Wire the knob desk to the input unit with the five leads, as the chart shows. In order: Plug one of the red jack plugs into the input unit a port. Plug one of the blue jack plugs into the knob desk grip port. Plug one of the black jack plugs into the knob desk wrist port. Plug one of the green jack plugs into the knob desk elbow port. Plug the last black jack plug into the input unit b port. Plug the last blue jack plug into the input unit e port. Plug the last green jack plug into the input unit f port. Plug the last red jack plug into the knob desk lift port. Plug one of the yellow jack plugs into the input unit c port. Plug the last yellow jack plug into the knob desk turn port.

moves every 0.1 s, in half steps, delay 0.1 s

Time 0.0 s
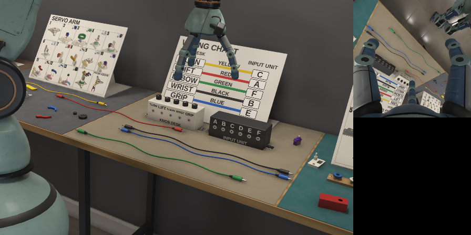C521 R520567506500600500403500524142t500418647i571541647m429541647e443480474

hold
R500504500
R500512500e500512500
R499522499e499526501
R499532496e497540500
R500536497500500500500e497546500
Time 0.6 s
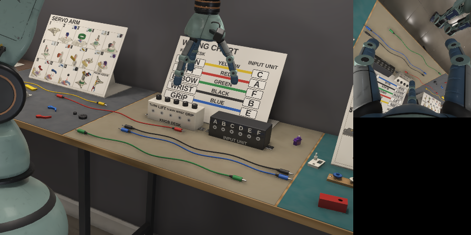C521 R520571506500600500403500524142t500418647i571541647m429541647e443483474

R501546501e500548503
R500550503e501546501
R500546503e499542501
R500540500e499542501
R500538500e499540501
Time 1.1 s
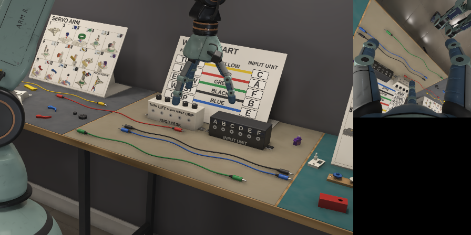C521 R520584506500600500403500524142t500418647i571541647m429541647e443495475

R500540500e499540501
R501542501e500540503
R501540501e500538503
R500538500e500538503
R500540500e497538503
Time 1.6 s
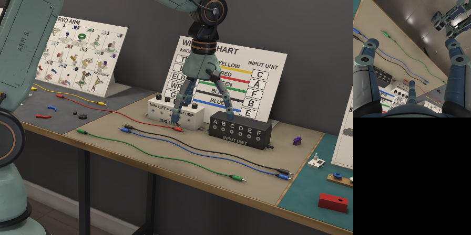C521 R520595506500600500403500524142t500418647i571541647m429541647e443506475

R499540501e498540504
R500542503e498540504
R501540501e498540504
R500540500e497540506
R500540500e497542506
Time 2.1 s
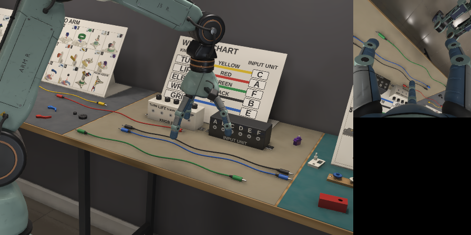C521 R520606506500600500403500524142t500418647i571541647m429541647e443517476

R500542500e498544507
R500542500e497544508
R500540500e497544508
R500540500e495544510
R500536500e494542508
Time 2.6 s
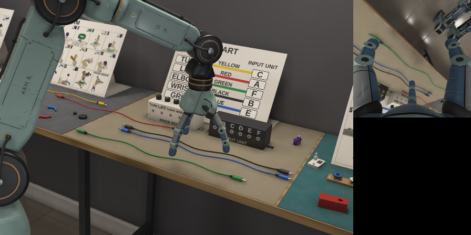C521 R520617506500600500403500524142t500418647i571541647m429541647e442529478

R500530500e494542508
R501522499e493536507
R500512497e496520504
hold
hold
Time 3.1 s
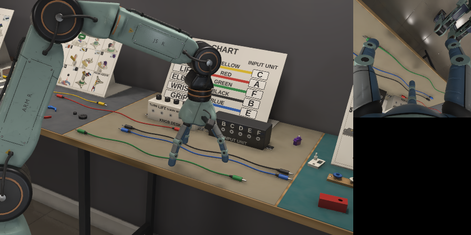C521 R520623506500600500403500524142t500418647i571541647m429541647e440538480

hold
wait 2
B500499499
B501496497
B502491494
B502486491
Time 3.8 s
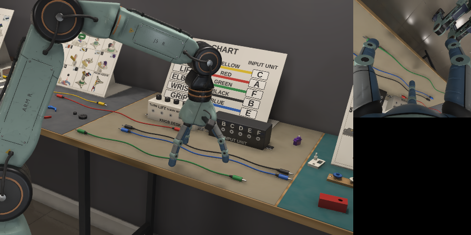C521 R521623505500600500403500525142t500418647i571541647m429541647e441538480

B503481488
B504477485
B505473482
B505470480
B505467478
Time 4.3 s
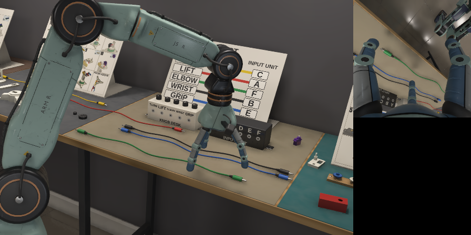C521 R534623499500600500404500529142t500418647i571541647m429541647e453538478

B505465476
B506463476
B506463476
B506463476
B505465476
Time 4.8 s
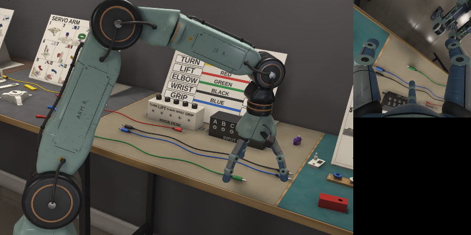C521 R557623486500600500407500538142t500418647i571541647m429541647e474538472

B505467477
B505469479
B505471481
B504474483
B504478486
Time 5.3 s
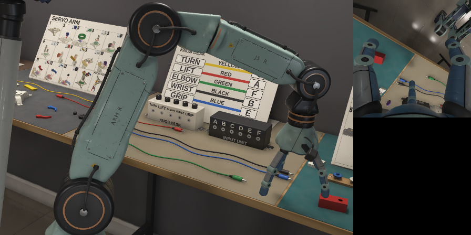C521 R577623472500600500411500545142t500418647i571541647m429541647e493538466

B503483489
B502489492
B501494495
hold
hold
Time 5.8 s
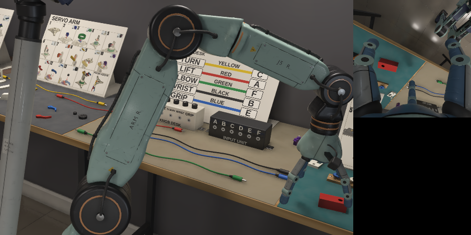C521 R586623465500600500413500549142t500418647i571541647m429541647e502538462

hold
hold
hold
R487496520501494498500
R471490543505488496500
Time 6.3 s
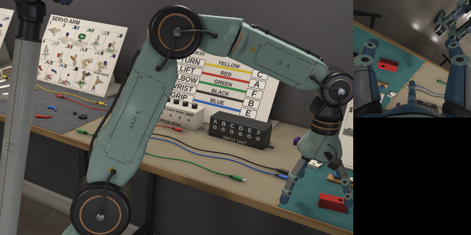C521 R585623466500600500412500548142t500418647i571541647m429541647e502538462

R458484563509484494500
R450480575510480492500
R447480585511478490500
R443480590511476490500
R443480587511476490500
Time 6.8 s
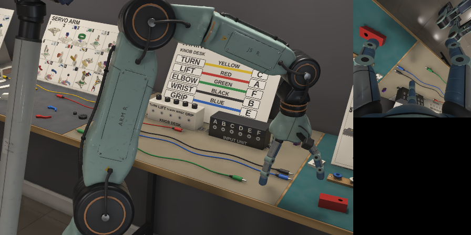C521 R573619486507599508405504532142t500418647i571541647m429541647e488535462

R443482587511476493500
R440482588513476491500
R440482588511476490500
R438484586511476490500
R439490589511478490500
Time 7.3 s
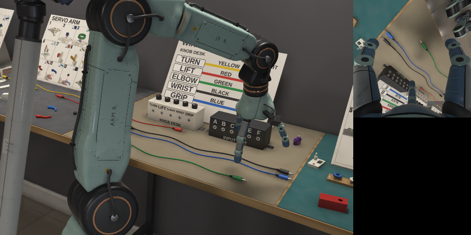C521 R557613510513597519401511511142t500418647i571541647m429541647e475532458

R437496593510478488500
R434500590509476486500
R432502589509476486500
R433506588509478486500
R434508586509478486500
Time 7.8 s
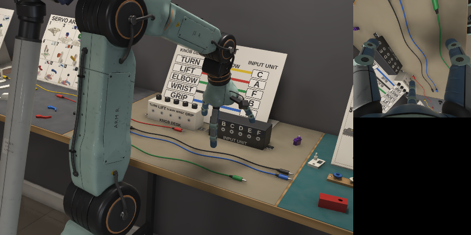C521 R539613535520593530403524491142t500418647i571541647m429541647e473531451

R433508583509478486500
R433508583510478485500
R432508585510478485500
R434510586509478486500
R436510590507478485500
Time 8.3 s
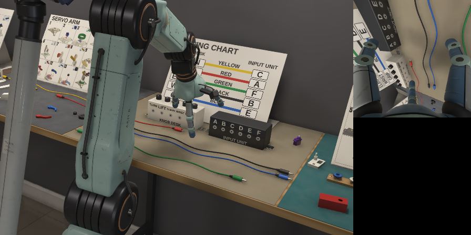C521 R521614558526587541412539474142t500418647i571541647m429541647e479532453

R439510585507478485500
R440510580509480486500
R452508562506484490500
R466506542505488492500
R483502523
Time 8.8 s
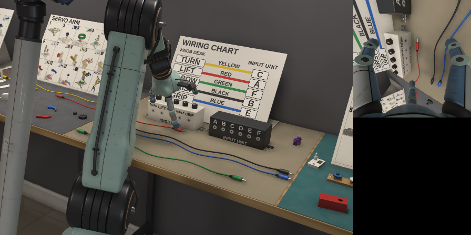C521 R506617578529582550423550461142t500418647i571541647m429541647e482534465

hold
R500500500
hold
Rt500501500
Rt500517507i492496504m507496504
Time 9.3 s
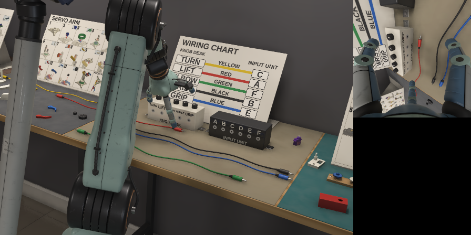C521 R504617580529581551424552461142t500418647i571541647m429541647e482535467

Rt500550510i476489509m523487509
Rt500580502i455478510m543475510
Rt500594479i455478506m543474506
Ri462481501m537478501
Rt500534481
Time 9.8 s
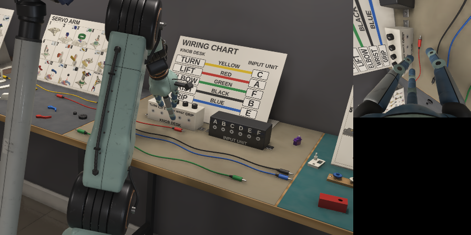C521 R504617580529581551424552461038t500511646i529521657m469517657e482535467

Ri492496499m508496499
Rt500500499i496497497m505497496
Rt500491506i496495485m505497485
Rt500480511i498495466m503499467
Rt500477511i502497458m499501459
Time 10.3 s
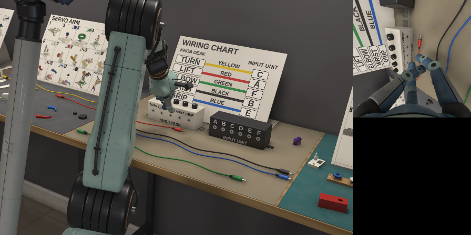C521 R504617580529581551424552461017t500524637i509509648m489506647e482535467

Rt500478509i507502467m494504468
Rt500483508i504504481m496504481
Rt500491503i503503496m497503496
Rt500497501i502501498m498502497
R501502503t500498500m499501498
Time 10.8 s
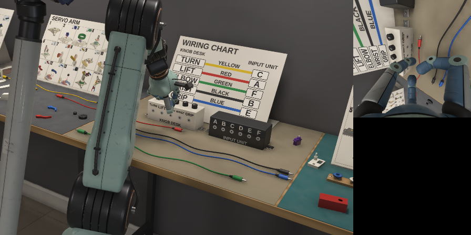C521 R504617580529581551424552461009t500501646i516509610m484509611e482535467

R509514513
R516528524
R520538532
R521542534
R518540535
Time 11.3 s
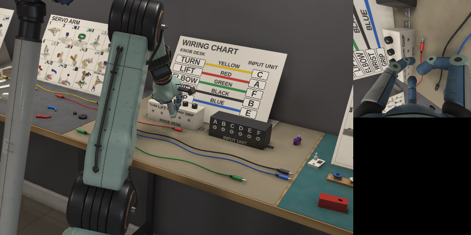C521 R508623585529581551424552461009t500500646i516509608m484510608e483537473

R517540532
R513536525
R508532514
R505530508
R504530505
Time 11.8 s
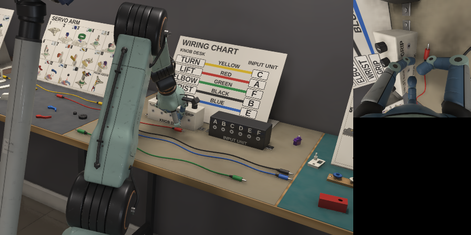C521 R511633592529581551424552461009t500500646i516509608m484510608e484541483

R503524502
R503522499t500499501
R500520500500498500500
R499516502t500498501
Rt500498501
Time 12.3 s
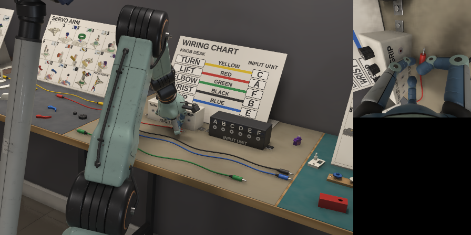C521 R512639592528581551424552460010t500501646i516509608m484510608e485543486

hold
hold
R497502493
R492502486500502500500
R488502478
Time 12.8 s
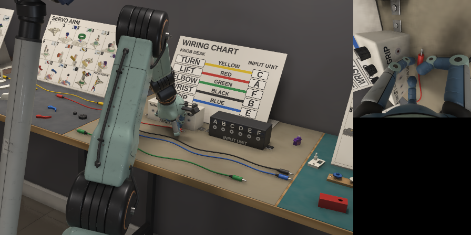C521 R511640591528581551424552461010t500499647i516509608m484510608e485543486

R484500473
R481502469t500501500
R480500471
R484496473t500502499
R488488478
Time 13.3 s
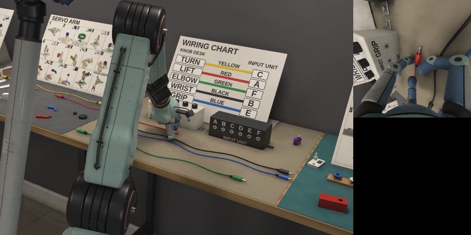C521 R507640584529581551424552461010t500499648i516509608m484510608e484540481

R493476489
R498464499
R502454504
R503446502
R503434502
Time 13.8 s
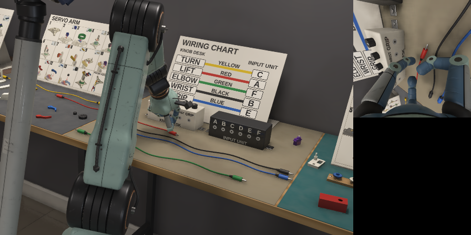C521 R506631582529581551424552461009t500500647i516509608m484510608e483538475

R502428504
R501436506
R502456504
R503476502
hold
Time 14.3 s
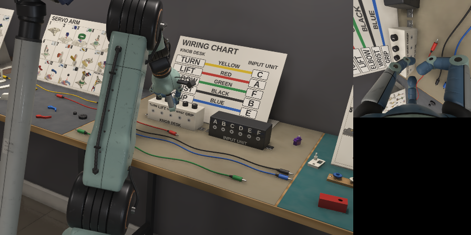C521 R506615583529581551424552461009t500500647i516509608m483510608e482536469

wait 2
Rt500496502i501501504m499500504
Rt500476507i509505521m492505521
Rt500452508i529517537m471517537
Rt500434501i543525534m457525534
Rt500442494i546526517m454526517
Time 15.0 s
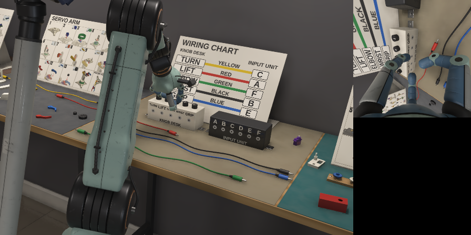C521 R507615583529581551424552461037t500478654i525514630m475514629e482535469

Rt500463492
Rt500483494i515508498m486508498
Ri505503499m495503499
hold
R500500500499504502500t500512500i490494500m511494500
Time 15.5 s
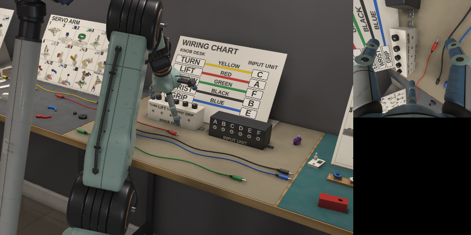C521 R507615583529581551424552461142t500419647i571540647m430540647e482535469

R500500500498510506500t500513500i489494500m511494500
R500502500497518512500t500512500m510495500
R500504500497526517500t500507499i491495499m509495499
R499504502497530519500t500505500i491495500m510494500
R497506501497530519500t500505500i490495500m510494500
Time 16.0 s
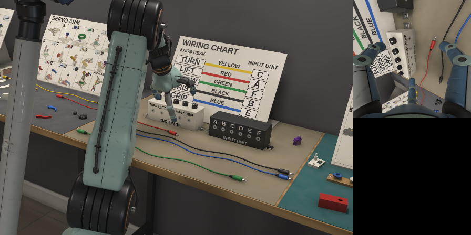C521 R507616583528584546415545471119t500433647i559534647m442534647e482536471

R497506501494532520500t500506500i490494500m510494500
R498504499494532520500t500507500i490494500m510494500
R500504500494530520500t500508500i490494500m510494500
R500504500495530518500t500508500i490494500m510494500
R500506500497532519500t500508500i490494500m510494500
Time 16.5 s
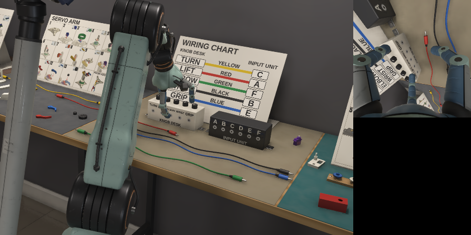C521 R506617582524591534404526496089t500442647i544525647m457525647e483538477

R500506500497532519500t500508500i489494500m510494500
R500506500495532518500t500508500i489494500m511494500
R500506500494532517500t500512500i489494500m511494500
R500506500494534517500t500512500i489494500m511494500
R500506500495534516500t500512500i489494500m510494500
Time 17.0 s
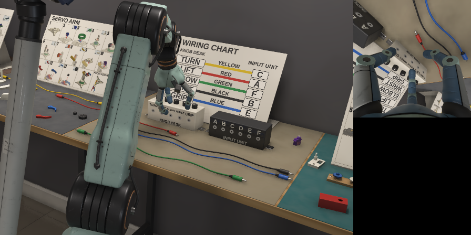C521 R506619582516596524404510526057t500456647i529517647m472516647e484541482

R500504500493534515500t500512500i495497500m505497500
R500504500493534512500t500513500i496497500m504498500
R500506500491534511500i499499500m501499500
R500506500491534511500t500507497i488493495m512493495
R500506500492536509500t500504500i499499500m501499500
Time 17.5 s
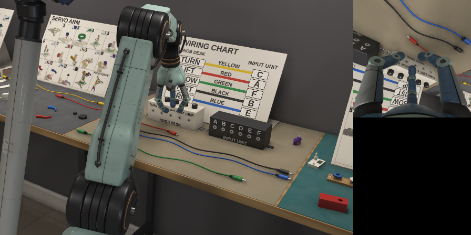C521 R505620582510599514416501555030t500475647i520511647m481511647e485544488

R498506499492536509500t500508497i490494495m510494495
R498506499492536509500t500501501i504503502m495503502
R500504500490534508500
R500506500490534508500
R500508500492536509500t500499501
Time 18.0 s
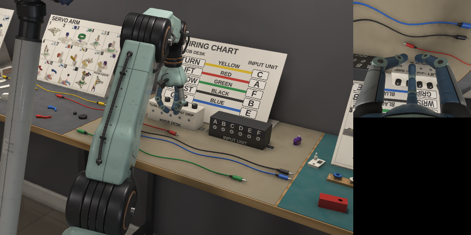C521 R505622581504600503439500580021t500480646i515509646m485509646e487548494

R500506500492536509500
R500504500493536507500i501500500
R499506497494536506500
R499506497495538504500
R499506497496538502500
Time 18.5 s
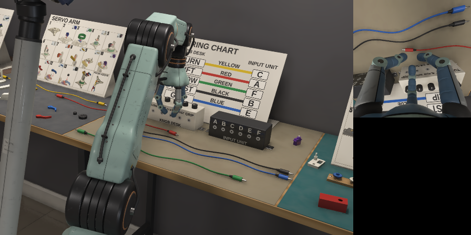C521 R505623581497600496470503595026t500479647i518510647m482510647e489552499

R498506499497536501500
R498506499498536499500
R499506497497538498500
R499504497497538498500
R499506497498538499500
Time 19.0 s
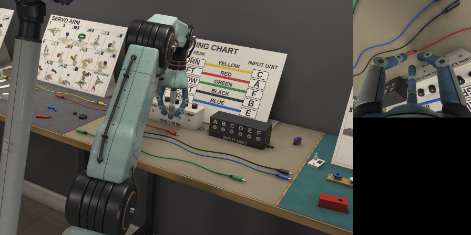C521 R504625580495600494505506600026t500479647i518510647m482510647e489553499

R498506499498536499500
R498506499499536497500
R498506499498536496500
R499504497497536498500
R499504497498530499500
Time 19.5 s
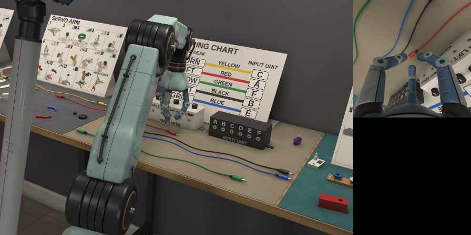C521 R504626580495600494540507591026t500479647i518510647m482510647e489552499

R501504498500524500500
R500502500500514500500
R500502500500506500500
R500500500
hold
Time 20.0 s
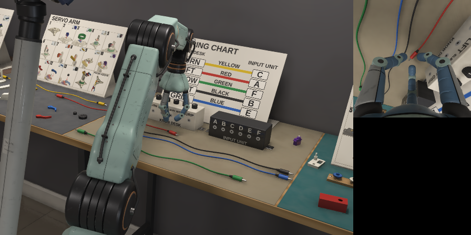C521 R504627579494600494556508582026t500479647i518510647m482510647e489552499

hold
R504516505
R508534510498498499500
R510544511
R508542510
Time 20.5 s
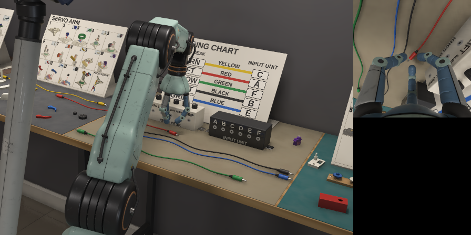C521 R505631580495600494556508583026t500479647i518510647m482510647e490554500

R504536505
R502530501
R500524500
R500518500
hold
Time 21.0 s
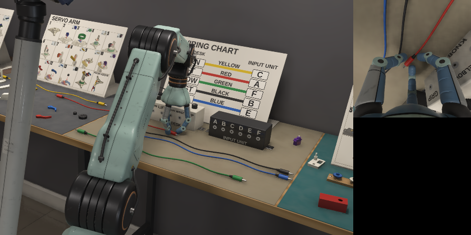C521 R506640581495600494556508583025t500479647i518510646m482510646e490556503

R498510499
Ri500501501
hold
Rt500505500i496499501m503499501
hold
Rt500505500i496498500
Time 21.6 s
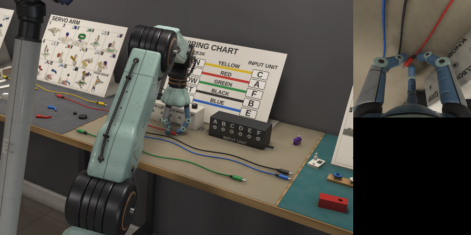C521 R506640582495600495556507583023t500481647i518509647m482509646e490556503

Rt500505500i494498500m505498500
Rt500505500m506498500
Rt500501500i495498500
Rt500501499i498499499m502500499
Rt500514493i483490490m516491491
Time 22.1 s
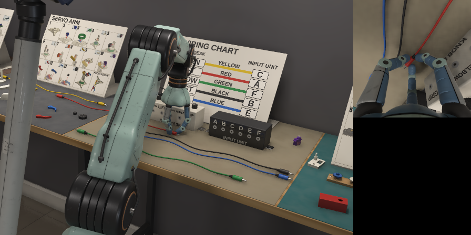C521 R506640581496600495556507583016t500486647i514508648m484509647e490556503

Rt500525485i470483477m530483478
Rt500532478i464479467m536479468
Ri469479470m528480473
hold
hold
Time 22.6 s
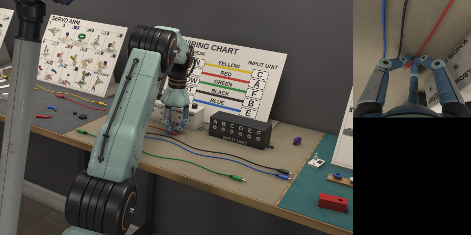C521 R506640581495600494556508583004t500489645i507507644m497509642e490556503

hold
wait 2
R502484501t500527482i472481475m522481478
R503462499500498500500t500525484i474482477m520482480
R503450495503490499500t500522486i477483481m518483483
R505454489503480499500t500515492i484488488m512486489
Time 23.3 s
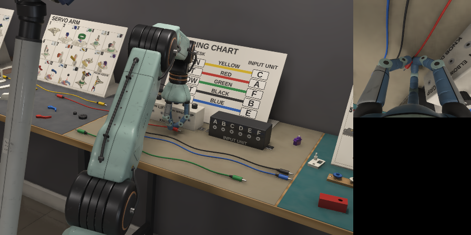C521 R506635581495600494554508584003t500491644i506507644m496510643e490556502

R509468486503472502500t500513493i486488489m510487490
R512484484503466502500m510487491
R515490484503464502500i486488489
R516490482504464500500
R515488484504464500500t500515492i484488488m512487490
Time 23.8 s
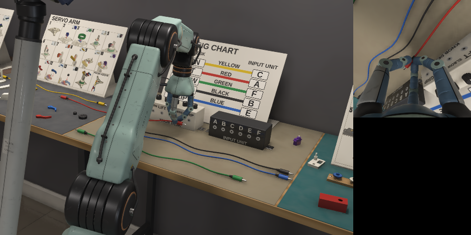C521 R509629577495600496528505596004t500490645i506507644m495509643e490551497

R513488482503462502500m512486489
R513490482505462503500i484487487
R513490480506464502500t500516491i482486486m514485488
R513488480504464500500t500517490i482486485m514485487
R513488480504464500500m515485487
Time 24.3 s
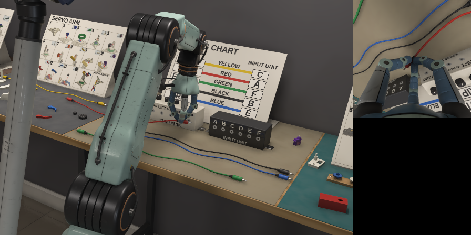C521 R513626572494600500493500600004t500490645i506507644m495509643e491548492

R514492481503464502500i481486484m515484486
R516492482503462502500t500518490i481485484m516484486
R518496486504462500500
R520498487506464499500i480485483m517484485
R520502487506464499500t500518489m517483484
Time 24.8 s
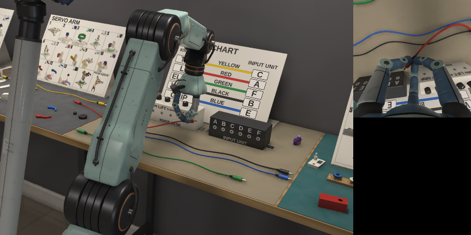C521 R517624568493600502459495591004t500491645i506507645m496510643e491545487

R521504489506464499500
R521506489506464499500
R519508488504464500500
R522508488506462499500
R521508489506464499500
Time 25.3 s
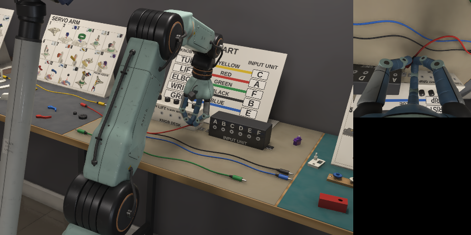C521 R523625565492600505430491571003t500491644i506507645m496510643e492544485

R522506488506464499500
R521508489506464499500
R523510493506466499500
R524512499506470499500
R526518512504478500500
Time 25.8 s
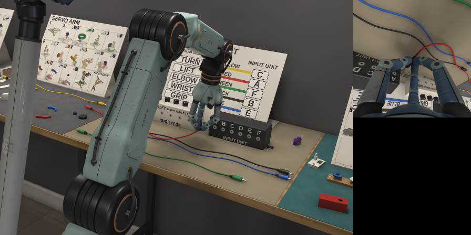C521 R529628562491599507411489544003t500491644i506508645m496510643e494544484

R526524526503486499500
R524524534t500517490m518483483
R517520532
R510512518
R503504507
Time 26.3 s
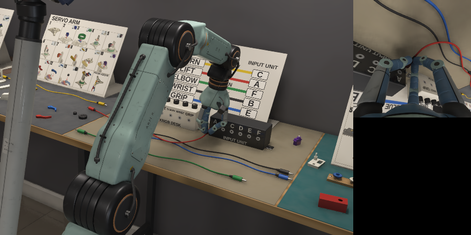C521 R535633569491599508407488535003t500491644i506507645m496510643e499549491

hold
hold
R503498502503502499500
R507498504507506497500
R507498504507506497500
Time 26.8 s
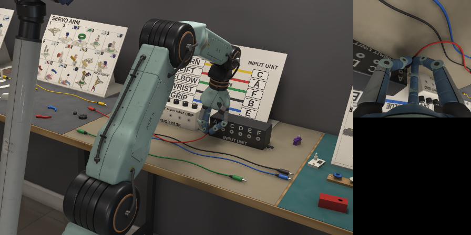C521 R536633570491599510408488536003t500491644i506507645m496510643e499550491

R505500503506504499500
R504502505
R504502505
R505500508
R505500508
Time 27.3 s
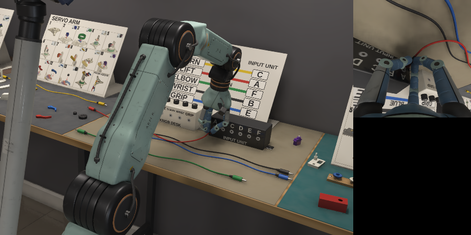C521 R537633571493599513408488539003t500491644i506508645m496510643e499549490

R504500509t500516491m518483482
R504500509
hold
hold
hold
R502500504501500498500t500508496i489491492m510491492
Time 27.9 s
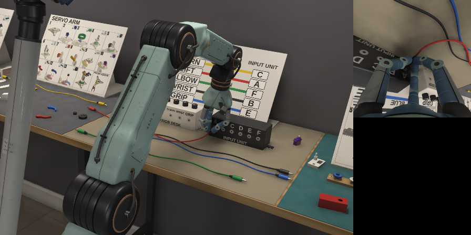C521 R537633572493599513409488539004t500491644i507508645m496510643e500550492

R501502503503500495500t500501500i499500500m501500500
R497502501506500490500t500498500i502501500m498501500
R495502497512498484500t500496500i503502500m496502500
R493504496517498477500t500496500i503501500
R492504495519500474500t500497500i503501500
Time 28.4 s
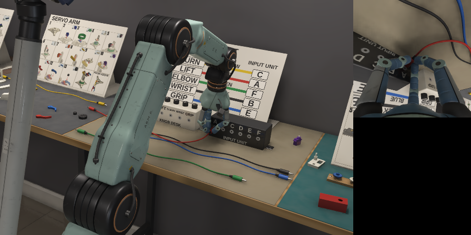C521 R537633572502598520407494537009t500488645i509509645m493511643e497547488

R493504496521500471500t500498500
R494504498522500469500
R496504500521500471500i502500500
R496504500520500472500i501500500
R496502500519500474500
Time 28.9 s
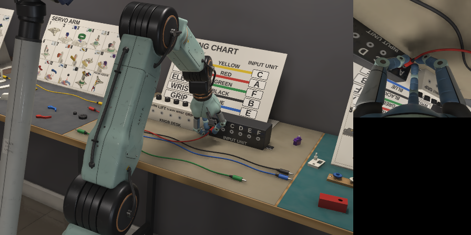C521 R536634572527588538408512538014t500485645i511510645m492512643e489540478

R496502500516500479500i499500500
R497502501510500488500t500501500
R499500502
hold
hold
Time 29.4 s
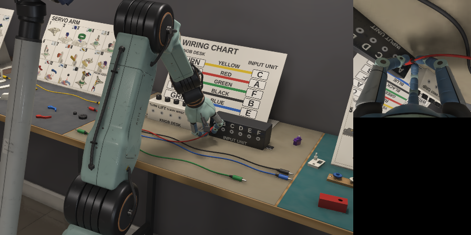C521 R536634573538580546410520540014t500485645i511510645m492512643e487538474

R499500502t500497501i500496501m496495503
R497498501
R497498501i500496501
Ri498497501m502497501
R501500503i497498500m503497500
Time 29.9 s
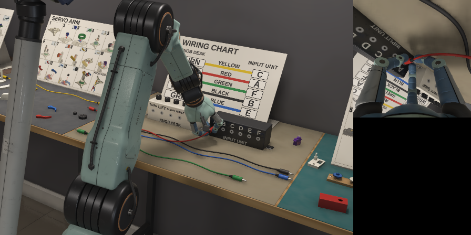C521 R535634573538580546410520540014t500482646i511507646m488508646e487538474

Ri496498500m504497500
Rm504497500
Rt500506498i492495496m507496496
Rt500518491i478487484m521488484
Rt500528482i468481469m531481470
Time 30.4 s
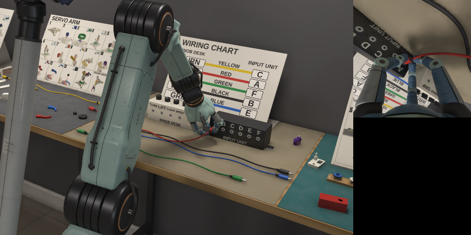C521 R535634573538580546410520540008t500483646i508505647m493505646e487538474

Rt500530480i467480466m531480469
Ri468480468m529480471
hold
R501500503m528480472
R502502504
R503500507
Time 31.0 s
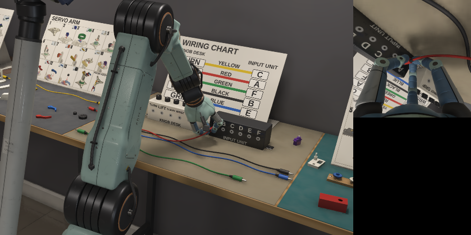C521 R535634573538580546410520540004t500484645i506504645m495505644e487538475

R505500510
R507500511
R506498513
R508500514i469479469m527479473
R509502515
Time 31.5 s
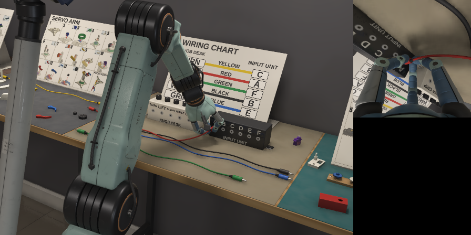C521 R536634574538580546410520540004t500484645i507504645m496505644e487539476

R509502515
R508500514
Ri468479468m525478474
Ri467481467m529481470
hold
hold
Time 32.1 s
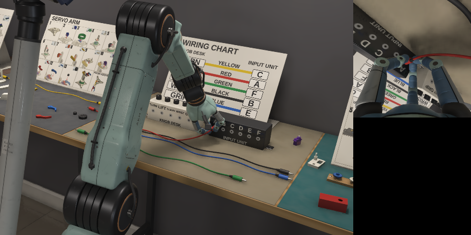C521 R537634575538580546410520540004t500485645i507505645m497505643e488539477

R502500508
R500500504
R497500501
R497500498
hold
R498500499
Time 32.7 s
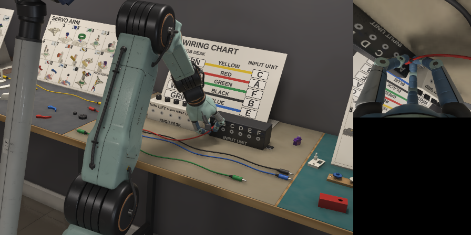C521 R537634575538580546410520540004t500485645i507504645m497505643e487539476

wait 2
Rt500515492i481489487m517489487
Rt500499500i499500500m501500500
Rt500498500i502501500m498501500
Rt500497500i503502500m497502500
Rt500497499i503502499m497502499
hold
Rt500499500i505503500m494503500
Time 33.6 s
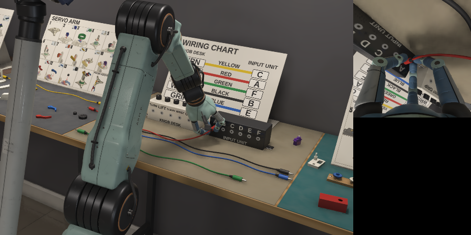C521 R537634575538580546410520540011t500480645i510506645m493507644e487539476

Rt500501501i506503501m492503502
R498494496i506503501m492502502
R491480492498498499500t500500501i504502501m494501502
R487470487493492500500
R487468483488486500500m497501501
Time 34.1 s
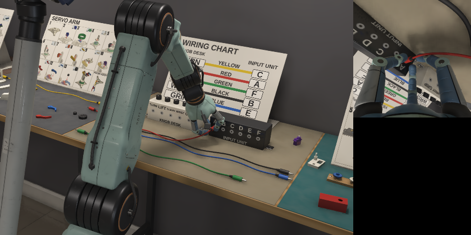C521 R536632574538580546410520539022t500480646i517510646m485510645e487538474

R484468480482480498500i501500501
R477464481477476499500
R468466487476474501500
R462472497477472502500
R456480506477470502500
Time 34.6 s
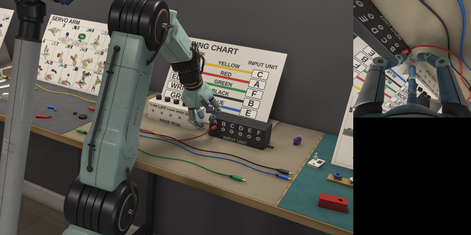C521 R530623569530587538405526517025t500479646i518510647m482511646e484536469

R453484511477470502500
R449486513477470502500
R448486512480470502500
R448490512482470503500
R445492513483468504500
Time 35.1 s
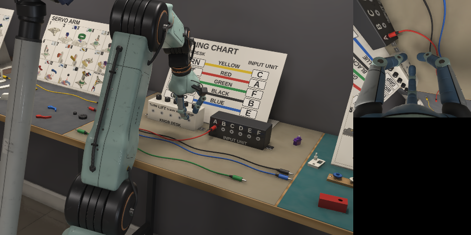C521 R516619571520594527404525485025t500479646i518510647m482511646e484537472

R444496514485468502500
R442498513486468503500
R442500513488466504500
R444500514489466503500
R447500514489466503500
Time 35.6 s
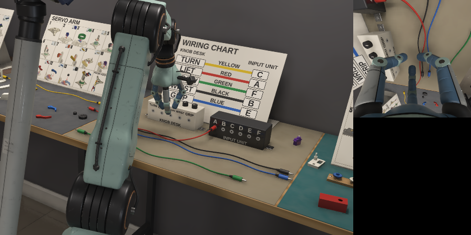C521 R500617574511598518414518453025t500479646i518510647m482511646e483539478

R445500513486466503500
R445502513486466503500
R445506513489466503500
R446512511492466502500
R449524510493464500500
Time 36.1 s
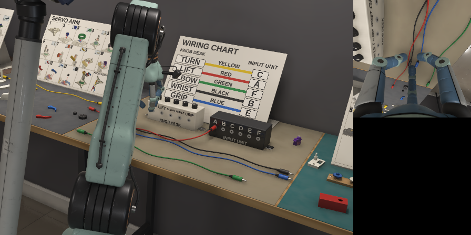C521 R485618577505599509433510426025t500479646i518510647m482511646e481542486

R452530512497466498500
R453532511498468499500
R461530506500470500500
R472524503500478500500
R482514503500488500500
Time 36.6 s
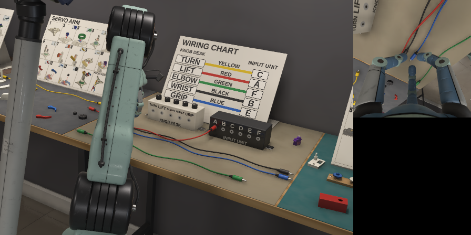C521 R472625580504600507460508409025t500479646i518510647m482511646e478545491

hold
R500500500500498500500
hold
hold
R496516495t500502499i496498498m502498499
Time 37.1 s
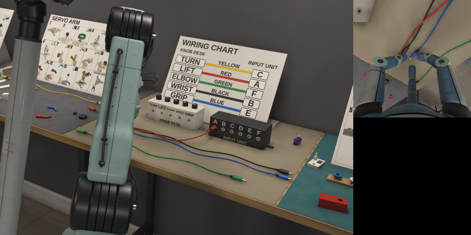C521 R470627580504600507465508406025t500479646i518510647m482511646e477545492

R495532490t500507497i489494495m509495496
R494540487t500503499i495497498m504498499
R496540488t500507497i490495495m509495495
R497536493t500497503i506503503m496502503
R498532496t500496502
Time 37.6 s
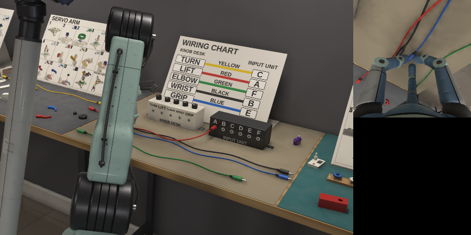C521 R469635578504600507465508407012t500484644i510506644m488507644e477545492

R498524499
R500516500
R502508501
Ri501501500
hold
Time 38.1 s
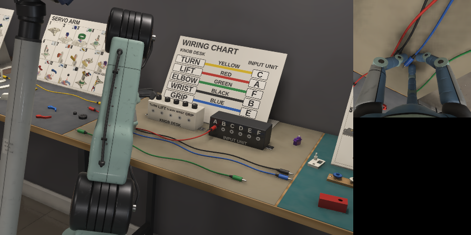C521 R468640577503600507465508407021t500481646i516509646m484509646e477546493

Rm498501501
Rt500504500i497499501m503498501
R502510501
R502512501t500504500
R502514501t500504500i495498500m505497500
Rt500504500i494497499
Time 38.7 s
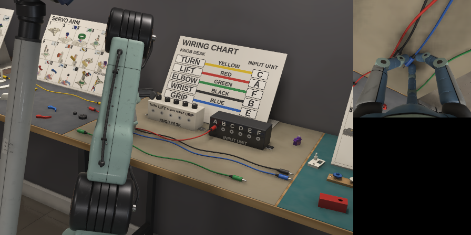C521 R468640577503600507465508407018t500484646i515508647m485508647e477546493

Rt500499500m506497499
Ri494497499m501500499
Ri495497500
hold
Ri496497500
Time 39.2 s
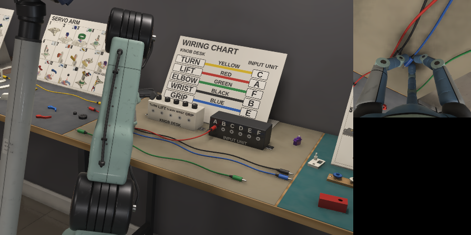C521 R469640577503600507465507407013t500483647i510507647m486507646e477546493

Ri496497500m500501500
Ri496496500
hold
Ri496496500
Rt500507497i493494495m507496497
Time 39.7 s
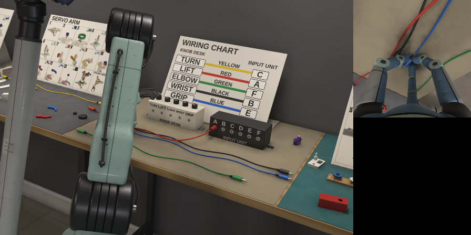C521 R469640577504600506465507407012t500483647i507506647m486508646e477546493

Rt500519490i478486483m521487486
Rt500528482i467480468m532481473
Rt500530480i467479467m529482474
Ri469479468m528482473
Rt500528481
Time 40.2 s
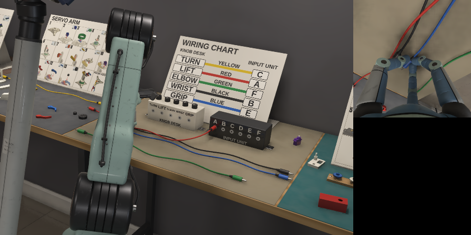C521 R469640577504600507465508407003t500487645i504505644m493506643e477546493

hold
hold
R497486501t500525484i472480473m525483477
R500464500500502500500t500524486i474481476m523484480
R508450498502508501500t500521488i476483479m521486483
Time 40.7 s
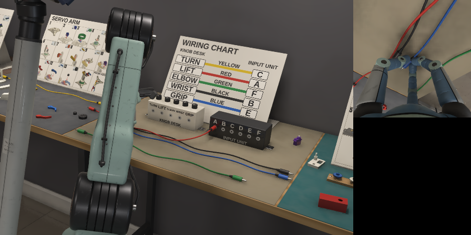C521 R469638577504600507465508407003t500487645i503505644m493506643e477546493

R515452495501516503500t500515492i482487486m514490489
R523468493500526504500t500514493i483487487m513491490
R527482491498532506500i484487487m513491491
R530486490500534504500
R530486490500536504500
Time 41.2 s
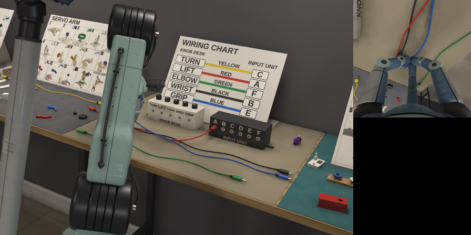C521 R474629576502600507446506416004t500486645i503505645m492505643e479543488

R528488489501536506500i484488488
R530488490501536506500t500514493m513492491
R530486490500534504500i485488488
R530488490500536504500
R529492492500534504500
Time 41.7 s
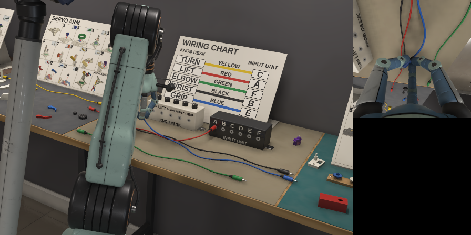C521 R482625573499600507421503439004t500486646i503505645m492505643e481542485

R530494493498534506500
R532496494498536506500
R534498495500536504500
R532502499500536504500
R532506501498534506500
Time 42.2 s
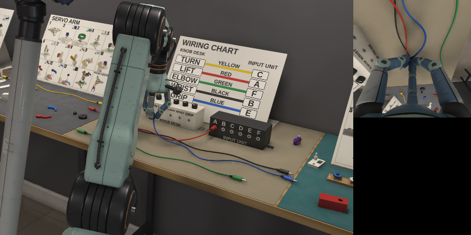C521 R491624571496600507405499469004t500486646i503505645m492505643e484541483

R534510502498534506500
R535508501497536505500
R533508500497536505500
R532508501500534504500
R532508501500534504500
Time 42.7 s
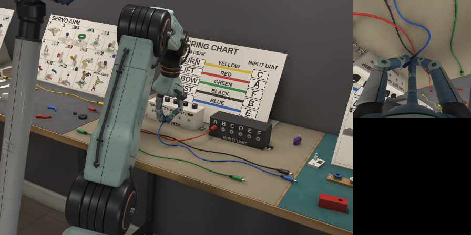C521 R500626572493599507400493502004t500486646i503505645m492505643e486542485

R532508501497534505500
R533510507497532505500
R532512513500528504500
R530518524501518503500
R526522530500508500500
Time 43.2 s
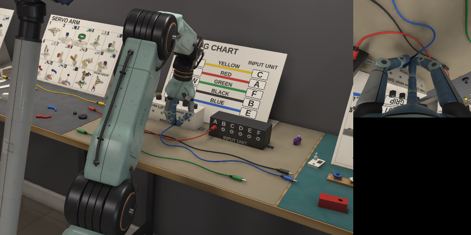C521 R508629574490599508406488531003t500486646i503505645m492505643e489545488

R524524534500504500500
R520520529
R511510516
hold
hold
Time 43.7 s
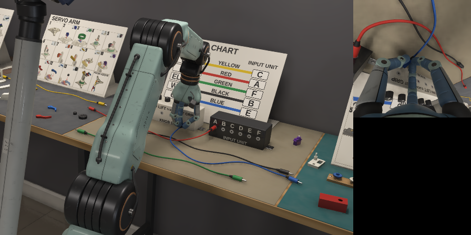C521 R513634581490599508407488533003t500486646i503505645m492505643e493551495

hold
R503500507497492501500
R506498513494484501500
R506498513494484501500
R505498508497490501500
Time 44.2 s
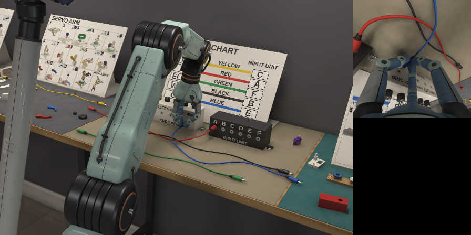C521 R514633582489599505404488527003t500486646i503505645m492505643e493553498

R504498505
R503498507500498500500
R505500508
R505500508
R505500510t500515492i484488487m514491490
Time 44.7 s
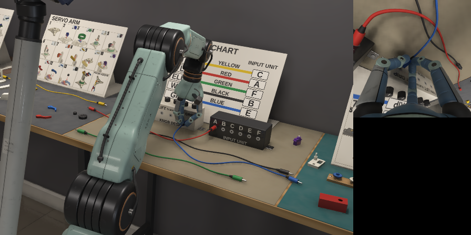C521 R515633584489599504403488523003t500486646i503505645m492505643e494555500

R505500510
Rt500517490i481486484m516490488
Rt500519489i479485481m518488486
Rt500520489i478484480m519487485
Rt500519489
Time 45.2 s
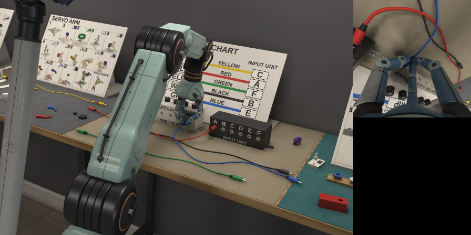C521 R515633584489599504403488523003t500487645i503505645m493506643e495556501

Rt500514492i483487486m515490489
Rt500505498i494495496m505496497
R501502506502502497500t500499500i501500500m499500500
R499502502507504493500t500497500i503501500m497502500
R497502498512506489500t500496500i502501500m496502500
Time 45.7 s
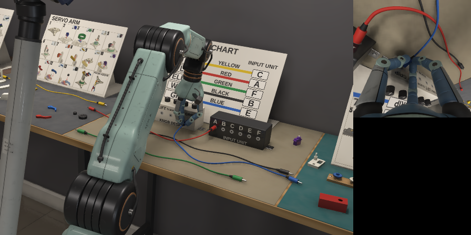C521 R515633585491599505403490523005t500485645i506506646m493506644e494555501

R496504495518506483500i501501499
R496504495520506480500
R496502495522508476500i501501500m499500500
R498502496523508474500t500502500i502500500
R498502496525508476500
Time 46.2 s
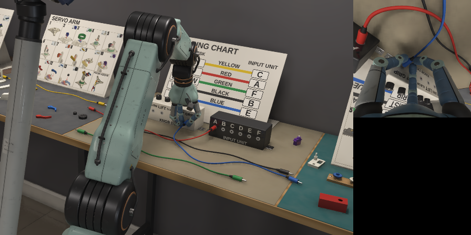C521 R515634584510597523404503529011t500482645i507508645m490508644e489547491

R497504498524508477500
R497504498522506476500
R497504501521506478500t500501499
R497504501520506480500
R497506501518506483500t500502499
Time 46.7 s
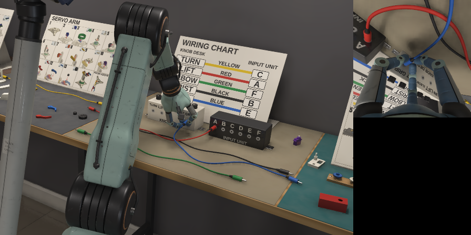C521 R515634584531585542408516537011t500484645i508508645m489508644e485541482

Ri500499501
R500500500504500498500
Ri499499500
hold
Rt500498501i501497501m496501503
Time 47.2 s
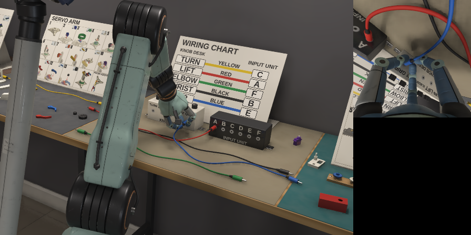C521 R515635584537580547410518539011t500484645i508508646m489508644e484540481

R499498502t500497502i503499501m498499503
R499496502
Rm503498501
Rm504498500
Rm505497500
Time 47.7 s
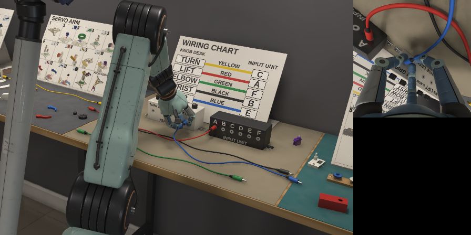C521 R515634585537580547410518539014t500481647i511507647m488507647e484540481

Rm505497500
Rt500503499i498498499m503498499
Rt500514493i484490490m516491489
Rt500519490i478487485m522487483
Rt500516492i483490488m517489487
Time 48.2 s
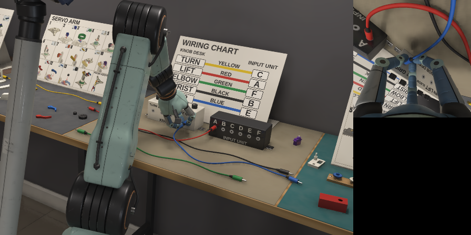C521 R515634585537580547410518539006t500483646i508505645m494505645e484540481

Rt500519490i480488485m518486485
R501498503t500522487i477486481m521484481
R501498506
R502498508t500522487i476486481
R504498509t500525485i473484477m524482477
R505498510t500528482i471482472m527480473
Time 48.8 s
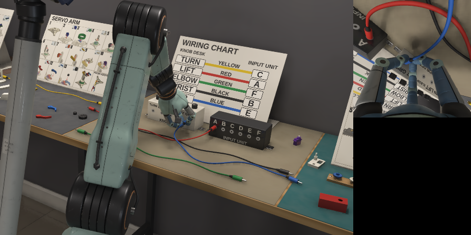C521 R515634585537580547410518539005t500484646i507504644m495505645e484540481

R508498514t500529480i469481469m529479470
R508498517i469481470m528479471
R508500517
R507500516t500529481
R507498516
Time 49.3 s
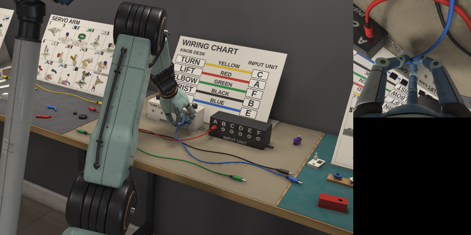C521 R516634587537581546410519540004t500485645i507505644m496505644e484541483

R507498516m530480469
R507498516
hold
hold
R504498509
R500498504
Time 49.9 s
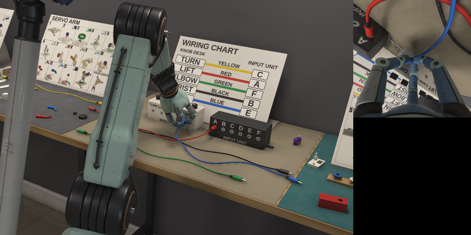C521 R516634587537581546410519540004t500485645i508505644m497505644e484541483

R497498501
R497498498
R497498498
hold
hold
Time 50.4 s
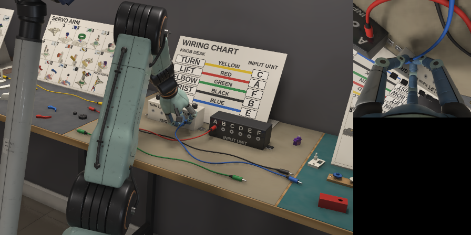C521 R516634587537580547410518540004t500485645i507504644m497505644e484541482

R491486492498500499500t500516492i482490487m517489487
R485472486496498500500t500501500i499500500m501500500
R482464479490492501500t500498500i502501500m498501500
R481464478483486504500t500491502i505505501m496505501
R480468483478480505500i508506501m490507501
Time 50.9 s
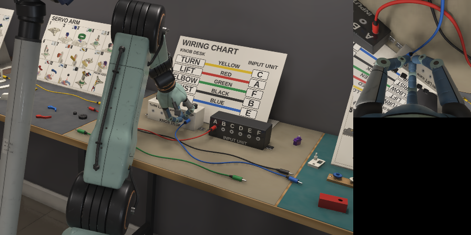C521 R513628583535583544408520535005t500485645i509504645m494505645e484539479

R472468487476476504500t500496501i508505501m489505501
R458480499476472504500i506504501m491503501
R448494512478470505500t500499501i504502501m494501501
R442504520481470504500
R438506523483468504500
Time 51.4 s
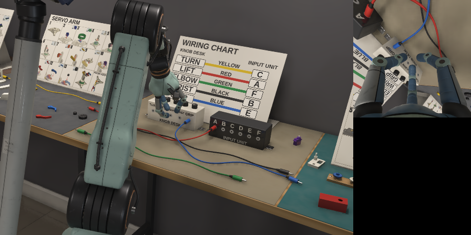C521 R502623583522592532403521507024t500479646i517510646m483510646e483539479

R437506524483468504500
R439504525483470504500
R438506527482470505500
R438506527482468505500
R436506526482468505500
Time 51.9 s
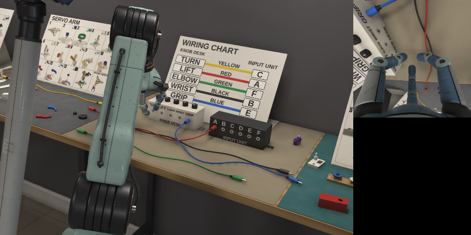C521 R484625589511597522405516475025t500479647i518510646m482510646e480544489

R436506523485468505500
R437506522485468505500
R438506523483470504500
R440508524483470504500
R443508523485472505500
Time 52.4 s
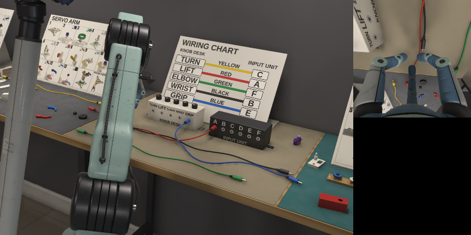C521 R467626595503600508416507446025t500479647i518510646m482510646e475553503

R455506519488478504500
R470504514492484502500
R484502507
hold
R500500500
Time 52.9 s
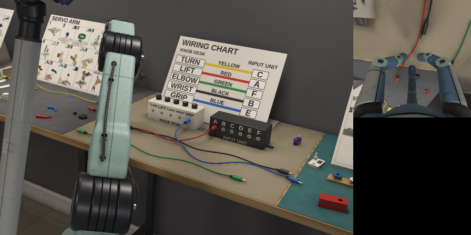C521 R458628598501600500425501433025t500479647i518510646m482510646e470563512

hold
R500504500
R498516499
R497532498499500502500
R497542498
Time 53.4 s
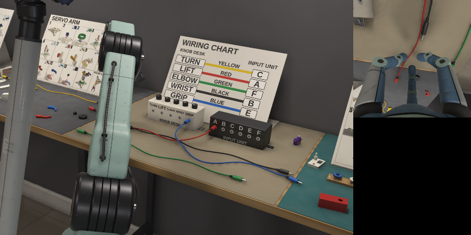C521 R457630598500600500425500434025t500479647i518510646m482510646e470563512

R498542499
R498536499
R500530500
R500520500
R501514498
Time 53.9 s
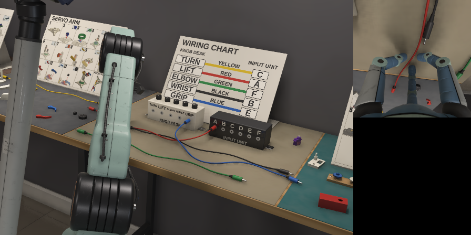C521 R457640598500600500425500434025t500479646i518510646m482510646e470564513

R500510500
R500510500
Ri501500501
Rt500499501m499501501
Rt500504501i497498501m503498501
hold
Rt500505500i496498500m504498500
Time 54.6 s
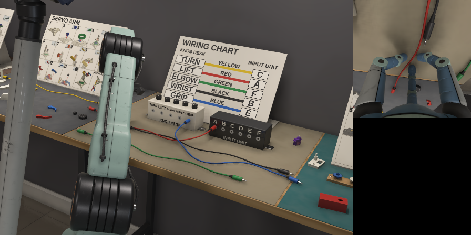C521 R457640598500600500425500434024t500480647i517510647m482510647e470564513

Rt500507499i495497499m506497499
Rt500507499i495496499m505497499
Rm505497500
Rt500506499i496497500m504498500
R495512497t500506499i496498500m504498500
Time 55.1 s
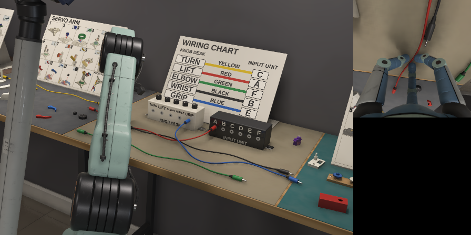C521 R458640598500600501425501434012t500485647i512507646m489506647e470564513

Ri496498500m505497500
Rt500506500i496498500
Rt500505500i496498500m505498500
Rt500505500i496498500m505499500
Rt500506500i495498500m506498500
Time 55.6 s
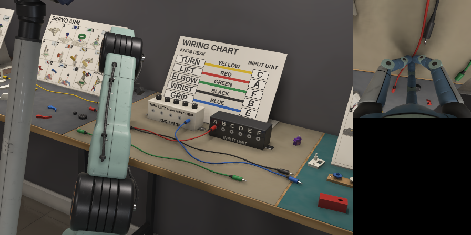C521 R457640598500600501425500434001t500491647i507504647m492503647e470564513

Rt500506499i495497499m506498499
Rt500507499i494497499m507497499
R499512497t500506497i496497497m506498497
R499494497t500510495i491495494m512495494
R500474496t500514493i486492491m517492490
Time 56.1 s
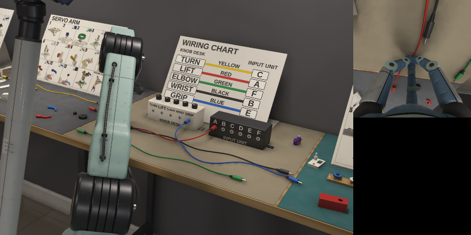C521 R457639598500600500425500434000t500493648i505503648m494502648e470563513

R499452490498502499500t500514492i485491490m517491489
R501448479498506499500t500513493
R501464458498510499500i485490490
R500480436500512500500t500503498i497497498m504498497
R499494426500514500500
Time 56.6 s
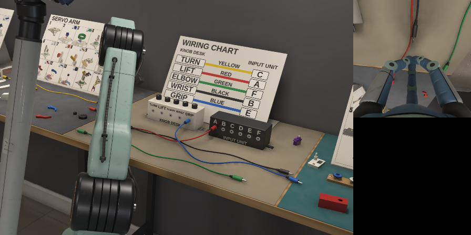C521 R457630591500600499422500438000t500494648i505504648m494503649e471558508

R500502432500514500500m505498497
R500514448499510502500t500508496i492494495m510495494
R501526465497508501500t500509495i490493494m512494493
R500536481
R500540493t500509495i489493493m512494493
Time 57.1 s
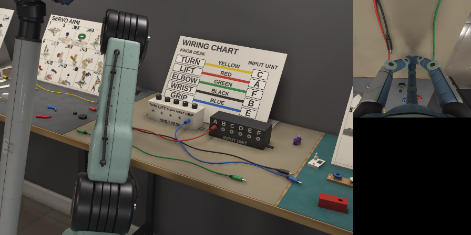C521 R457633576500600499416500446000t500494648i505504648m493503648e474547495

R499538497500500500500t500510495i489492493m513493492
R501532498i488492493
R501520498
Ri488492492m513493492
hold
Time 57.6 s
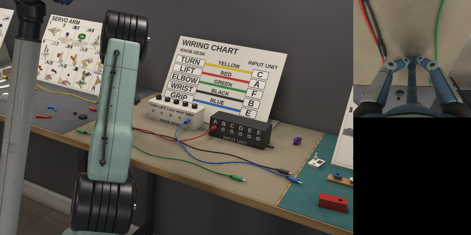C521 R457640576500600500416500446000t500494647i505504647m493503648e474548496

hold
R500500500500500500500t500511494i488492492m514493492
Ri487491492m514492492
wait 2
Rt500510495i488492493m513493492
Ri489492493
Rm513494493
Ri490493493m512494493
Rt500509495
Rt500503497i496497496m506498496
Rt500492499i506502499m495503498
Rt500486499i512506499m489507499
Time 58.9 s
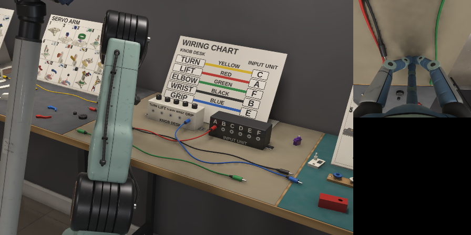C521 R457640576500600500416500446000t500493647i506504647m493503648e474548496

Ri512506500
hold
hold
Rm498501500
R500496500
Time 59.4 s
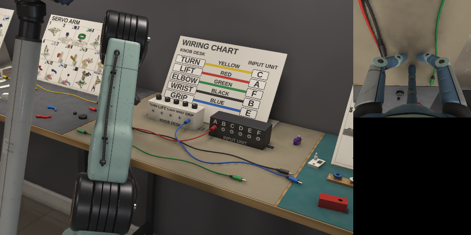C521 R457640576500600500416500446025t500479646i518510647m483510647e474548496

R500486500
R502474501498498499500
R507464504500492500500
R512460507501486498500
R519460512502476497500
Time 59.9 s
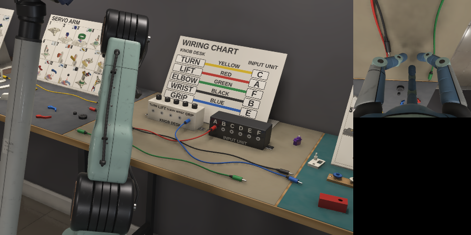C521 R458633577500600500418500443026t500479646i518510647m482510647e474547495

R523466517502470497500
R528470520504468498500
R530474524504466498500
R530486524502464497500
R532500525503466495500
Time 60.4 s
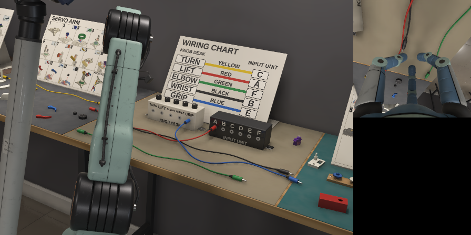C521 R465625582502600503438504421026t500479646i518510647m482510647e475547495

R532512525503468495500
R528518523504470498500
R523516517504478498500
R515512510502486497500
R507506504501492498500
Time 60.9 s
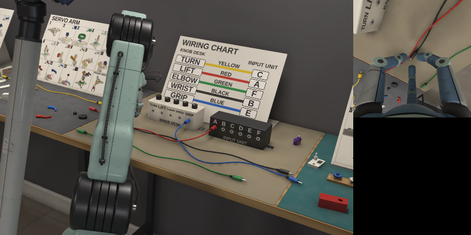C521 R472628587504600506461507408026t500479646i518510647m482510647e477550498

hold
hold
R499500502500502500500
R487504509499508502500
R476506516496516502500
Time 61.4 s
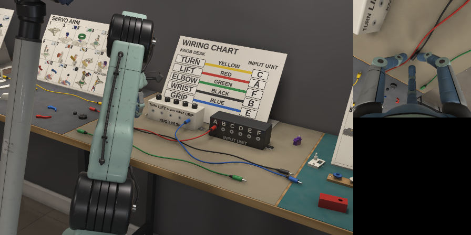C521 R472629588504600506462508408026t500479646i518510647m482510647e477550499

R465508523496524502500
R457512527495530504500
R456514529497532505500
R456516529497532505500
R466518521497526505500
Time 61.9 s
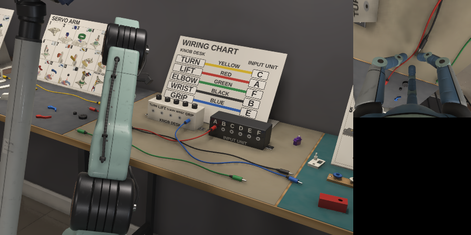C521 R462631595502600502440503420026t500479646i518510647m482510647e473557507

R476522516498516503500
R487526509499508502500
R496530502
R502526501
R502520501
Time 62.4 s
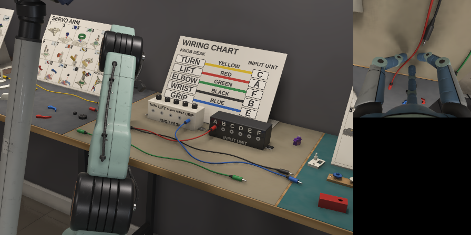C521 R457638597500600500431500427026t500479646i518510647m482510647e470563512

R502512501
hold
hold
R507504507
R515506514
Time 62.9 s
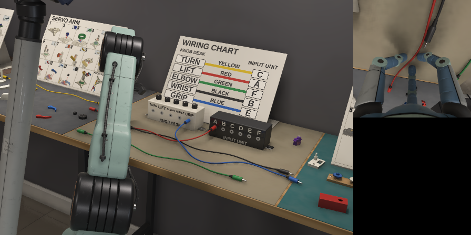C521 R458640598500600500431500427026t500479646i518511647m482511647e471563513

R522506521
R528506527
R533506530
R533504530i502499500
R528496523
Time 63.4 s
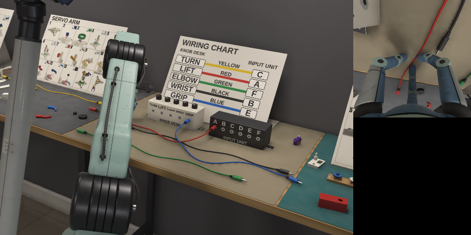C521 R464640604500600500431500427025t500480646i517511646m482511646e472569517

R522486514
R511468497501496498500
R503456483501492498500i499500500
R505464470504482498500i499500500
R510478461504474498500
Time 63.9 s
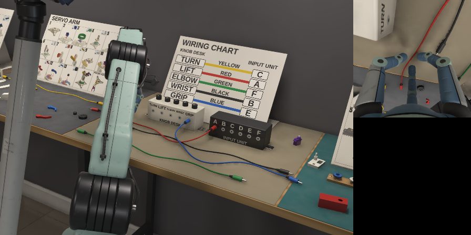C521 R468633604501600501435501424026t500479646i519510646m482510647e473569518

R513484454504468498500
R513486454503466495500
R513486454503468495500
R511486460504470498500
R509488468504476498500
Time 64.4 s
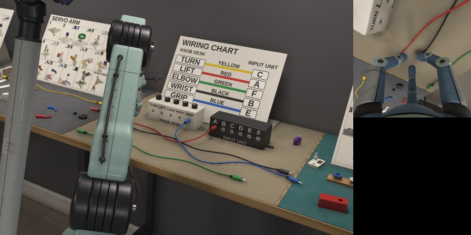C521 R471629592503600506460506408026t500479646i518510646m482510647e476554504

R505492477501482498500
R502496489
hold
hold
R497516493500502500500
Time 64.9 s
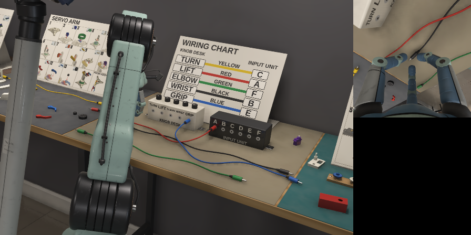C521 R472627588503600507470508405026t500479646i518510646m482510647e477550498

R494532487501506498500
R492538486501508498500
R493540489500506500500
R497536493
R499530497
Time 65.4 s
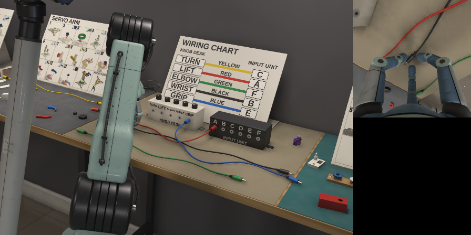C521 R471636585504600507466508406026t500479646i518510646m482510647e477549497

R500524500
R500518500
R502510501
hold
Ri500501501m500501501
hold
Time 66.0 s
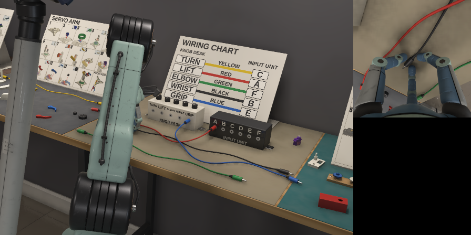C521 R471640585504600507466508406025t500479646i518510646m482510646e477550498

Rt500504500i497499501m503499501
Ri496498501
Rt500504500i496498500
Rt500504500i495497500m505498500
Rt500504501i494497500m505498500
Rt500504500m505498500
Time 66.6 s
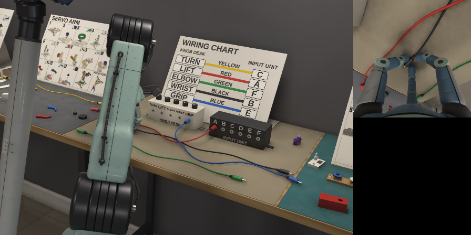C521 R471640585504600507466508406020t500484646i516509647m483510647e477550498

Rt500499500i495497500m505498500
Ri494497499m501500499
Ri494496499
hold
Ri495496500
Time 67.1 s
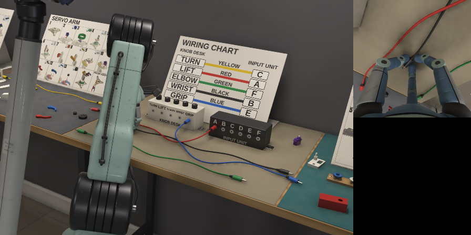C521 R471640584504600507466508406014t500484647i511508647m486508646e477550498

hold
Rt500507497i492495496m507496497
Rt500519490i479487484m521488487
Rt500529482i468481470m532481474
Rt500530479i468480467m530481472
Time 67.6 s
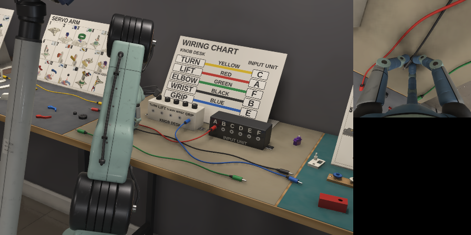C521 R471640585504600507466508406006t500486646i506505645m491507644e477550499

Rt500529480m527481474
Ri470480469
hold
R500500500
hold
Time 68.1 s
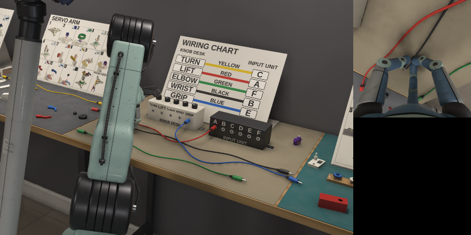C521 R471640585504600507466508406003t500488645i504506644m494507643e477550499

hold
R499502502
R500500500
hold
hold
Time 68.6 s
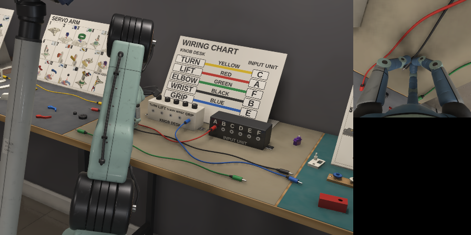C521 R471640585504600507466508406002t500488645i504505644m494507643e477550498

hold
Rt500526483i472480471m526481475
Rt500513493i485489488m514490490
Rt500499500i500499500m500499500
Rt500497500i502501500m498501500
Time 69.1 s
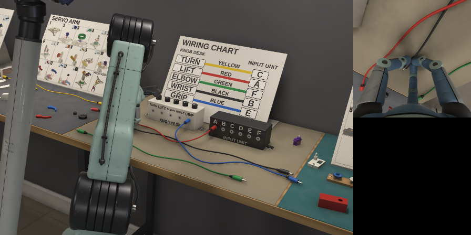C521 R471640585504600507466508406003t500488644i504506644m494508643e477550498

Rt500496500i503502500m496502500
Rt500494501i509504501m495502501
Rt500493501i511504502m493502502
Ri511503502m493501502
Rt500498501m495501502
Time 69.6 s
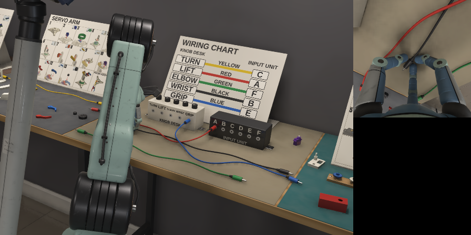C521 R471640585504600507466508406018t500480646i512509645m487510645e477550498

R499494502i506502502m495501502
R497484501i506502502
R498470506i502501501
R501458510m499500500
R504458512i498499500
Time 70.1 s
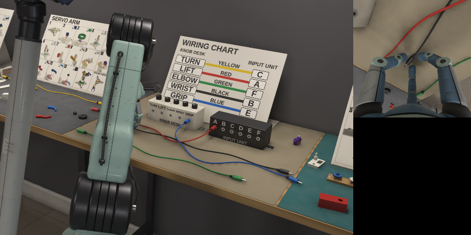C521 R471635586504600507466508406027t500479646i520511647m482511647e477549498

R506460513499502502500
R505472510
hold
hold
R498502499
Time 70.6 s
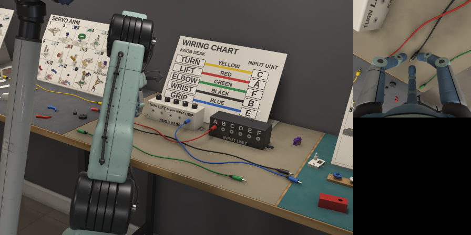C521 R472628588503600507465507407026t500479646i518510647m481511646e477550498

R495514492500496500500
R492528486501494498500
R492536486501494498500
R491538487500494500500
R494534494
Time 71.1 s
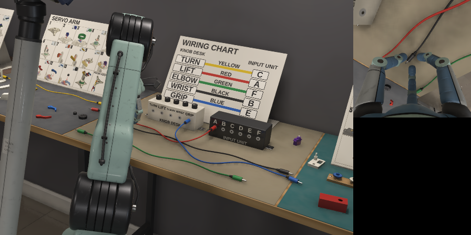C521 R471634585504600507469508405026t500479646i518510647m481511646e477549497

R497530498500498500500
R500524500
R500516500
hold
R499508502i501500500
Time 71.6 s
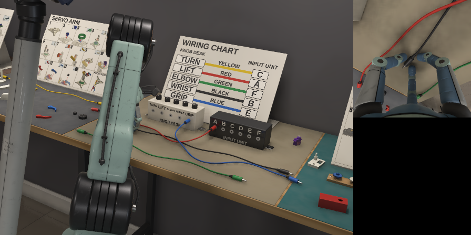C521 R470640585504600507470508405026t500479646i518510647m481510646e477550498

R501508503i501501500m501500501
hold
Rt500505500i496498500m503498501
Ri496498500
Rt500505500m504498500
Rt500505500i496498500m504497500
Rt500505500i496498500
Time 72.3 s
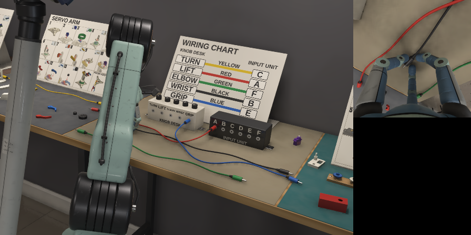C521 R470640585503600507470508405020t500484647i515509646m483510646e477550498

Rt500499500i496498500m504497500
Rt500501500i500499500m500499500
Rt500513494i486491492m515491492
Rt500525486i473484479m528484480
Rt500531478i465479468m535480469
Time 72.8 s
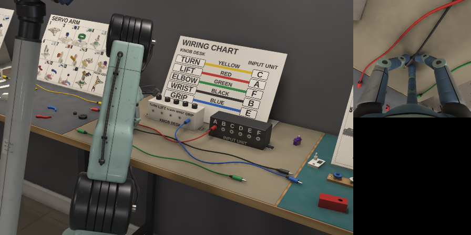C521 R470640585503600507470508405013t500487647i512508646m486508646e477550498

Rt500530478i470479471m525480476
Rt500530478m521479478
Rt500529479i472478472m521478478
Rt500529480m520477478
hold
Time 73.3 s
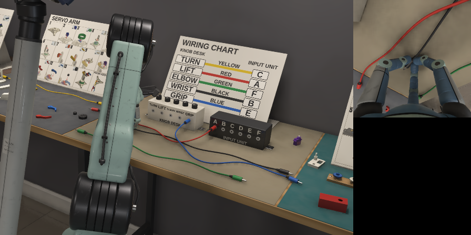C521 R470640585504600507470508405004t500489645i507508644m496509642e477550499

hold
R498482499t501527482i475478476m517478482
R498460499500502500500t501525484i477479479m514478484
R505450496499510502500t501521487i479484482m513478485
R511454493500520504500t501519489i482486485m510479488
R517468492500528504500t501519489i483486485m509480488
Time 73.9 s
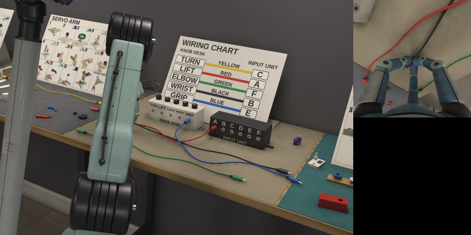C521 R471634584503600507467508406003t500490645i505507644m494508643e477549497

R520484487500534504500t501518490i484486486m509480489
R523492486500536504500t501519489m510480488
R523490486500538504500
R523490486500536504500
R523494486501536506500
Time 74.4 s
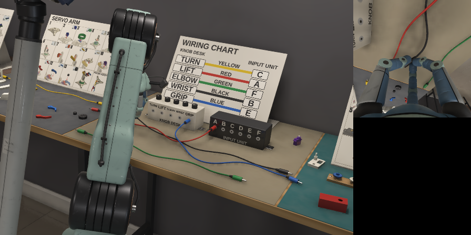C521 R476628581501600506439506421004t500489645i503508643m492507644e479546493

R520492487501536506500t501520488i485485486m512480487
R520492487498536506500
R524494489498538506500t501521488i485484485
R524494492500536504500
R524496492500536504500t501521488i485484485m513481486
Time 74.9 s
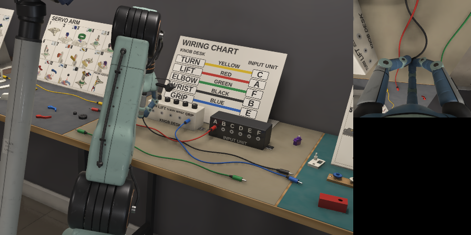C521 R482626578498600507416502446004t500489645i502508643m491506644e482544489

R523500493498536506500t501522486
R525500497498538506500t500517490i490488491m524496485
R524500499498536506500t500516490
R493500500501490498500t500498503i511499508m503509504
Rt500498503i510498508m502508504
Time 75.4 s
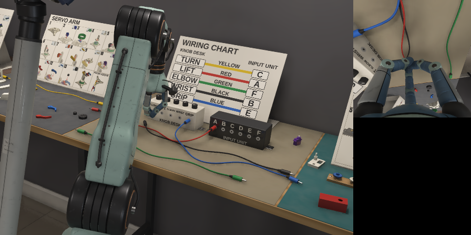C521 R488626576495600507402496478000t500495643i496505639m490497642e484544487

Rt500500503i509498507m503507503
Rt500504501i503497503m506502501
Ri499497501m505499500
Rm506498500
Rt500510495i490492494m511495494
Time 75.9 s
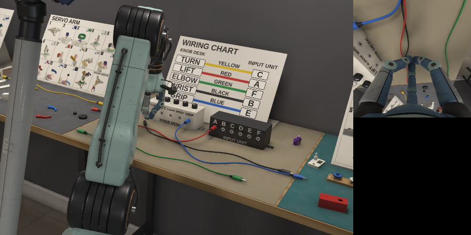C521 R486626576496600507405498468000t500493648i505505647m491504648e483543487

Rt500511493i489491492m513494492
Rt500510494m512494492
Rt500517490i481487486m520489486
Rt500524484i473482476m529485476
Ri473482476
Rt500523485i474483478m528486478
R499502502500498500500t500523485i474482477m528485477
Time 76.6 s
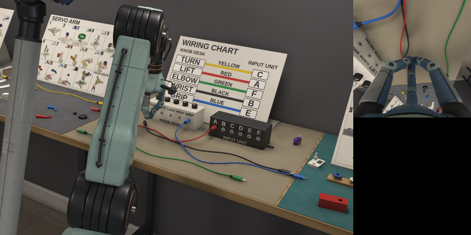C521 R486626576496600507405498468000t500495647i503505647m493503647e483543487

R492504509498492499500t500514490i483487485m520490485
R483504520498484499500t500498497i500497495m503500495
R473508532497474498500t500486499i513505499m491507499
R467510541498466496500t500486500i514506500m489508500
R462512545498464496500i512506502m490507502
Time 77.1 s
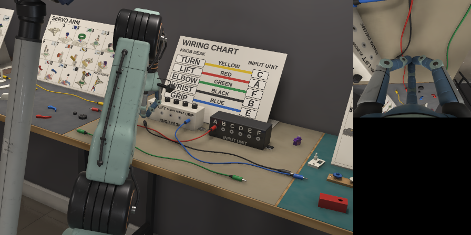C521 R482627581496600505411499454007t500487645i509505644m490505645e482546492

R462512545498462496500
R462510545498464496500
R462510545498464496500
R466510540498466496500
R471510534497472498500
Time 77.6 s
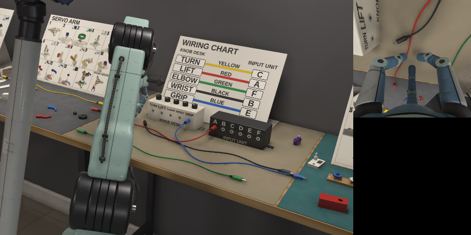C521 R472630593499600501433500426025t500479646i518510646m482510647e477556505

R479520522498482499500
R489530514500490500500
R496534507
R499536502
R500532500
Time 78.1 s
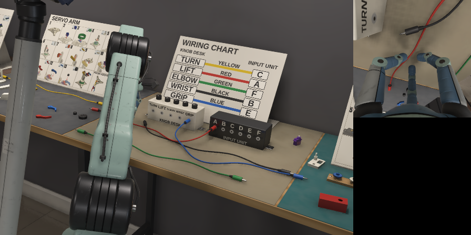C521 R468637598500600499442500418025t500479646i518510646m482510647e474563512

R501522498
R497512489
R492508476
R486508465
R482506461498500499500m500502500
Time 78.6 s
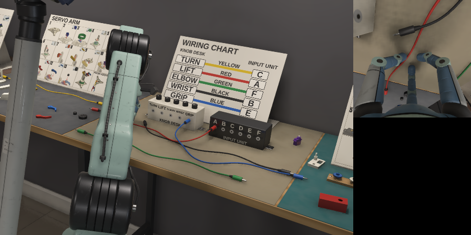C521 R467640595500600501442501418026t500478647i517510646m482509646e475561511

R482502461m500502501
R486494465i501501501
R496472483499504502500t500502500m499502501
R510452504500508500500t500501500m500501500
R523462512499518497500m500499500
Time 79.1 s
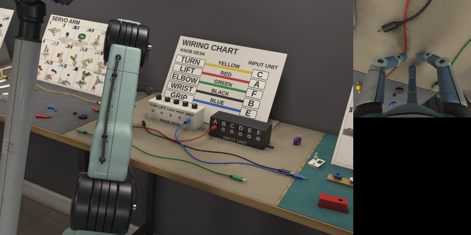C521 R464636588500600501441501419026t500479647i518511647m482511647e475554504

R534480514499530497500
R541486514502536497500t500499500
R545486514503536495500
R545488514503536495500
R545490514500538496500
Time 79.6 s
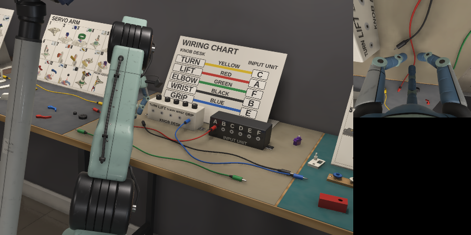C521 R474630592504600501420504440026t500479647i518511647m482510647e477555505

R543488515502536497500
R539488513502534497500
R530492509502526497500
R522496507502518497500
R512496503501510498500
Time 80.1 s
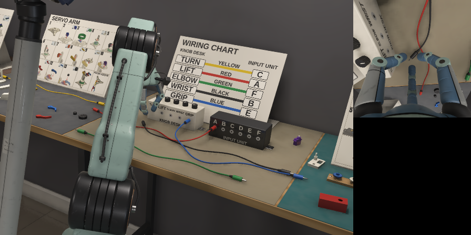C521 R484628595507600501406507466027t500479647i518511647m482510647e479558508

hold
hold
R486516503t500501500i498499499m502499499
R478532505500498500500t500504498i494496497m506497497
R475542506500496500500t500501500i499499500m501499500
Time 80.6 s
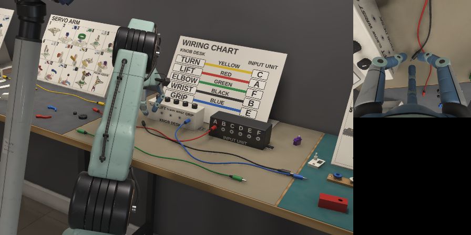C521 R484630596508600501405508469025t500479647i518510647m482510647e479559508

R478542505500496500500t500504499i495497498m506497498
R485538502t500507498i491495496m509495496
R494530501t500500501i501501501m498501501
R498520499
R500512496i507504503
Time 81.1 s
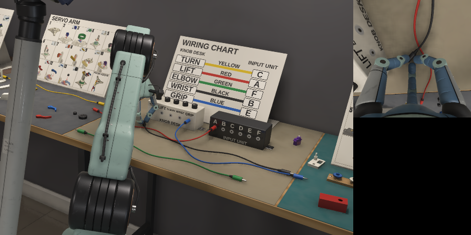C521 R480639597508600501406508467013t500484646i512507645m488507645e478561510

R501508491t500497501
R503506488t500499500m498502501
R503510488
R504512490498500499500i502501501m501503501
Rm502504501
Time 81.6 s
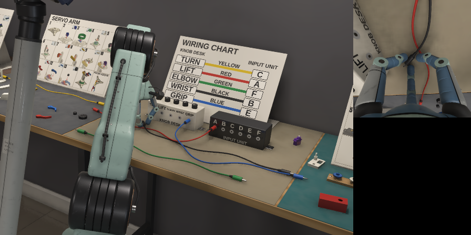C521 R480640595507600503406508467023t500480647i516509646m480507646e478559509

Ri503501501
R502514497m504504501
Rm505505501
Rm506505501
Rm506506501
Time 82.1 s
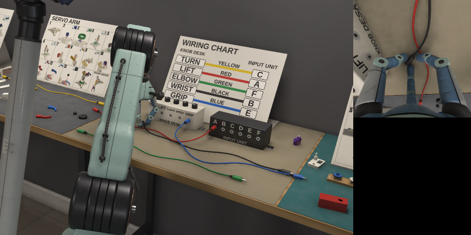C521 R480640595507600503406508467024t500480647i516510646m480507646e478559508

Rt500505500i498498501m507502501
Ri497498501m506501500
Rt500505500i496497500m506500500
Rt500506500i495497500m507500500
Rt500501500m503503500
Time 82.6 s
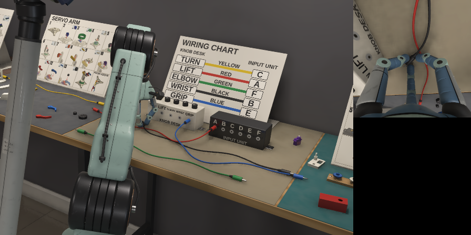C521 R480640594507600503406508467019t500485647i514509647m481507647e478559508

Ri495497500
Rt500508496i492495496m511498496
Rt500521489i478486485m525489486
Rt500530481i468480472m534482474
Rt500532478i467478468m529480474
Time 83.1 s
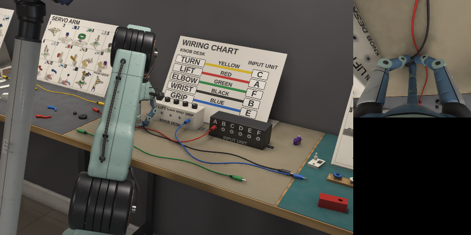C521 R480640594508600501406508467007t500488646i509508645m493508643e478559508

Rt500531478m521479478
Rt500530479i470477470m519477479
hold
Rt501530479
hold
Rt501530479m518476479
hold
R499496502t501528481i473478475m514476483
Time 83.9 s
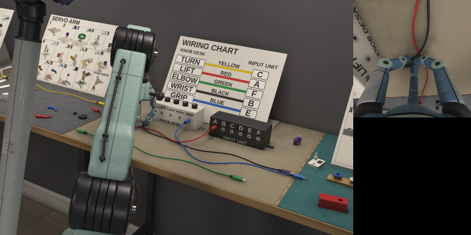C521 R481640594508600502406508467005t500489646i507508644m496508642e478559508

R501476503t501527482i476479477m512477485
R507458497502506501500t501524485i479484481m511477486
R516454486502516504500t502518490i487488489m504481492
R526466478503524507500t502518490m503481492
R533482471504532509500t502518490i489488490
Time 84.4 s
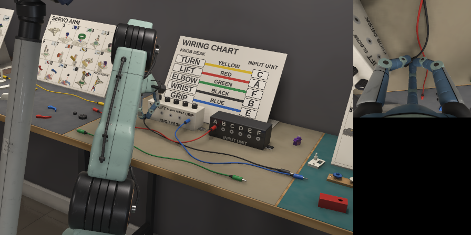C521 R483632592506600502404507474002t500490645i501507642m490504645e479556506

R536490466504536512500t500513493i491490492m519497489
R539492465504536512500t500514492i490488491m522499488
R489502510499490497500t500498504i509499507m502510505
Rt500498504i509498507
Rt500500502i507497505m503507503
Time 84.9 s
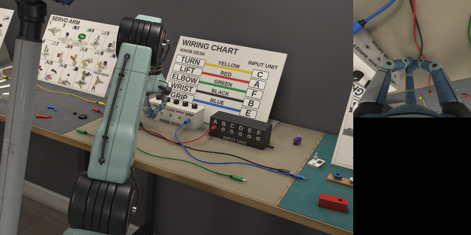C521 R486631589502600504401503487000t500494645i501506643m488499645e482552500

Rt500503500i501496502m506501500
Rm505498500
Rm505498500
Rm505498499
R498496503499494497500t500500499i502499499m502500499
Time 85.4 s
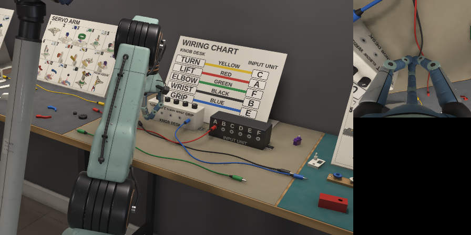C521 R486631589503600503401503486000t500493648i505505648m492504648e482553501

R492494509499484497500t500493499i507502499m496503499
R489492514498476496500t500489498i511505499m492506498
R488490516498470496500t500490499m492506499
R488488516498470496500
R488486516499470494500
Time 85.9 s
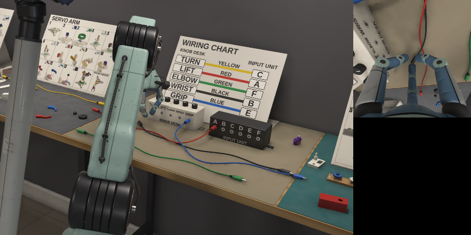C521 R484629592505600503406506467019t500482646i515509646m486509646e480555504

R490490512499476494500
R492494509499484497500m499500500
R495498504500490500500
R497500501500496500500
R500500500
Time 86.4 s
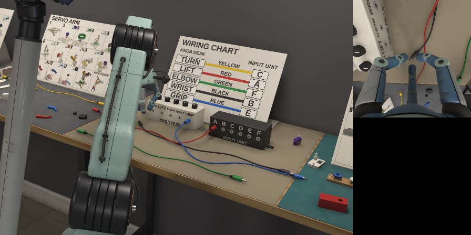C521 R482627594507600503413508452022t500481647i516510647m483510647e479557506

hold
R500502500
R493516500500502500500
R485532502500506500500
R481542500500506500500
R484544499500504500500
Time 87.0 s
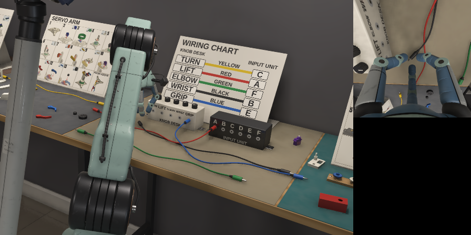C521 R480630595508600503412508453022t500481647i516510647m483510647e478557507

R491538499
R496532500500502500500
R498522499
R501516498
R503510495
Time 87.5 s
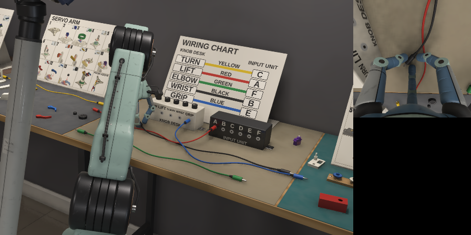C521 R477640594508600502411508456022t500481647i516510647m483510646e477558508

R504512493
R504512493i501501501
Ri502501501
R504512498i503501501
Rm503502501
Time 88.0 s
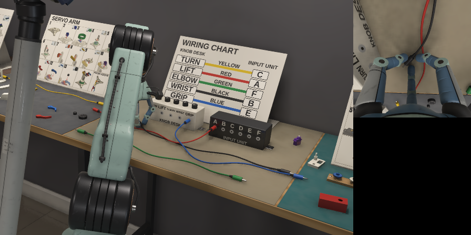C521 R477640594507600503411508456022t500481647i515509646m481509646e478557507

Rt500501500i502501501m502502501
Rt500505500i498498501m504500501
R504514498i497498501
Rt500505500
R504516498i496497500m506499500
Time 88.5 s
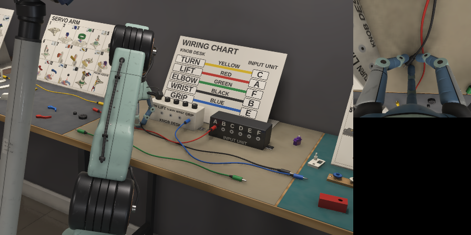C521 R477640594507600503411508456020t500484647i514509647m481509647e478558507

Rt500499500i495497500
Rt500499500
Ri495496500m502502500
Ri495496500
hold
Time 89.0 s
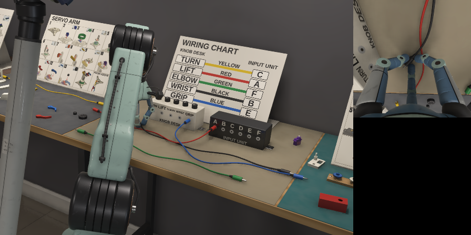C521 R478640593507600503411507456016t500484647i511508647m484507647e478557507

Ri495496499
Ri495495499
hold
Rt500502499i499498499m501500500
Rt500508497i494495496m507496497
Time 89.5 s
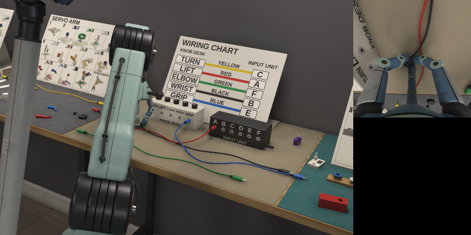C521 R478640593507600502411507456013t500484647i508506647m484509646e478558507

Rt500513494i487491491m514492493
Rt500515493i483489489m517490491
Rt500514493i485489490m512492493
Ri487489491m506493496
hold
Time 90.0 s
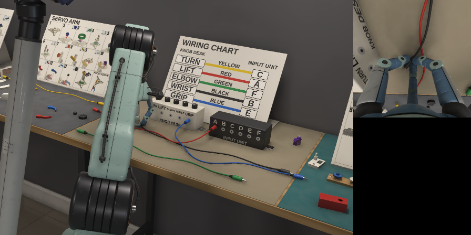C521 R478640593508600503411508455005t500486646i505506645m493507643e478558507

R501508503i487488491m505492496
R500494500
R501474498499502502500
R506456494501508503500t501513493i490489492m503494497
R514454490502516504500t501511495i494490495m501496499
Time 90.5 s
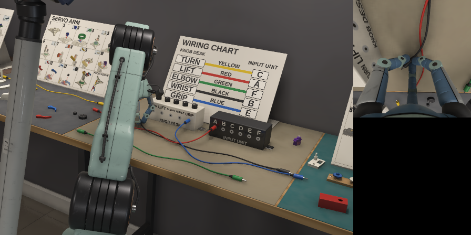C521 R478637593507600502410507457005t500486647i504505645m491506644e478557507

R522470483501524506500
R530488479503530507500
R532496475503532507500t501510495
R532494475502534508500
R531494477502534508500t501511494i495489493m503495497
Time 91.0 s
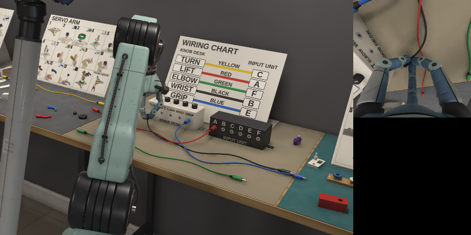C521 R485631587502600504402503481004t500487646i503505645m490506644e481552501

R531496477502534508500
R533496478502534508500t501511494i494488493
R533496481502534508500t501511494m504494497
R536494480499534509500t501511494
R536496480499532509500i493487493
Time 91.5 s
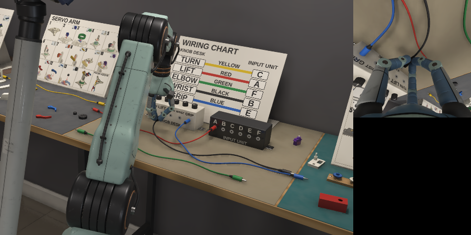C521 R494630582496600506401495514004t500488645i504505645m490506644e485548494

R535498486500530507500t501512494i493487492
R533502492500528507500t501512494i493486492m505494496
R531512510500518504500t501509495i496488494m501496498
R531522526501510503500t501505498i500493498m496499501
R525524532
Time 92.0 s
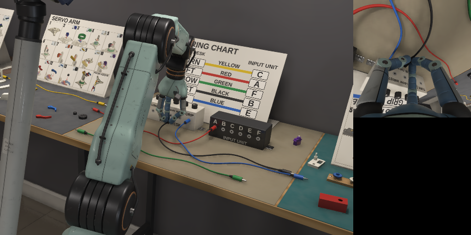C521 R503631581491599508408489536004t500488645i504505645m490506644e489548493

R518520528500502500500m497498501
R509512515m499498500
R504504505m501498499
hold
hold
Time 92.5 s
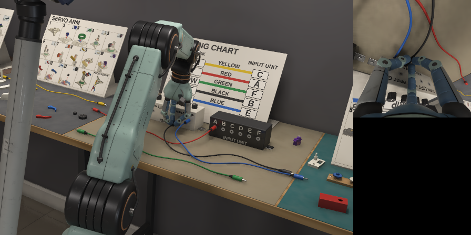C521 R506634586490599508408488538007t500487646i505505645m487506645e491553499

R488502500497498493500
R477504499493494489500
R469506500491494485500
R468508501489494484500
R469508500488494485500
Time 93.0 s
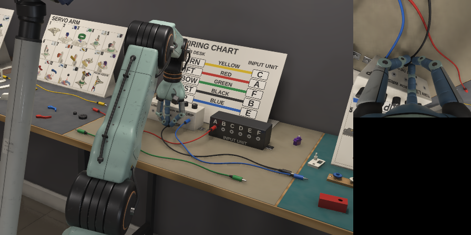C521 R502635586499600502406498535007t500487646i505505645m487506645e488553500

R475510498491494487500
R484514499495496492500
R493516500498498496500
R498512499t500505498m502499499
hold
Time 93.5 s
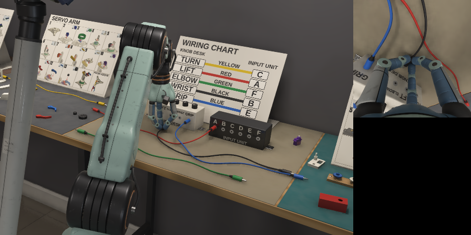C521 R497639585507600497405508531007t500488646i505505645m487507645e485555503

R500500500
Rt500506497i497492496m503498498
Rt500505498i497494497
Rt500502499i499498499m501499500
Rt500499500i501501500m498501501
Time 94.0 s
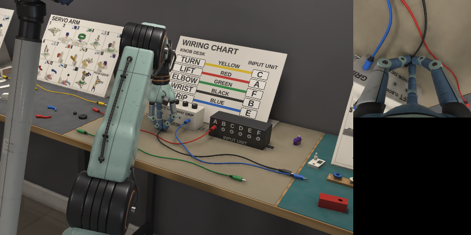C521 R497639585507600497405508531006t500488646i505505645m489507644e485555503

Rt500496500i503502500m496502501
Rt500494500i505502500m494503500
Rt500493501i511505501m495502501
Rt500496501i510504501m497501501
hold
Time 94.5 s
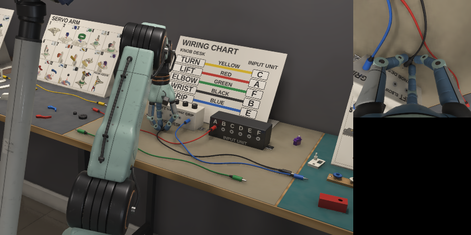C521 R497639585507600497405508531019t500481646i512509646m483509646e485555503

Rt500499500
Ri502500500
Rm500501500
hold
hold
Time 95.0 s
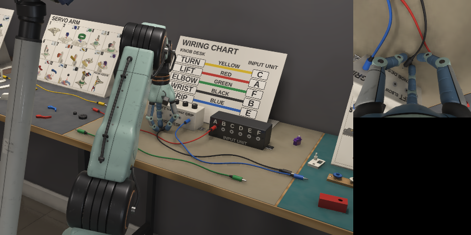C521 R497639585507600497405508531024t500480646i517510646m483510646e485555503

hold
R501504503499500502500
R500508504
R501512503
R500512500
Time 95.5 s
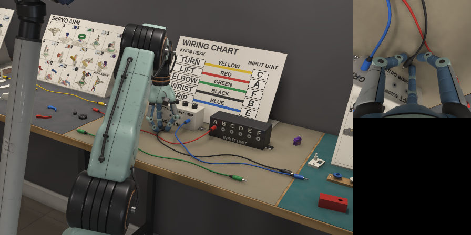C521 R497640586507600496405507531024t500480646i518510646m483510646e485556504

R500512500i500500501m499500501
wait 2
Rt500503500i498500501m501500501
Rt500504500i497499501m503499501
Rt500504500
Rt500505500i496498500
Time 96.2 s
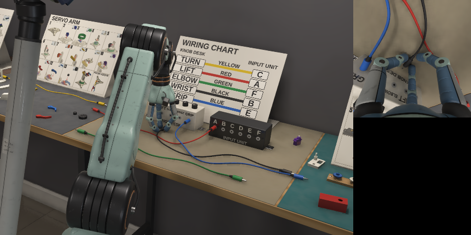C521 R497640586506600497405507531021t500482646i517509647m483509646e485556504

Rt500504500i495498500m504498500
Rt500505500m505498500
Rt500499500i494498500m502499500
Rm500501500
Ri493497499
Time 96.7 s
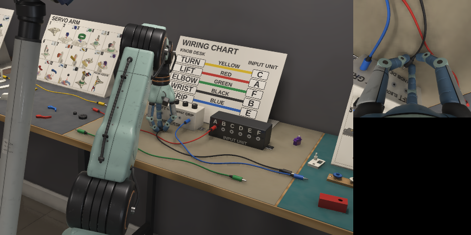C521 R497640586506600497405507531018t500485647i516508647m484508647e485556504

R503514502
hold
Ri494497499
hold
hold
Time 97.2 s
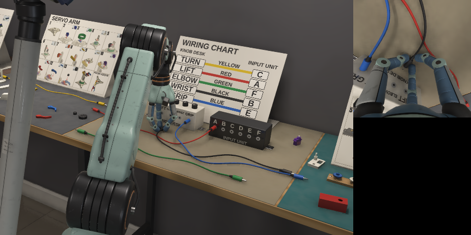C521 R497640586506600496405507531016t500484647i513507647m484509647e485556504

Ri498499500
Rt500513494i484491491m515492492
Rt500524486i471484478m528484480
Rt500530479i463479466m535479469
Rt500529480i471481471m528481474
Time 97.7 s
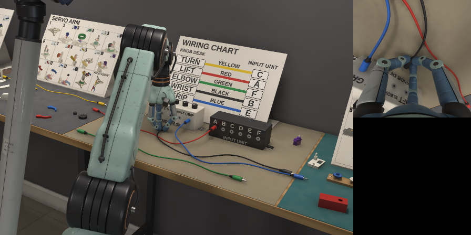C521 R497640586506600496405507531004t500487645i505505643m493507643e485556505

hold
R502506501t500527482i474482474m526481476
R502502501t500525484i476483477m524483479
R502498501t500523486i477484480m522483481
R501494503t500522487i478484481m521484482
R501488503t500521488i479484482m521485483
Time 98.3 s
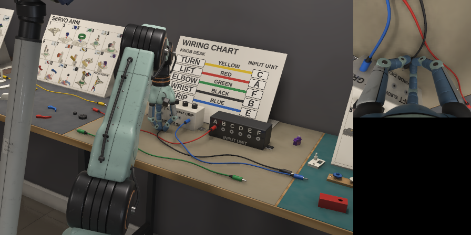C521 R497640586507600496405507531003t500488645i503506643m493507643e485556504

R500486500i480485482m520485484
R501486498t500520488
R500492500i481485483
Rm519486484
hold
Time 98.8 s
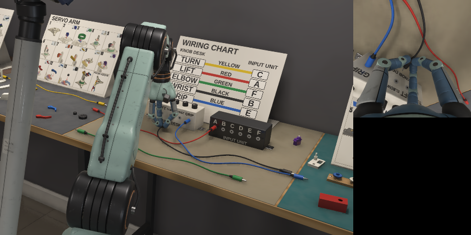C521 R497637586507600496405507531003t500488645i503506643m493507643e485556504

Rm519486485
R501500498i481486484
R509494496504500505500t500519489
R519488496510502511500
R529482495515506514500
R533480492515506517500
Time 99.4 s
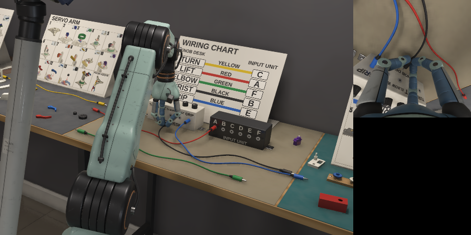C521 R500636586501600501405501532003t500488645i503506643m493507643e486554502

R529482492512504515500
R522490495510504511500
R510494499
R503498499502500501500
hold
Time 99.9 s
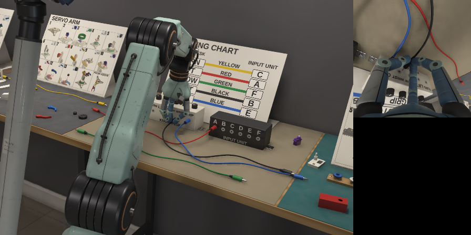C521 R505632585492599510407489535003t500488645i503506643m493507643e490550496

hold
R504504505
R508506510
R509506508
R506502506
R504500505
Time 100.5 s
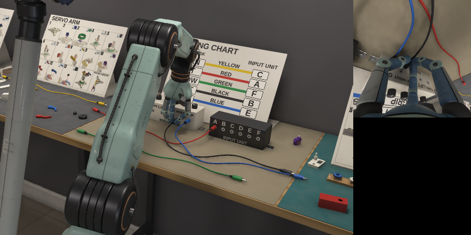C521 R507633586492599510407489535003t500488645i503506643m493507643e491552498

R505500508
R504500509
R504500509
R505500508
R505500508
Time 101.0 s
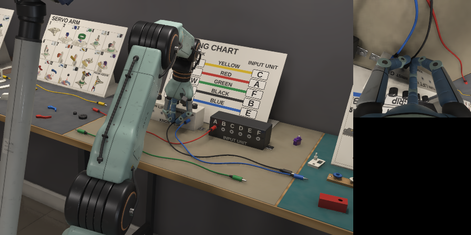C521 R508633588492599510407489535003t500488645i503506643m493507643e491553499

hold
R504500505m518486485
Ri481486483
hold
Rt500515492i485489488m514489490
R502500504t500505498i495496497m505496497
R502500501504500498500t500499500i501500500m499500500
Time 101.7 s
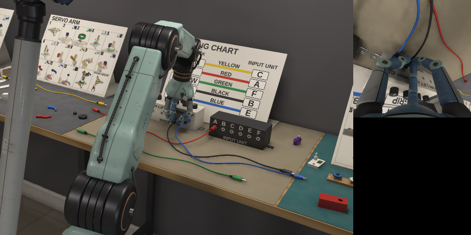C521 R508633588492599510407489535004t500488645i504506644m494508643e491554500

R498500499507500493500t500497500i502501500m497502500
R497500498510502488500t500497500i502501500m497502500
R495502497513502482500m499500500
R494502494517502477500t500499500i501501500
R494502494519502477500t500500499i501501500
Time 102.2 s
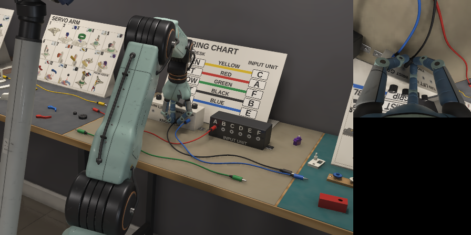C521 R508634588503598519406496535010t500484646i507507644m491509644e489550495

R495502497519502477500i501501500
R496504500520502475500
R496504500520502475500i501500500
R497504501519502477500
R497504501518500478500
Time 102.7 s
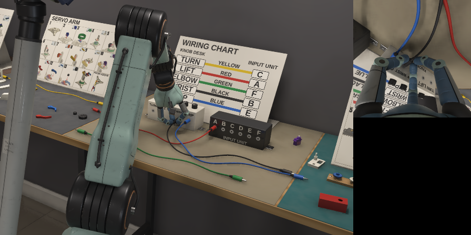C521 R507634588525590537408510537011t500484645i508508644m491509644e484543486

R497504501516500479500i500499500
R497502501513502482500t500501501
R499500502509502489500
hold
hold
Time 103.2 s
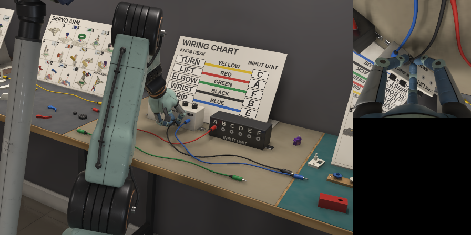C521 R507634589537580547410519540011t500484646i508508644m491509644e482541484

hold
R500498500t500499500i506500502m498498503
R502496501
Rm499498502
Rm503497501
hold
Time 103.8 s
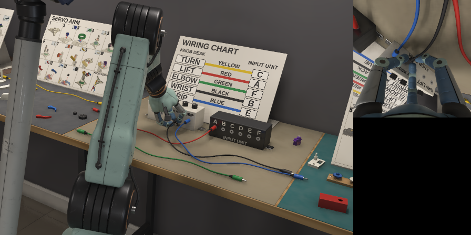C521 R507634589537580547410519540014t500483646i513508646m489507646e482541484

R502500501m500499499
Rt500509496i489493494m511493492
Rt500511495i486491492m514491490
Ri488493493m512492492
Rt500510496m509491494
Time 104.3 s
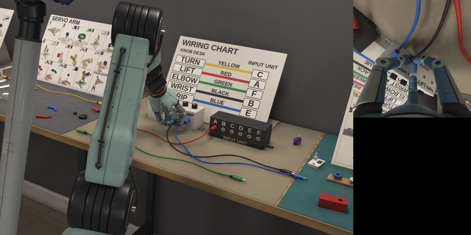C521 R507634589537580547410519540006t500485645i509506644m495506644e482541484

Rt500511494i491493494m508490493
Rt500512494i490492493m509489492
Rt500513494i489492493m510488492
Rt500513493i488491492m510487491
Rt500514492i487490491m511486490
Rt500515492i486490491m512485489
Rt500516491i486489490m512485488
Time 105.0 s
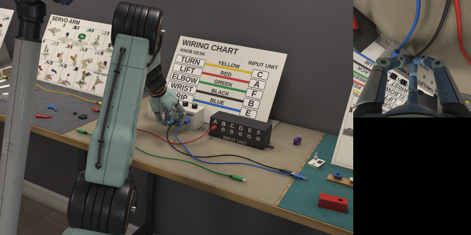C521 R507634589537580547410519540005t500485645i508506644m496506644e482541484

Rt500517491i485489489m513484487
R501498503i484488488m514483486
R501498506t500518490m515482486
R502498508t500519489i483487487m515481485
R504498512t500520488i482487485m515481484
R506500513t500521488i481486485m516480483
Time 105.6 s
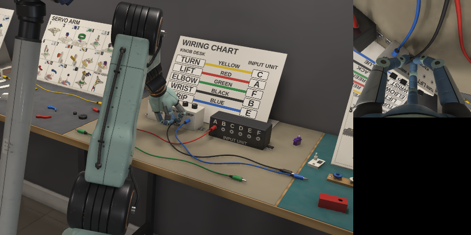C521 R507634589538580546410519540005t500485645i508505644m496506644e482542484

R506500513t500522487i480486484m516480482
R507500516m517479482
R508500517t500523486i479485483m518479481
R508500517t500524485i478485482m518478480
R509500515t500525484i477484481m518478479
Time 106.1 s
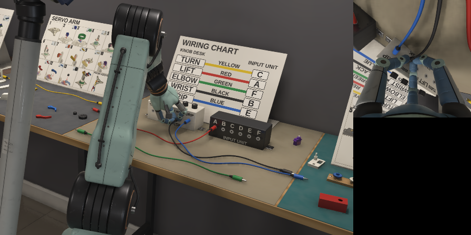C521 R508633592538580546410519540004t500486645i508505644m497506644e483543486

Rt500524485i474484478m524482476
Ri473484477m524482475
Rt500524485i472483476m525481474
Rt500525484i471482475m525480473
R506502513i471482474m526480472
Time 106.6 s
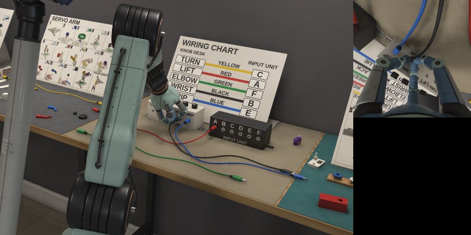C521 R508633592538581546410519540004t500487644i509506644m498506644e483543486

R502502508t500526483i470482473m526480471
R501502503i469481472m527479471
R498502499
R498500499
R498500499
Rt500522487i475484479m523482477
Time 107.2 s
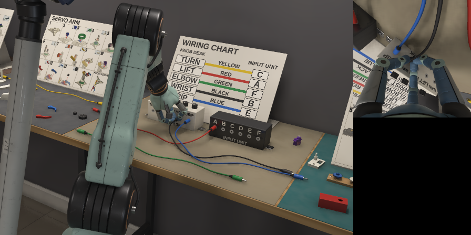C521 R508633591538580547410519540004t500487644i508506643m498506644e483542485

Rt500518490i479487484m519484482
Rt500521487i476485480m522483478
Rt500518490i480487485m519486483
Rt500506497i493495496m507495495
Rt500499500i501500500m499501500
Rt500497500i502501500m497502500
Rt500496500i503502500m497503500
hold
Ri502501500
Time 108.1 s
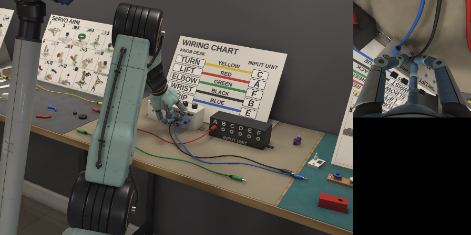C521 R508633591538580547410519540011t500482645i511507644m494508644e483542485

Rt500501500i503501501m492503501
R499498497t500500501i505502502m490502502
R495488492500498500500t500499501i505502502m490501502
R490476486497496501500t500498501
R486468482490490501500i503501501
R484464480482484498500m498500501
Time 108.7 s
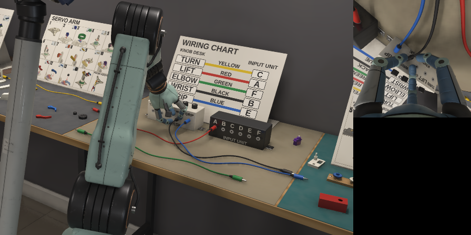C521 R507631590537580547410519538022t500481646i516510646m484510646e482541483

R478464482479478499500
R470464481477474499500
R460470482477472499500t500499500
R452480486478470501500
R450486490477470502500
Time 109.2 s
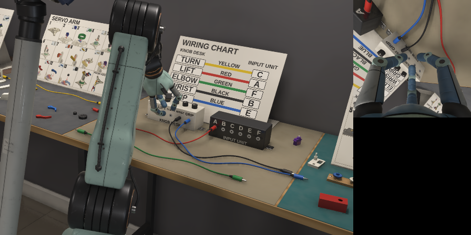C521 R499621584529588538404525514025t500480646i518510647m482510647e482539478

R448488493477472502500
R446492492480472502500
R443492490480468502500
R441494489482466503500
R441498489485468502500
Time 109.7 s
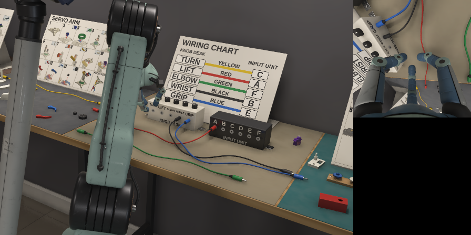C521 R484618581519595526405524482026t500479646i518510647m482510647e480539480

R441498489486468503500
R441498489486466503500
R441498489487466501500
R438500489487466501500
R438500489486466503500
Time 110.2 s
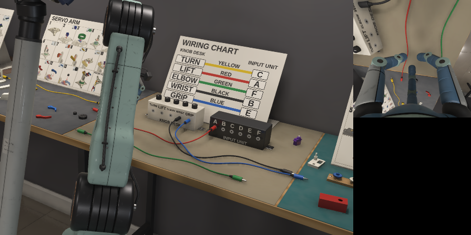C521 R468618577511598518415518450026t500479646i518510647m482510647e477540482

R440500493486466503500
R439504492489466503500
R439510492489466503500
R442516492490464501500
R445524494493464500500
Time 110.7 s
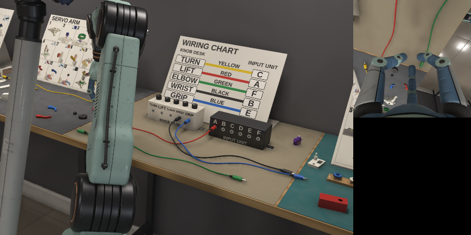C521 R451618574505599509436510424026t500479646i518510647m482510647e473542487

R450528492497466501500
R453534492498468499500
R464528494499476497500
R474520496500482500500
R488510497
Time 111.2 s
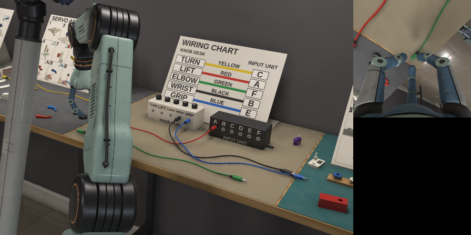C521 R437626572504600506462508408026t500479646i518510647m482510647e468544490

R497502498500498500500
R500500500
hold
R500504500
R497516493
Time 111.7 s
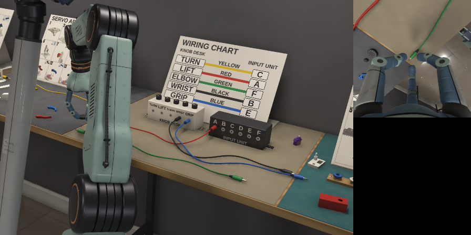C521 R436627572504600507466508406026t500479646i518510647m482510647e468544491

R496532488
R497540486500498500500
R496540488
R496536491
R499530494
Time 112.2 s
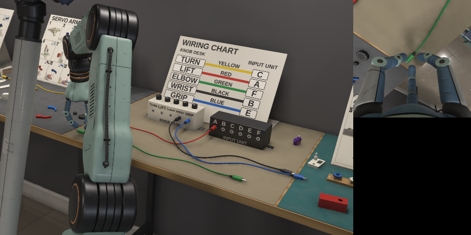C521 R435636569504600507467507406026t500479646i518510647m482510647e468545491

R501524498
R500516500
R500512500
hold
Rm499501501
Ri500501501
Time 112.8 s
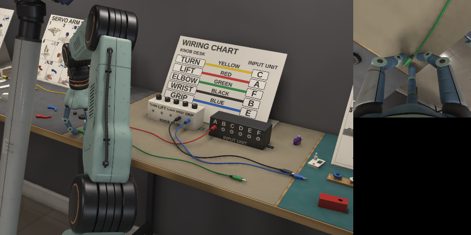C521 R434640568503600507466507406025t500479646i518510646m483510646e467545492

Rt500504501i496499501m503499501
hold
Rt500505500
Rt500506500i495498500m505498500
Rt500506500i494498500
Rt500505500m506498500
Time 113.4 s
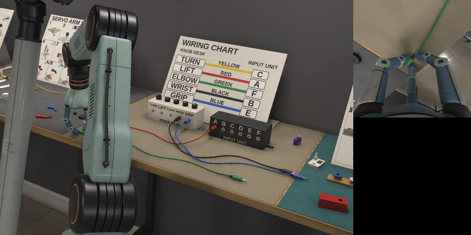C521 R435640568503600506466507406019t500485647i517509647m484508647e467545492

Rt500500499i494497499m501500499
Ri493497499m500500499
Ri493496499
Rt500502499i497499498m502499499
Rt500514493i483490490m516491491
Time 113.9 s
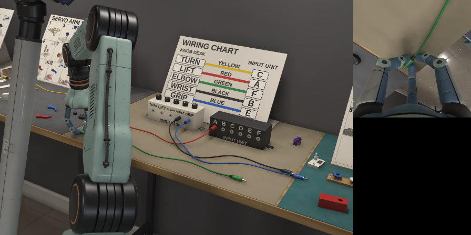C521 R435640568504600506466507406017t500485647i515509647m485508646e467545492

Rt500525486i470483478m529483479
Rt500531479i465479468m535479469
Ri472481473m528480474
Rt500529480
hold
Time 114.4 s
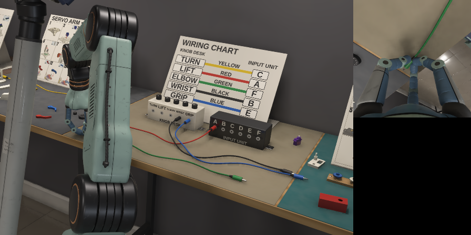C521 R435640569504600507466508406004t500489645i505507642m495508643e467545492

hold
R499486502t500526483i476482478m524481477
R503464507t500524484i477483480m522482479
R522456521t500523486i479484482m521482481
R543462537t500522486i480484482m520483482
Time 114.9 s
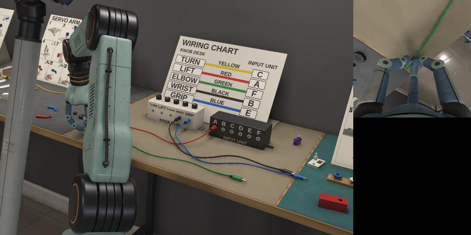C521 R435635570504600507467508406004t500489645i505507643m495508643e468545491

R562476556500502500500t500522487i481485483m519484483
R574488563500506500500t500521487i481485484
R574494556501516503500m519484484
R568494543502528504500t500521488i482485485
R553496521502534504500t500520488m518484485
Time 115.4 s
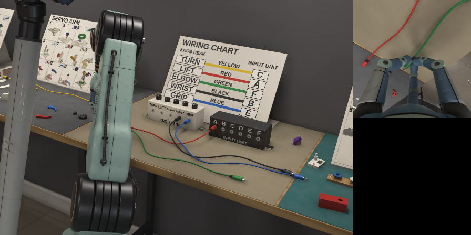C521 R453631584502600506458507409004t500489645i505507643m495508643e471549497

R539500506502536504500
R534500502501538506500
R534498502501536506500
R534498502501536506500i482486485
R534498502500536504500
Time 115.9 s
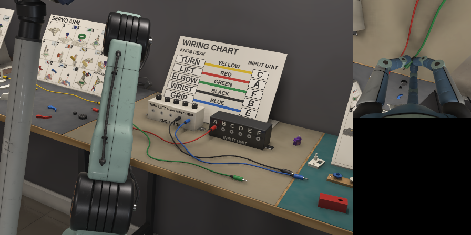C521 R464630586500600507430505429004t500489645i505507643m495508643e475549498

R534500502500536504500
R535500501500538504500m518485485
R533498500500536504500
R532498501500536504500
R533498500500536504500
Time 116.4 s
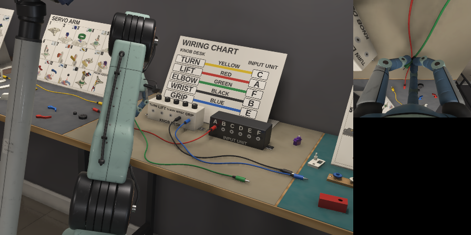C521 R473630586497600507410501457004t500489645i505507643m495508643e479549497

R534498498498536506500
R533498497498536506500
R534500495498536506500
R532500494498536506500
R531500491498536506500
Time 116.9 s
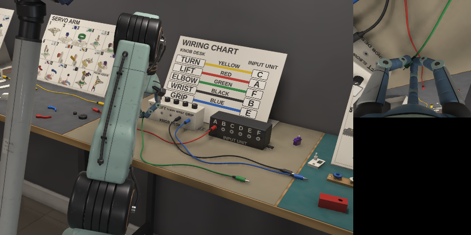C521 R482630586494600507401495491004t500489645i505507643m495508643e482549496

R531500491497536505500
R533500492497536505500
R533502492498536503500
R532504494500534504500
R531510508500526504500
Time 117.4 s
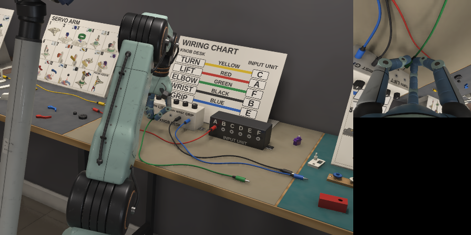C521 R491630584492599508404490525004t500489645i505507643m495508643e485548495

R530514524498518503500
R527516531
R521514530500502500500
R513510517
hold
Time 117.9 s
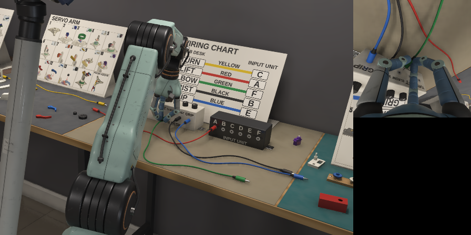C521 R498633590491599508408488536004t500489645i505507643m495508643e488553501

R500500500
hold
R502500501
R504500505504500498500
R506500506507500497500
R506498506507500497500
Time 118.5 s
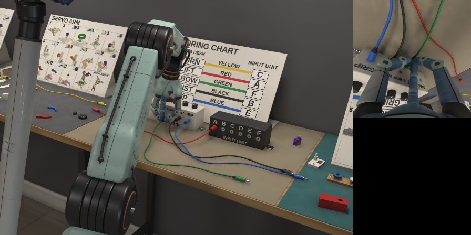C521 R499633591491599509407489536004t500489645i505507643m495508643e488554501

R506498506
R504500505503500499500
R504500505
R503500507
R504502509
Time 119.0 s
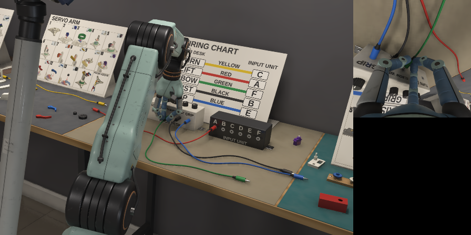C521 R500633592493599513407489536004t500489645i505507643m495508643e488553500

R504500509
R505500508
hold
hold
R502500504501500498500t500515491i486489489m513488489
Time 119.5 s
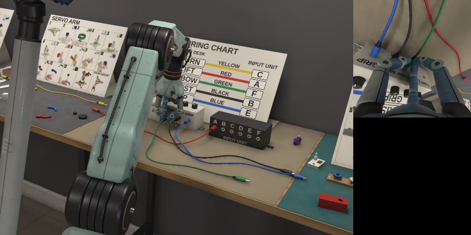C521 R500633593493599513407489535004t500489645i506507643m495508643e489555502

R501500503502500497500t500505498i495496497m505496497
R498500499508500491500t500499500i501501500m499501500
R497502498513502482500t500497500i503502500m497502500
R496502495517502477500t500497500
R493504496519502474500m498501500
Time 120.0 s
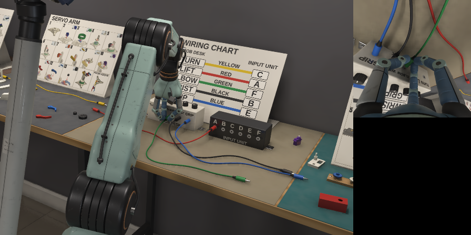C521 R500633593502598520407495536009t500486646i508509643m493510644e487551498

R493504496521502471500
R495504497521502471500
R495502497523502472500
R496502500522500473500
R496504500518500476500
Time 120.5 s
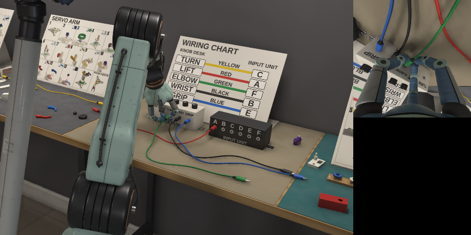C521 R500634593527588539408512538012t500484646i509510643m492511644e482545490

R496504500516502479500
R497502501510502488500t500500499
hold
hold
hold
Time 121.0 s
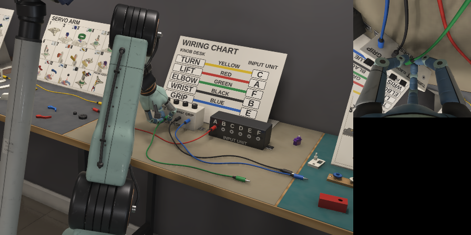C521 R499634593538580546410519540012t500484645i509510643m492511644e480543488

R500498500t500502501i503498503m497496503
R499498502
Ri502497502
Rt500498501i498497501m502497501
Rt500498500i499498500m499500500
R501500503t500512494i487492492m514491491
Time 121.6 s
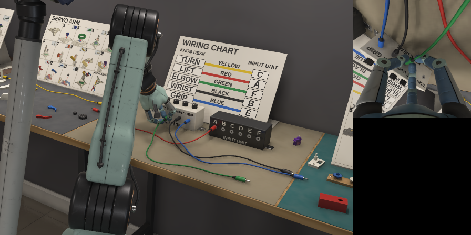C521 R499634593538580546410519540013t500484647i512508646m489507647e480543488

Rt500525486i474485480m526484479
Rt500532479i467480468m534480468
Ri469480470m529480471
Rt500528481i473482474m525481476
Rt500523486i479485482m518484484
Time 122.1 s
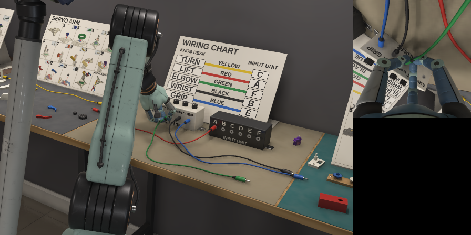C521 R499634594538580546410519540004t500486646i507506644m496506643e480543488

Rt500522487i480485483m517484485
R502500504
R504500505m517483485
R506500509t500525484i476483479m520481481
R505500510t500528482i473482476m522480478
R506500513t500530479i471480471m525478474
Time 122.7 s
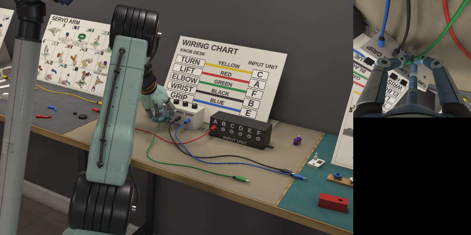C521 R500634594538580546410519540005t500486646i508506644m496506643e481544488

R508500514
R509500515
R508500514i471480472m524478475
R507500511
hold
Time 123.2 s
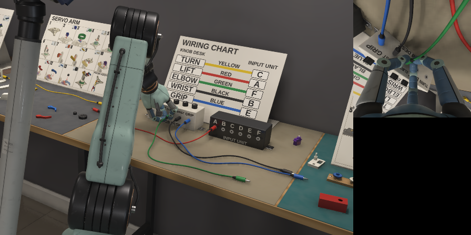C521 R500634596538580546410519540004t500486646i508505644m496506643e481544490

R507502511m523477476
Rt500530480i469481471m527480472
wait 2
R503502507
R499502502
R498502499
R498502496
R498502496
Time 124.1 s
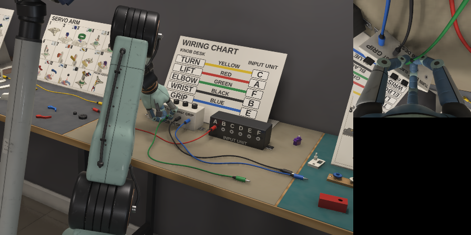C521 R500634596538580546410519540004t500486646i507506644m496506643e481544489

hold
hold
R500500500
hold
hold
hold
R500500500
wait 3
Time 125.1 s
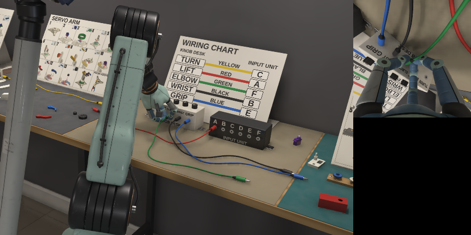C521 R500634595538580546410519540005t500486646i507506644m496507643e481544489

Rt500522487i477486481m521485482
Rt500507497i493495496m507495496
Rt500499500i501500500m499500500
Rt500497500i502501500m497501500
Rt500495500i505503500m494503500
Rt500494500i508504501m490504502
Ri508503501m488503502
Rt500499500i506502501m492501502
R498496499i503501501
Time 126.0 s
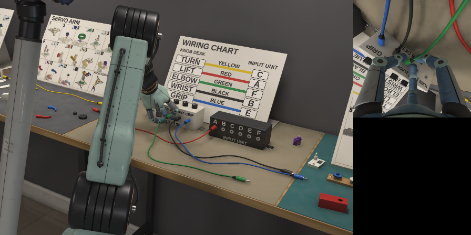C521 R500634595538580546410519540022t500478646i515510645m487510645e481544489

R492484490m496500502
R486472482501502503500m496500502
R480458476498510511500m498500501
R484448469495518518500
R506454461493522522500
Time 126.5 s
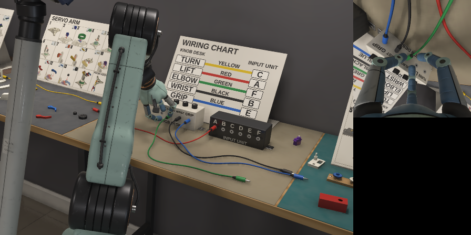C521 R498628592537581545411516543026t500479646i518511646m481510647e480541484

R533460455492526524500m501500499
R554468451491528525500
R570476449491528525500
R575484448491530522500
R575490445489532521500
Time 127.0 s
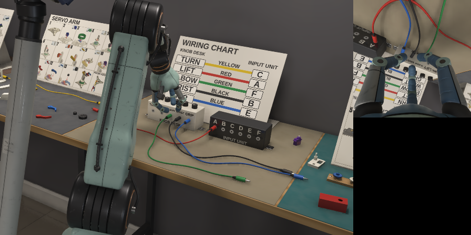C521 R507618579527591532422501562026t500479646i518511646m482510646e483538476

R574496447488530519500
R574498447487530518500
R576500446487532518500
R576500446487532518500
R576502446488532516500
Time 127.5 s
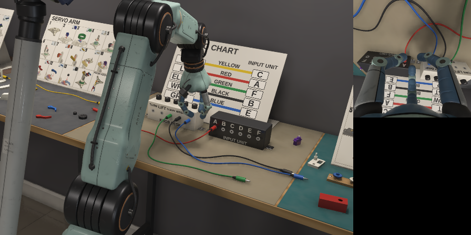C521 R527617564516598515444496582026t500479646i518511646m482510646e487538475

R577504445489532514500
R582504441490532512500
R586502438490534512500
R586502438491534511500
R585502440490536508500
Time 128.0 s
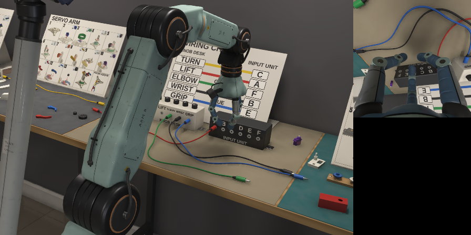C521 R549618548504600503472498596026t500479646i518511646m482510646e495541478

R582502441492536505500
R583502439493536503500
R585500436493538503500
R584502437494536501500
R584510437494536501500
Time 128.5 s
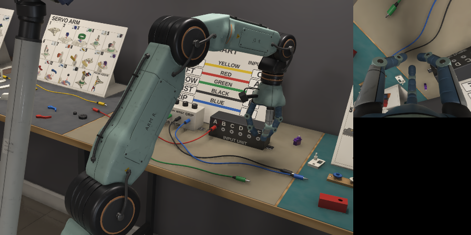C521 R572618531497600496506504600026t500479646i518511646m482510646e506546479

R581520440496536500500
R572532446496534500500
R562538454497532498500
R548534464497526498500
R534524476498516496500
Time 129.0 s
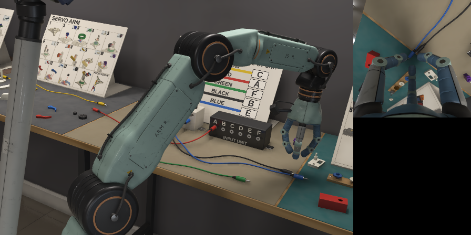C521 R593624516495600494538507592026t500479646i518511646m482510646e520553479

R517514487499508497500
hold
hold
hold
hold
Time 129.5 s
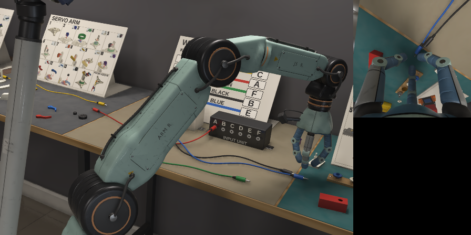C521 R597628512495600494545508589026t500479646i518511646m482510646e523555478

R503514507504502498500
R507528511508504495500t500506498i493496497m506496497
R509534513509506494500t500502500i499499500m501499500
R507536511506504494500t500507497i491495496m508495496
R505532508505502496500t500498501i502501501m497502502
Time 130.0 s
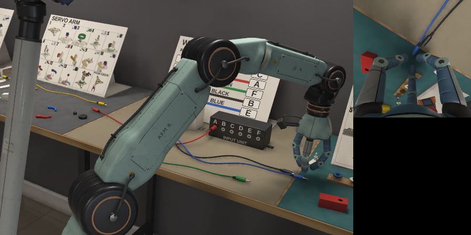C521 R599633514498600498548503588018t500482645i515509645m485508645e522555478

R503528502t500505498i493496497m506497498
R503522499t500496502i504502503m496503503
R500516500
Rt500496502
Rm498501501
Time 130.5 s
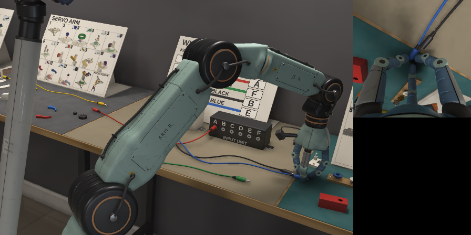C521 R599640515500600500549500587018t500482646i514508646m485509646e523556479

R500500500i501501500
hold
Rt500505500i495497500m504497500
hold
Rt500505500m505497500
Rt500501500m505497500
Ri499499499m505497500
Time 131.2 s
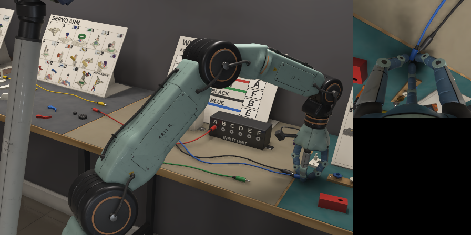C521 R599640516500600500549500587014t500485647i513508648m487507647e523556479

Rm505497499
Rt500506498i494496497m504498498
R500498500t500510495i489493494m507496494
R498498499t500514494i485490492m510493493
R490498489500494500500t500512494i488490493m507494495
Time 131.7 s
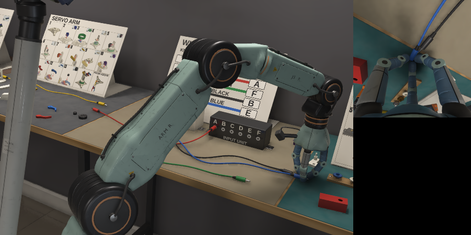C521 R599640515500600500549500587007t500486647i510507646m494505645e523556479

R484498480500488500500i492491494m505495496
R478498474500484500500t500507497i493493495m505496496
R478500472500482500500t500504498i497495497m502498498
R479498473498484499500
R486498477498488499500
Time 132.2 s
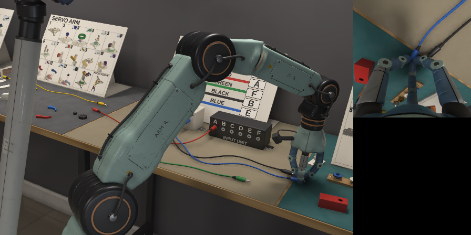C521 R595639510500600500538500592003t500488646i507508645m495504644e519552476

R492500486499492502500
R498500496
hold
hold
hold
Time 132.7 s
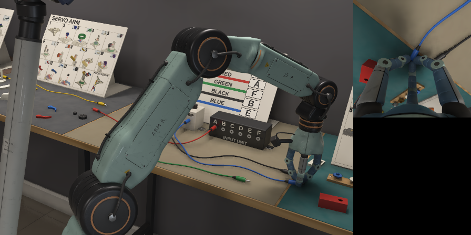C521 R593639507500600500533500595004t500487646i507508645m494504644e517550475

Rt500503498i498495498m501499499
Rt500499500i502498500m496501501
Rt500494500i508501501m490505502
Rt500492500i511503501m488506502
Rt500493501i511504501
Ri506503501m495503501
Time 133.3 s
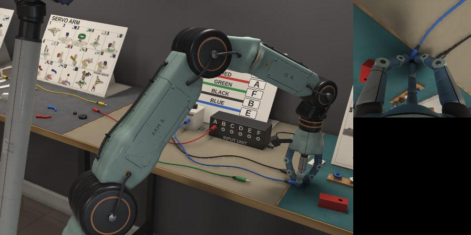C521 R593639507500600500533500594016t500482646i513508646m487508646e517550475

Ri502501501
hold
R500492500i499500500
R500476500
R497464505500502500500
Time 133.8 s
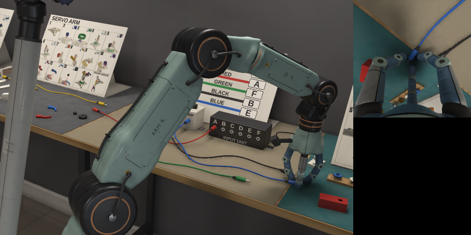C521 R593638507500600500533500594026t500478647i519511647m482510646e517550475

R491462518497504501500
R480466535496506502500
R472474548492508505500
R472482551492508505500
R478488545493508503500
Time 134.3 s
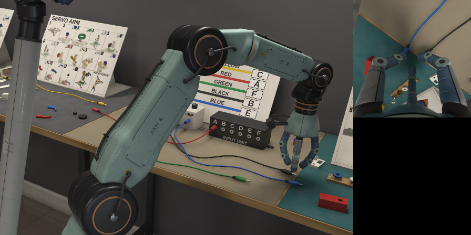C521 R589629514498600497537504593026t500478647i518511647m482510646e514549477

R485492531496506502500
R493496515
hold
hold
R505514508
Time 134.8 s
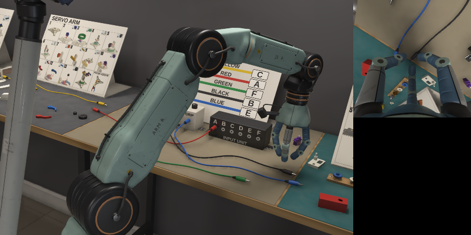C521 R585627521496600493541508591026t500478647i518511647m482510646e515551480

R509530515
R510542518501500503500
R508542514
R505538508t500501500
R500532504
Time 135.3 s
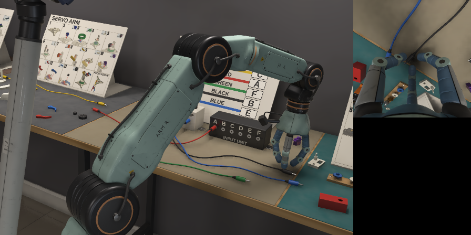C521 R587635524495600493541508591026t500478647i518511647m482510646e518555483

R497524501
R500516500
hold
hold
R499510497t500506500i496498501m503499501
R499512497i496498501
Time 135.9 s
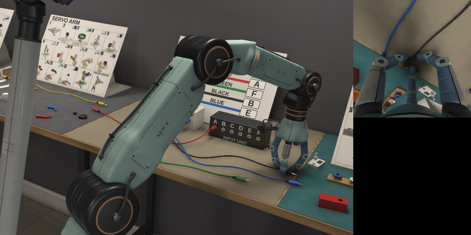C521 R587640525496600494541507591025t500479647i518510646m482510646e519556483

Rt500506499i496498500
Rt500506500i494497500m505498500
Rt500506500m505498500
Rt500500499i494497499m505498500
R499514497497502501500t500499499i493497499m501500499
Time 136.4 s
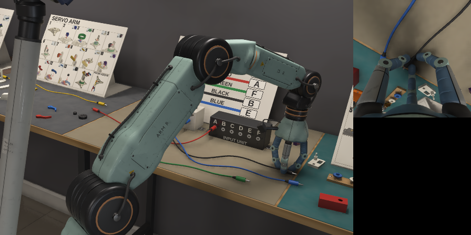C521 R587640525496600495541507591017t500487647i517509648m484509647e519555483

Ri493496499
hold
Ri494496499
R503514495i494496499
hold
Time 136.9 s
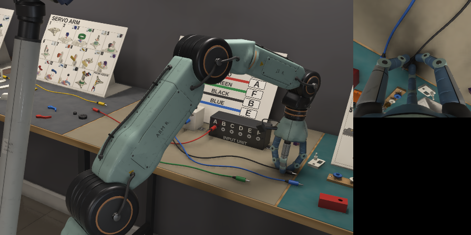C521 R587640525496600495541507591016t500486647i514508648m485509646e519555483

Rt500506497i491495495m506496497
Rt500518490i476486484m521488486
R502500501500500500500t500527482i465480470m532481474
R501496503t500529480i465479468m531480472
Ri473481473
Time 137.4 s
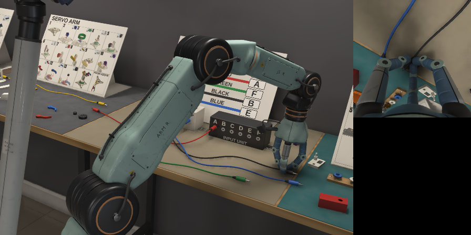C521 R587640525495600495541507591004t500488645i504506643m493508643e519555483

Rt500521485i474484475m526482475
Rt500518488i477487480m522485481
R500500500t500515491i480489484m518488485
Rt500512494i484491489m514491490
Rt500508496i489493493m510493494
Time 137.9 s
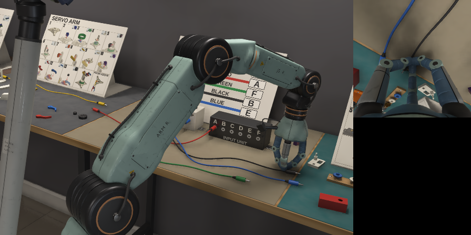C521 R587639525495600495541506591000t500494643i504502642m494504642e519555483

Rt500505497i493496495m506496496
Rt500507496i490495494m508494495
Rt500506497i492495495m507495495
Rt500499500i499500499m501499499
Rt500491502i509505503m492504503
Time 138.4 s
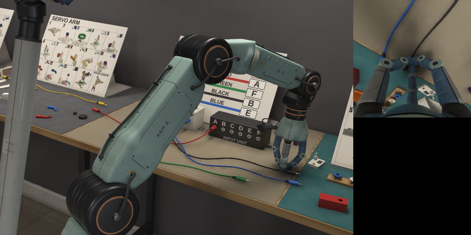C521 R587639525495600495541507591000t500492644i505503643m493505643e519555483

Rt500487503i513508504m489506504
hold
hold
hold
hold
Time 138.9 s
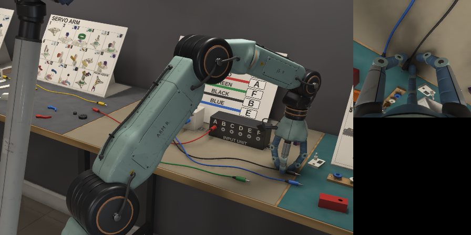C521 R587639525495600495541507591024t500479647i517510647m483510647e519555483

R501498498m499500500
R502492494497500501500
R501482491
R499468487498500499500
R495460482498500499500
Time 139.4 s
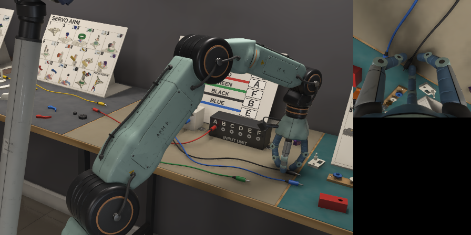C521 R587637524495600494541508591026t500479647i518510647m482511647e519555483

R492460479497498501500
R495470482497498501500
R498484492498500499500
hold
hold
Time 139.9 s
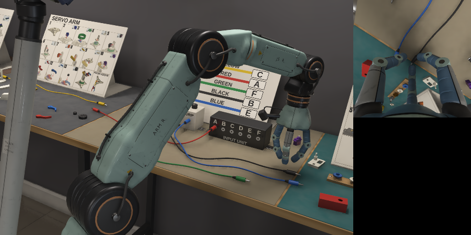C521 R586629520496600492541509591026t500479647i518510647m482511647e515551480

R507514507500494500500
R515526514502488501500
R517532518502484501500
R516534515500484500500
R511534509
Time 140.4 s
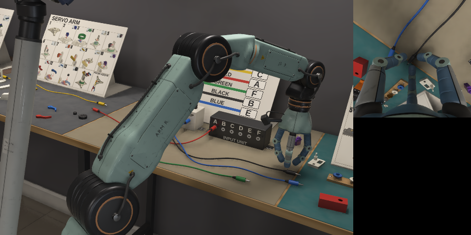C521 R588634523496600492533508594026t500479647i518510647m482511647e518554482

R504532505
R499524502
R500518500
R500514500502500501500
hold
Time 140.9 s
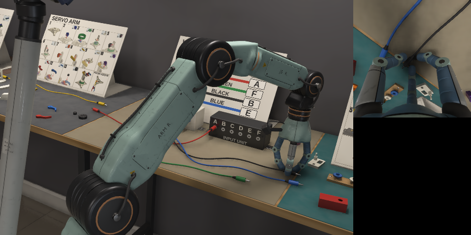C521 R590640524497600492530508595025t500479647i518510646m482510646e520557484

hold
Rt500506500i496499501m503500501
R499510497
Rt500506500m504499501
Rt500506500i494498500m505499500
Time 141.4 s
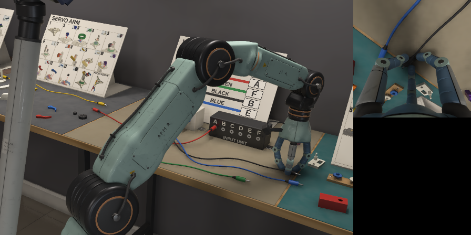C521 R590640524497600494530507595021t500484647i517509647m482509647e520557484

Rt500506500m505498500
Rt500501499i494497499m506498499
Ri494497499m500501500
Ri493497499
hold
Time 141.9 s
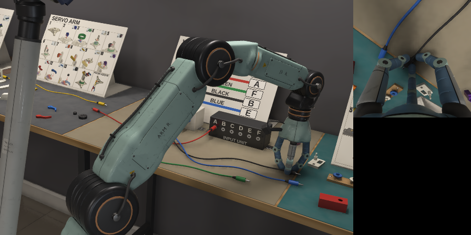C521 R589640524496600494530507595017t500486647i516508647m485508647e520557484

R502512497i494497499
Ri493496499
hold
Ri496498499
Rt500512494i484491490m515491491
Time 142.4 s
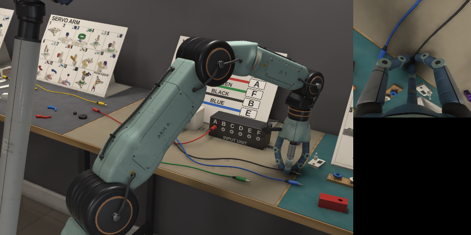C521 R589640524496600494530507595015t500486647i513507648m485509647e520557484

R502500501500500500500t500523486i471483477m529483479
Rt500530479i463479465m536479468
R500500500i471480471m529480473
hold
Rt500526482i472480471m527479473
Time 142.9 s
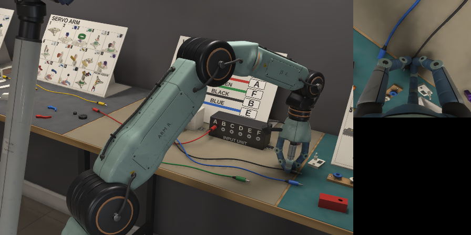C521 R590640524496600494530507595002t500491644i504507643m494509643e520557484

Rt500522486i474481475m524480477
Rt500520488i476483478m523483480
Rt500513493i484487486m516487487
Rt500499499i500496497m501496497
Rt500489503i512503502m490502502
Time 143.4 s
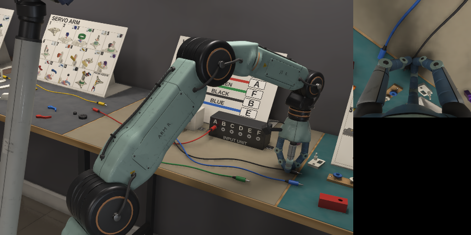C521 R589640524496600494530507595003t500491644i505507644m494510644e520557484

Rt500488503i513504503m489503503
Rt500489503i512504503m489503504
Rt500495501i506503502m493500502
Rt500499500
R500498500t500501500
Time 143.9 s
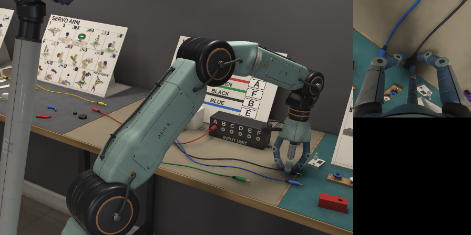C521 R589640525496600494530507595026t500478647i518510647m483511646e520557484

R501492498498500499500
R502484494t500501500
R500474488497500501500
R496464483
R493462481498500499500
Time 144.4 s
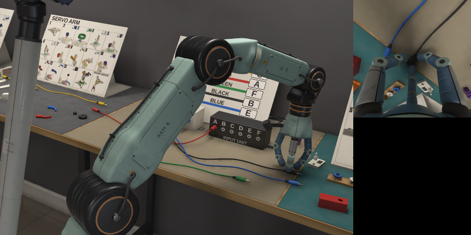C521 R589635523496600492530508595026t500479647i518511647m482510646e520556483

R493468481
R496480488498498499500
hold
hold
hold
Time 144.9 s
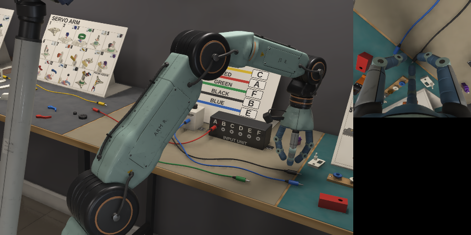C521 R588629519497600491529509595026t500479647i518511647m482510646e517552481

R505512510502496501500
R509526520502490501500
R509534523502488501500
R507534519502488501500
R505532510
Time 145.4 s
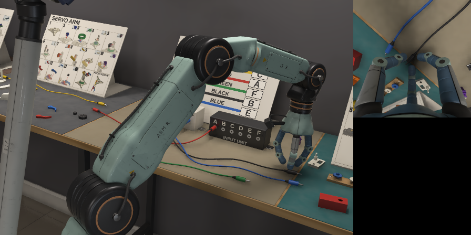C521 R590635523497600492522508597026t500479647i518511647m482510646e519555483

R502528504501498498500
R500522500
R498514499
R498512499m500501500
hold
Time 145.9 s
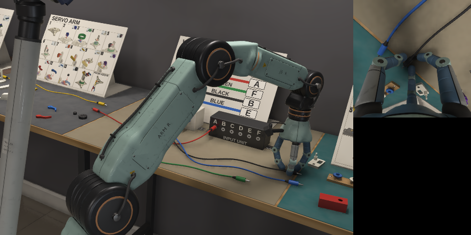C521 R590640524498600493520507598026t500479647i518510646m481510646e520557484

Rm501501501
hold
Rt500505500i497498501m504500501
Rm504499501
Rt500505500i496498500
Rt500505500i495497500m505498500
Rt500505500i495497500m506498500
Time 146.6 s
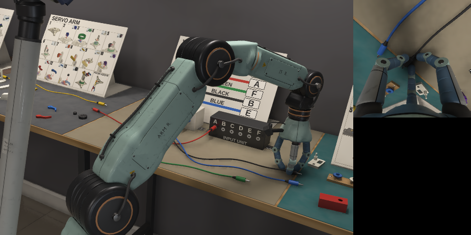C521 R590640525498600494520507598020t500484647i517509647m482509647e520557484

Rt500505500i495498500
Rt500501499i498499499m502500499
Rt500514493i483490490m518491490
Rt500525484i469482477m531483478
R501512498t500532477i463478466m537479467
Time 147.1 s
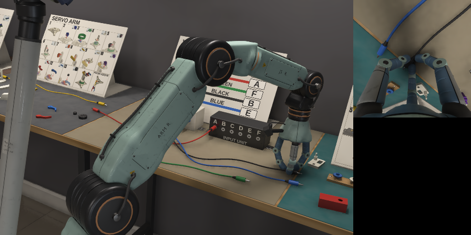C521 R590640524498600493520507598009t500488646i509507645m490508644e520557484

Rt500531478i472480472m529479472
Ri472480473m528479473
hold
hold
hold
hold
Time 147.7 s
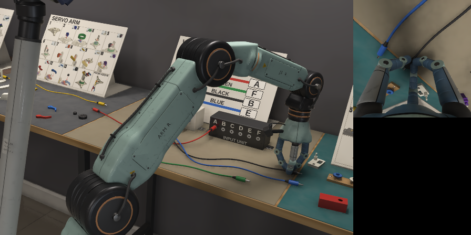C521 R590640524498600493520507598004t500489645i504507643m494508643e520557484

R500486500t500528482i475481477m525480477
R497464498499498502500t500526484i477482479m524481479
R482452498502488501500t500524485i478482480m523482480
R468454499503480502500i479483481m522483481
R454464502504472505500t500523486i480483482m521483482
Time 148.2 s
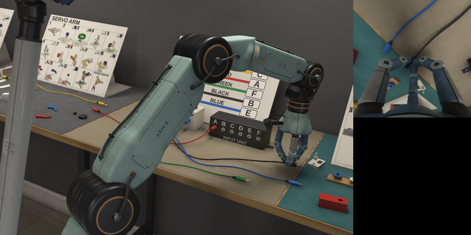C521 R588633524498600494514507599004t500489646i504508643m494509644e518555483

R445474505504466505500i480483483
R443482509505464503500t500522487i481484483m520483483
R444486514505464503500m520484483
R446492522505464503500
R449496529505464503500i481484484m519484484
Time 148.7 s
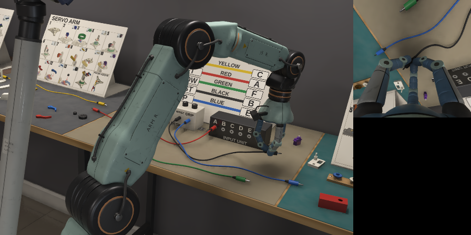C521 R573627527496600497482502598004t500489646i504508643m494509644e508546479

R448496531505462503500
R449498529505464503500
R449498532506464502500
R450498535506464502500
R452498536507464504500t500521487
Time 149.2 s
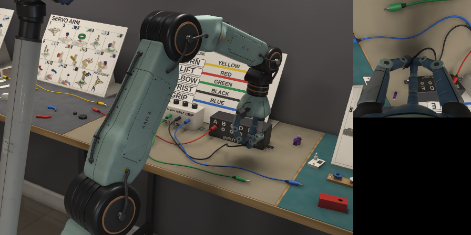C521 R559626535495600500449497586004t500489646i504508643m494509644e501543478

R454502535507464504500
R457506539506464502500
R457506542507464500500
R459508543507464500500i482484484
R462510545506464502500
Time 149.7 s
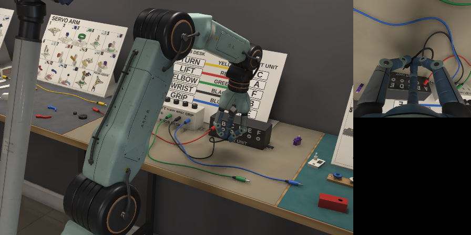C521 R546627546493600504423492563004t500489646i504508643m494508644e497542479

R466514547506464502500
R470514547507468500500
R482516550507476500500
R497520550504484500500
R512520545502492501500
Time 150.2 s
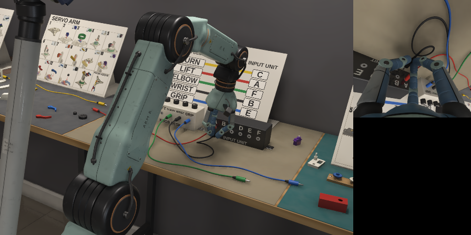C521 R539631559491599507408489539004t500489646i504508643m494508644e497545484

R518516535
R512508519
R504502505
R500500500
hold
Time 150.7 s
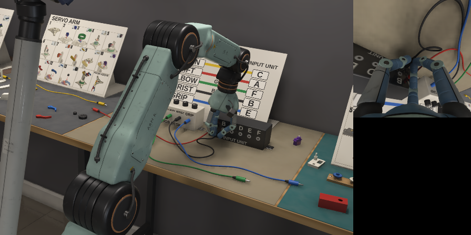C521 R541634565491599507408489537004t500489646i504508643m494508644e501550491

R502500501
R505496503507498497500
R507494507510494495500
R504496505509496494500
R505498503507498497500
R504498505
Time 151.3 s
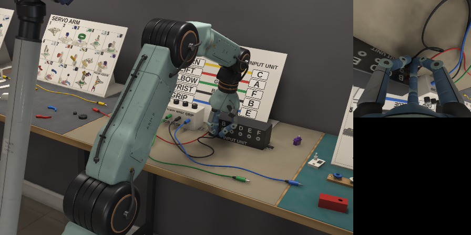C521 R543633566493599512406490534004t500489646i504508643m494508644e500549489

R504500505
R505502508
R506502509
R505502508
R506500506501500498500
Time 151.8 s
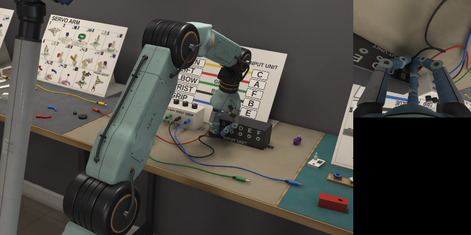C521 R544633568493599513406489533004t500489646i505507643m494509644e501550490

hold
hold
R502500504501500498500t500516491i485488489m514488489
R501498503502500497500t500506498i495496497m505496497
R497500501508500491500t500499500i501500500m499500500
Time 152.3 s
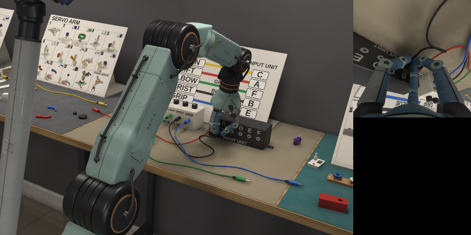C521 R544633568494599514406490533004t500489646i505507644m494509644e501550490

R497502498512502484500t500497500i502501500m497501500
R495502497517504477500t500496499i503502500m496502500
R492502497520504475500t500497499m498501500
R492502497522502473500i503501500
R494502498522502473500t500499500i502501500
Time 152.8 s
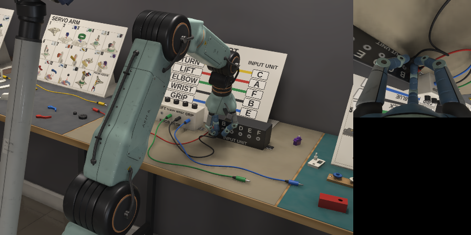C521 R544633568510596526406500534012t500485646i508510644m491511644e495543482

R496502500523504472500i501500500
R497502501522504473500
R496502500518502476500t500498500i503500501m497500501
R496504500516502479500t500498501i504500502m496499502
R496502502i505500502m495499502
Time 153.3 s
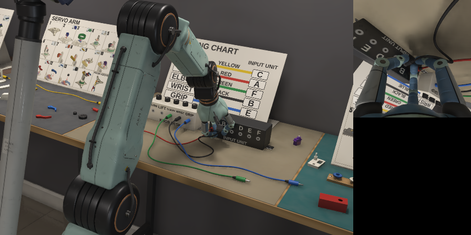C521 R543634569533584543409517538014t500483646i510510644m490511644e488538474

R499500502502500497500t500499501m496499502
Rt500499500i503500501m497500501
hold
Rt500505500i497497501m504497500
R498500496t500505500m504497500
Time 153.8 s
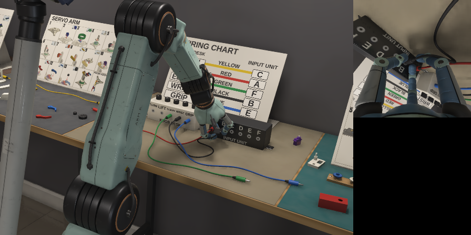C521 R543634569538580546410520539020t500481647i515510646m485510647e487538473

R497500493t500505500i496497500m504497500
Rt500503500i495497500m504497500
Rt500500499i495497500m500499500
Rt500513494i485491491m515491491
R502500501t500525485i471483476m529483477
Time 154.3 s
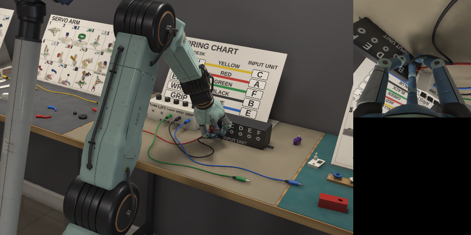C521 R542634568538580546410520539012t500485647i511507648m488507647e487537473

Rt500534478i464479464m537478465
Rt500530480i469480470m530479471
Rt500525485i475484479m523483480
R499500502t500524486i476485480m521483482
hold
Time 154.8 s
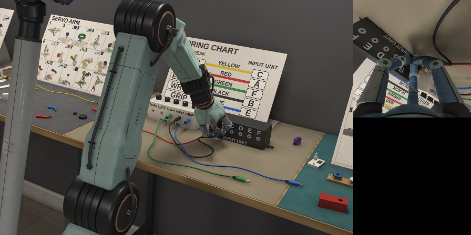C521 R543634568538580546410520539004t500487646i507505645m495507644e487537473

R500502504m522483481
R501502506t500525485i474484478m523482480
R502502508t500528482i471482474m526480475
R503500511t500531479i469480469m529479471
R503500514t500532478i467480467m530478469
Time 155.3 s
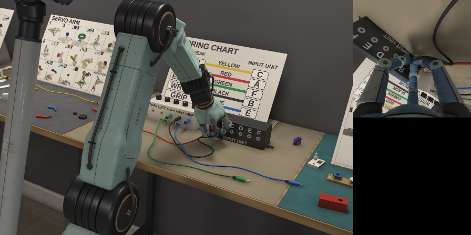C521 R543634569538580546410520539004t500487647i507505645m495507644e487538473

R506502513
R505500515
R507500516
R507500516
R505500515
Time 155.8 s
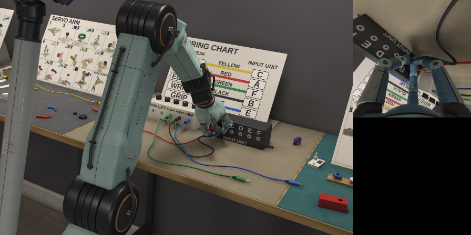C521 R543634571538580546410520540004t500487646i507505645m496507644e488538475

R503500514
hold
hold
R501500510
R498500506
R498500503
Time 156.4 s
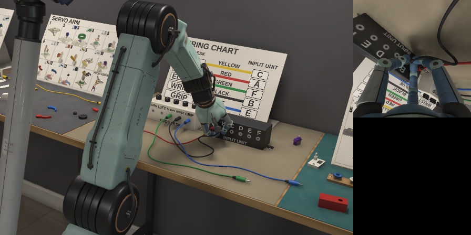C521 R544634571538581546410520540004t500487646i507505645m496507644e488539475

R496500502
R496498502
hold
hold
R500500500500500500500m526478472
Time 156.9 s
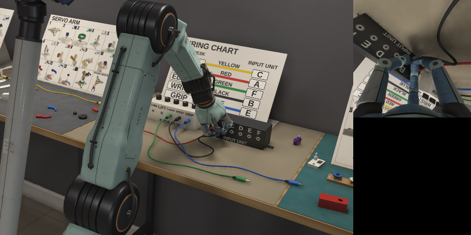C521 R544634571538580546410520540003t500486647i507504645m499508643e488538475

hold
Ri467481467
hold
R500500500500500500500
hold
hold
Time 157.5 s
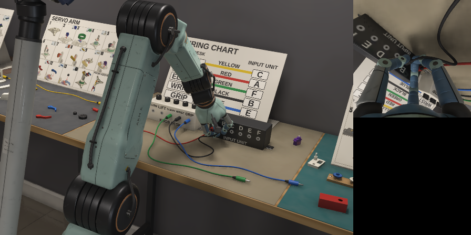C521 R544634571538580546411520540004t500487646i507504645m499508643e488538475

hold
Rt500531479i467481469m526480473
Rt500522486i477487480m517486484
Rt500505496i496498495m499497498
Rt500493500i509506501m486504504
Rt500492500i511506501m485505504
Rt500492501i513506503m484505505
Rt500496501i510505502m491500502
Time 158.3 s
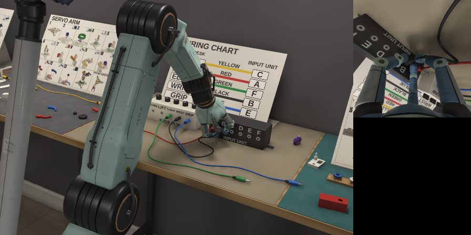C521 R544634571538580546410520540020t500480646i515509646m487511646e488538475

Rt500500501i507503501
R498498499t500501500m496498500
R492486495501500503500
R483472489500502504500i501500500
R478462482498510511500i499500500m500501500
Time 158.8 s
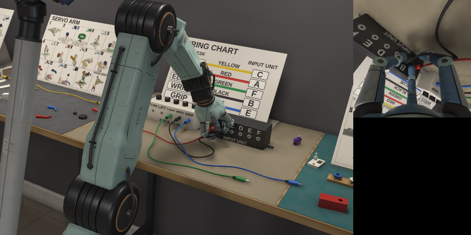C521 R542632570537581546410519540030t500479647i523513647m480510647e488538474

R480458476495518518500i497499500m501501500
R490460468492522524500i496498500m502500500
R504464464490526524500
R519470458488528526500m501500500
R533476455488528526500
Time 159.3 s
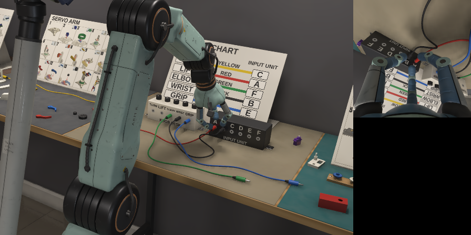C521 R540622561529589534417506556027t500479647i519511647m482510647e485535467

R542482453488528523500
R545488451487530520500i499500500
R549492448488532519500
R550494447490532515500
R550494444490534512500
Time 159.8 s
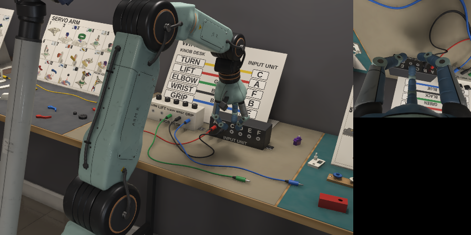C521 R551618547518597518436497577026t500479647i518511647m482511647e488536469

R549496441490536512500
R549498445490534512500
R549500445488534511500
R550502447488534511500
R551504445488536511500
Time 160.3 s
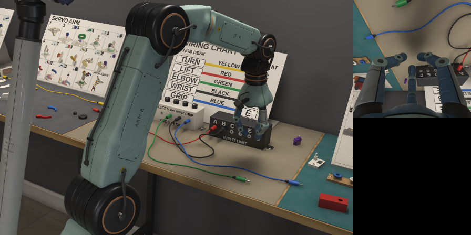C521 R565617531510599504464499593026t500479647i518511647m482511647e494538472

R550504444490536512500
R547504444491534511500
R545512443490536508500
R544522445492536505500
R543532447496536502500
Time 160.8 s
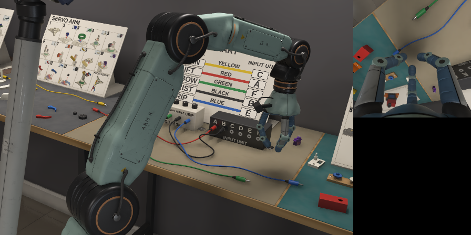C521 R577619516499600495497505600026t500479647i518511647m482511647e504543474

R540540452497534501500
R530534464498526499500
R521524478499518497500
R509510489
R504504498498502499500
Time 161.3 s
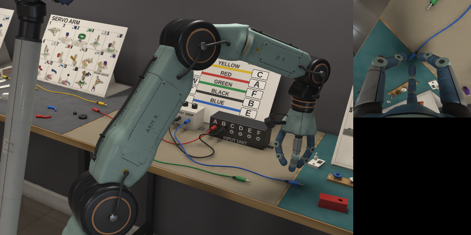C521 R586627506497600494522507597026t500479647i518511647m482511647e510546474

hold
R499500502
hold
hold
R502510504
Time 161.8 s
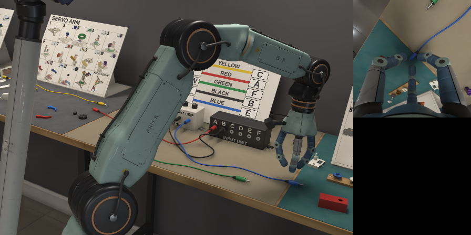C521 R586627506498600493522507597026t500479647i518511647m482511647e511546474

R505526510
R506538513
R506540513
R505538508
R504532505
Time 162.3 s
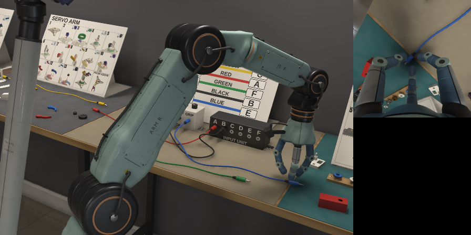C521 R587636509497600493522508597026t500479647i518511647m482511647e513548476

R502526501
R501522498
R501514498
hold
hold
Rt500505500i496498501m503498501
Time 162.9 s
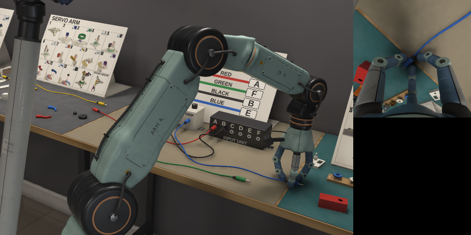C521 R588640509498600494522507597026t500479647i518510646m482510646e515550477

hold
Rt500505500i496498500m504498500
R499512497t500505500i494497500m505498500
Rt500505500m506497500
Rt500505500m505498500
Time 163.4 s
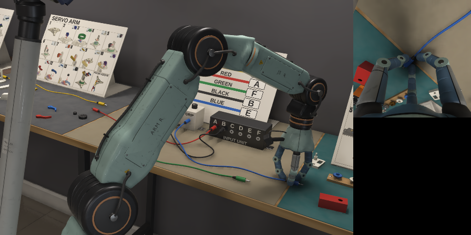C521 R587640509498600494522506597018t500485647i517509647m485508647e515549477

Rt500500499i494497499m501500499
Rt500499499i493496499m500500499
hold
hold
Ri494496499
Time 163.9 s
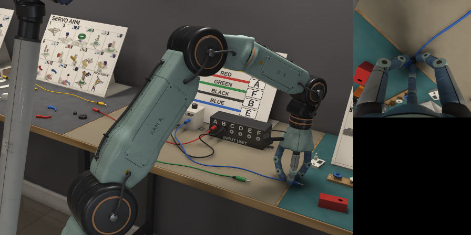C521 R587640509498600494522506597016t500485647i515509648m487508647e515549477

Ri494496499
Ri497498499m501499500
Rt500514493i482490489m517490490
Rt500525485i469482475m529483477
Rt500530479i464479466m534479468
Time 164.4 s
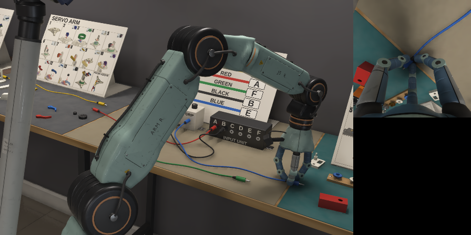C521 R587640509498600494522507597006t500487646i507506644m492507644e515550477

Rt500529480i471481472m529480472
Rm528480472
hold
R501502498t500526483i474481474m527480474
R501484498t500524485i476482477m525481477
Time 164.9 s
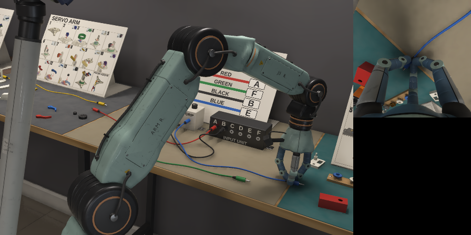C521 R587640509498600493522507597003t500489644i504506643m494508643e515550477

R499464502502498501500t500522486i477483479m523482479
R491458511502488501500t500521487i478484481m522483481
R484466521503476502500t500520488i479484482m521483482
R476478530505468503500i480484482m521484482
R473488532505466503500i480485483m520484483
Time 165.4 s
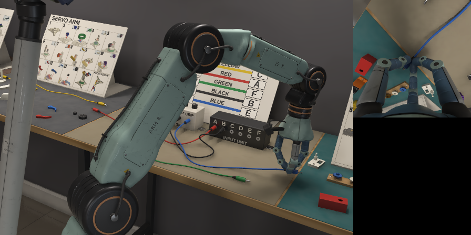C521 R585632512497600495510505599003t500489644i504506643m494508644e513548476

R473492532505464503500t500519489i481485483
R471492534505464503500
R471494531505464503500i481485484
R471496531506464502500m520485484
R474496531508464503500
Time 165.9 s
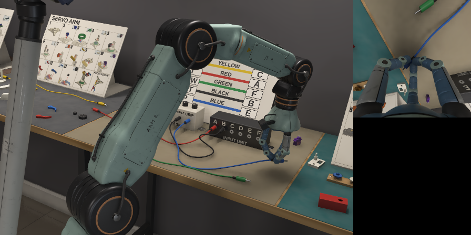C521 R577630521496600498475501597003t500488645i504506643m494508644e509546477

R471496531508464503500
R471498531506464502500m519485484
R468498532507464500500
R467500534507464500500
R470500533507464500500
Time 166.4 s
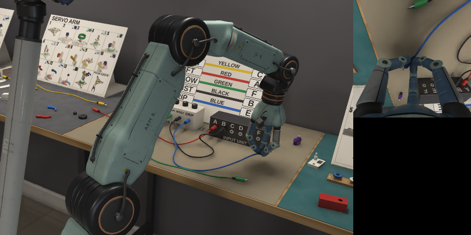C521 R569629530495600503444495583003t500488645i504506643m494508644e505545478

R470500533506464502500
R470500533506462502500
R473500532507462500500
R476500534507464500500
R479502537507466500500
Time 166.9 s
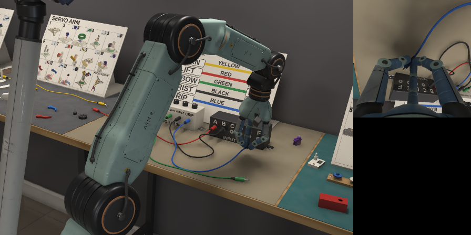C521 R561629539493600507419490557003t500488645i504506643m494508644e502544479

R485506538507470500500
R498512541506476499500
R509518541503484499500
R518518540503492499500
R516516534
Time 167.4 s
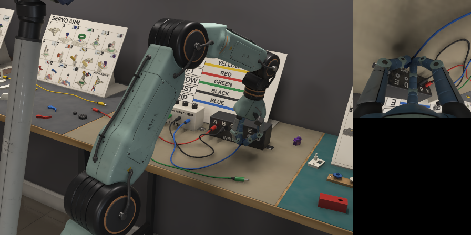C521 R560632550491599509408489537003t500488645i504506643m494508644e505548484

R509510520
R503502507
hold
hold
R502498504503498499500
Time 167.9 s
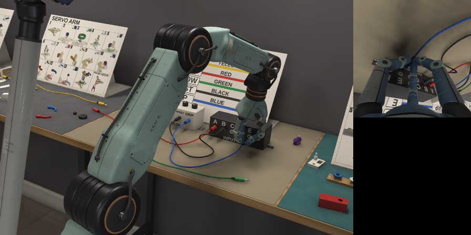C521 R561634554492599510408489537003t500488645i504506643m494508644e508551487

R505496510505498496500
R505498510505498496500
R503498507
R504500505
R503500507
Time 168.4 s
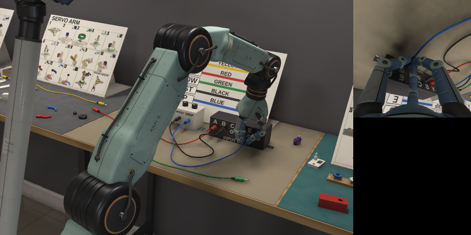C521 R562633556493599513407489535003t500488645i504506643m494508644e508551487

R502500508
R504498509
R505498508
R505500508
R505500508
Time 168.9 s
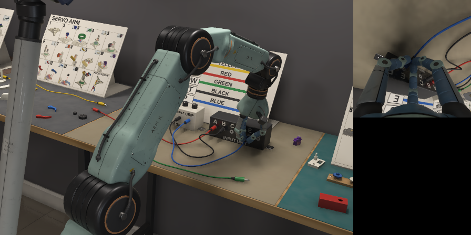C521 R563633557493599513407489535003t500488645i505506644m494508644e509552488

hold
hold
R502500504501500498500t500515492i485489488m515488488
R501500503502500497500t500505498i495496497m505496497
R498502499508500491500t500499500i501500500m499501500
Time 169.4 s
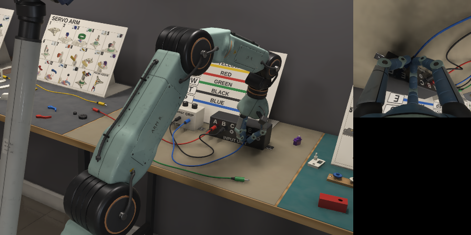C521 R563633558494599513407490535004t500488645i505506644m494508644e509552488

R495502497515502484500t500497500i503502500m497502500
R493502496518502478500
R493502496519502474500m498501500
R495504497520502472500t500499499
R495504497523502472500
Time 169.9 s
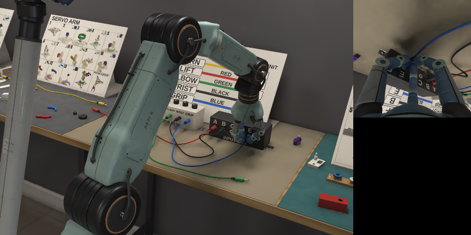C521 R563634557512595527406502535010t500484645i508508644m491509644e501545481

R497504498523502472500
R497504498522502473500
R496502500518502476500
R496502500516500479500
R497502501510500488500
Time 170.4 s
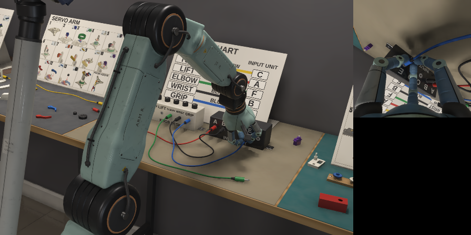C521 R562634558534583544409517538012t500484645i508508644m491510644e492539473

hold
hold
Rt500501501
Rt500496502i502497503m498497503
R502500501
R502498501m500497502
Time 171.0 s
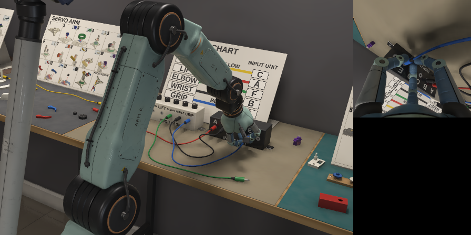C521 R562634558537580547410519539013t500482646i509507645m489508646e491538472

Ri497497500m504497500
Ri496497500m505497500
R502500501i495497500m501499500
Rt500505498i493496496m507495496
R502500501t500518492i479488484m521487484
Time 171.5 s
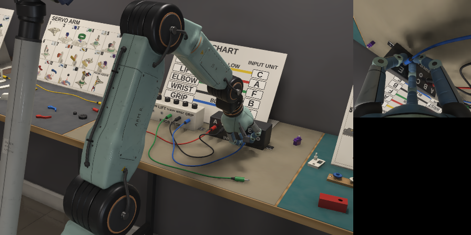C521 R562634558537580547410519539011t500480646i508504648m491506647e491538472

Rt500528484i468482469m532481470
Rt500529481i466481465m533480467
Rt500526483i469482470m529481472
Rt500520488i475486479m522485481
R500500504t500519489i476486480m521485482
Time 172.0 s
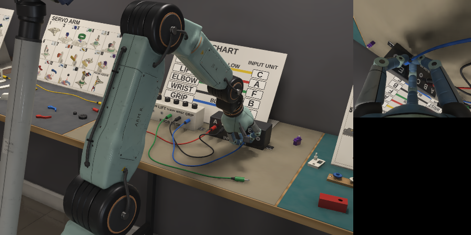C521 R562634558537580547410519539003t500484645i506503645m496505644e491538472

R498500506
R499500509t500523487i473484476m524483478
R503500511t500526484i470483471m527482474
R504500512t500528482i467481467m530480470
R505500515
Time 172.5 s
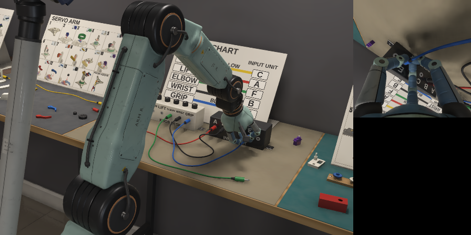C521 R562634559537580547410519539004t500483645i506503645m496504644e491538473

R505500518i468481468
R507502519m529480471
R507500516
R507498516
Ri467481467m530480469
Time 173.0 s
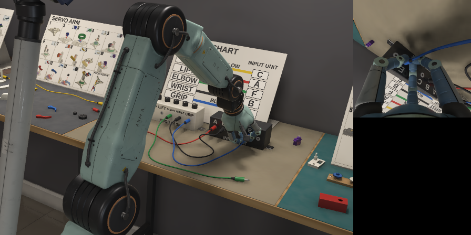C521 R563634560537581546410519540003t500484645i506503645m496505644e492539474

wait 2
R501500510
R498500506
R496500502
R496500500
hold
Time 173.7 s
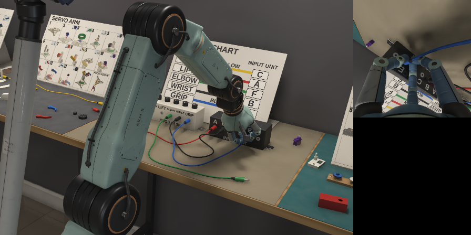C521 R563634560538580547410519540003t500484645i506503645m496504644e492539474

hold
Rt500521488i474485477m525484478
Rt500508497i490494494m509494494
Rt500499500i501500500m499500500
R497500501t500497500i503502500m498502500
Rt500496499i504502499m497502499
hold
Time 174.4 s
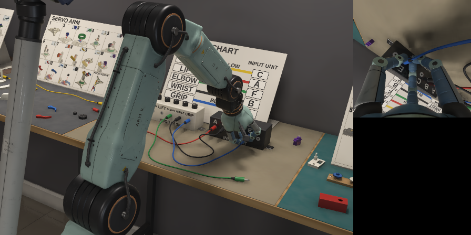C521 R562634560537580547410519539008t500480646i508504646m494505645e492539473

Ri502501500m498501500
Ri505504501m493503501
R498498499t500501501i507505501m492504502
R494486491t500502502m492503502
R488474485498502503500i505503501
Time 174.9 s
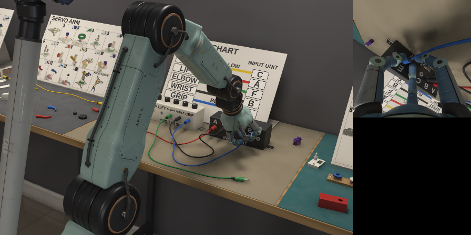C521 R562634560537580547410519539020t500478645i515508646m487509645e491539473

R486470484495510511500t500501501m497501501
R486470484492516516500
R487466480490520520500t500499500m498500500
R485464474488522523500
R486468470487524525500m499500500
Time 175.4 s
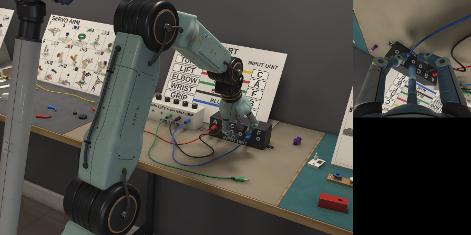C521 R558625554532587537414510550025t500479646i518510646m482510646e488536469

R489476465485526524500
R492480460484526521500
R496482455484526521500
R497484453484526521500
R495488452484528521500
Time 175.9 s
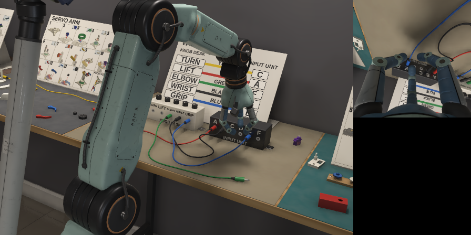C521 R555619543520596519427501568026t500479646i518510646m482510646e488536468

R496490450484530518500
R495494447485530516500
R494498446486530515500
R492500445485532512500
R493504444486534510500
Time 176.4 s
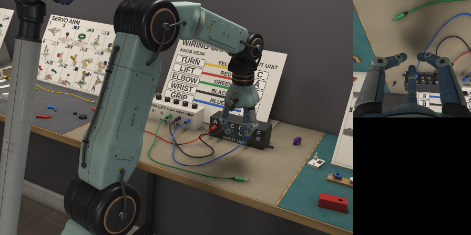C521 R553617528507600502449502586026t500479646i518510646m482510646e488536468

R494508442489534510500
R493516444490534508500
R492524445492534505500
R492532450496534500500
R491534454498532499500
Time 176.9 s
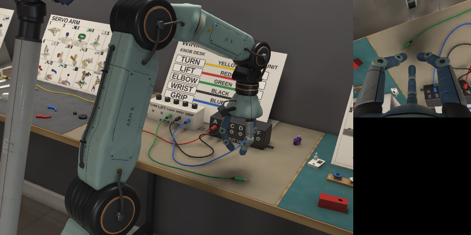C521 R551622513500600493479507597026t500479646i518510646m482510646e487535465

R493528462498526499500
R495520473498518499500
R499510487
R499502497500502500500
R500500500
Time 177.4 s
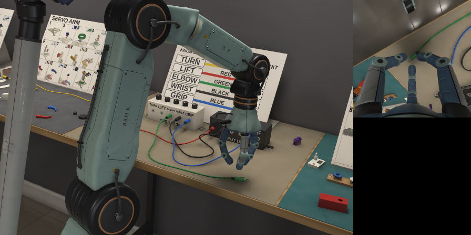C521 R550627505499600493496507600026t500479646i518510646m482510646e484534463

hold
R500502500
R503514507
R503528514500502500500
R505538518
R505542518
R503538511
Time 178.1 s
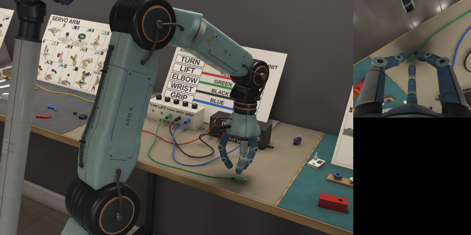C521 R550633508499600492497508600026t500479646i518510646m482510646e487535465

R501532503
R499526497
R499520497
hold
hold
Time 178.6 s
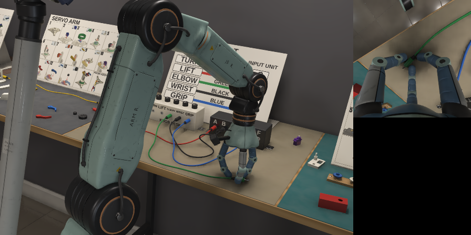C521 R551640509499600493497507600026t500479646i518510646m482510646e490536468

R500510500t500505500i497499501m503499501
hold
Rt500505500m503499501
R499512497497500501500t500505500i495499500m504499500
R499512497t500505500i495499500m505499500
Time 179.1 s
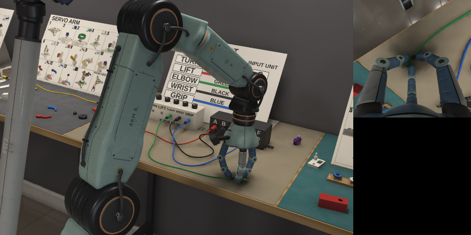C521 R551640509500600493497507600021t500483646i518509647m482509646e490536467

Rt500505500i495498500
Rt500499500i495498500m500501500
Ri494498500
hold
Rt500502499i498499499m502500500
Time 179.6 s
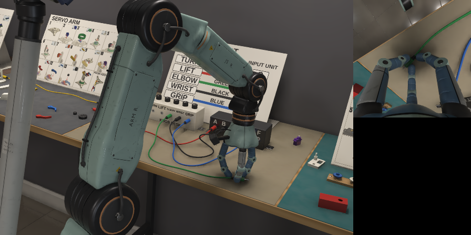C521 R550640509499600493497507600019t500485647i516509647m483509647e490536467

Rt500514493i484491491m516492492
Rt500525485i471483478m530484479
Rt500531478i464480468m536479469
Rt500529480i473481475m527480475
hold
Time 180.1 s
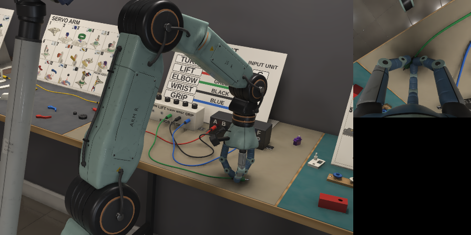C521 R550641509499600492497508600004t500489645i505507642m494508642e490536468

Ri475481476
hold
hold
R502486501t500526483i477482479m523481479
R503466502500498500500t500524485i479483481m521483481
R503452507502492501500t500523486i480484482m520483482
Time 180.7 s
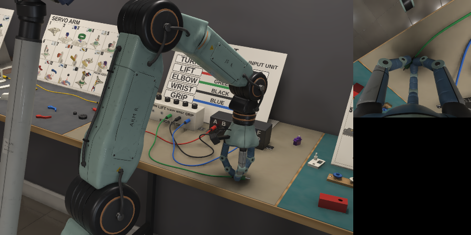C521 R551638509499600492497508600004t500489645i505507642m494509643e490536468

R506450513503484502500t500522487i481485484m519484484
R511456521505474503500t500521487i482485484m518484484
R515464526505468503500i483485485m517485485
R516470527505466503500t500520487
R515472528507464504500t500520488i483486486m517485486
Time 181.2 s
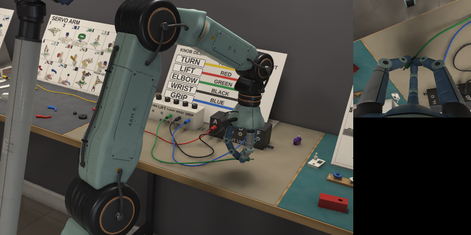C521 R553627514498600496476504597004t500489645i505508642m494509643e489536466

R516478531507466504500
R517484532508466503500
R518490535506466502500m516485486
R519496538506466502500i484486486
R518502542508466503500
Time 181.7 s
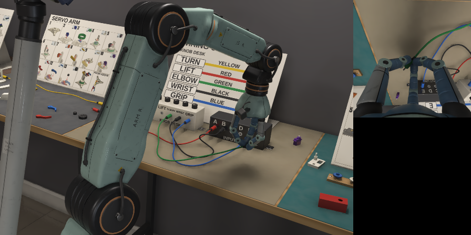C521 R558622523496600500446498584004t500489645i505508642m494509643e493538470

R517506541509466501500
R517508541509466501500
R518510540509466501500
R514514537507466500500
R511518535507466500500
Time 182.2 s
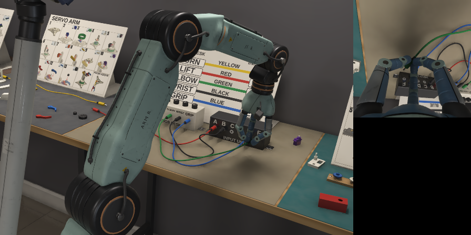C521 R562624534493600506422491561004t500489645i505508642m494509643e500542476

R510524537507468500500
R510528537508472498500
R513526536507480500500
R516524538504488500500
R518522535503494499500
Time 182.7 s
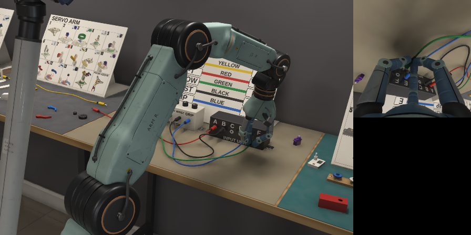C521 R565630545491599510409488539004t500489645i505508642m494509643e506547482

R517516530
R510508518
R505504508500500500500
R500500500
hold
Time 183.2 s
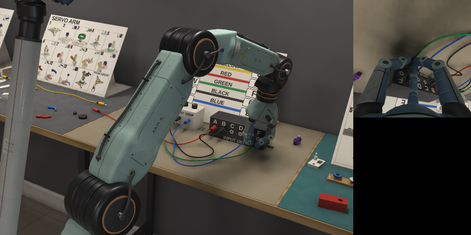C521 R568634550491599510408488537004t500489645i505508642m494509643e511552487

hold
R501500506503498499500
R504500509504496498500
R504500509504496498500
R502500508502496497500
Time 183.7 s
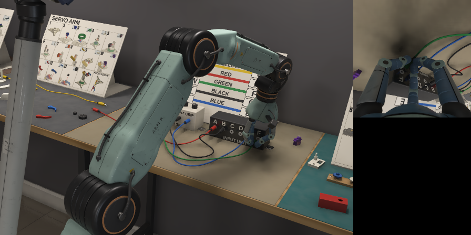C521 R569633551492599512407488535004t500489645i505508642m494509643e511552487

R503502507501498498500
R503500507
R505500508
R504500509
R504500509
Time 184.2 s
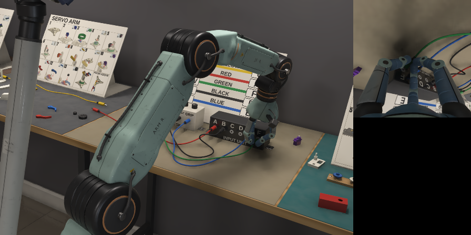C521 R569634553493599512407489534004t500489645i505508642m494509643e511553488

R503500507
R503500507
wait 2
R501502506t500515492i487489490m512489490
R501502503502500497500t500505497i495496497m504496497
R497502501508502491500t500499500i501501500m499501500
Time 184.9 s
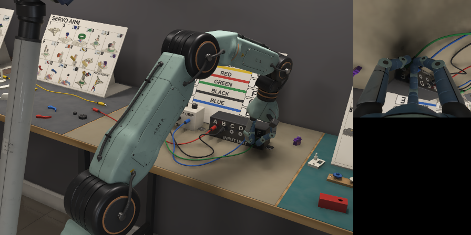C521 R570633554493599513407489534004t500489645i505508643m494509643e512554488

R494502498512502484500t500497500i503502500m497502500
R493504496517502477500i502501500m498501500
R493504496520502475500
R493502496523502472500
R495502497521502471500m501500500
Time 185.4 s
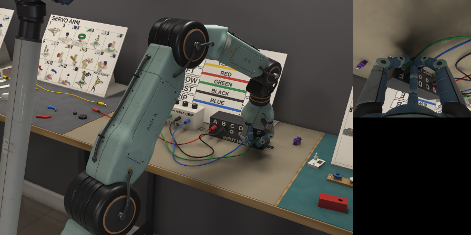C521 R569634554508596525406499535011t500485646i508509643m492510643e504546481

R496502500522502473500
R496504502522502473500t500501499
R497504501519502474500
R497504501517502477500
R497502501510500488500
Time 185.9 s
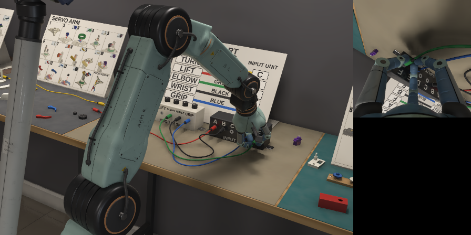C521 R569635554533584543409516538010t500485645i508510643m492510643e494539474

Rm500501500
hold
hold
R499502502t500497502i504497504m496498504
R497502501
R497502501i507500503m497498503
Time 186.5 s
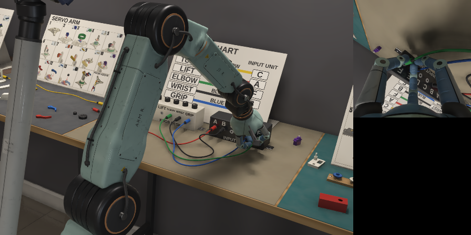C521 R568635554537580547410519539011t500484645i509509644m492509643e493539473

Rt500499500m502498501
R501500503m503498501
Rt500502499i499499499m499500500
R502502501t500513495i485491492m512493492
Rt500521489i475485484m521487483
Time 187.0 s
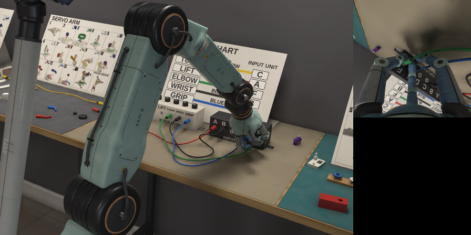C521 R568635555537580547410519539015t500481647i515509647m491506647e493539473

Rt500524486i473484480m526484478
Rt500522487i480487485m521485482
Rm520485483
R501498503m519484483
R502496504
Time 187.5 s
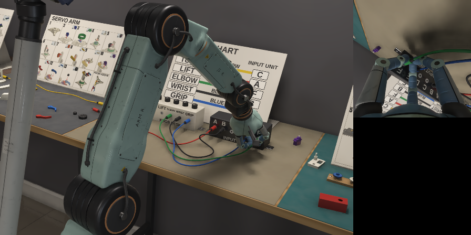C521 R568635554537580547410519539005t500485646i507505643m495505644e493539473

R503496507t500523486i480486484m520483482
R505498510t500526484i477484480m523481478
R509498513t500529481i474482476m526479474
R509496513t500530479i473482474m527479472
R509496515
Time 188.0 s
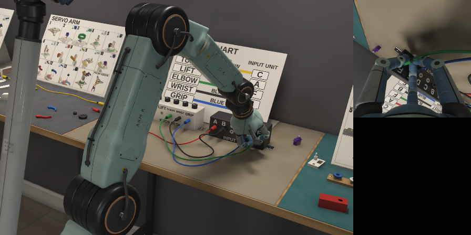C521 R569634555537581546410519539005t500485646i507505643m495505643e494539473

R508498517m525478473
R508498517
R508498514
hold
Rt500529480i471482473m528481471
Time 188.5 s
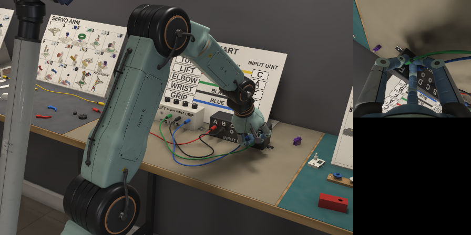C521 R570634557537581546410519539004t500485645i507505643m496505643e495540475

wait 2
R504498509
R501500503
R499500502
R497500498
hold
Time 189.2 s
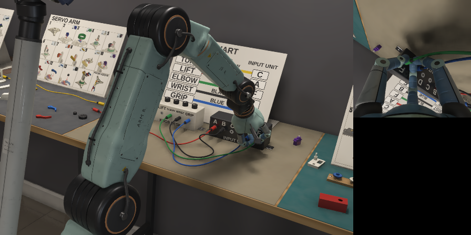C521 R570634557537580547410519539004t500485645i507505643m496505643e494540474

hold
Rt500523487i478486482m523485480
Rt500508496i492495495m509494494
Rt500499500i501500500m499500500
Rt500497500i502501500m498501500
Rt500497500i503502500m497502500
hold
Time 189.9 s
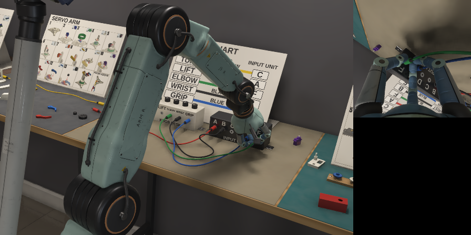C521 R569634556537580547410519539009t500481646i509506643m494507644e494539474

Rt500499499
Rt500501500i504502501m494503501
R500496500t500500501i505502502m492503502
R495486492i506502502
R489474484496498500500m495501502
R482462477488490500500t500499500i503501501m497501501
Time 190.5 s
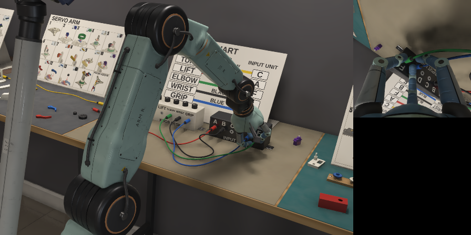C521 R569632555537580547410519539021t500480647i515509645m485510645e493539473

R476456478483482501500i502501501m498500501
R463460488477476502500m498500500
R451468502476474501500i501501501
R443478519476472504500
R437486529476470504500
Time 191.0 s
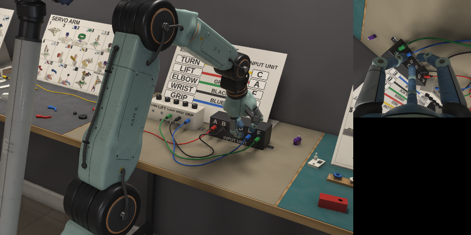C521 R559622552529588538404524517025t500479647i517510646m482510646e487536468

R433492536475470506500
R433492538477470507500
R433494538478470505500
R429492538478468505500
R428492540481468504500
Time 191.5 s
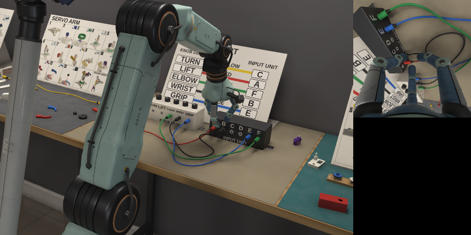C521 R540620561516596523403520484025t500479647i518510647m482510646e488538473

R429494541482468505500
R425494540483466504500
R422490538486464503500
R416488539487464501500
R417490542490464501500
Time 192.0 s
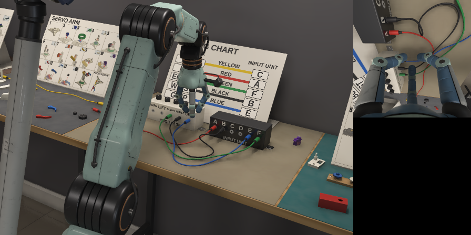C521 R519618572508599511414513451025t500479647i518510647m482510646e488541482

R416490544493464500500
R419492541494464501500
R421492543494464501500
R425490540496466500500
R439492533497472501500
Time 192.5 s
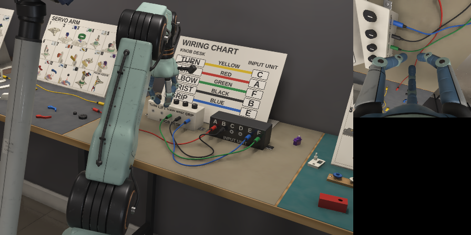C521 R496615583506600507435509424025t500479647i518510647m482510646e484546491

R458496521497480501500
R479500511499490502500
hold
hold
hold
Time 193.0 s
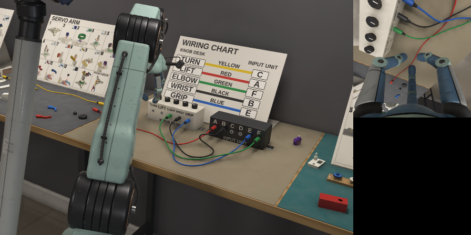C521 R488614587505600506445508417025t500479647i518510647m482510646e482549496

B500501500
B501504500
B501509500
R499500502 B501515500
B502519500
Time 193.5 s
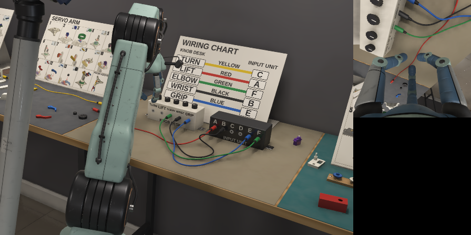C521 R487614588505600506445508417025t500479647i518510647m482510646e480549497

B502523500
B503527500
B503530500
B503533500
B503535500
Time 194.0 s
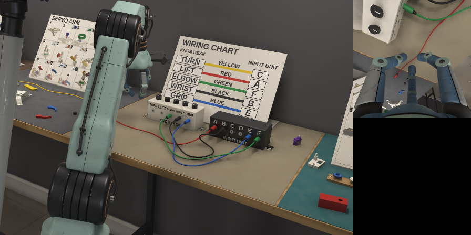C521 R475614597505600506445508417025t500479647i518510647m482510646e469549505

B504536500
B504536500
B504537500
B504536499
R500500500 B504535499
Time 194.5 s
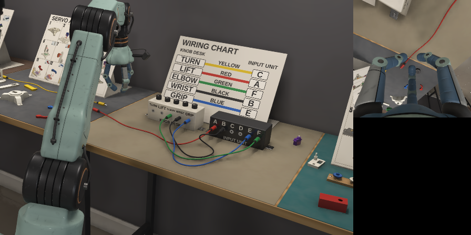C521 R458614608505600506445508417025t500479647i518510647m482510646e453549516

B503533500
B503531500
B503527500
B502524500
B502520500
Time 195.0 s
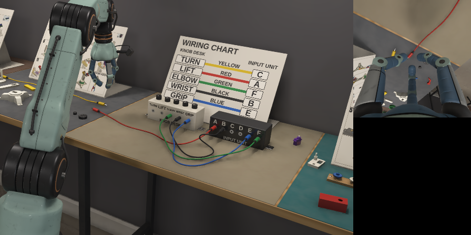C521 R445614618505600506445508417025t500479647i518510647m482510646e439549527

B501516500
B501511500
B501506500
hold
hold
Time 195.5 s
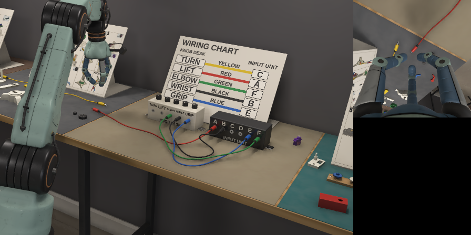C521 R439614622505600506445508417025t500479647i518510647m482510646e432549531

hold
hold
hold
R500514500
R500532500
R497546501
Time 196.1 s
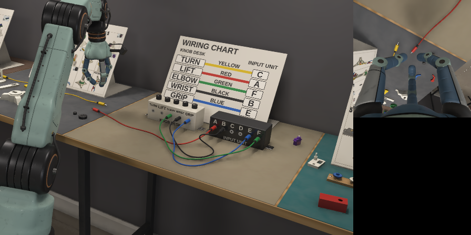C521 R439615622505600506445508417025t500479647i518510647m482510646e432549531

R497550501
R500544500
R501532498
R500518500
hold
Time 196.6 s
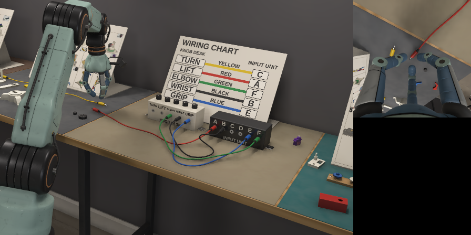C521 R439627622505600506445508417025t500479647i518510647m482510646e433550532

hold
hold
R496516495
R493532489
R491540487
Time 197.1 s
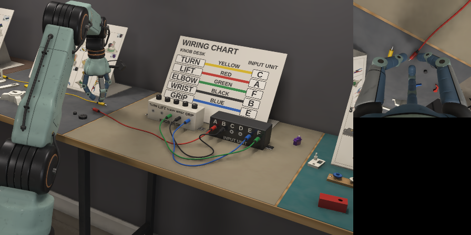C521 R439630621505600506445508417025t500479647i518510647m482510646e433550532

R492540490501498498500
R495538492
R499530497500500500500
R502524501
R502518501
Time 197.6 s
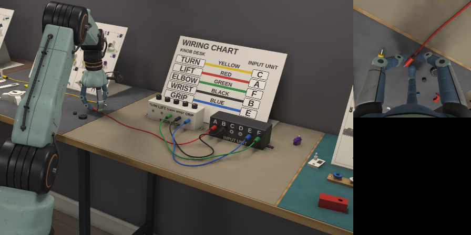C521 R437639619505600506445508417025t500479647i518510647m482510646e432550532

R500510500
Ri501500501m500501501
hold
R502510501i501501501
Rt500505500i497499501m503499501
Ri497498501
Rt500505500
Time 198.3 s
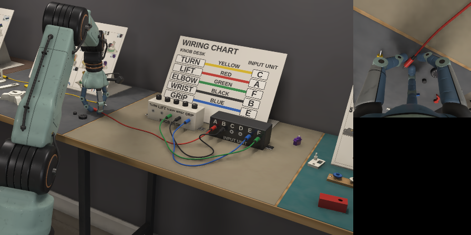C521 R437640619505600506445508417023t500482647i517510646m482509646e432550533

Rt500505500i495498500m505498500
Rt500505500i495497500
Rt500505500i495497500m505498500
Rt500499500i495497500m500501500
Rt500499499i494496499
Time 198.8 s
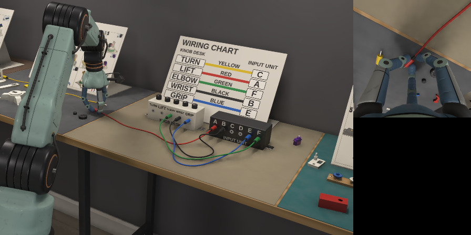C521 R438640619505600506445508417016t500487647i516509648m485508647e433550533

hold
Ri494496499
hold
hold
Ri498498499m501500500
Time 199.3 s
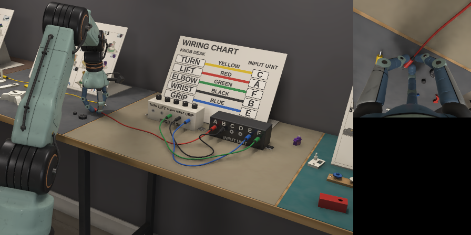C521 R438640619506600506445508417016t500485647i513508647m485509647e432550533

Rt500512494i484490490m516491491
R498512503t500523486i471483477m529483479
Rt500530479i465479467m535479469
Ri471481471m527481474
Ri472481473
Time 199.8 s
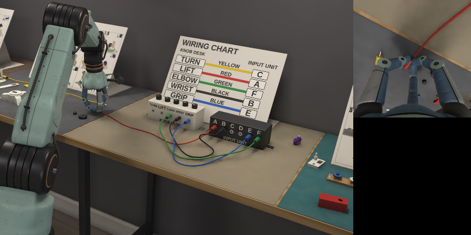C521 R438640619505600506445508417003t500488645i504506643m494508642e432550533

Rt500528481
R499502502t500526482i474481475m525481476
R499486502t500524485i476483478m523482479
R503466499500502500500t500523486i477483480m522483481
R513456491501510503500t500522487i479484481m521484482
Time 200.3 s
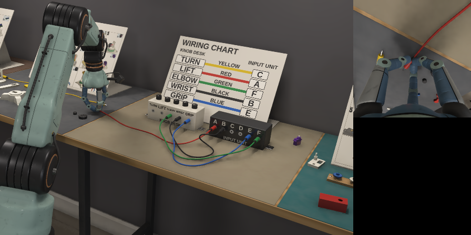C521 R438638619505600506445508417003t500488645i504506643m494508643e432550533

R525460487501520503500t500521488i479484482m520484483
R534472479501528506500i480485483m519485484
R540486473501534506500t500520488
R543488473501536506500i481485483
R546490472501536506500i481485484m518485485
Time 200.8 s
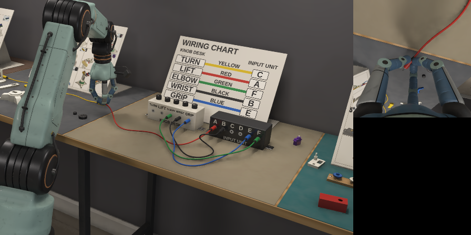C521 R446631614503600506427507432004t500488645i504506643m494508643e435546527

R546492472501534506500
R544494471501534506500t500519489
R544494471501536506500
R545498469500536507500
R546500472499534506500
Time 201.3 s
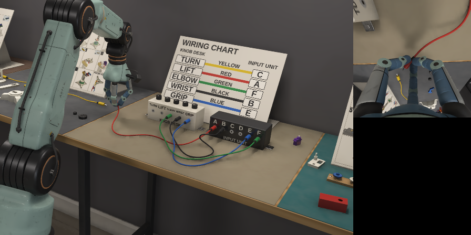C521 R458629606499600508408502460004t500488645i504506643m494508643e438543521

R546500472499536506500
R544502471499536506500
R545502469500534504500
R547502470501534506500
R544500471500536507500
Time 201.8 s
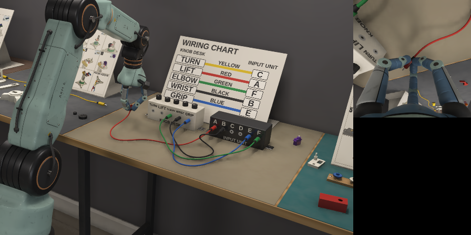C521 R471629598496600508400497493004t500488645i504506643m494508643e441542517

R542500470499536506500
R542502467499536506500
R540504466499534506500
R538506470499532506500
R537512490498526503500
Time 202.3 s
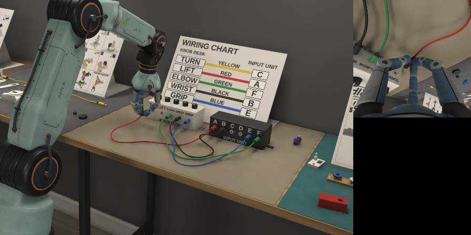C521 R482629590492599510404490526003t500488645i504506643m494508643e443541514

R535518512499516502500
R531520526499508502500
R525516528
R513510517
R504504505
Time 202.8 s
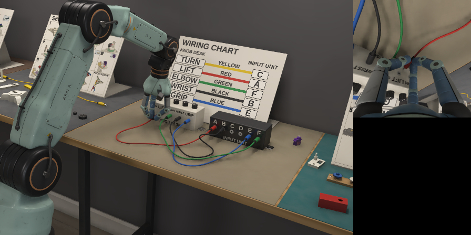C521 R490634594491599510408488536003t500488645i504506643m494508643e448545519

hold
hold
R504498505
R506496509503498499500
R506498509
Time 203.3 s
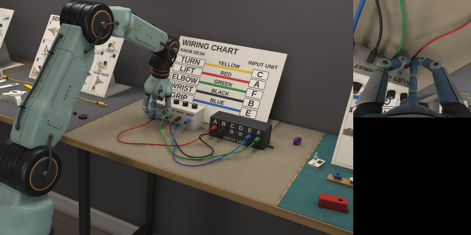C521 R491634595492599510407488536003t500488645i504506643m494508643e449546520

R505498508
R505498508
R503500507
R506500506
R505500508
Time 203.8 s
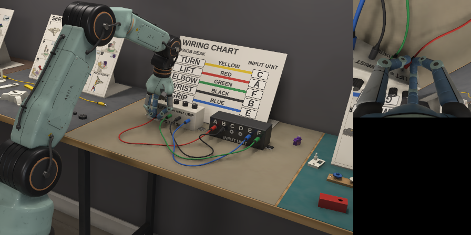C521 R492633597492599511407488535003t500488645i504506643m494508643e450547521

R505500508
R505500508
hold
hold
R502502504501500498500t500515492i485489489m513489490
R501502503502500497500t500505498i495496497m505496497
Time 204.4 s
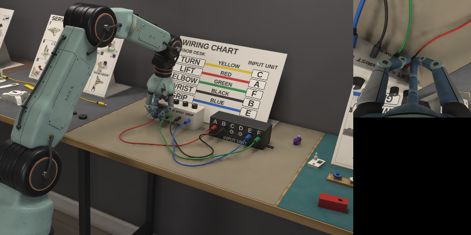C521 R492633597492599511407488535003t500488645i505506644m494508643e450548522

R500502500507500493500t500499500i501500500m499500500
R497502498510502488500t500497500i503502500m497502500
R495500497513502482500t500497500m498501500
R493502496516502479500
R493502496519502477500t500499500
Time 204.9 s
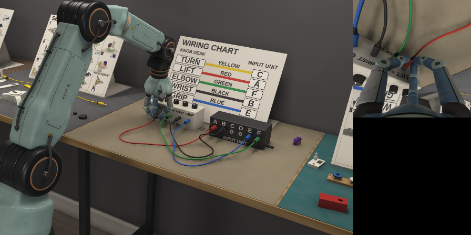C521 R492634597501598518407494535009t500485645i507508644m492509644e446544517

R495502497520502475500i501500500
R497502498519500474500
R496504500518500476500
R498504499519502477500
R497502501518502478500
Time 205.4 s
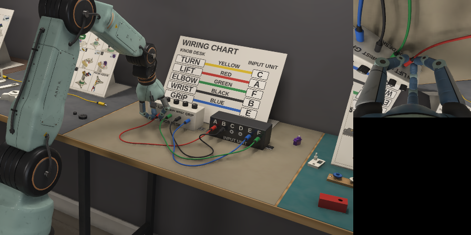C521 R492634597523591535407509536011t500484646i508509644m491509644e439538508

R497504501516502479500t500501499
R497504501513502482500
R497502501509500489500
hold
Ri500499500
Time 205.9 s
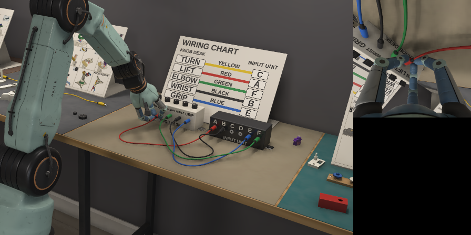C521 R491635598537580547410519539011t500484645i508509644m491509644e436536504

Rt500501500
Rt500497502i507499503m497497503
R499500502i506500503
Rt500497501m499497502
Rm503497500
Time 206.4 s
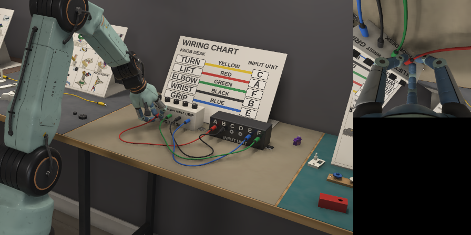C521 R491634598538580547410519539015t500482647i513508646m489507646e436536504

Ri501500500m504497500
Rm504497500
Rt500507498i491495496m507496496
Rt500517492i479488487m518489486
hold
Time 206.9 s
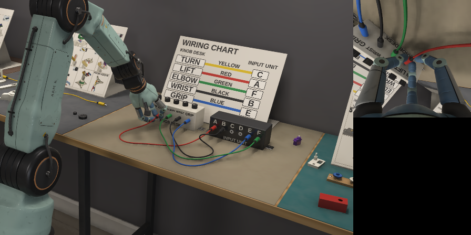C521 R491634598538580547410519539010t500483646i510506645m493505646e436536504

Rt500515492i486491490m515489488
Rt500518490i484489488m517487486
R501500503t500521488i480488485m520485483
R501498503
R501496506
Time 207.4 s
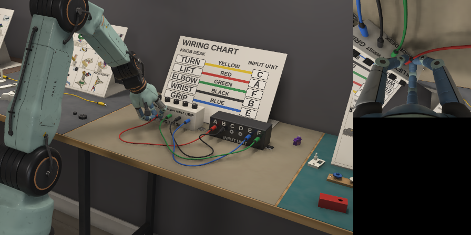C521 R491635598538580547410519539005t500484645i507505643m495505644e436536504

R502496508t500523486i477486481m522483479
R505496510t500526483i474484477m525481475
R507498511t500528481i472482473m527479471
R506498513i472482474
R507498516
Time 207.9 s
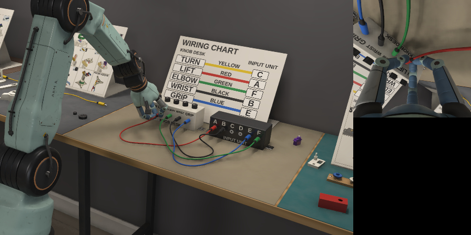C521 R492634599538580546410519539004t500485645i507505643m496505644e436536505

R508498517m526478472
R507498516
R506498513
hold
Rt500527482i471482472m528481470
hold
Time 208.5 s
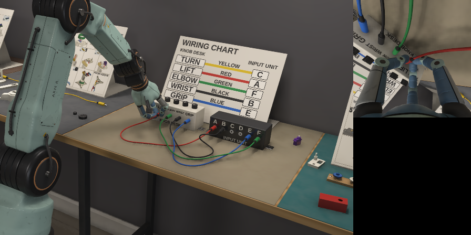C521 R492634600538581546410519540004t500485645i507505643m497505643e437537506

hold
R502500508
R498500503
R497500501
R496500500
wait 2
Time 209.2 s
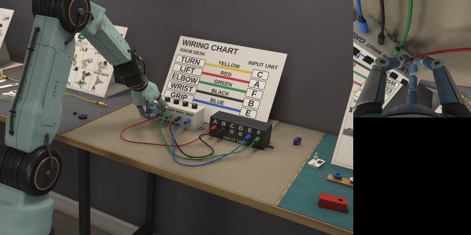C521 R492634600538580546410519540004t500485645i507505643m496505643e437536505

Rt500521487i477486481m523485479
Rt500508496i491495495m509494494
Rt500499500i501500500m499500500
R498500499t500497500i503502500m498502500
Rt500498500m498502500
hold
Rm499501500
hold
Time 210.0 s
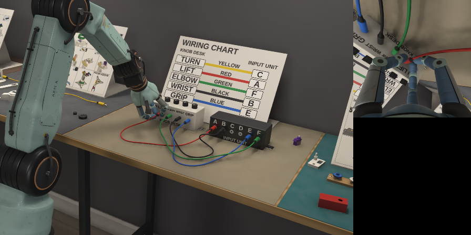C521 R492634600538580547410519539011t500481645i510507643m493507644e437536505

R498498499
R495486492499502502500
R490474486500504504500
R486466482498510511500i504502501m493503501
R483464482496518518500t500500501i506503503m491503502
R476464485493522522500t500499501i506503503m491503502
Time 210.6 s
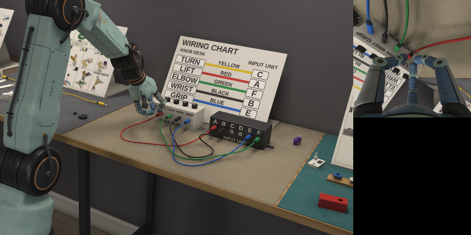C521 R489628597536583544412515544014t500481645i511508643m490508644e435535501

R471466489491526525500i505502502
R466474502490528524500i503501501m496501501
R459484517489530521500
R455490526487530520500t500499500
R456492529487530520500
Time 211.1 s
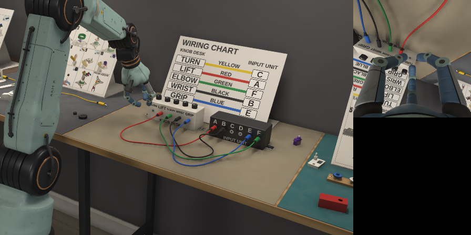C521 R480621597527592528424502565024t500480646i517510646m482510646e434535501

R455494531487530520500
R456494532488530519500
R456494532488530519500i501500500
R455494531488530519500
R455494531488530519500
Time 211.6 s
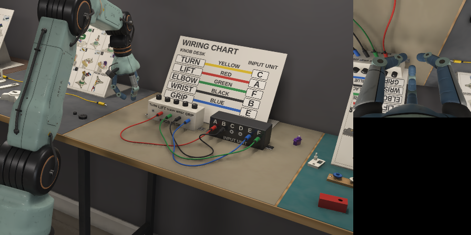C521 R467619604515598511446499584025t500479646i518510646m482511646e437540514

R455496531490532520500
R457500534492534516500
R458504537493534512500
R456508543495534508500
R457512549496536507500
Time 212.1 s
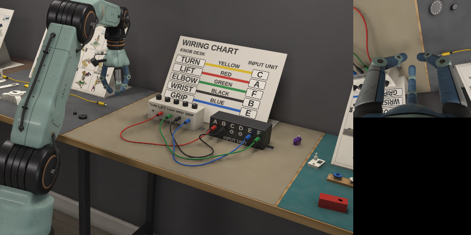C521 R454619613502600499475501597026t500479646i518510646m482511646e437547528

R458516552495538504500
R461520551496538502500
R461520551497538501500
R464520550497536501500
R462518549499536502500
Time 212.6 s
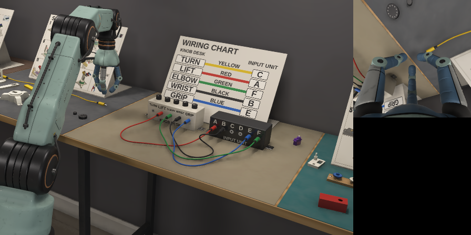C521 R443623627499600495511505599026t500479646i518510646m482511646e435559543

R463516548499534502500
R471512539497526501500
R481510526497518501500
R490506512499510502500
R497502505502504501500
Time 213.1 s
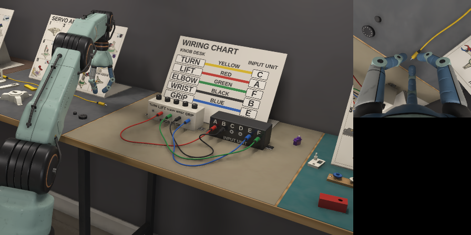C521 R435627637497600493535508593026t500479646i518510646m482511646e431574555

hold
hold
R503518507
R506534513
R507544519500502500500
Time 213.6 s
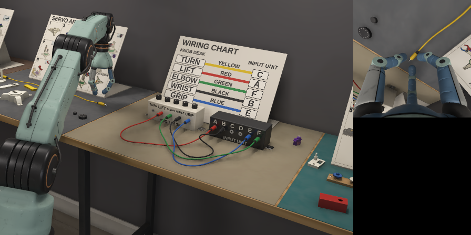C521 R436630638496600494536507593026t500479646i518510646m482511646e431575556

R507544516
R504540509
R502534504
R502522501500500500500
R500516500
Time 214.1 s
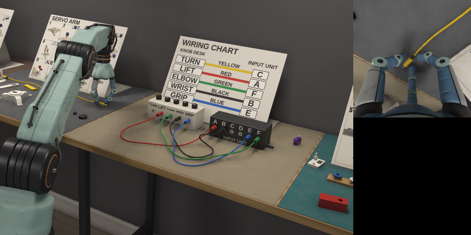C521 R437640641496600494536507593026t500479646i518510646m482510646e432580559

R498512499
R498512499i500501501
hold
hold
Rt500504500i497499501m502499501
hold
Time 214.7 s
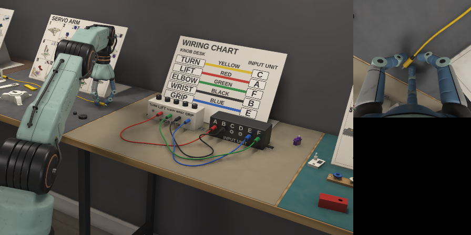C521 R437640641497600494536507593025t500479646i518510646m482510646e432579558

Rt500504501i496498501
Rt500504500i495498500m504498500
Rt500505500m504498500
Rt500506500i495497500m504498500
R501514498t500505500i495497500m504498500
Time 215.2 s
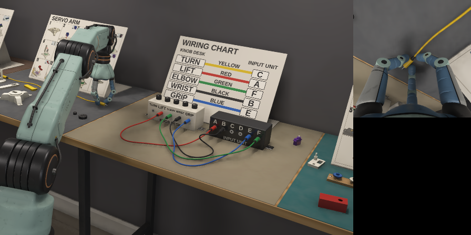C521 R436640641496600495536506593018t500485647i516509647m484509646e432579558

Rt500499500m500501500
Ri494496499
hold
Ri494496499
hold
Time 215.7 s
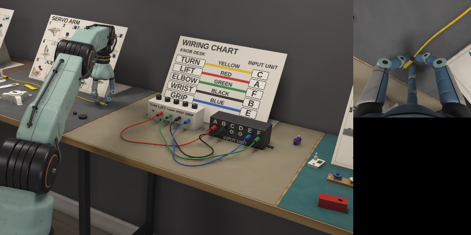C521 R436640642496600495536506593017t500485647i515509647m485509647e432580558

hold
Ri494496499
Rt500513494i484491491m514492492
Rt500524486i471483479m527484481
Rt500531478i463479466m535479469
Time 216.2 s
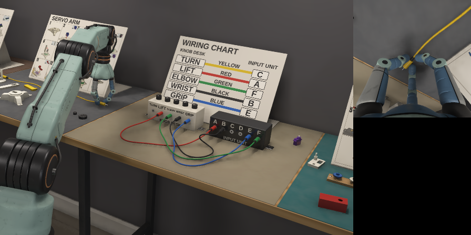C521 R436640642496600495536506593013t500487647i513508647m487509646e432580558

Ri471480471m528480474
Rt500529480i473481473
hold
Rt500527481i474481474
R500500500500500500500
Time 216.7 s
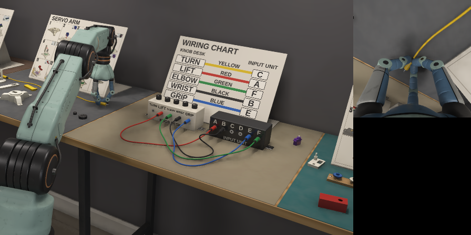C521 R436640641496600494536507593003t500490645i503506642m493509643e432580559

hold
hold
Rt500520487m526479475
R500500500t500520486i474482473m526479474
hold
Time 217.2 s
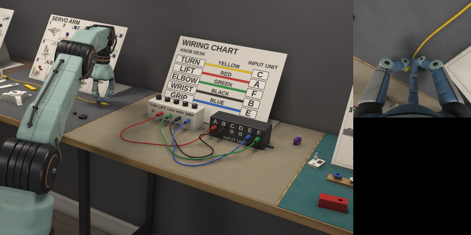C521 R436640641496600494537507593000t500496641i503505643m494509643e432580558

Rt500521486m527479474
hold
hold
Rt500518488i476483476m525481477
Rt500505496i490491490m512489490
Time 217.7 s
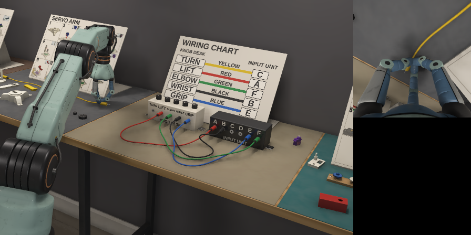C521 R436640641496600494536507593000t500496642i503506643m494510643e432580558

Rt500489503i508501501m495499501
Rt500484505i514505504m489503504
Rt500483505m488503504
Rt500488503i509505503m490502503
Rt500497501i505503501m493501502
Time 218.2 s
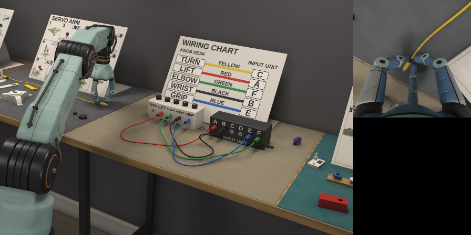C521 R436640641496600494536507593017t500481646i513508645m488510645e432580558

Rt500501500i504502501m494500501
R502498501i504502501
R504488500498500499500m494501502
R502474497i501500500m497501501
R496462491m501500500
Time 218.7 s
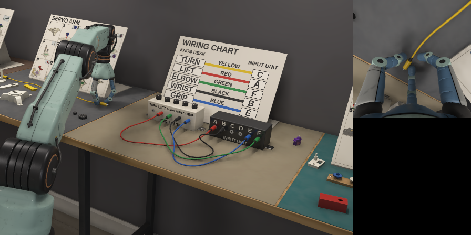C521 R437639641496600494536507593028t500478647i519511647m480510647e432580559

R496456488i499499500
R495458485
R497470486497502501500
Rm501500500
R500498500
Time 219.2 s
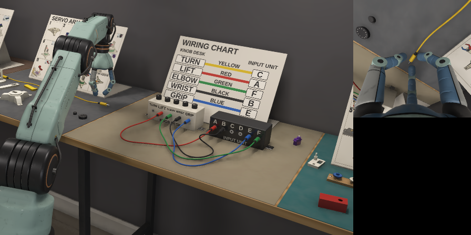C521 R436628638496600493537508593027t500478647i518510647m481510647e431576556

hold
hold
R504512505500492500500
R508524510502484501500
R510532511502482501500
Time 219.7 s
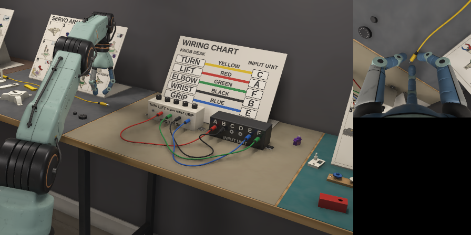C521 R436629638496600492535508593026t500478647i518510647m482510647e432577557

R510536511500482500500
R507538507500486500500
R505534503
R502526501
R498518499
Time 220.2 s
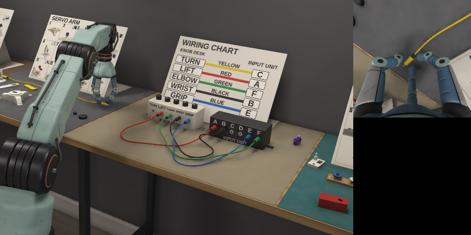C521 R438639640497600492522508597026t500478647i518510647m482510647e433580559

R498512499
hold
hold
Rt500506500i496498500m504498501
hold
Rt500506500m504498500
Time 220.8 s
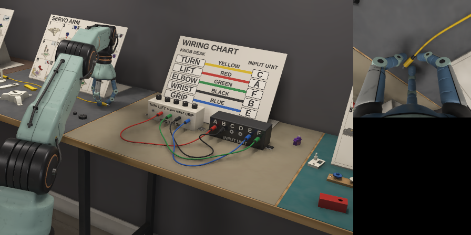C521 R438640641497600493523507597025t500480647i518510647m482510646e433580558

Rt500506500i495498500m505498500
Rt500506500i496498500m504497500
Rt500500499i495498500
Rt500499499i495497500m500500499
Ri495496499m500500499
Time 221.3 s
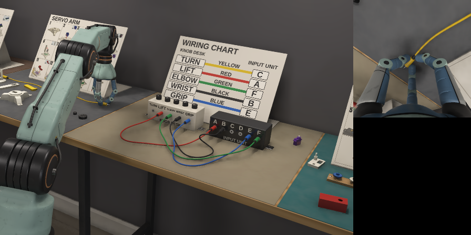C521 R439640640497600493523507597016t500486648i514509647m484509647e433580558

Ri495496500
Ri496496500
Ri496496500
Ri495495500
Ri495495499
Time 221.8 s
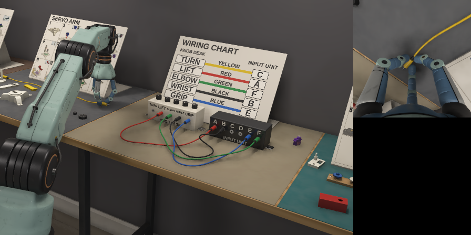C521 R438640641497600494522507597014t500485647i510508647m484509646e433580558

Ri498497499
Rt500512494i484489489m514492492
Rt500524486i472482476m528484481
Rt500530479i465478464m534480470
Ri469478467m528482475
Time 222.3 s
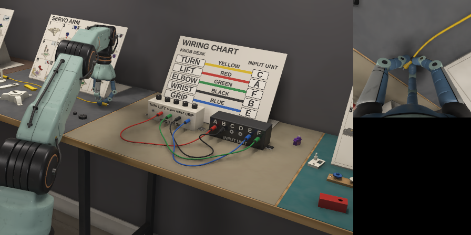C521 R438640641497600493522507597005t500487646i504506645m492507643e433580558

hold
R504494500t500525483i473480472m524483478
R506474501t500523486i474481475m523484481
R515456495t500520488i477482477m522484482
R531452484t500517490i479482479m520485483
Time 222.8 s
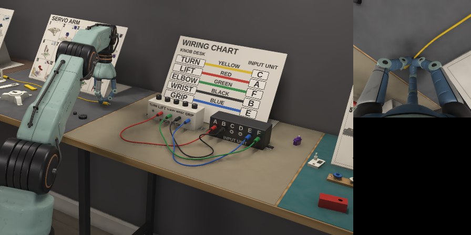C521 R439638641497600493523508597002t500491643i501506644m492508643e433581559

R558456472t500515492i479482480m519485485
R579464460t500515491i479482479m520485484
R590468450500496500500
R589470445500492500500t500515491i479483480m519485484
R579474438502486501500
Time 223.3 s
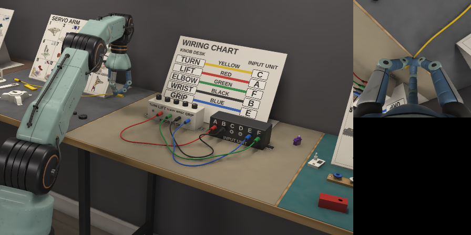C521 R455627632497600493521508597001t500492643i502506645m492508644e440571552

R570476430504478500500m519486485
R562478421504472500500
R557480413503468502500
R552486417503466502500
R553490420506464501500
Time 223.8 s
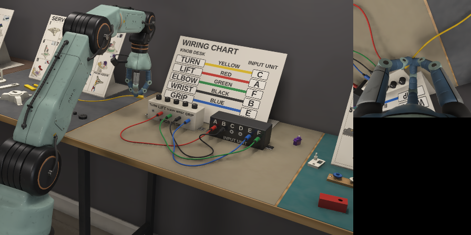C521 R474621612496600496500504600001t500492643i502506645m492508644e446554534

R556492422506464501500i480483481
R562492423504464500500
R566496428504464500500
R570500430504464500500
R572502430504462500500
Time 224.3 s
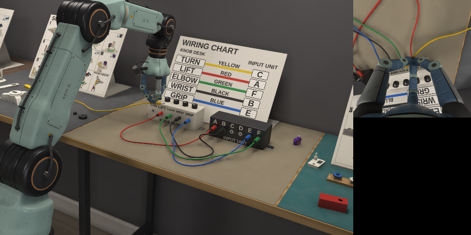C521 R491619591495600501466498594001t500492643i502506645m492508644e447545519

R572502434506462499500m518486485
R573504437506464499500
R575508436506464499500
R576512439506464499500
R577516442506464499500t500514492
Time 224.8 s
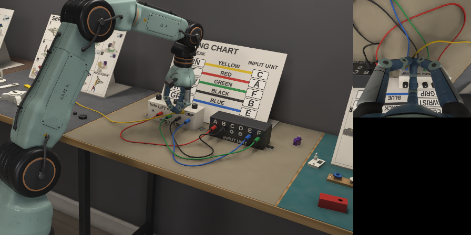C521 R511620573494600505436492577001t500492643i502506645m492508644e451543513

R578522447506464499500
R579526453507464497500
R582528457507464497500
R580530458507466497500t500516491m517487487
R574530473504472498500
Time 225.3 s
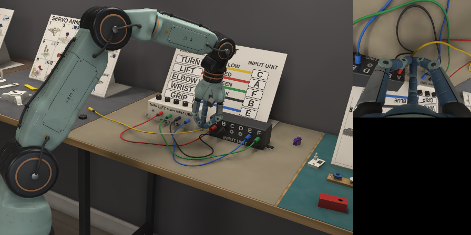C521 R532626560492599509414489550000t500491644i503503645m493507642e463548512

R560528495504480498500t500515491i477487480
R545526514502488497500
R531522526
R518516523
R507508511500500500500t500493504i503501502m495502506
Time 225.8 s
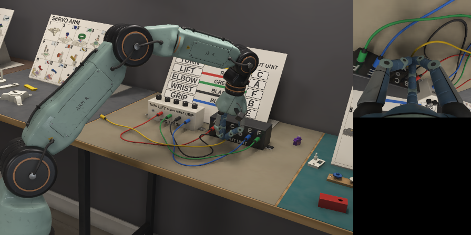C521 R547633559492599511407489535000t500493643i504502645m494504641e475558515

hold
Rt500494503m497501505
Ri501501500m502499501
Rm504498500
Rm505497500
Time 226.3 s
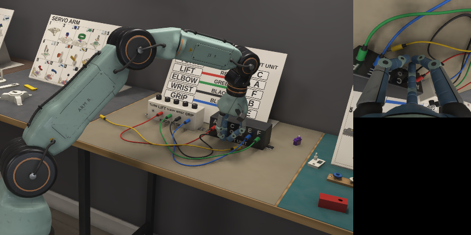C521 R548634561492599511407489535005t500486647i507503647m491505647e476559515

Rt500502500i502502500m502499500
R501500498500504500500t500495500i509506500m491505500
R504498498498512499500t500494500m490506499
R505496496498522496500
R504494493498528496500
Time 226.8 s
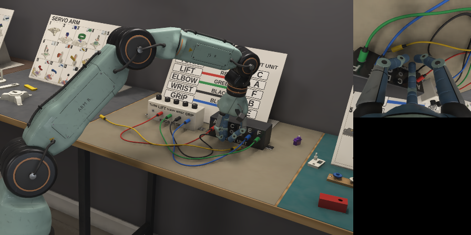C521 R548634560493599510408489539015t500483647i513508646m488507647e476559515

R503494492496532495500
R504494493496534495500
R504494493496536495500
R505494492496536495500
R507494493496534495500
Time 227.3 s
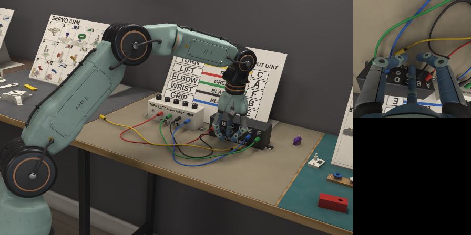C521 R550632558500600508424494565022t500481647i516510647m483510646e473556514

R506496494496534495500
R506500494496530495500
R504504493498524496500
R505514496498516499500
R505526496498508499500
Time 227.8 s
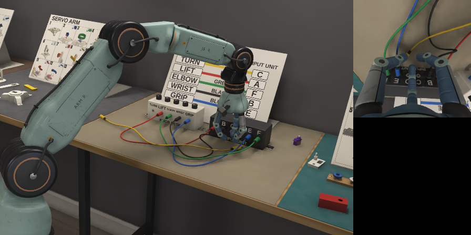C521 R552632556506600504446500584022t500481647i516510647m483510646e472555514

R504532498
R503528499
R502522501
R500518500
R501512498
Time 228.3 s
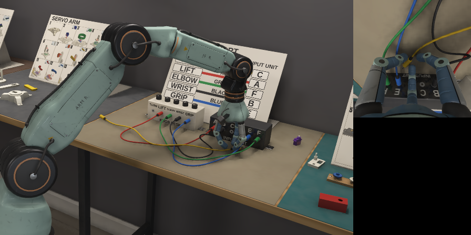C521 R553639556507600503449500586022t500481647i516510647m483510646e473556515

R501506498
Ri501500501
hold
Rt500502500m501500500
Rt500505500i497498501m504498500
Rt500505500
Rt500505500i497497501m504497500
Rt500505500i496497500m504497500
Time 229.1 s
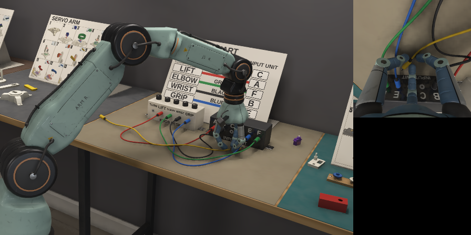C521 R552640556506600503449500586017t500485647i515509647m486508647e473557515

Rt500505500i496497500m504497500
Rt500500499i495497500m500499500
Rt500499499i496497500m500500499
R502506501i495496499
R498504499500498500500i495496500
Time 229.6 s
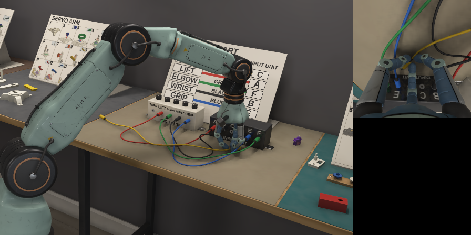C521 R552640556506600504449500586011t500487647i511507647m488507647e473556515

R489504495500492500500i495497500
R480502494500488500500i496497500
R474502493500486500500i497496500m499500500
R474502493500486500500i497497500
R478500493500488500500i497497500
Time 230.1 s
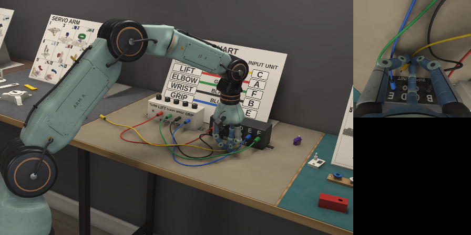C521 R548640555506600504443500582006t500486646i503503646m488508646e470554514

R487502494500492500500t500504498i496497497m505497498
R495502497t500508497i493495495m509494496
R498500499i492494494m510494495
Rt500506498i495496496m505497497
Rm505497498
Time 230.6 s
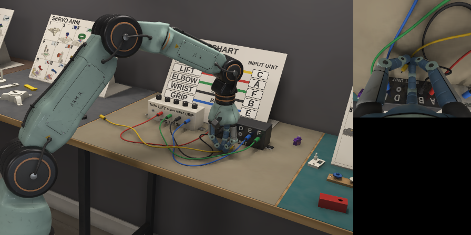C521 R545640554506600504438500578002t500487646i502502646m490506645e468551513

hold
Rt500501499i501499498m501499499
Rt500495500i510504500m496502500
Rt500493500i515507501m493504501
Rt500493500i515508501
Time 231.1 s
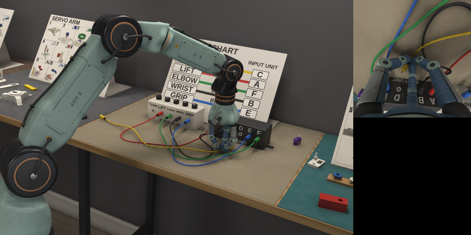C521 R545640554506600504438500578004t500487646i504503645m490507645e468551513

Ri509505501
Ri506503501
Rm499500500
hold
Ri503502501
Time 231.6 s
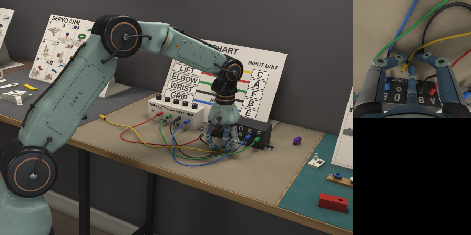C521 R545640554506600504438500578023t500480646i516510646m483510647e468551513

R500502500498498499500
R504500505496492500500i503502501
R507498507492488502500
R512494510489484503500i502501501
R514492511487480501500i500500501
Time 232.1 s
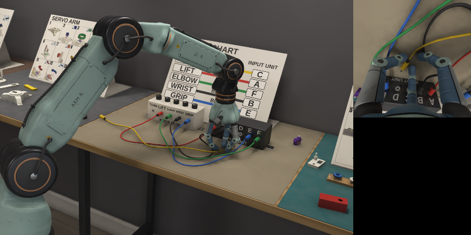C521 R546640554505600501434503575025t500480646i519511647m483510647e469553514

R511494509488482500500i498499500
R506498506493488500500
R503498502
hold
hold
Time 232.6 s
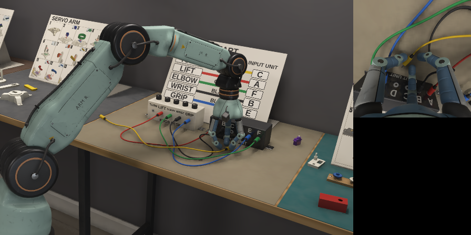C521 R548638556505600494425508565024t500480646i518510647m483510647e472557517

R504506500
R509512501
R506514501
R502514501
hold
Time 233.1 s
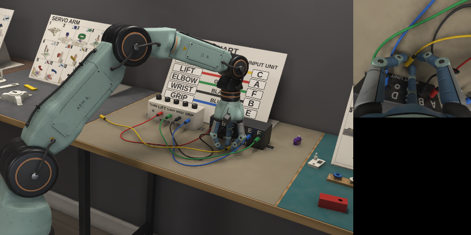C521 R550640556505600494425508566024t500480646i518510647m483510646e473558518

hold
Rm499501501
hold
Rt500504501i496499501m503499501
Rt500504500i496499500
Rt500505500i496498500m504498500
Rt500505500i494498500m505498500
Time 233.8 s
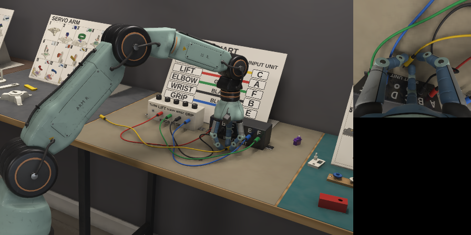C521 R549640556505600495425507566020t500483647i517509647m484509647e473558518

R499512497498500499500t500505500i495498500m505498500
Rt500499500i495498500
Ri495497500m500500499
Rt500499499i494497499
Rm500501500
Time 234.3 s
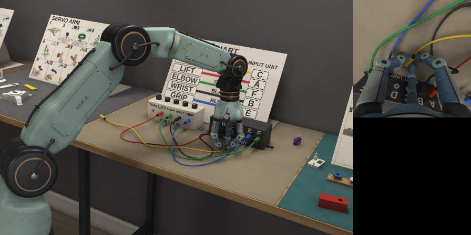C521 R549640556505600494425508565015t500483647i513507647m486507647e473557517

Ri495497500
R504512500
R504512500i495497500
Ri495496500
Ri498498499m501499500
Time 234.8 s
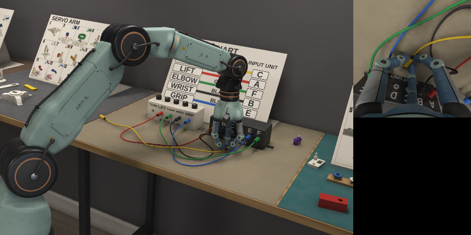C521 R549640556505600494425508565013t500484647i510506647m486508647e473558517

Rt500513494i484490489m516491491
Rt500524486i472483476m529483478
Rt500531479i466480466m534480469
Ri468479468m526481475
Rt500528481i469479470m527481473
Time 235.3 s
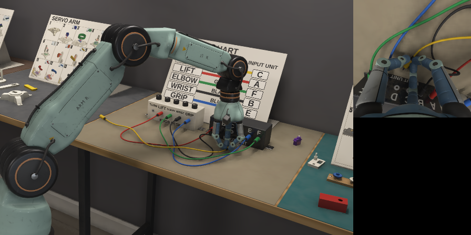C521 R549640556505600494425508565003t500487645i505505644m495507643e473558518

Rt500526483i469480470m526481474
R501502503503496502500t500524485i471482473m524482477
R501496503506490506500t500522487i473482476m522483480
R502486501507482507500t500521487i474483477m521484481
R501478498511478509500t500516491i480486483m517487486
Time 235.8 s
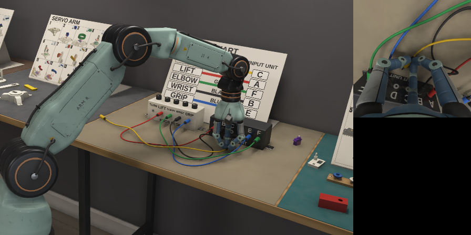C521 R549640556503600497421504562002t500488644i504505644m494507644e473558517

R498476503512476510500
R496482507512474510500t500515492i481486484
R493488512514476509500m516487487
R490490515512478507500
R497494517508486505500
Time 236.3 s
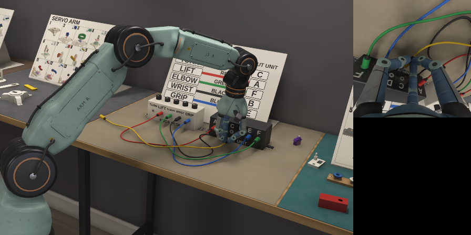C521 R548635558494600508410492542002t500488644i504505645m494507644e475558515

R503498518505492503500t500515492i481487485
R504500512m516488487
hold
hold
R500496504499496502500
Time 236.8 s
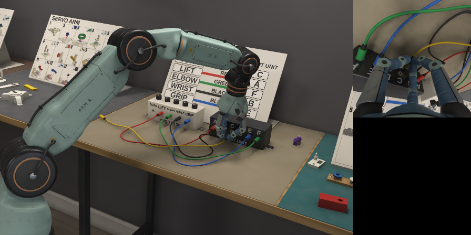C521 R548634561492599510408488536002t500488644i504505645m494507644e477560516

R502492508497492501500
R504492509497492501500
R503496507
R504500505
R503500507
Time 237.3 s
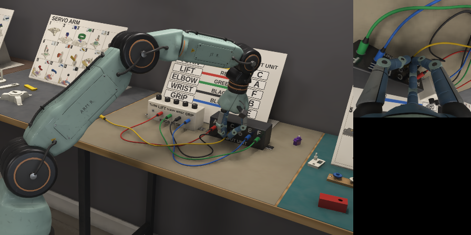C521 R549633563491599508406488532002t500488644i504505645m494507644e478562517

R504500509
R504500509
R505500508
R505500508
Rt500517491i479485482m518486485
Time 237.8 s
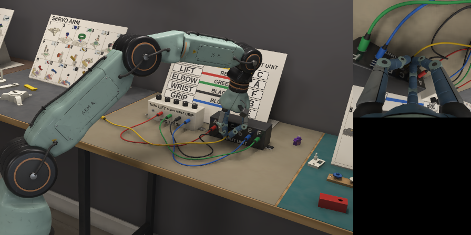C521 R550633565490599508406488532002t500488644i504505645m494507644e480564518

Rt500518490i478485481m519486484
hold
Rt500517490
Rt500513493i483488486m515489488
Rt500504498i494496496m505496497
R500500500502500497500t500499500i501500500m499501500
R497502498505500492500t500497500i503501500m497502500
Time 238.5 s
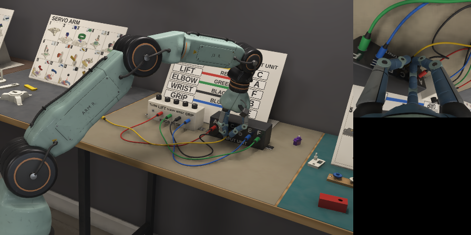C521 R550633565491599509406488532003t500488645i505505645m494507644e480564518

R493502496510502488500t500496500i503502500m496502500
R494502494516502482500
R496502495518502478500
R497500498519502477500
R497502498520502475500t500502500
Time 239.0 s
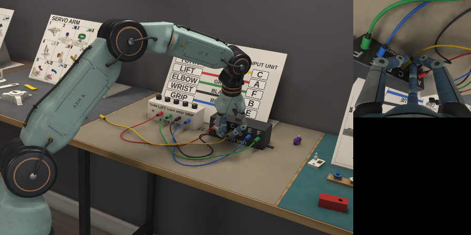C521 R549633565506597522405499533011t500484645i508508645m490509644e471554514

R497502498520504475500
R498504499520504475500
R498504499519502477500
R497504501518502478500t500502500
R496504502517502480500t500502499
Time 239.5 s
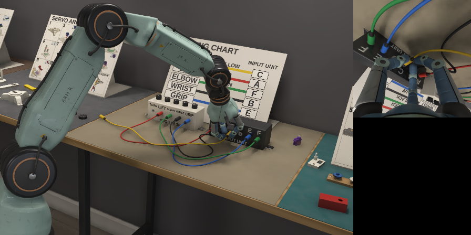C521 R549634565528588539408513536011t500485645i508508646m490509644e460545508

R499504502516502482500i500499499
R500502500509502489500i500498499
hold
Ri501498500
hold
Rt500497502i505498502m499498503
R499502502t500496502i504499502
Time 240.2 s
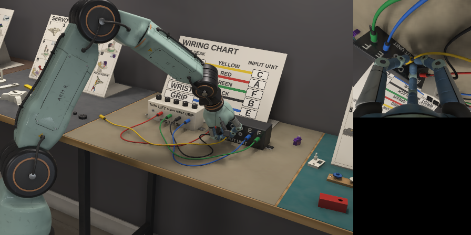C521 R549634565537580546410519539011t500485645i509508645m490509644e455542506

R500504500m500497502
R500504500m504497500
Rm505497500
Rt500506498i492495496m508495496
R502500501t500516492i480488487m519489486
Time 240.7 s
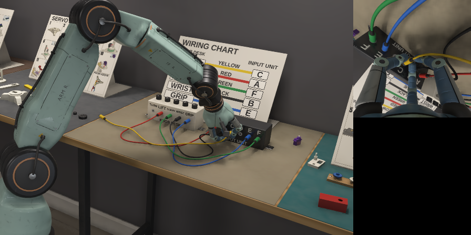C521 R549635565537580546410519539014t500482647i512507647m490506647e455542506

Rt500519490i478487484m521487483
Rt500519489i481488485m519486483
Rt500521488i479487483m520484482
hold
Rm519484483
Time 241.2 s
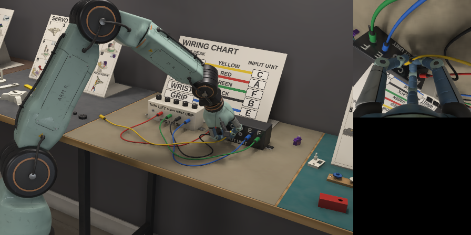C521 R549634565537580546410519539004t500484645i507504644m495505644e456542507

R500500504t500521488
R499498506
R502498508t500523487i478486482m520483482
R504500509t500526484i475485478m524481478
R504500512t500528481i472483474m526480473
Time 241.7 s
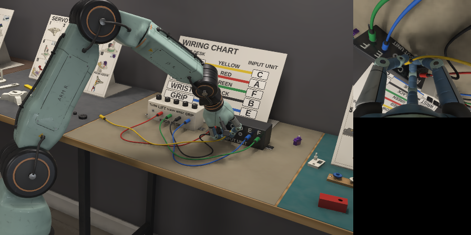C521 R549634566537581546410519539004t500484645i506504644m495505644e456542507

R506500513t500529480i471482472m527479472
R508500514
R508500517
R507502516
R507502516m526478473
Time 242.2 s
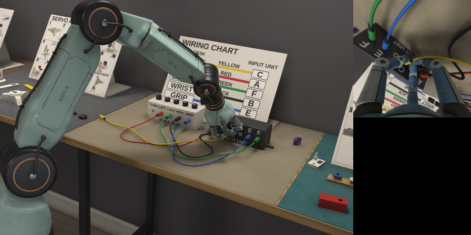C521 R550634568537581546410519539004t500485645i507504643m496505644e457543507

Rt500528482i470482471m529480470
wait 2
R504502509
R501500503
R498500499
R497502498
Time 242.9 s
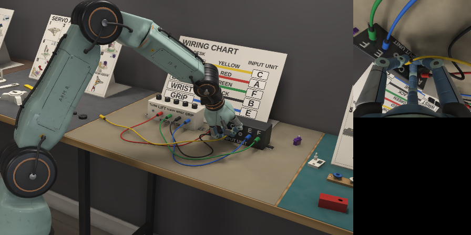C521 R550634567537581546410519539004t500485645i506504643m496505644e456543507

R497502498
hold
hold
R500500500
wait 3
Rt500527483i472483474m528482473
Rt500517491i483490487m516488486
Rt500502499i502501500m497499499
Rt500495501i512506503m487505502
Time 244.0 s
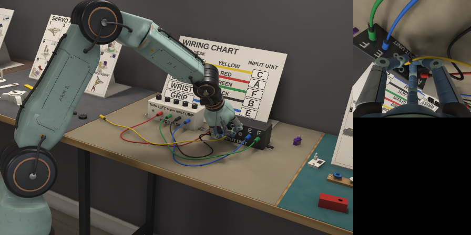C521 R550634567537580546410519539004t500484645i506504643m495505644e456543507

Rt500494501i512506503m486505502
Rt500495501i511505503m485505503
Ri505503501m493503502
Rt500500501
R497494498t500501500m496503502
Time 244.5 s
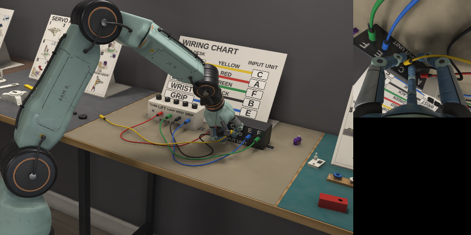C521 R550634567537581546410519539026t500478646i518510646m483509646e456543507

R492484490
R484470480496496500500
R474454474487488501500m501500500
R460446482480482502500m502499499
R439450504475478503500m503499499
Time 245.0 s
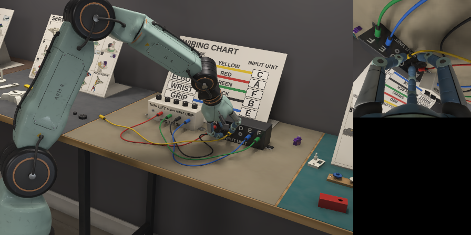C521 R546628563535582544408521534028t500479646i519511646m479512647e451540504

R420458525472476504500
R411470536475474503500
R405480542477472502500
R403490545479470503500
R399498548481470504500
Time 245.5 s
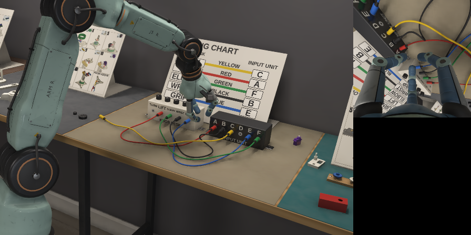C521 R525618569526591531403525508026t500479646i519511646m482511647e440536502

R399500548482470505500
R401500549485470505500
R400502550485470505500
R399502548485470505500
R400502546485472505500
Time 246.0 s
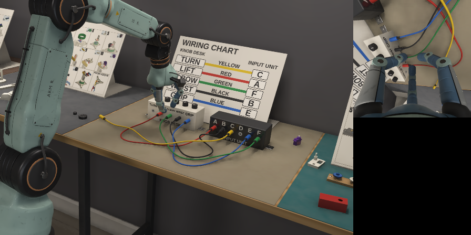C521 R497618581516596521405521477026t500479646i519511646m482511647e436535501

R403502545485472505500
R402500547483470504500
R405502546485470505500
R405508546487470506500
R409518547488472504500
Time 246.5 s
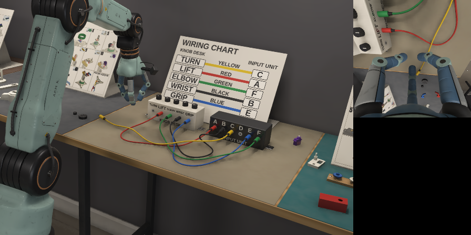C521 R470619593509599510415513449026t500479646i519511646m482511647e436537507

R418532543492472502500
R432538537496476502500
R448534526499482502500
R466526516500488500500
R484514507500494500500
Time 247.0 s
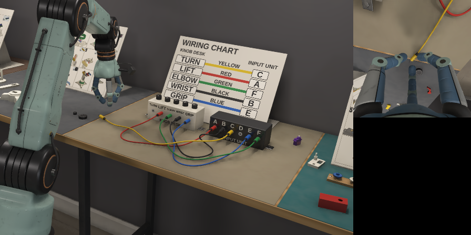C521 R450626603506600504429508430026t500479646i519511646m482511647e435541517

hold
hold
R496514495
R492530490502500501500
R490538489
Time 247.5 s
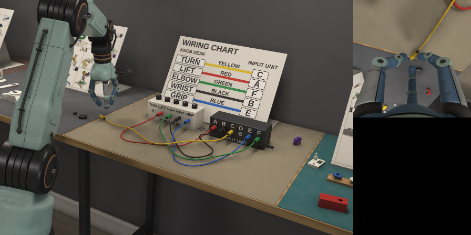C521 R447629604506600505431508428026t500479646i519511646m482511647e434541518

R490538489
R493536493
R497530498
R500524500
R501518498
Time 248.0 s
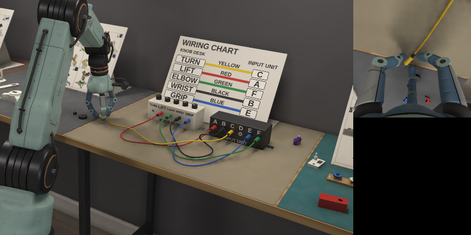C521 R445639602506600505431508428026t500479646i519511646m482511647e434542519

Ri500500501
hold
hold
Rt500505500i499499502m504498500
hold
Ri498499501m500499500
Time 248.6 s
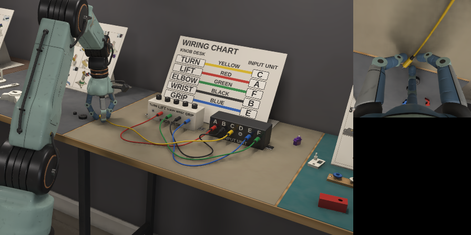C521 R445640601506600505431508428024t500480646i517510645m482511647e434542520

Rt500505500i497499501m500500499
Rt500505500i497498501
Rt500505500
R500510504t500500499i497498501
Rt500499500i496498500
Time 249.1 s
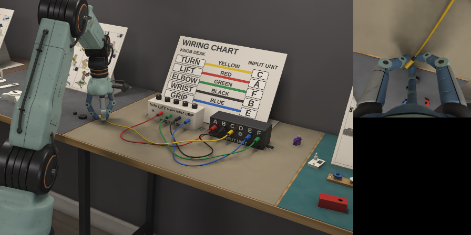C521 R445640601506600505431508428019t500487647i516509646m482511647e434542520

hold
Rt500506498i493496497m507496497
Rt500518490i478487487m522487487
Rt500528481i467481473m534480474
Rt500529479i466480470m536478470
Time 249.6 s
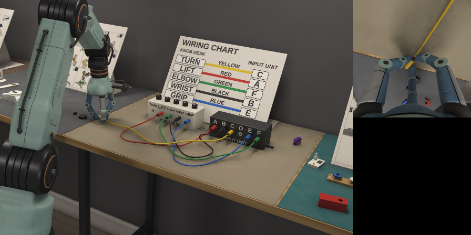C521 R445640602506600505431508428015t500489646i513508645m483511646e434542520

Rt500527481i475480475
Rt500524483i483477479m532479472
Ri484477480
hold
hold
R502500501500500500500
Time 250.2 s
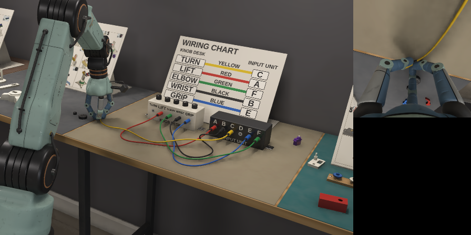C521 R444641602505600505431508428007t500495642i497512639m486509645e434542520

hold
hold
hold
R500500500500500500500
hold
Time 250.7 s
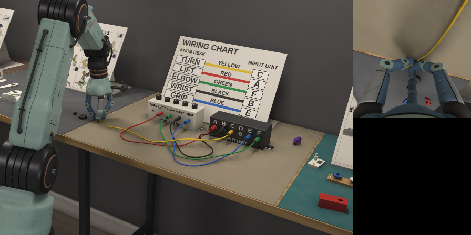C521 R444640602505600505430507429007t500494642i496512639m486509645e434542520

hold
hold
Rt500516489i488484486m525486482
Rt500505497i497495497m508496496
Rt500499500i501501500m499501500
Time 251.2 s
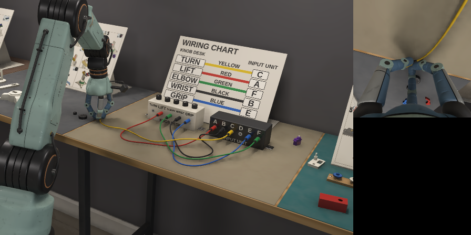C521 R444640602505600505430507429007t500494642i496511639m486508645e434542520

Rt500497500i503502500m498502500
Rt500496500i505502501m497502500
Ri504502501
Rt500498500
Rm498501500
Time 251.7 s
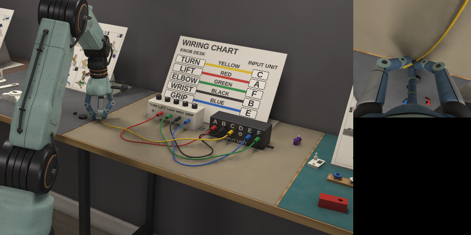C521 R444640602505600505430507429013t500490643i500514640m483510645e434542520

R500498500m497501501
R504488500
R509476501499500497500t500498501i503500501m499501501
R511466505t500494502i509499504m501499501
R514458509t500493503i513498505m502499501
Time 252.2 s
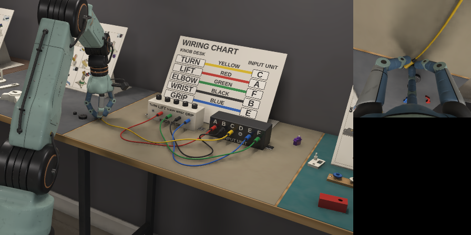C521 R445638602506600505430508429016t500488643i501514640m481511645e434542519

R516458512t500493503i512497505
R516464512498502499500i509498503m501500500
R509480508
Rt500499500i503500501
Rt500499500i502500501
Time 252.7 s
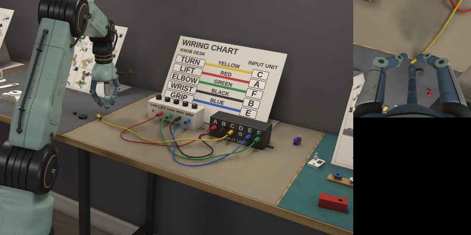C521 R448628605507600505430508429023t500480647i516511646m483510646e435542519

Rm499500501
R497504498
R487514494500506500500
R478524493500514500500
R472532492502518501500
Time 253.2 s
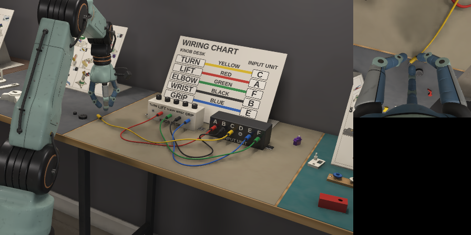C521 R447630604507600504428508431026t500479647i518511647m482510647e434542519

R470538491502518501500
R481536493
R494532499500504500500
R500524500
R500518500
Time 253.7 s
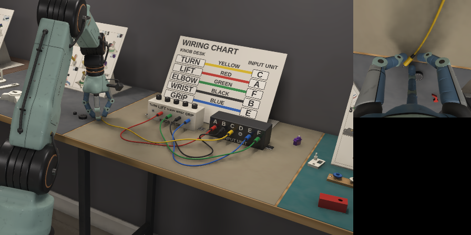C521 R442640603507600504421508439026t500479647i518511647m482510647e433542520

hold
Rm500501500
Ri501501500
hold
Rt500505500i497499501m503499501
Ri497499501
Rt500505500
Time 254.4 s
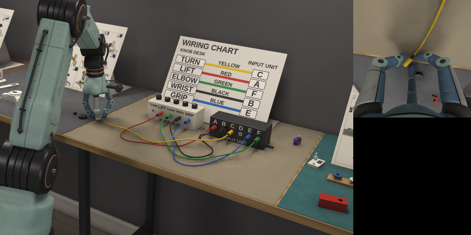C521 R442640602507600504421508439025t500480647i518510646m482510646e434542520

Rt500505500i496498500m504498500
Rt500505500i495498500m505498500
Rt500505500i495498500
Rt500500499i499500500m503499500
Rt500514493i483491491m517491491
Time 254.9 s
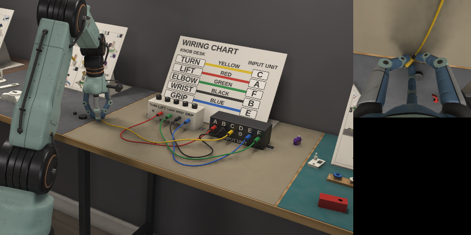C521 R442640602506600505421508439018t500487647i516509647m483509647e434542520

Rt500526484i469483477m531483478
Rt500532477i464479467m538478467
Rt500531478i471480472m528480473
Ri472480473m526479474
Rt500530479
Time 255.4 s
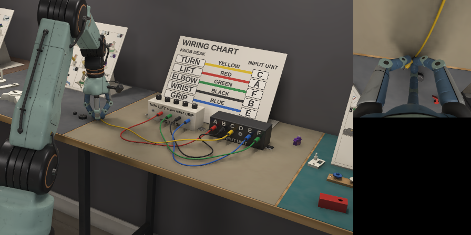C521 R442640603507600505421508439004t500489645i506508643m495509642e434542520

hold
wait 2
R498484499t500529480i473481475m524480476
R500464500500502500500t500527483i475482478m522481479
R513458499501512503500t500523485i479483482m519482482
R529466495501524506500t500518490i485486489m513486489
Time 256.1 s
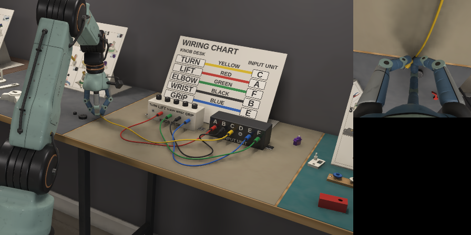C521 R442636602507600505420508441004t500490645i506508643m495509643e433542519

R541480495503530507500t500516491i487487490m511487490
R545490493503534507500m511487491
R548494492502536508500t500516491i487488490m511488491
R549496490502538508500
R551496487503538507500i488488491m510488492
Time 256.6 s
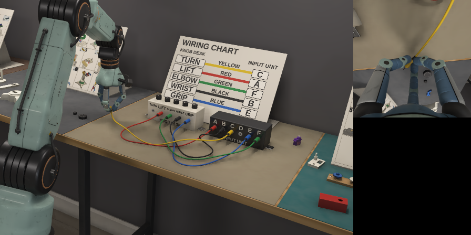C521 R454631601501600505405503468005t500489646i506508643m495509643e436541517

R549496486503536507500t500516492
R547498485502536508500
R546498484500536507500i488489491
R545498481500536507500t500516491
R546498479500536507500
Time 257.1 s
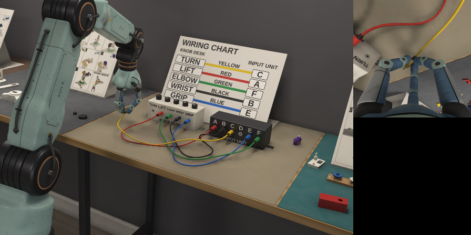C521 R467630597496600508400496503005t500489646i506508644m495509643e439541515

R544498478500536507500
R542500482500534507500
R540506497500526507500
R537514516500518504500
R531518529499510502500
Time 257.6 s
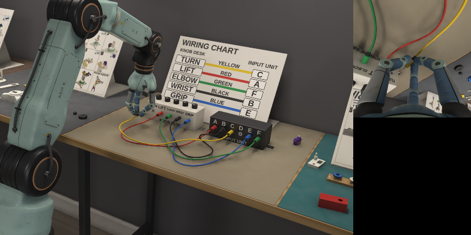C521 R478631594491599510406489532005t500489646i506508644m495509643e442541515

R523516531500504500500
R512510519
hold
R500500500
hold
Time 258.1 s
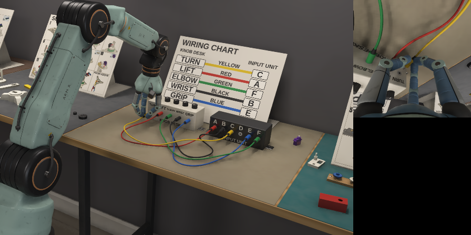C521 R482634598491599510407488535005t500489646i506508644m495509643e446545520

hold
R505498503504498498500
R510498506508496495500
R510498506507496497500
R507496507504498498500m509489492
R505498508
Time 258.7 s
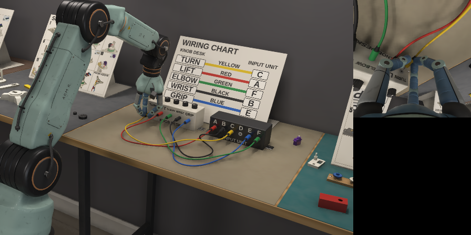C521 R484634600493599513406489532005t500489646i506508644m495509643e446545520

R505500508
R505500508
R506500509
R505502508
R505502508
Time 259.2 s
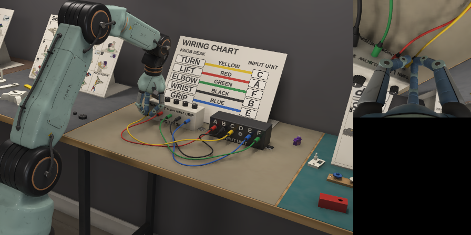C521 R485633602494599514406489532005t500489646i506508644m495509643e447546521

Rt500518489i485487488m511487490
Rt500520488i482486486m513485489
Rt500522486i480484483m515484486
hold
Rt500517490i484488488m512489490
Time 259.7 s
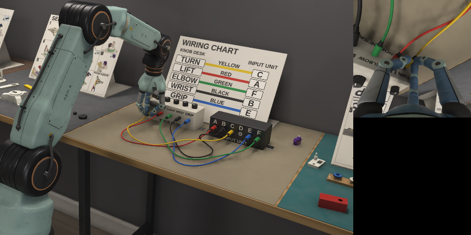C521 R485633602494599514406489532005t500490646i507508644m495510643e447547522

R502500504503500499500t500506497i494496497m504496497
R501500503504500498500t500499500i501500500m499500500
R497500501508502491500t500496500i503501500m497501500
R495502497512502484500t500495500i504502500m496502500
R493502493517502477500m498501500
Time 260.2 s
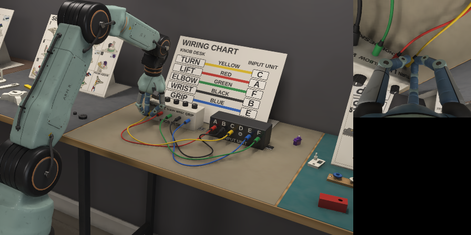C521 R485633602497598517406491532009t500488646i509510645m494510643e446545520

R492500495520504475500t500498500
R493500496521504473500
R494502499520504472500
R496504500520504472500
R494504501521502473500
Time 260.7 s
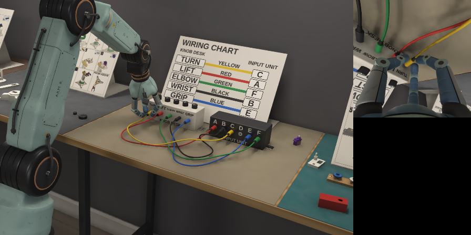C521 R484634602520592534407507535014t500484646i512511644m492511643e439538510

R494502501519502477500t500498500i501499501m496499502
R494502501517502480500t500497500i503498501m494499502
R496502500510502488500i503499502m493499503
Ri503499502
R500500500500500500500i502500501
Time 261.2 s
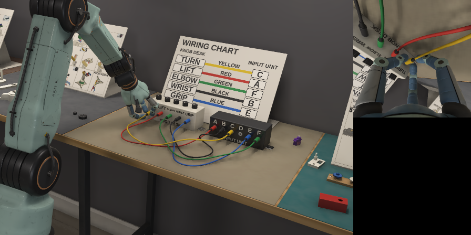C521 R483634602537580547410519539018t500482646i514510645m487510645e435536505

Rm498500500
Rt500500501i501500500
Rt500504501i496497500m503497500
hold
Rt500505500
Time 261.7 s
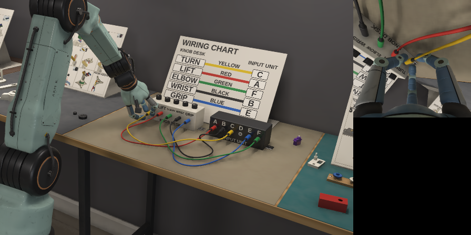C521 R483634602537580547410519539020t500482647i516509647m484510646e435536505

R498500499t500506500i495497500m504497500
Rt500501499i500500499m504498500
Rt500503499i498498499m501499500
Rt500515492i483489489m516491490
Rt500527484i470482477m529483477
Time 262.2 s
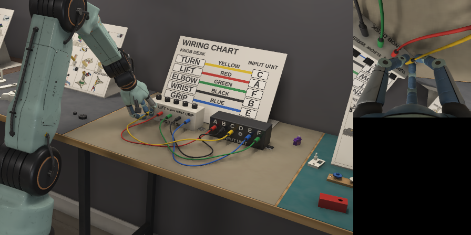C521 R483634602537580547410519539013t500485647i512508647m488507647e435536504

R502500501t500530481i467480472m532481472
Rm527481475
Rt500531480i470480472m528480473
Rt500532478i468479469m530478470
Rt500532477
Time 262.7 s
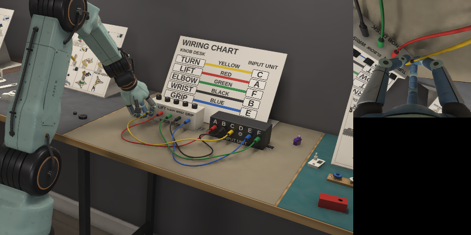C521 R483634602537580547410519539004t500487647i506506644m495508644e435536504

hold
R501500503
R501502506
R502502508
R505502510
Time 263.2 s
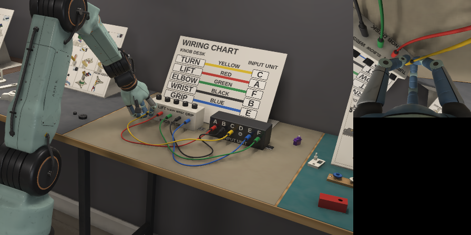C521 R483634602537580547410519539004t500487647i506506644m495507644e436536505

R506502513
R506502513
R506502513
R507500516
R507500519
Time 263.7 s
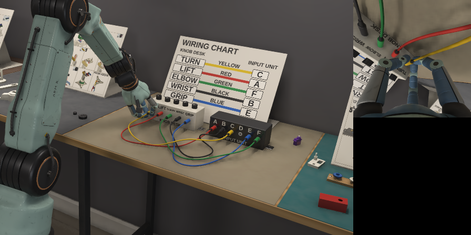C521 R484635603537580547410519539004t500487647i506505644m496507644e436537506

R507500519
hold
hold
hold
R502502508
R500502504
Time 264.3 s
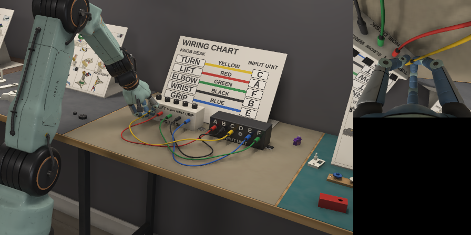C521 R485634604537580546410519539004t500487647i507505644m496507644e436537507

R497502501
R497502498
hold
hold
Rt500527481i471489473m520482477
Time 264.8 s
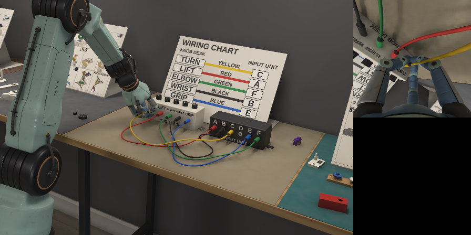C521 R485636604537580546410519539000t500492645i504497642m503505640e436537507

Rt500528480
R500500500500500500500t500496502i504508505m492498507
hold
Rm492497506
Rm499494502
Rm504494499
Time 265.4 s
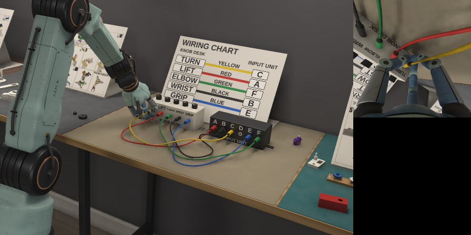C521 R484636604537580547410519539004t500487647i509502646m496506647e436537507

Rt500505498i494499497m504495496
Rt500501498i498501498m498498497
Rt500496499i505505499m490503498
Rt500492500i509507501m486505500
Rt500492500i509506501m486505500
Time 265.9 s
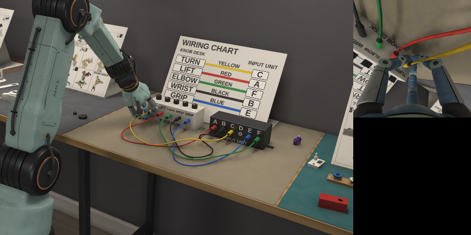C521 R484636604537580547410519539006t500486646i509505646m494506646e436537507

Rt500495500m488504500
Rt500499500m496502500
hold
Rm502500500
hold
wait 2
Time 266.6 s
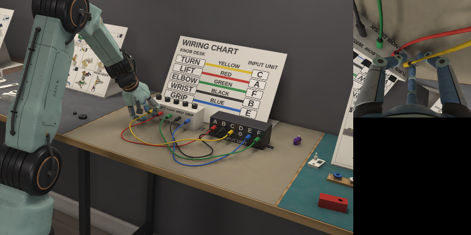C521 R484636604537580547410519539026t500479646i518511647m482511646e436537506

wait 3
R498498499
R493484496
R486468491499500502500
R481458481492502509500
R477450473484504518500
R467440465481506523500
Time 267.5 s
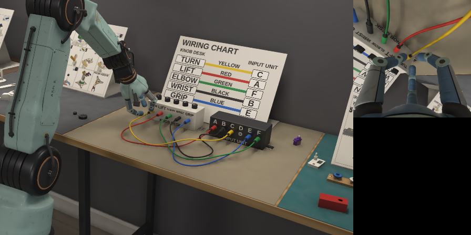C521 R481628600534584543410517540026t500479646i518511647m482511646e434535502

R462434459481506523500
R473456471488504516500
R491484492
hold
hold
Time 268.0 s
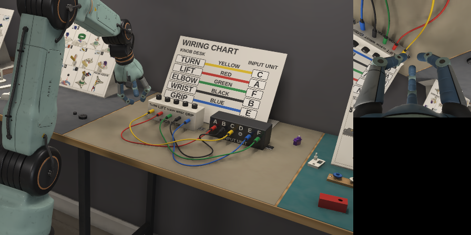C521 R475618594524592533409509542026t500479646i518511647m482511646e432533495

hold
hold
R481466474492504509500t500488500i510506500m489506500
R462434448485508517500t500476500i521512500m479512500
R455422441484510518500t500470500i526515500m474515500
R459428448484508518500
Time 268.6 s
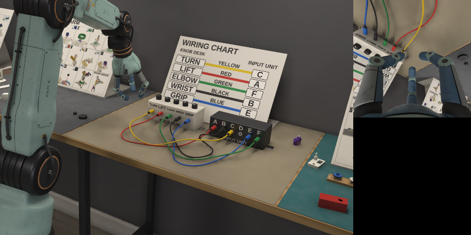C521 R471611588519594527410506544045t500468647i526515647m474515646e430532491

R469444459485506517500m489506500
R479460473490506512500
R490478486
R496492495
hold
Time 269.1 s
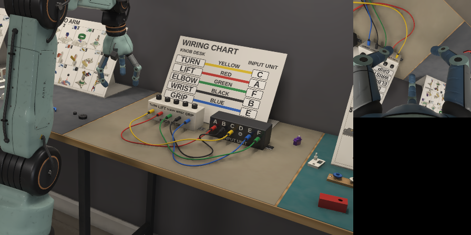C521 R463598578509598517413500549089t500447647i545526647m455526647e429531486

hold
hold
hold
hold
hold
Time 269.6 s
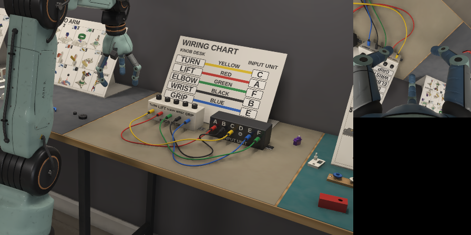C521 R463597578509598516413500549089t500447647i545526647m455526647e429531486

hold
hold
hold
hold
hold
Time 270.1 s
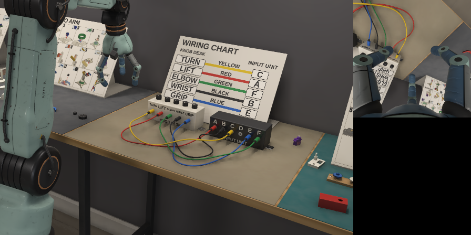C521 R463597578509598516413500549089t500447647i545526647m455526647e429531486

done
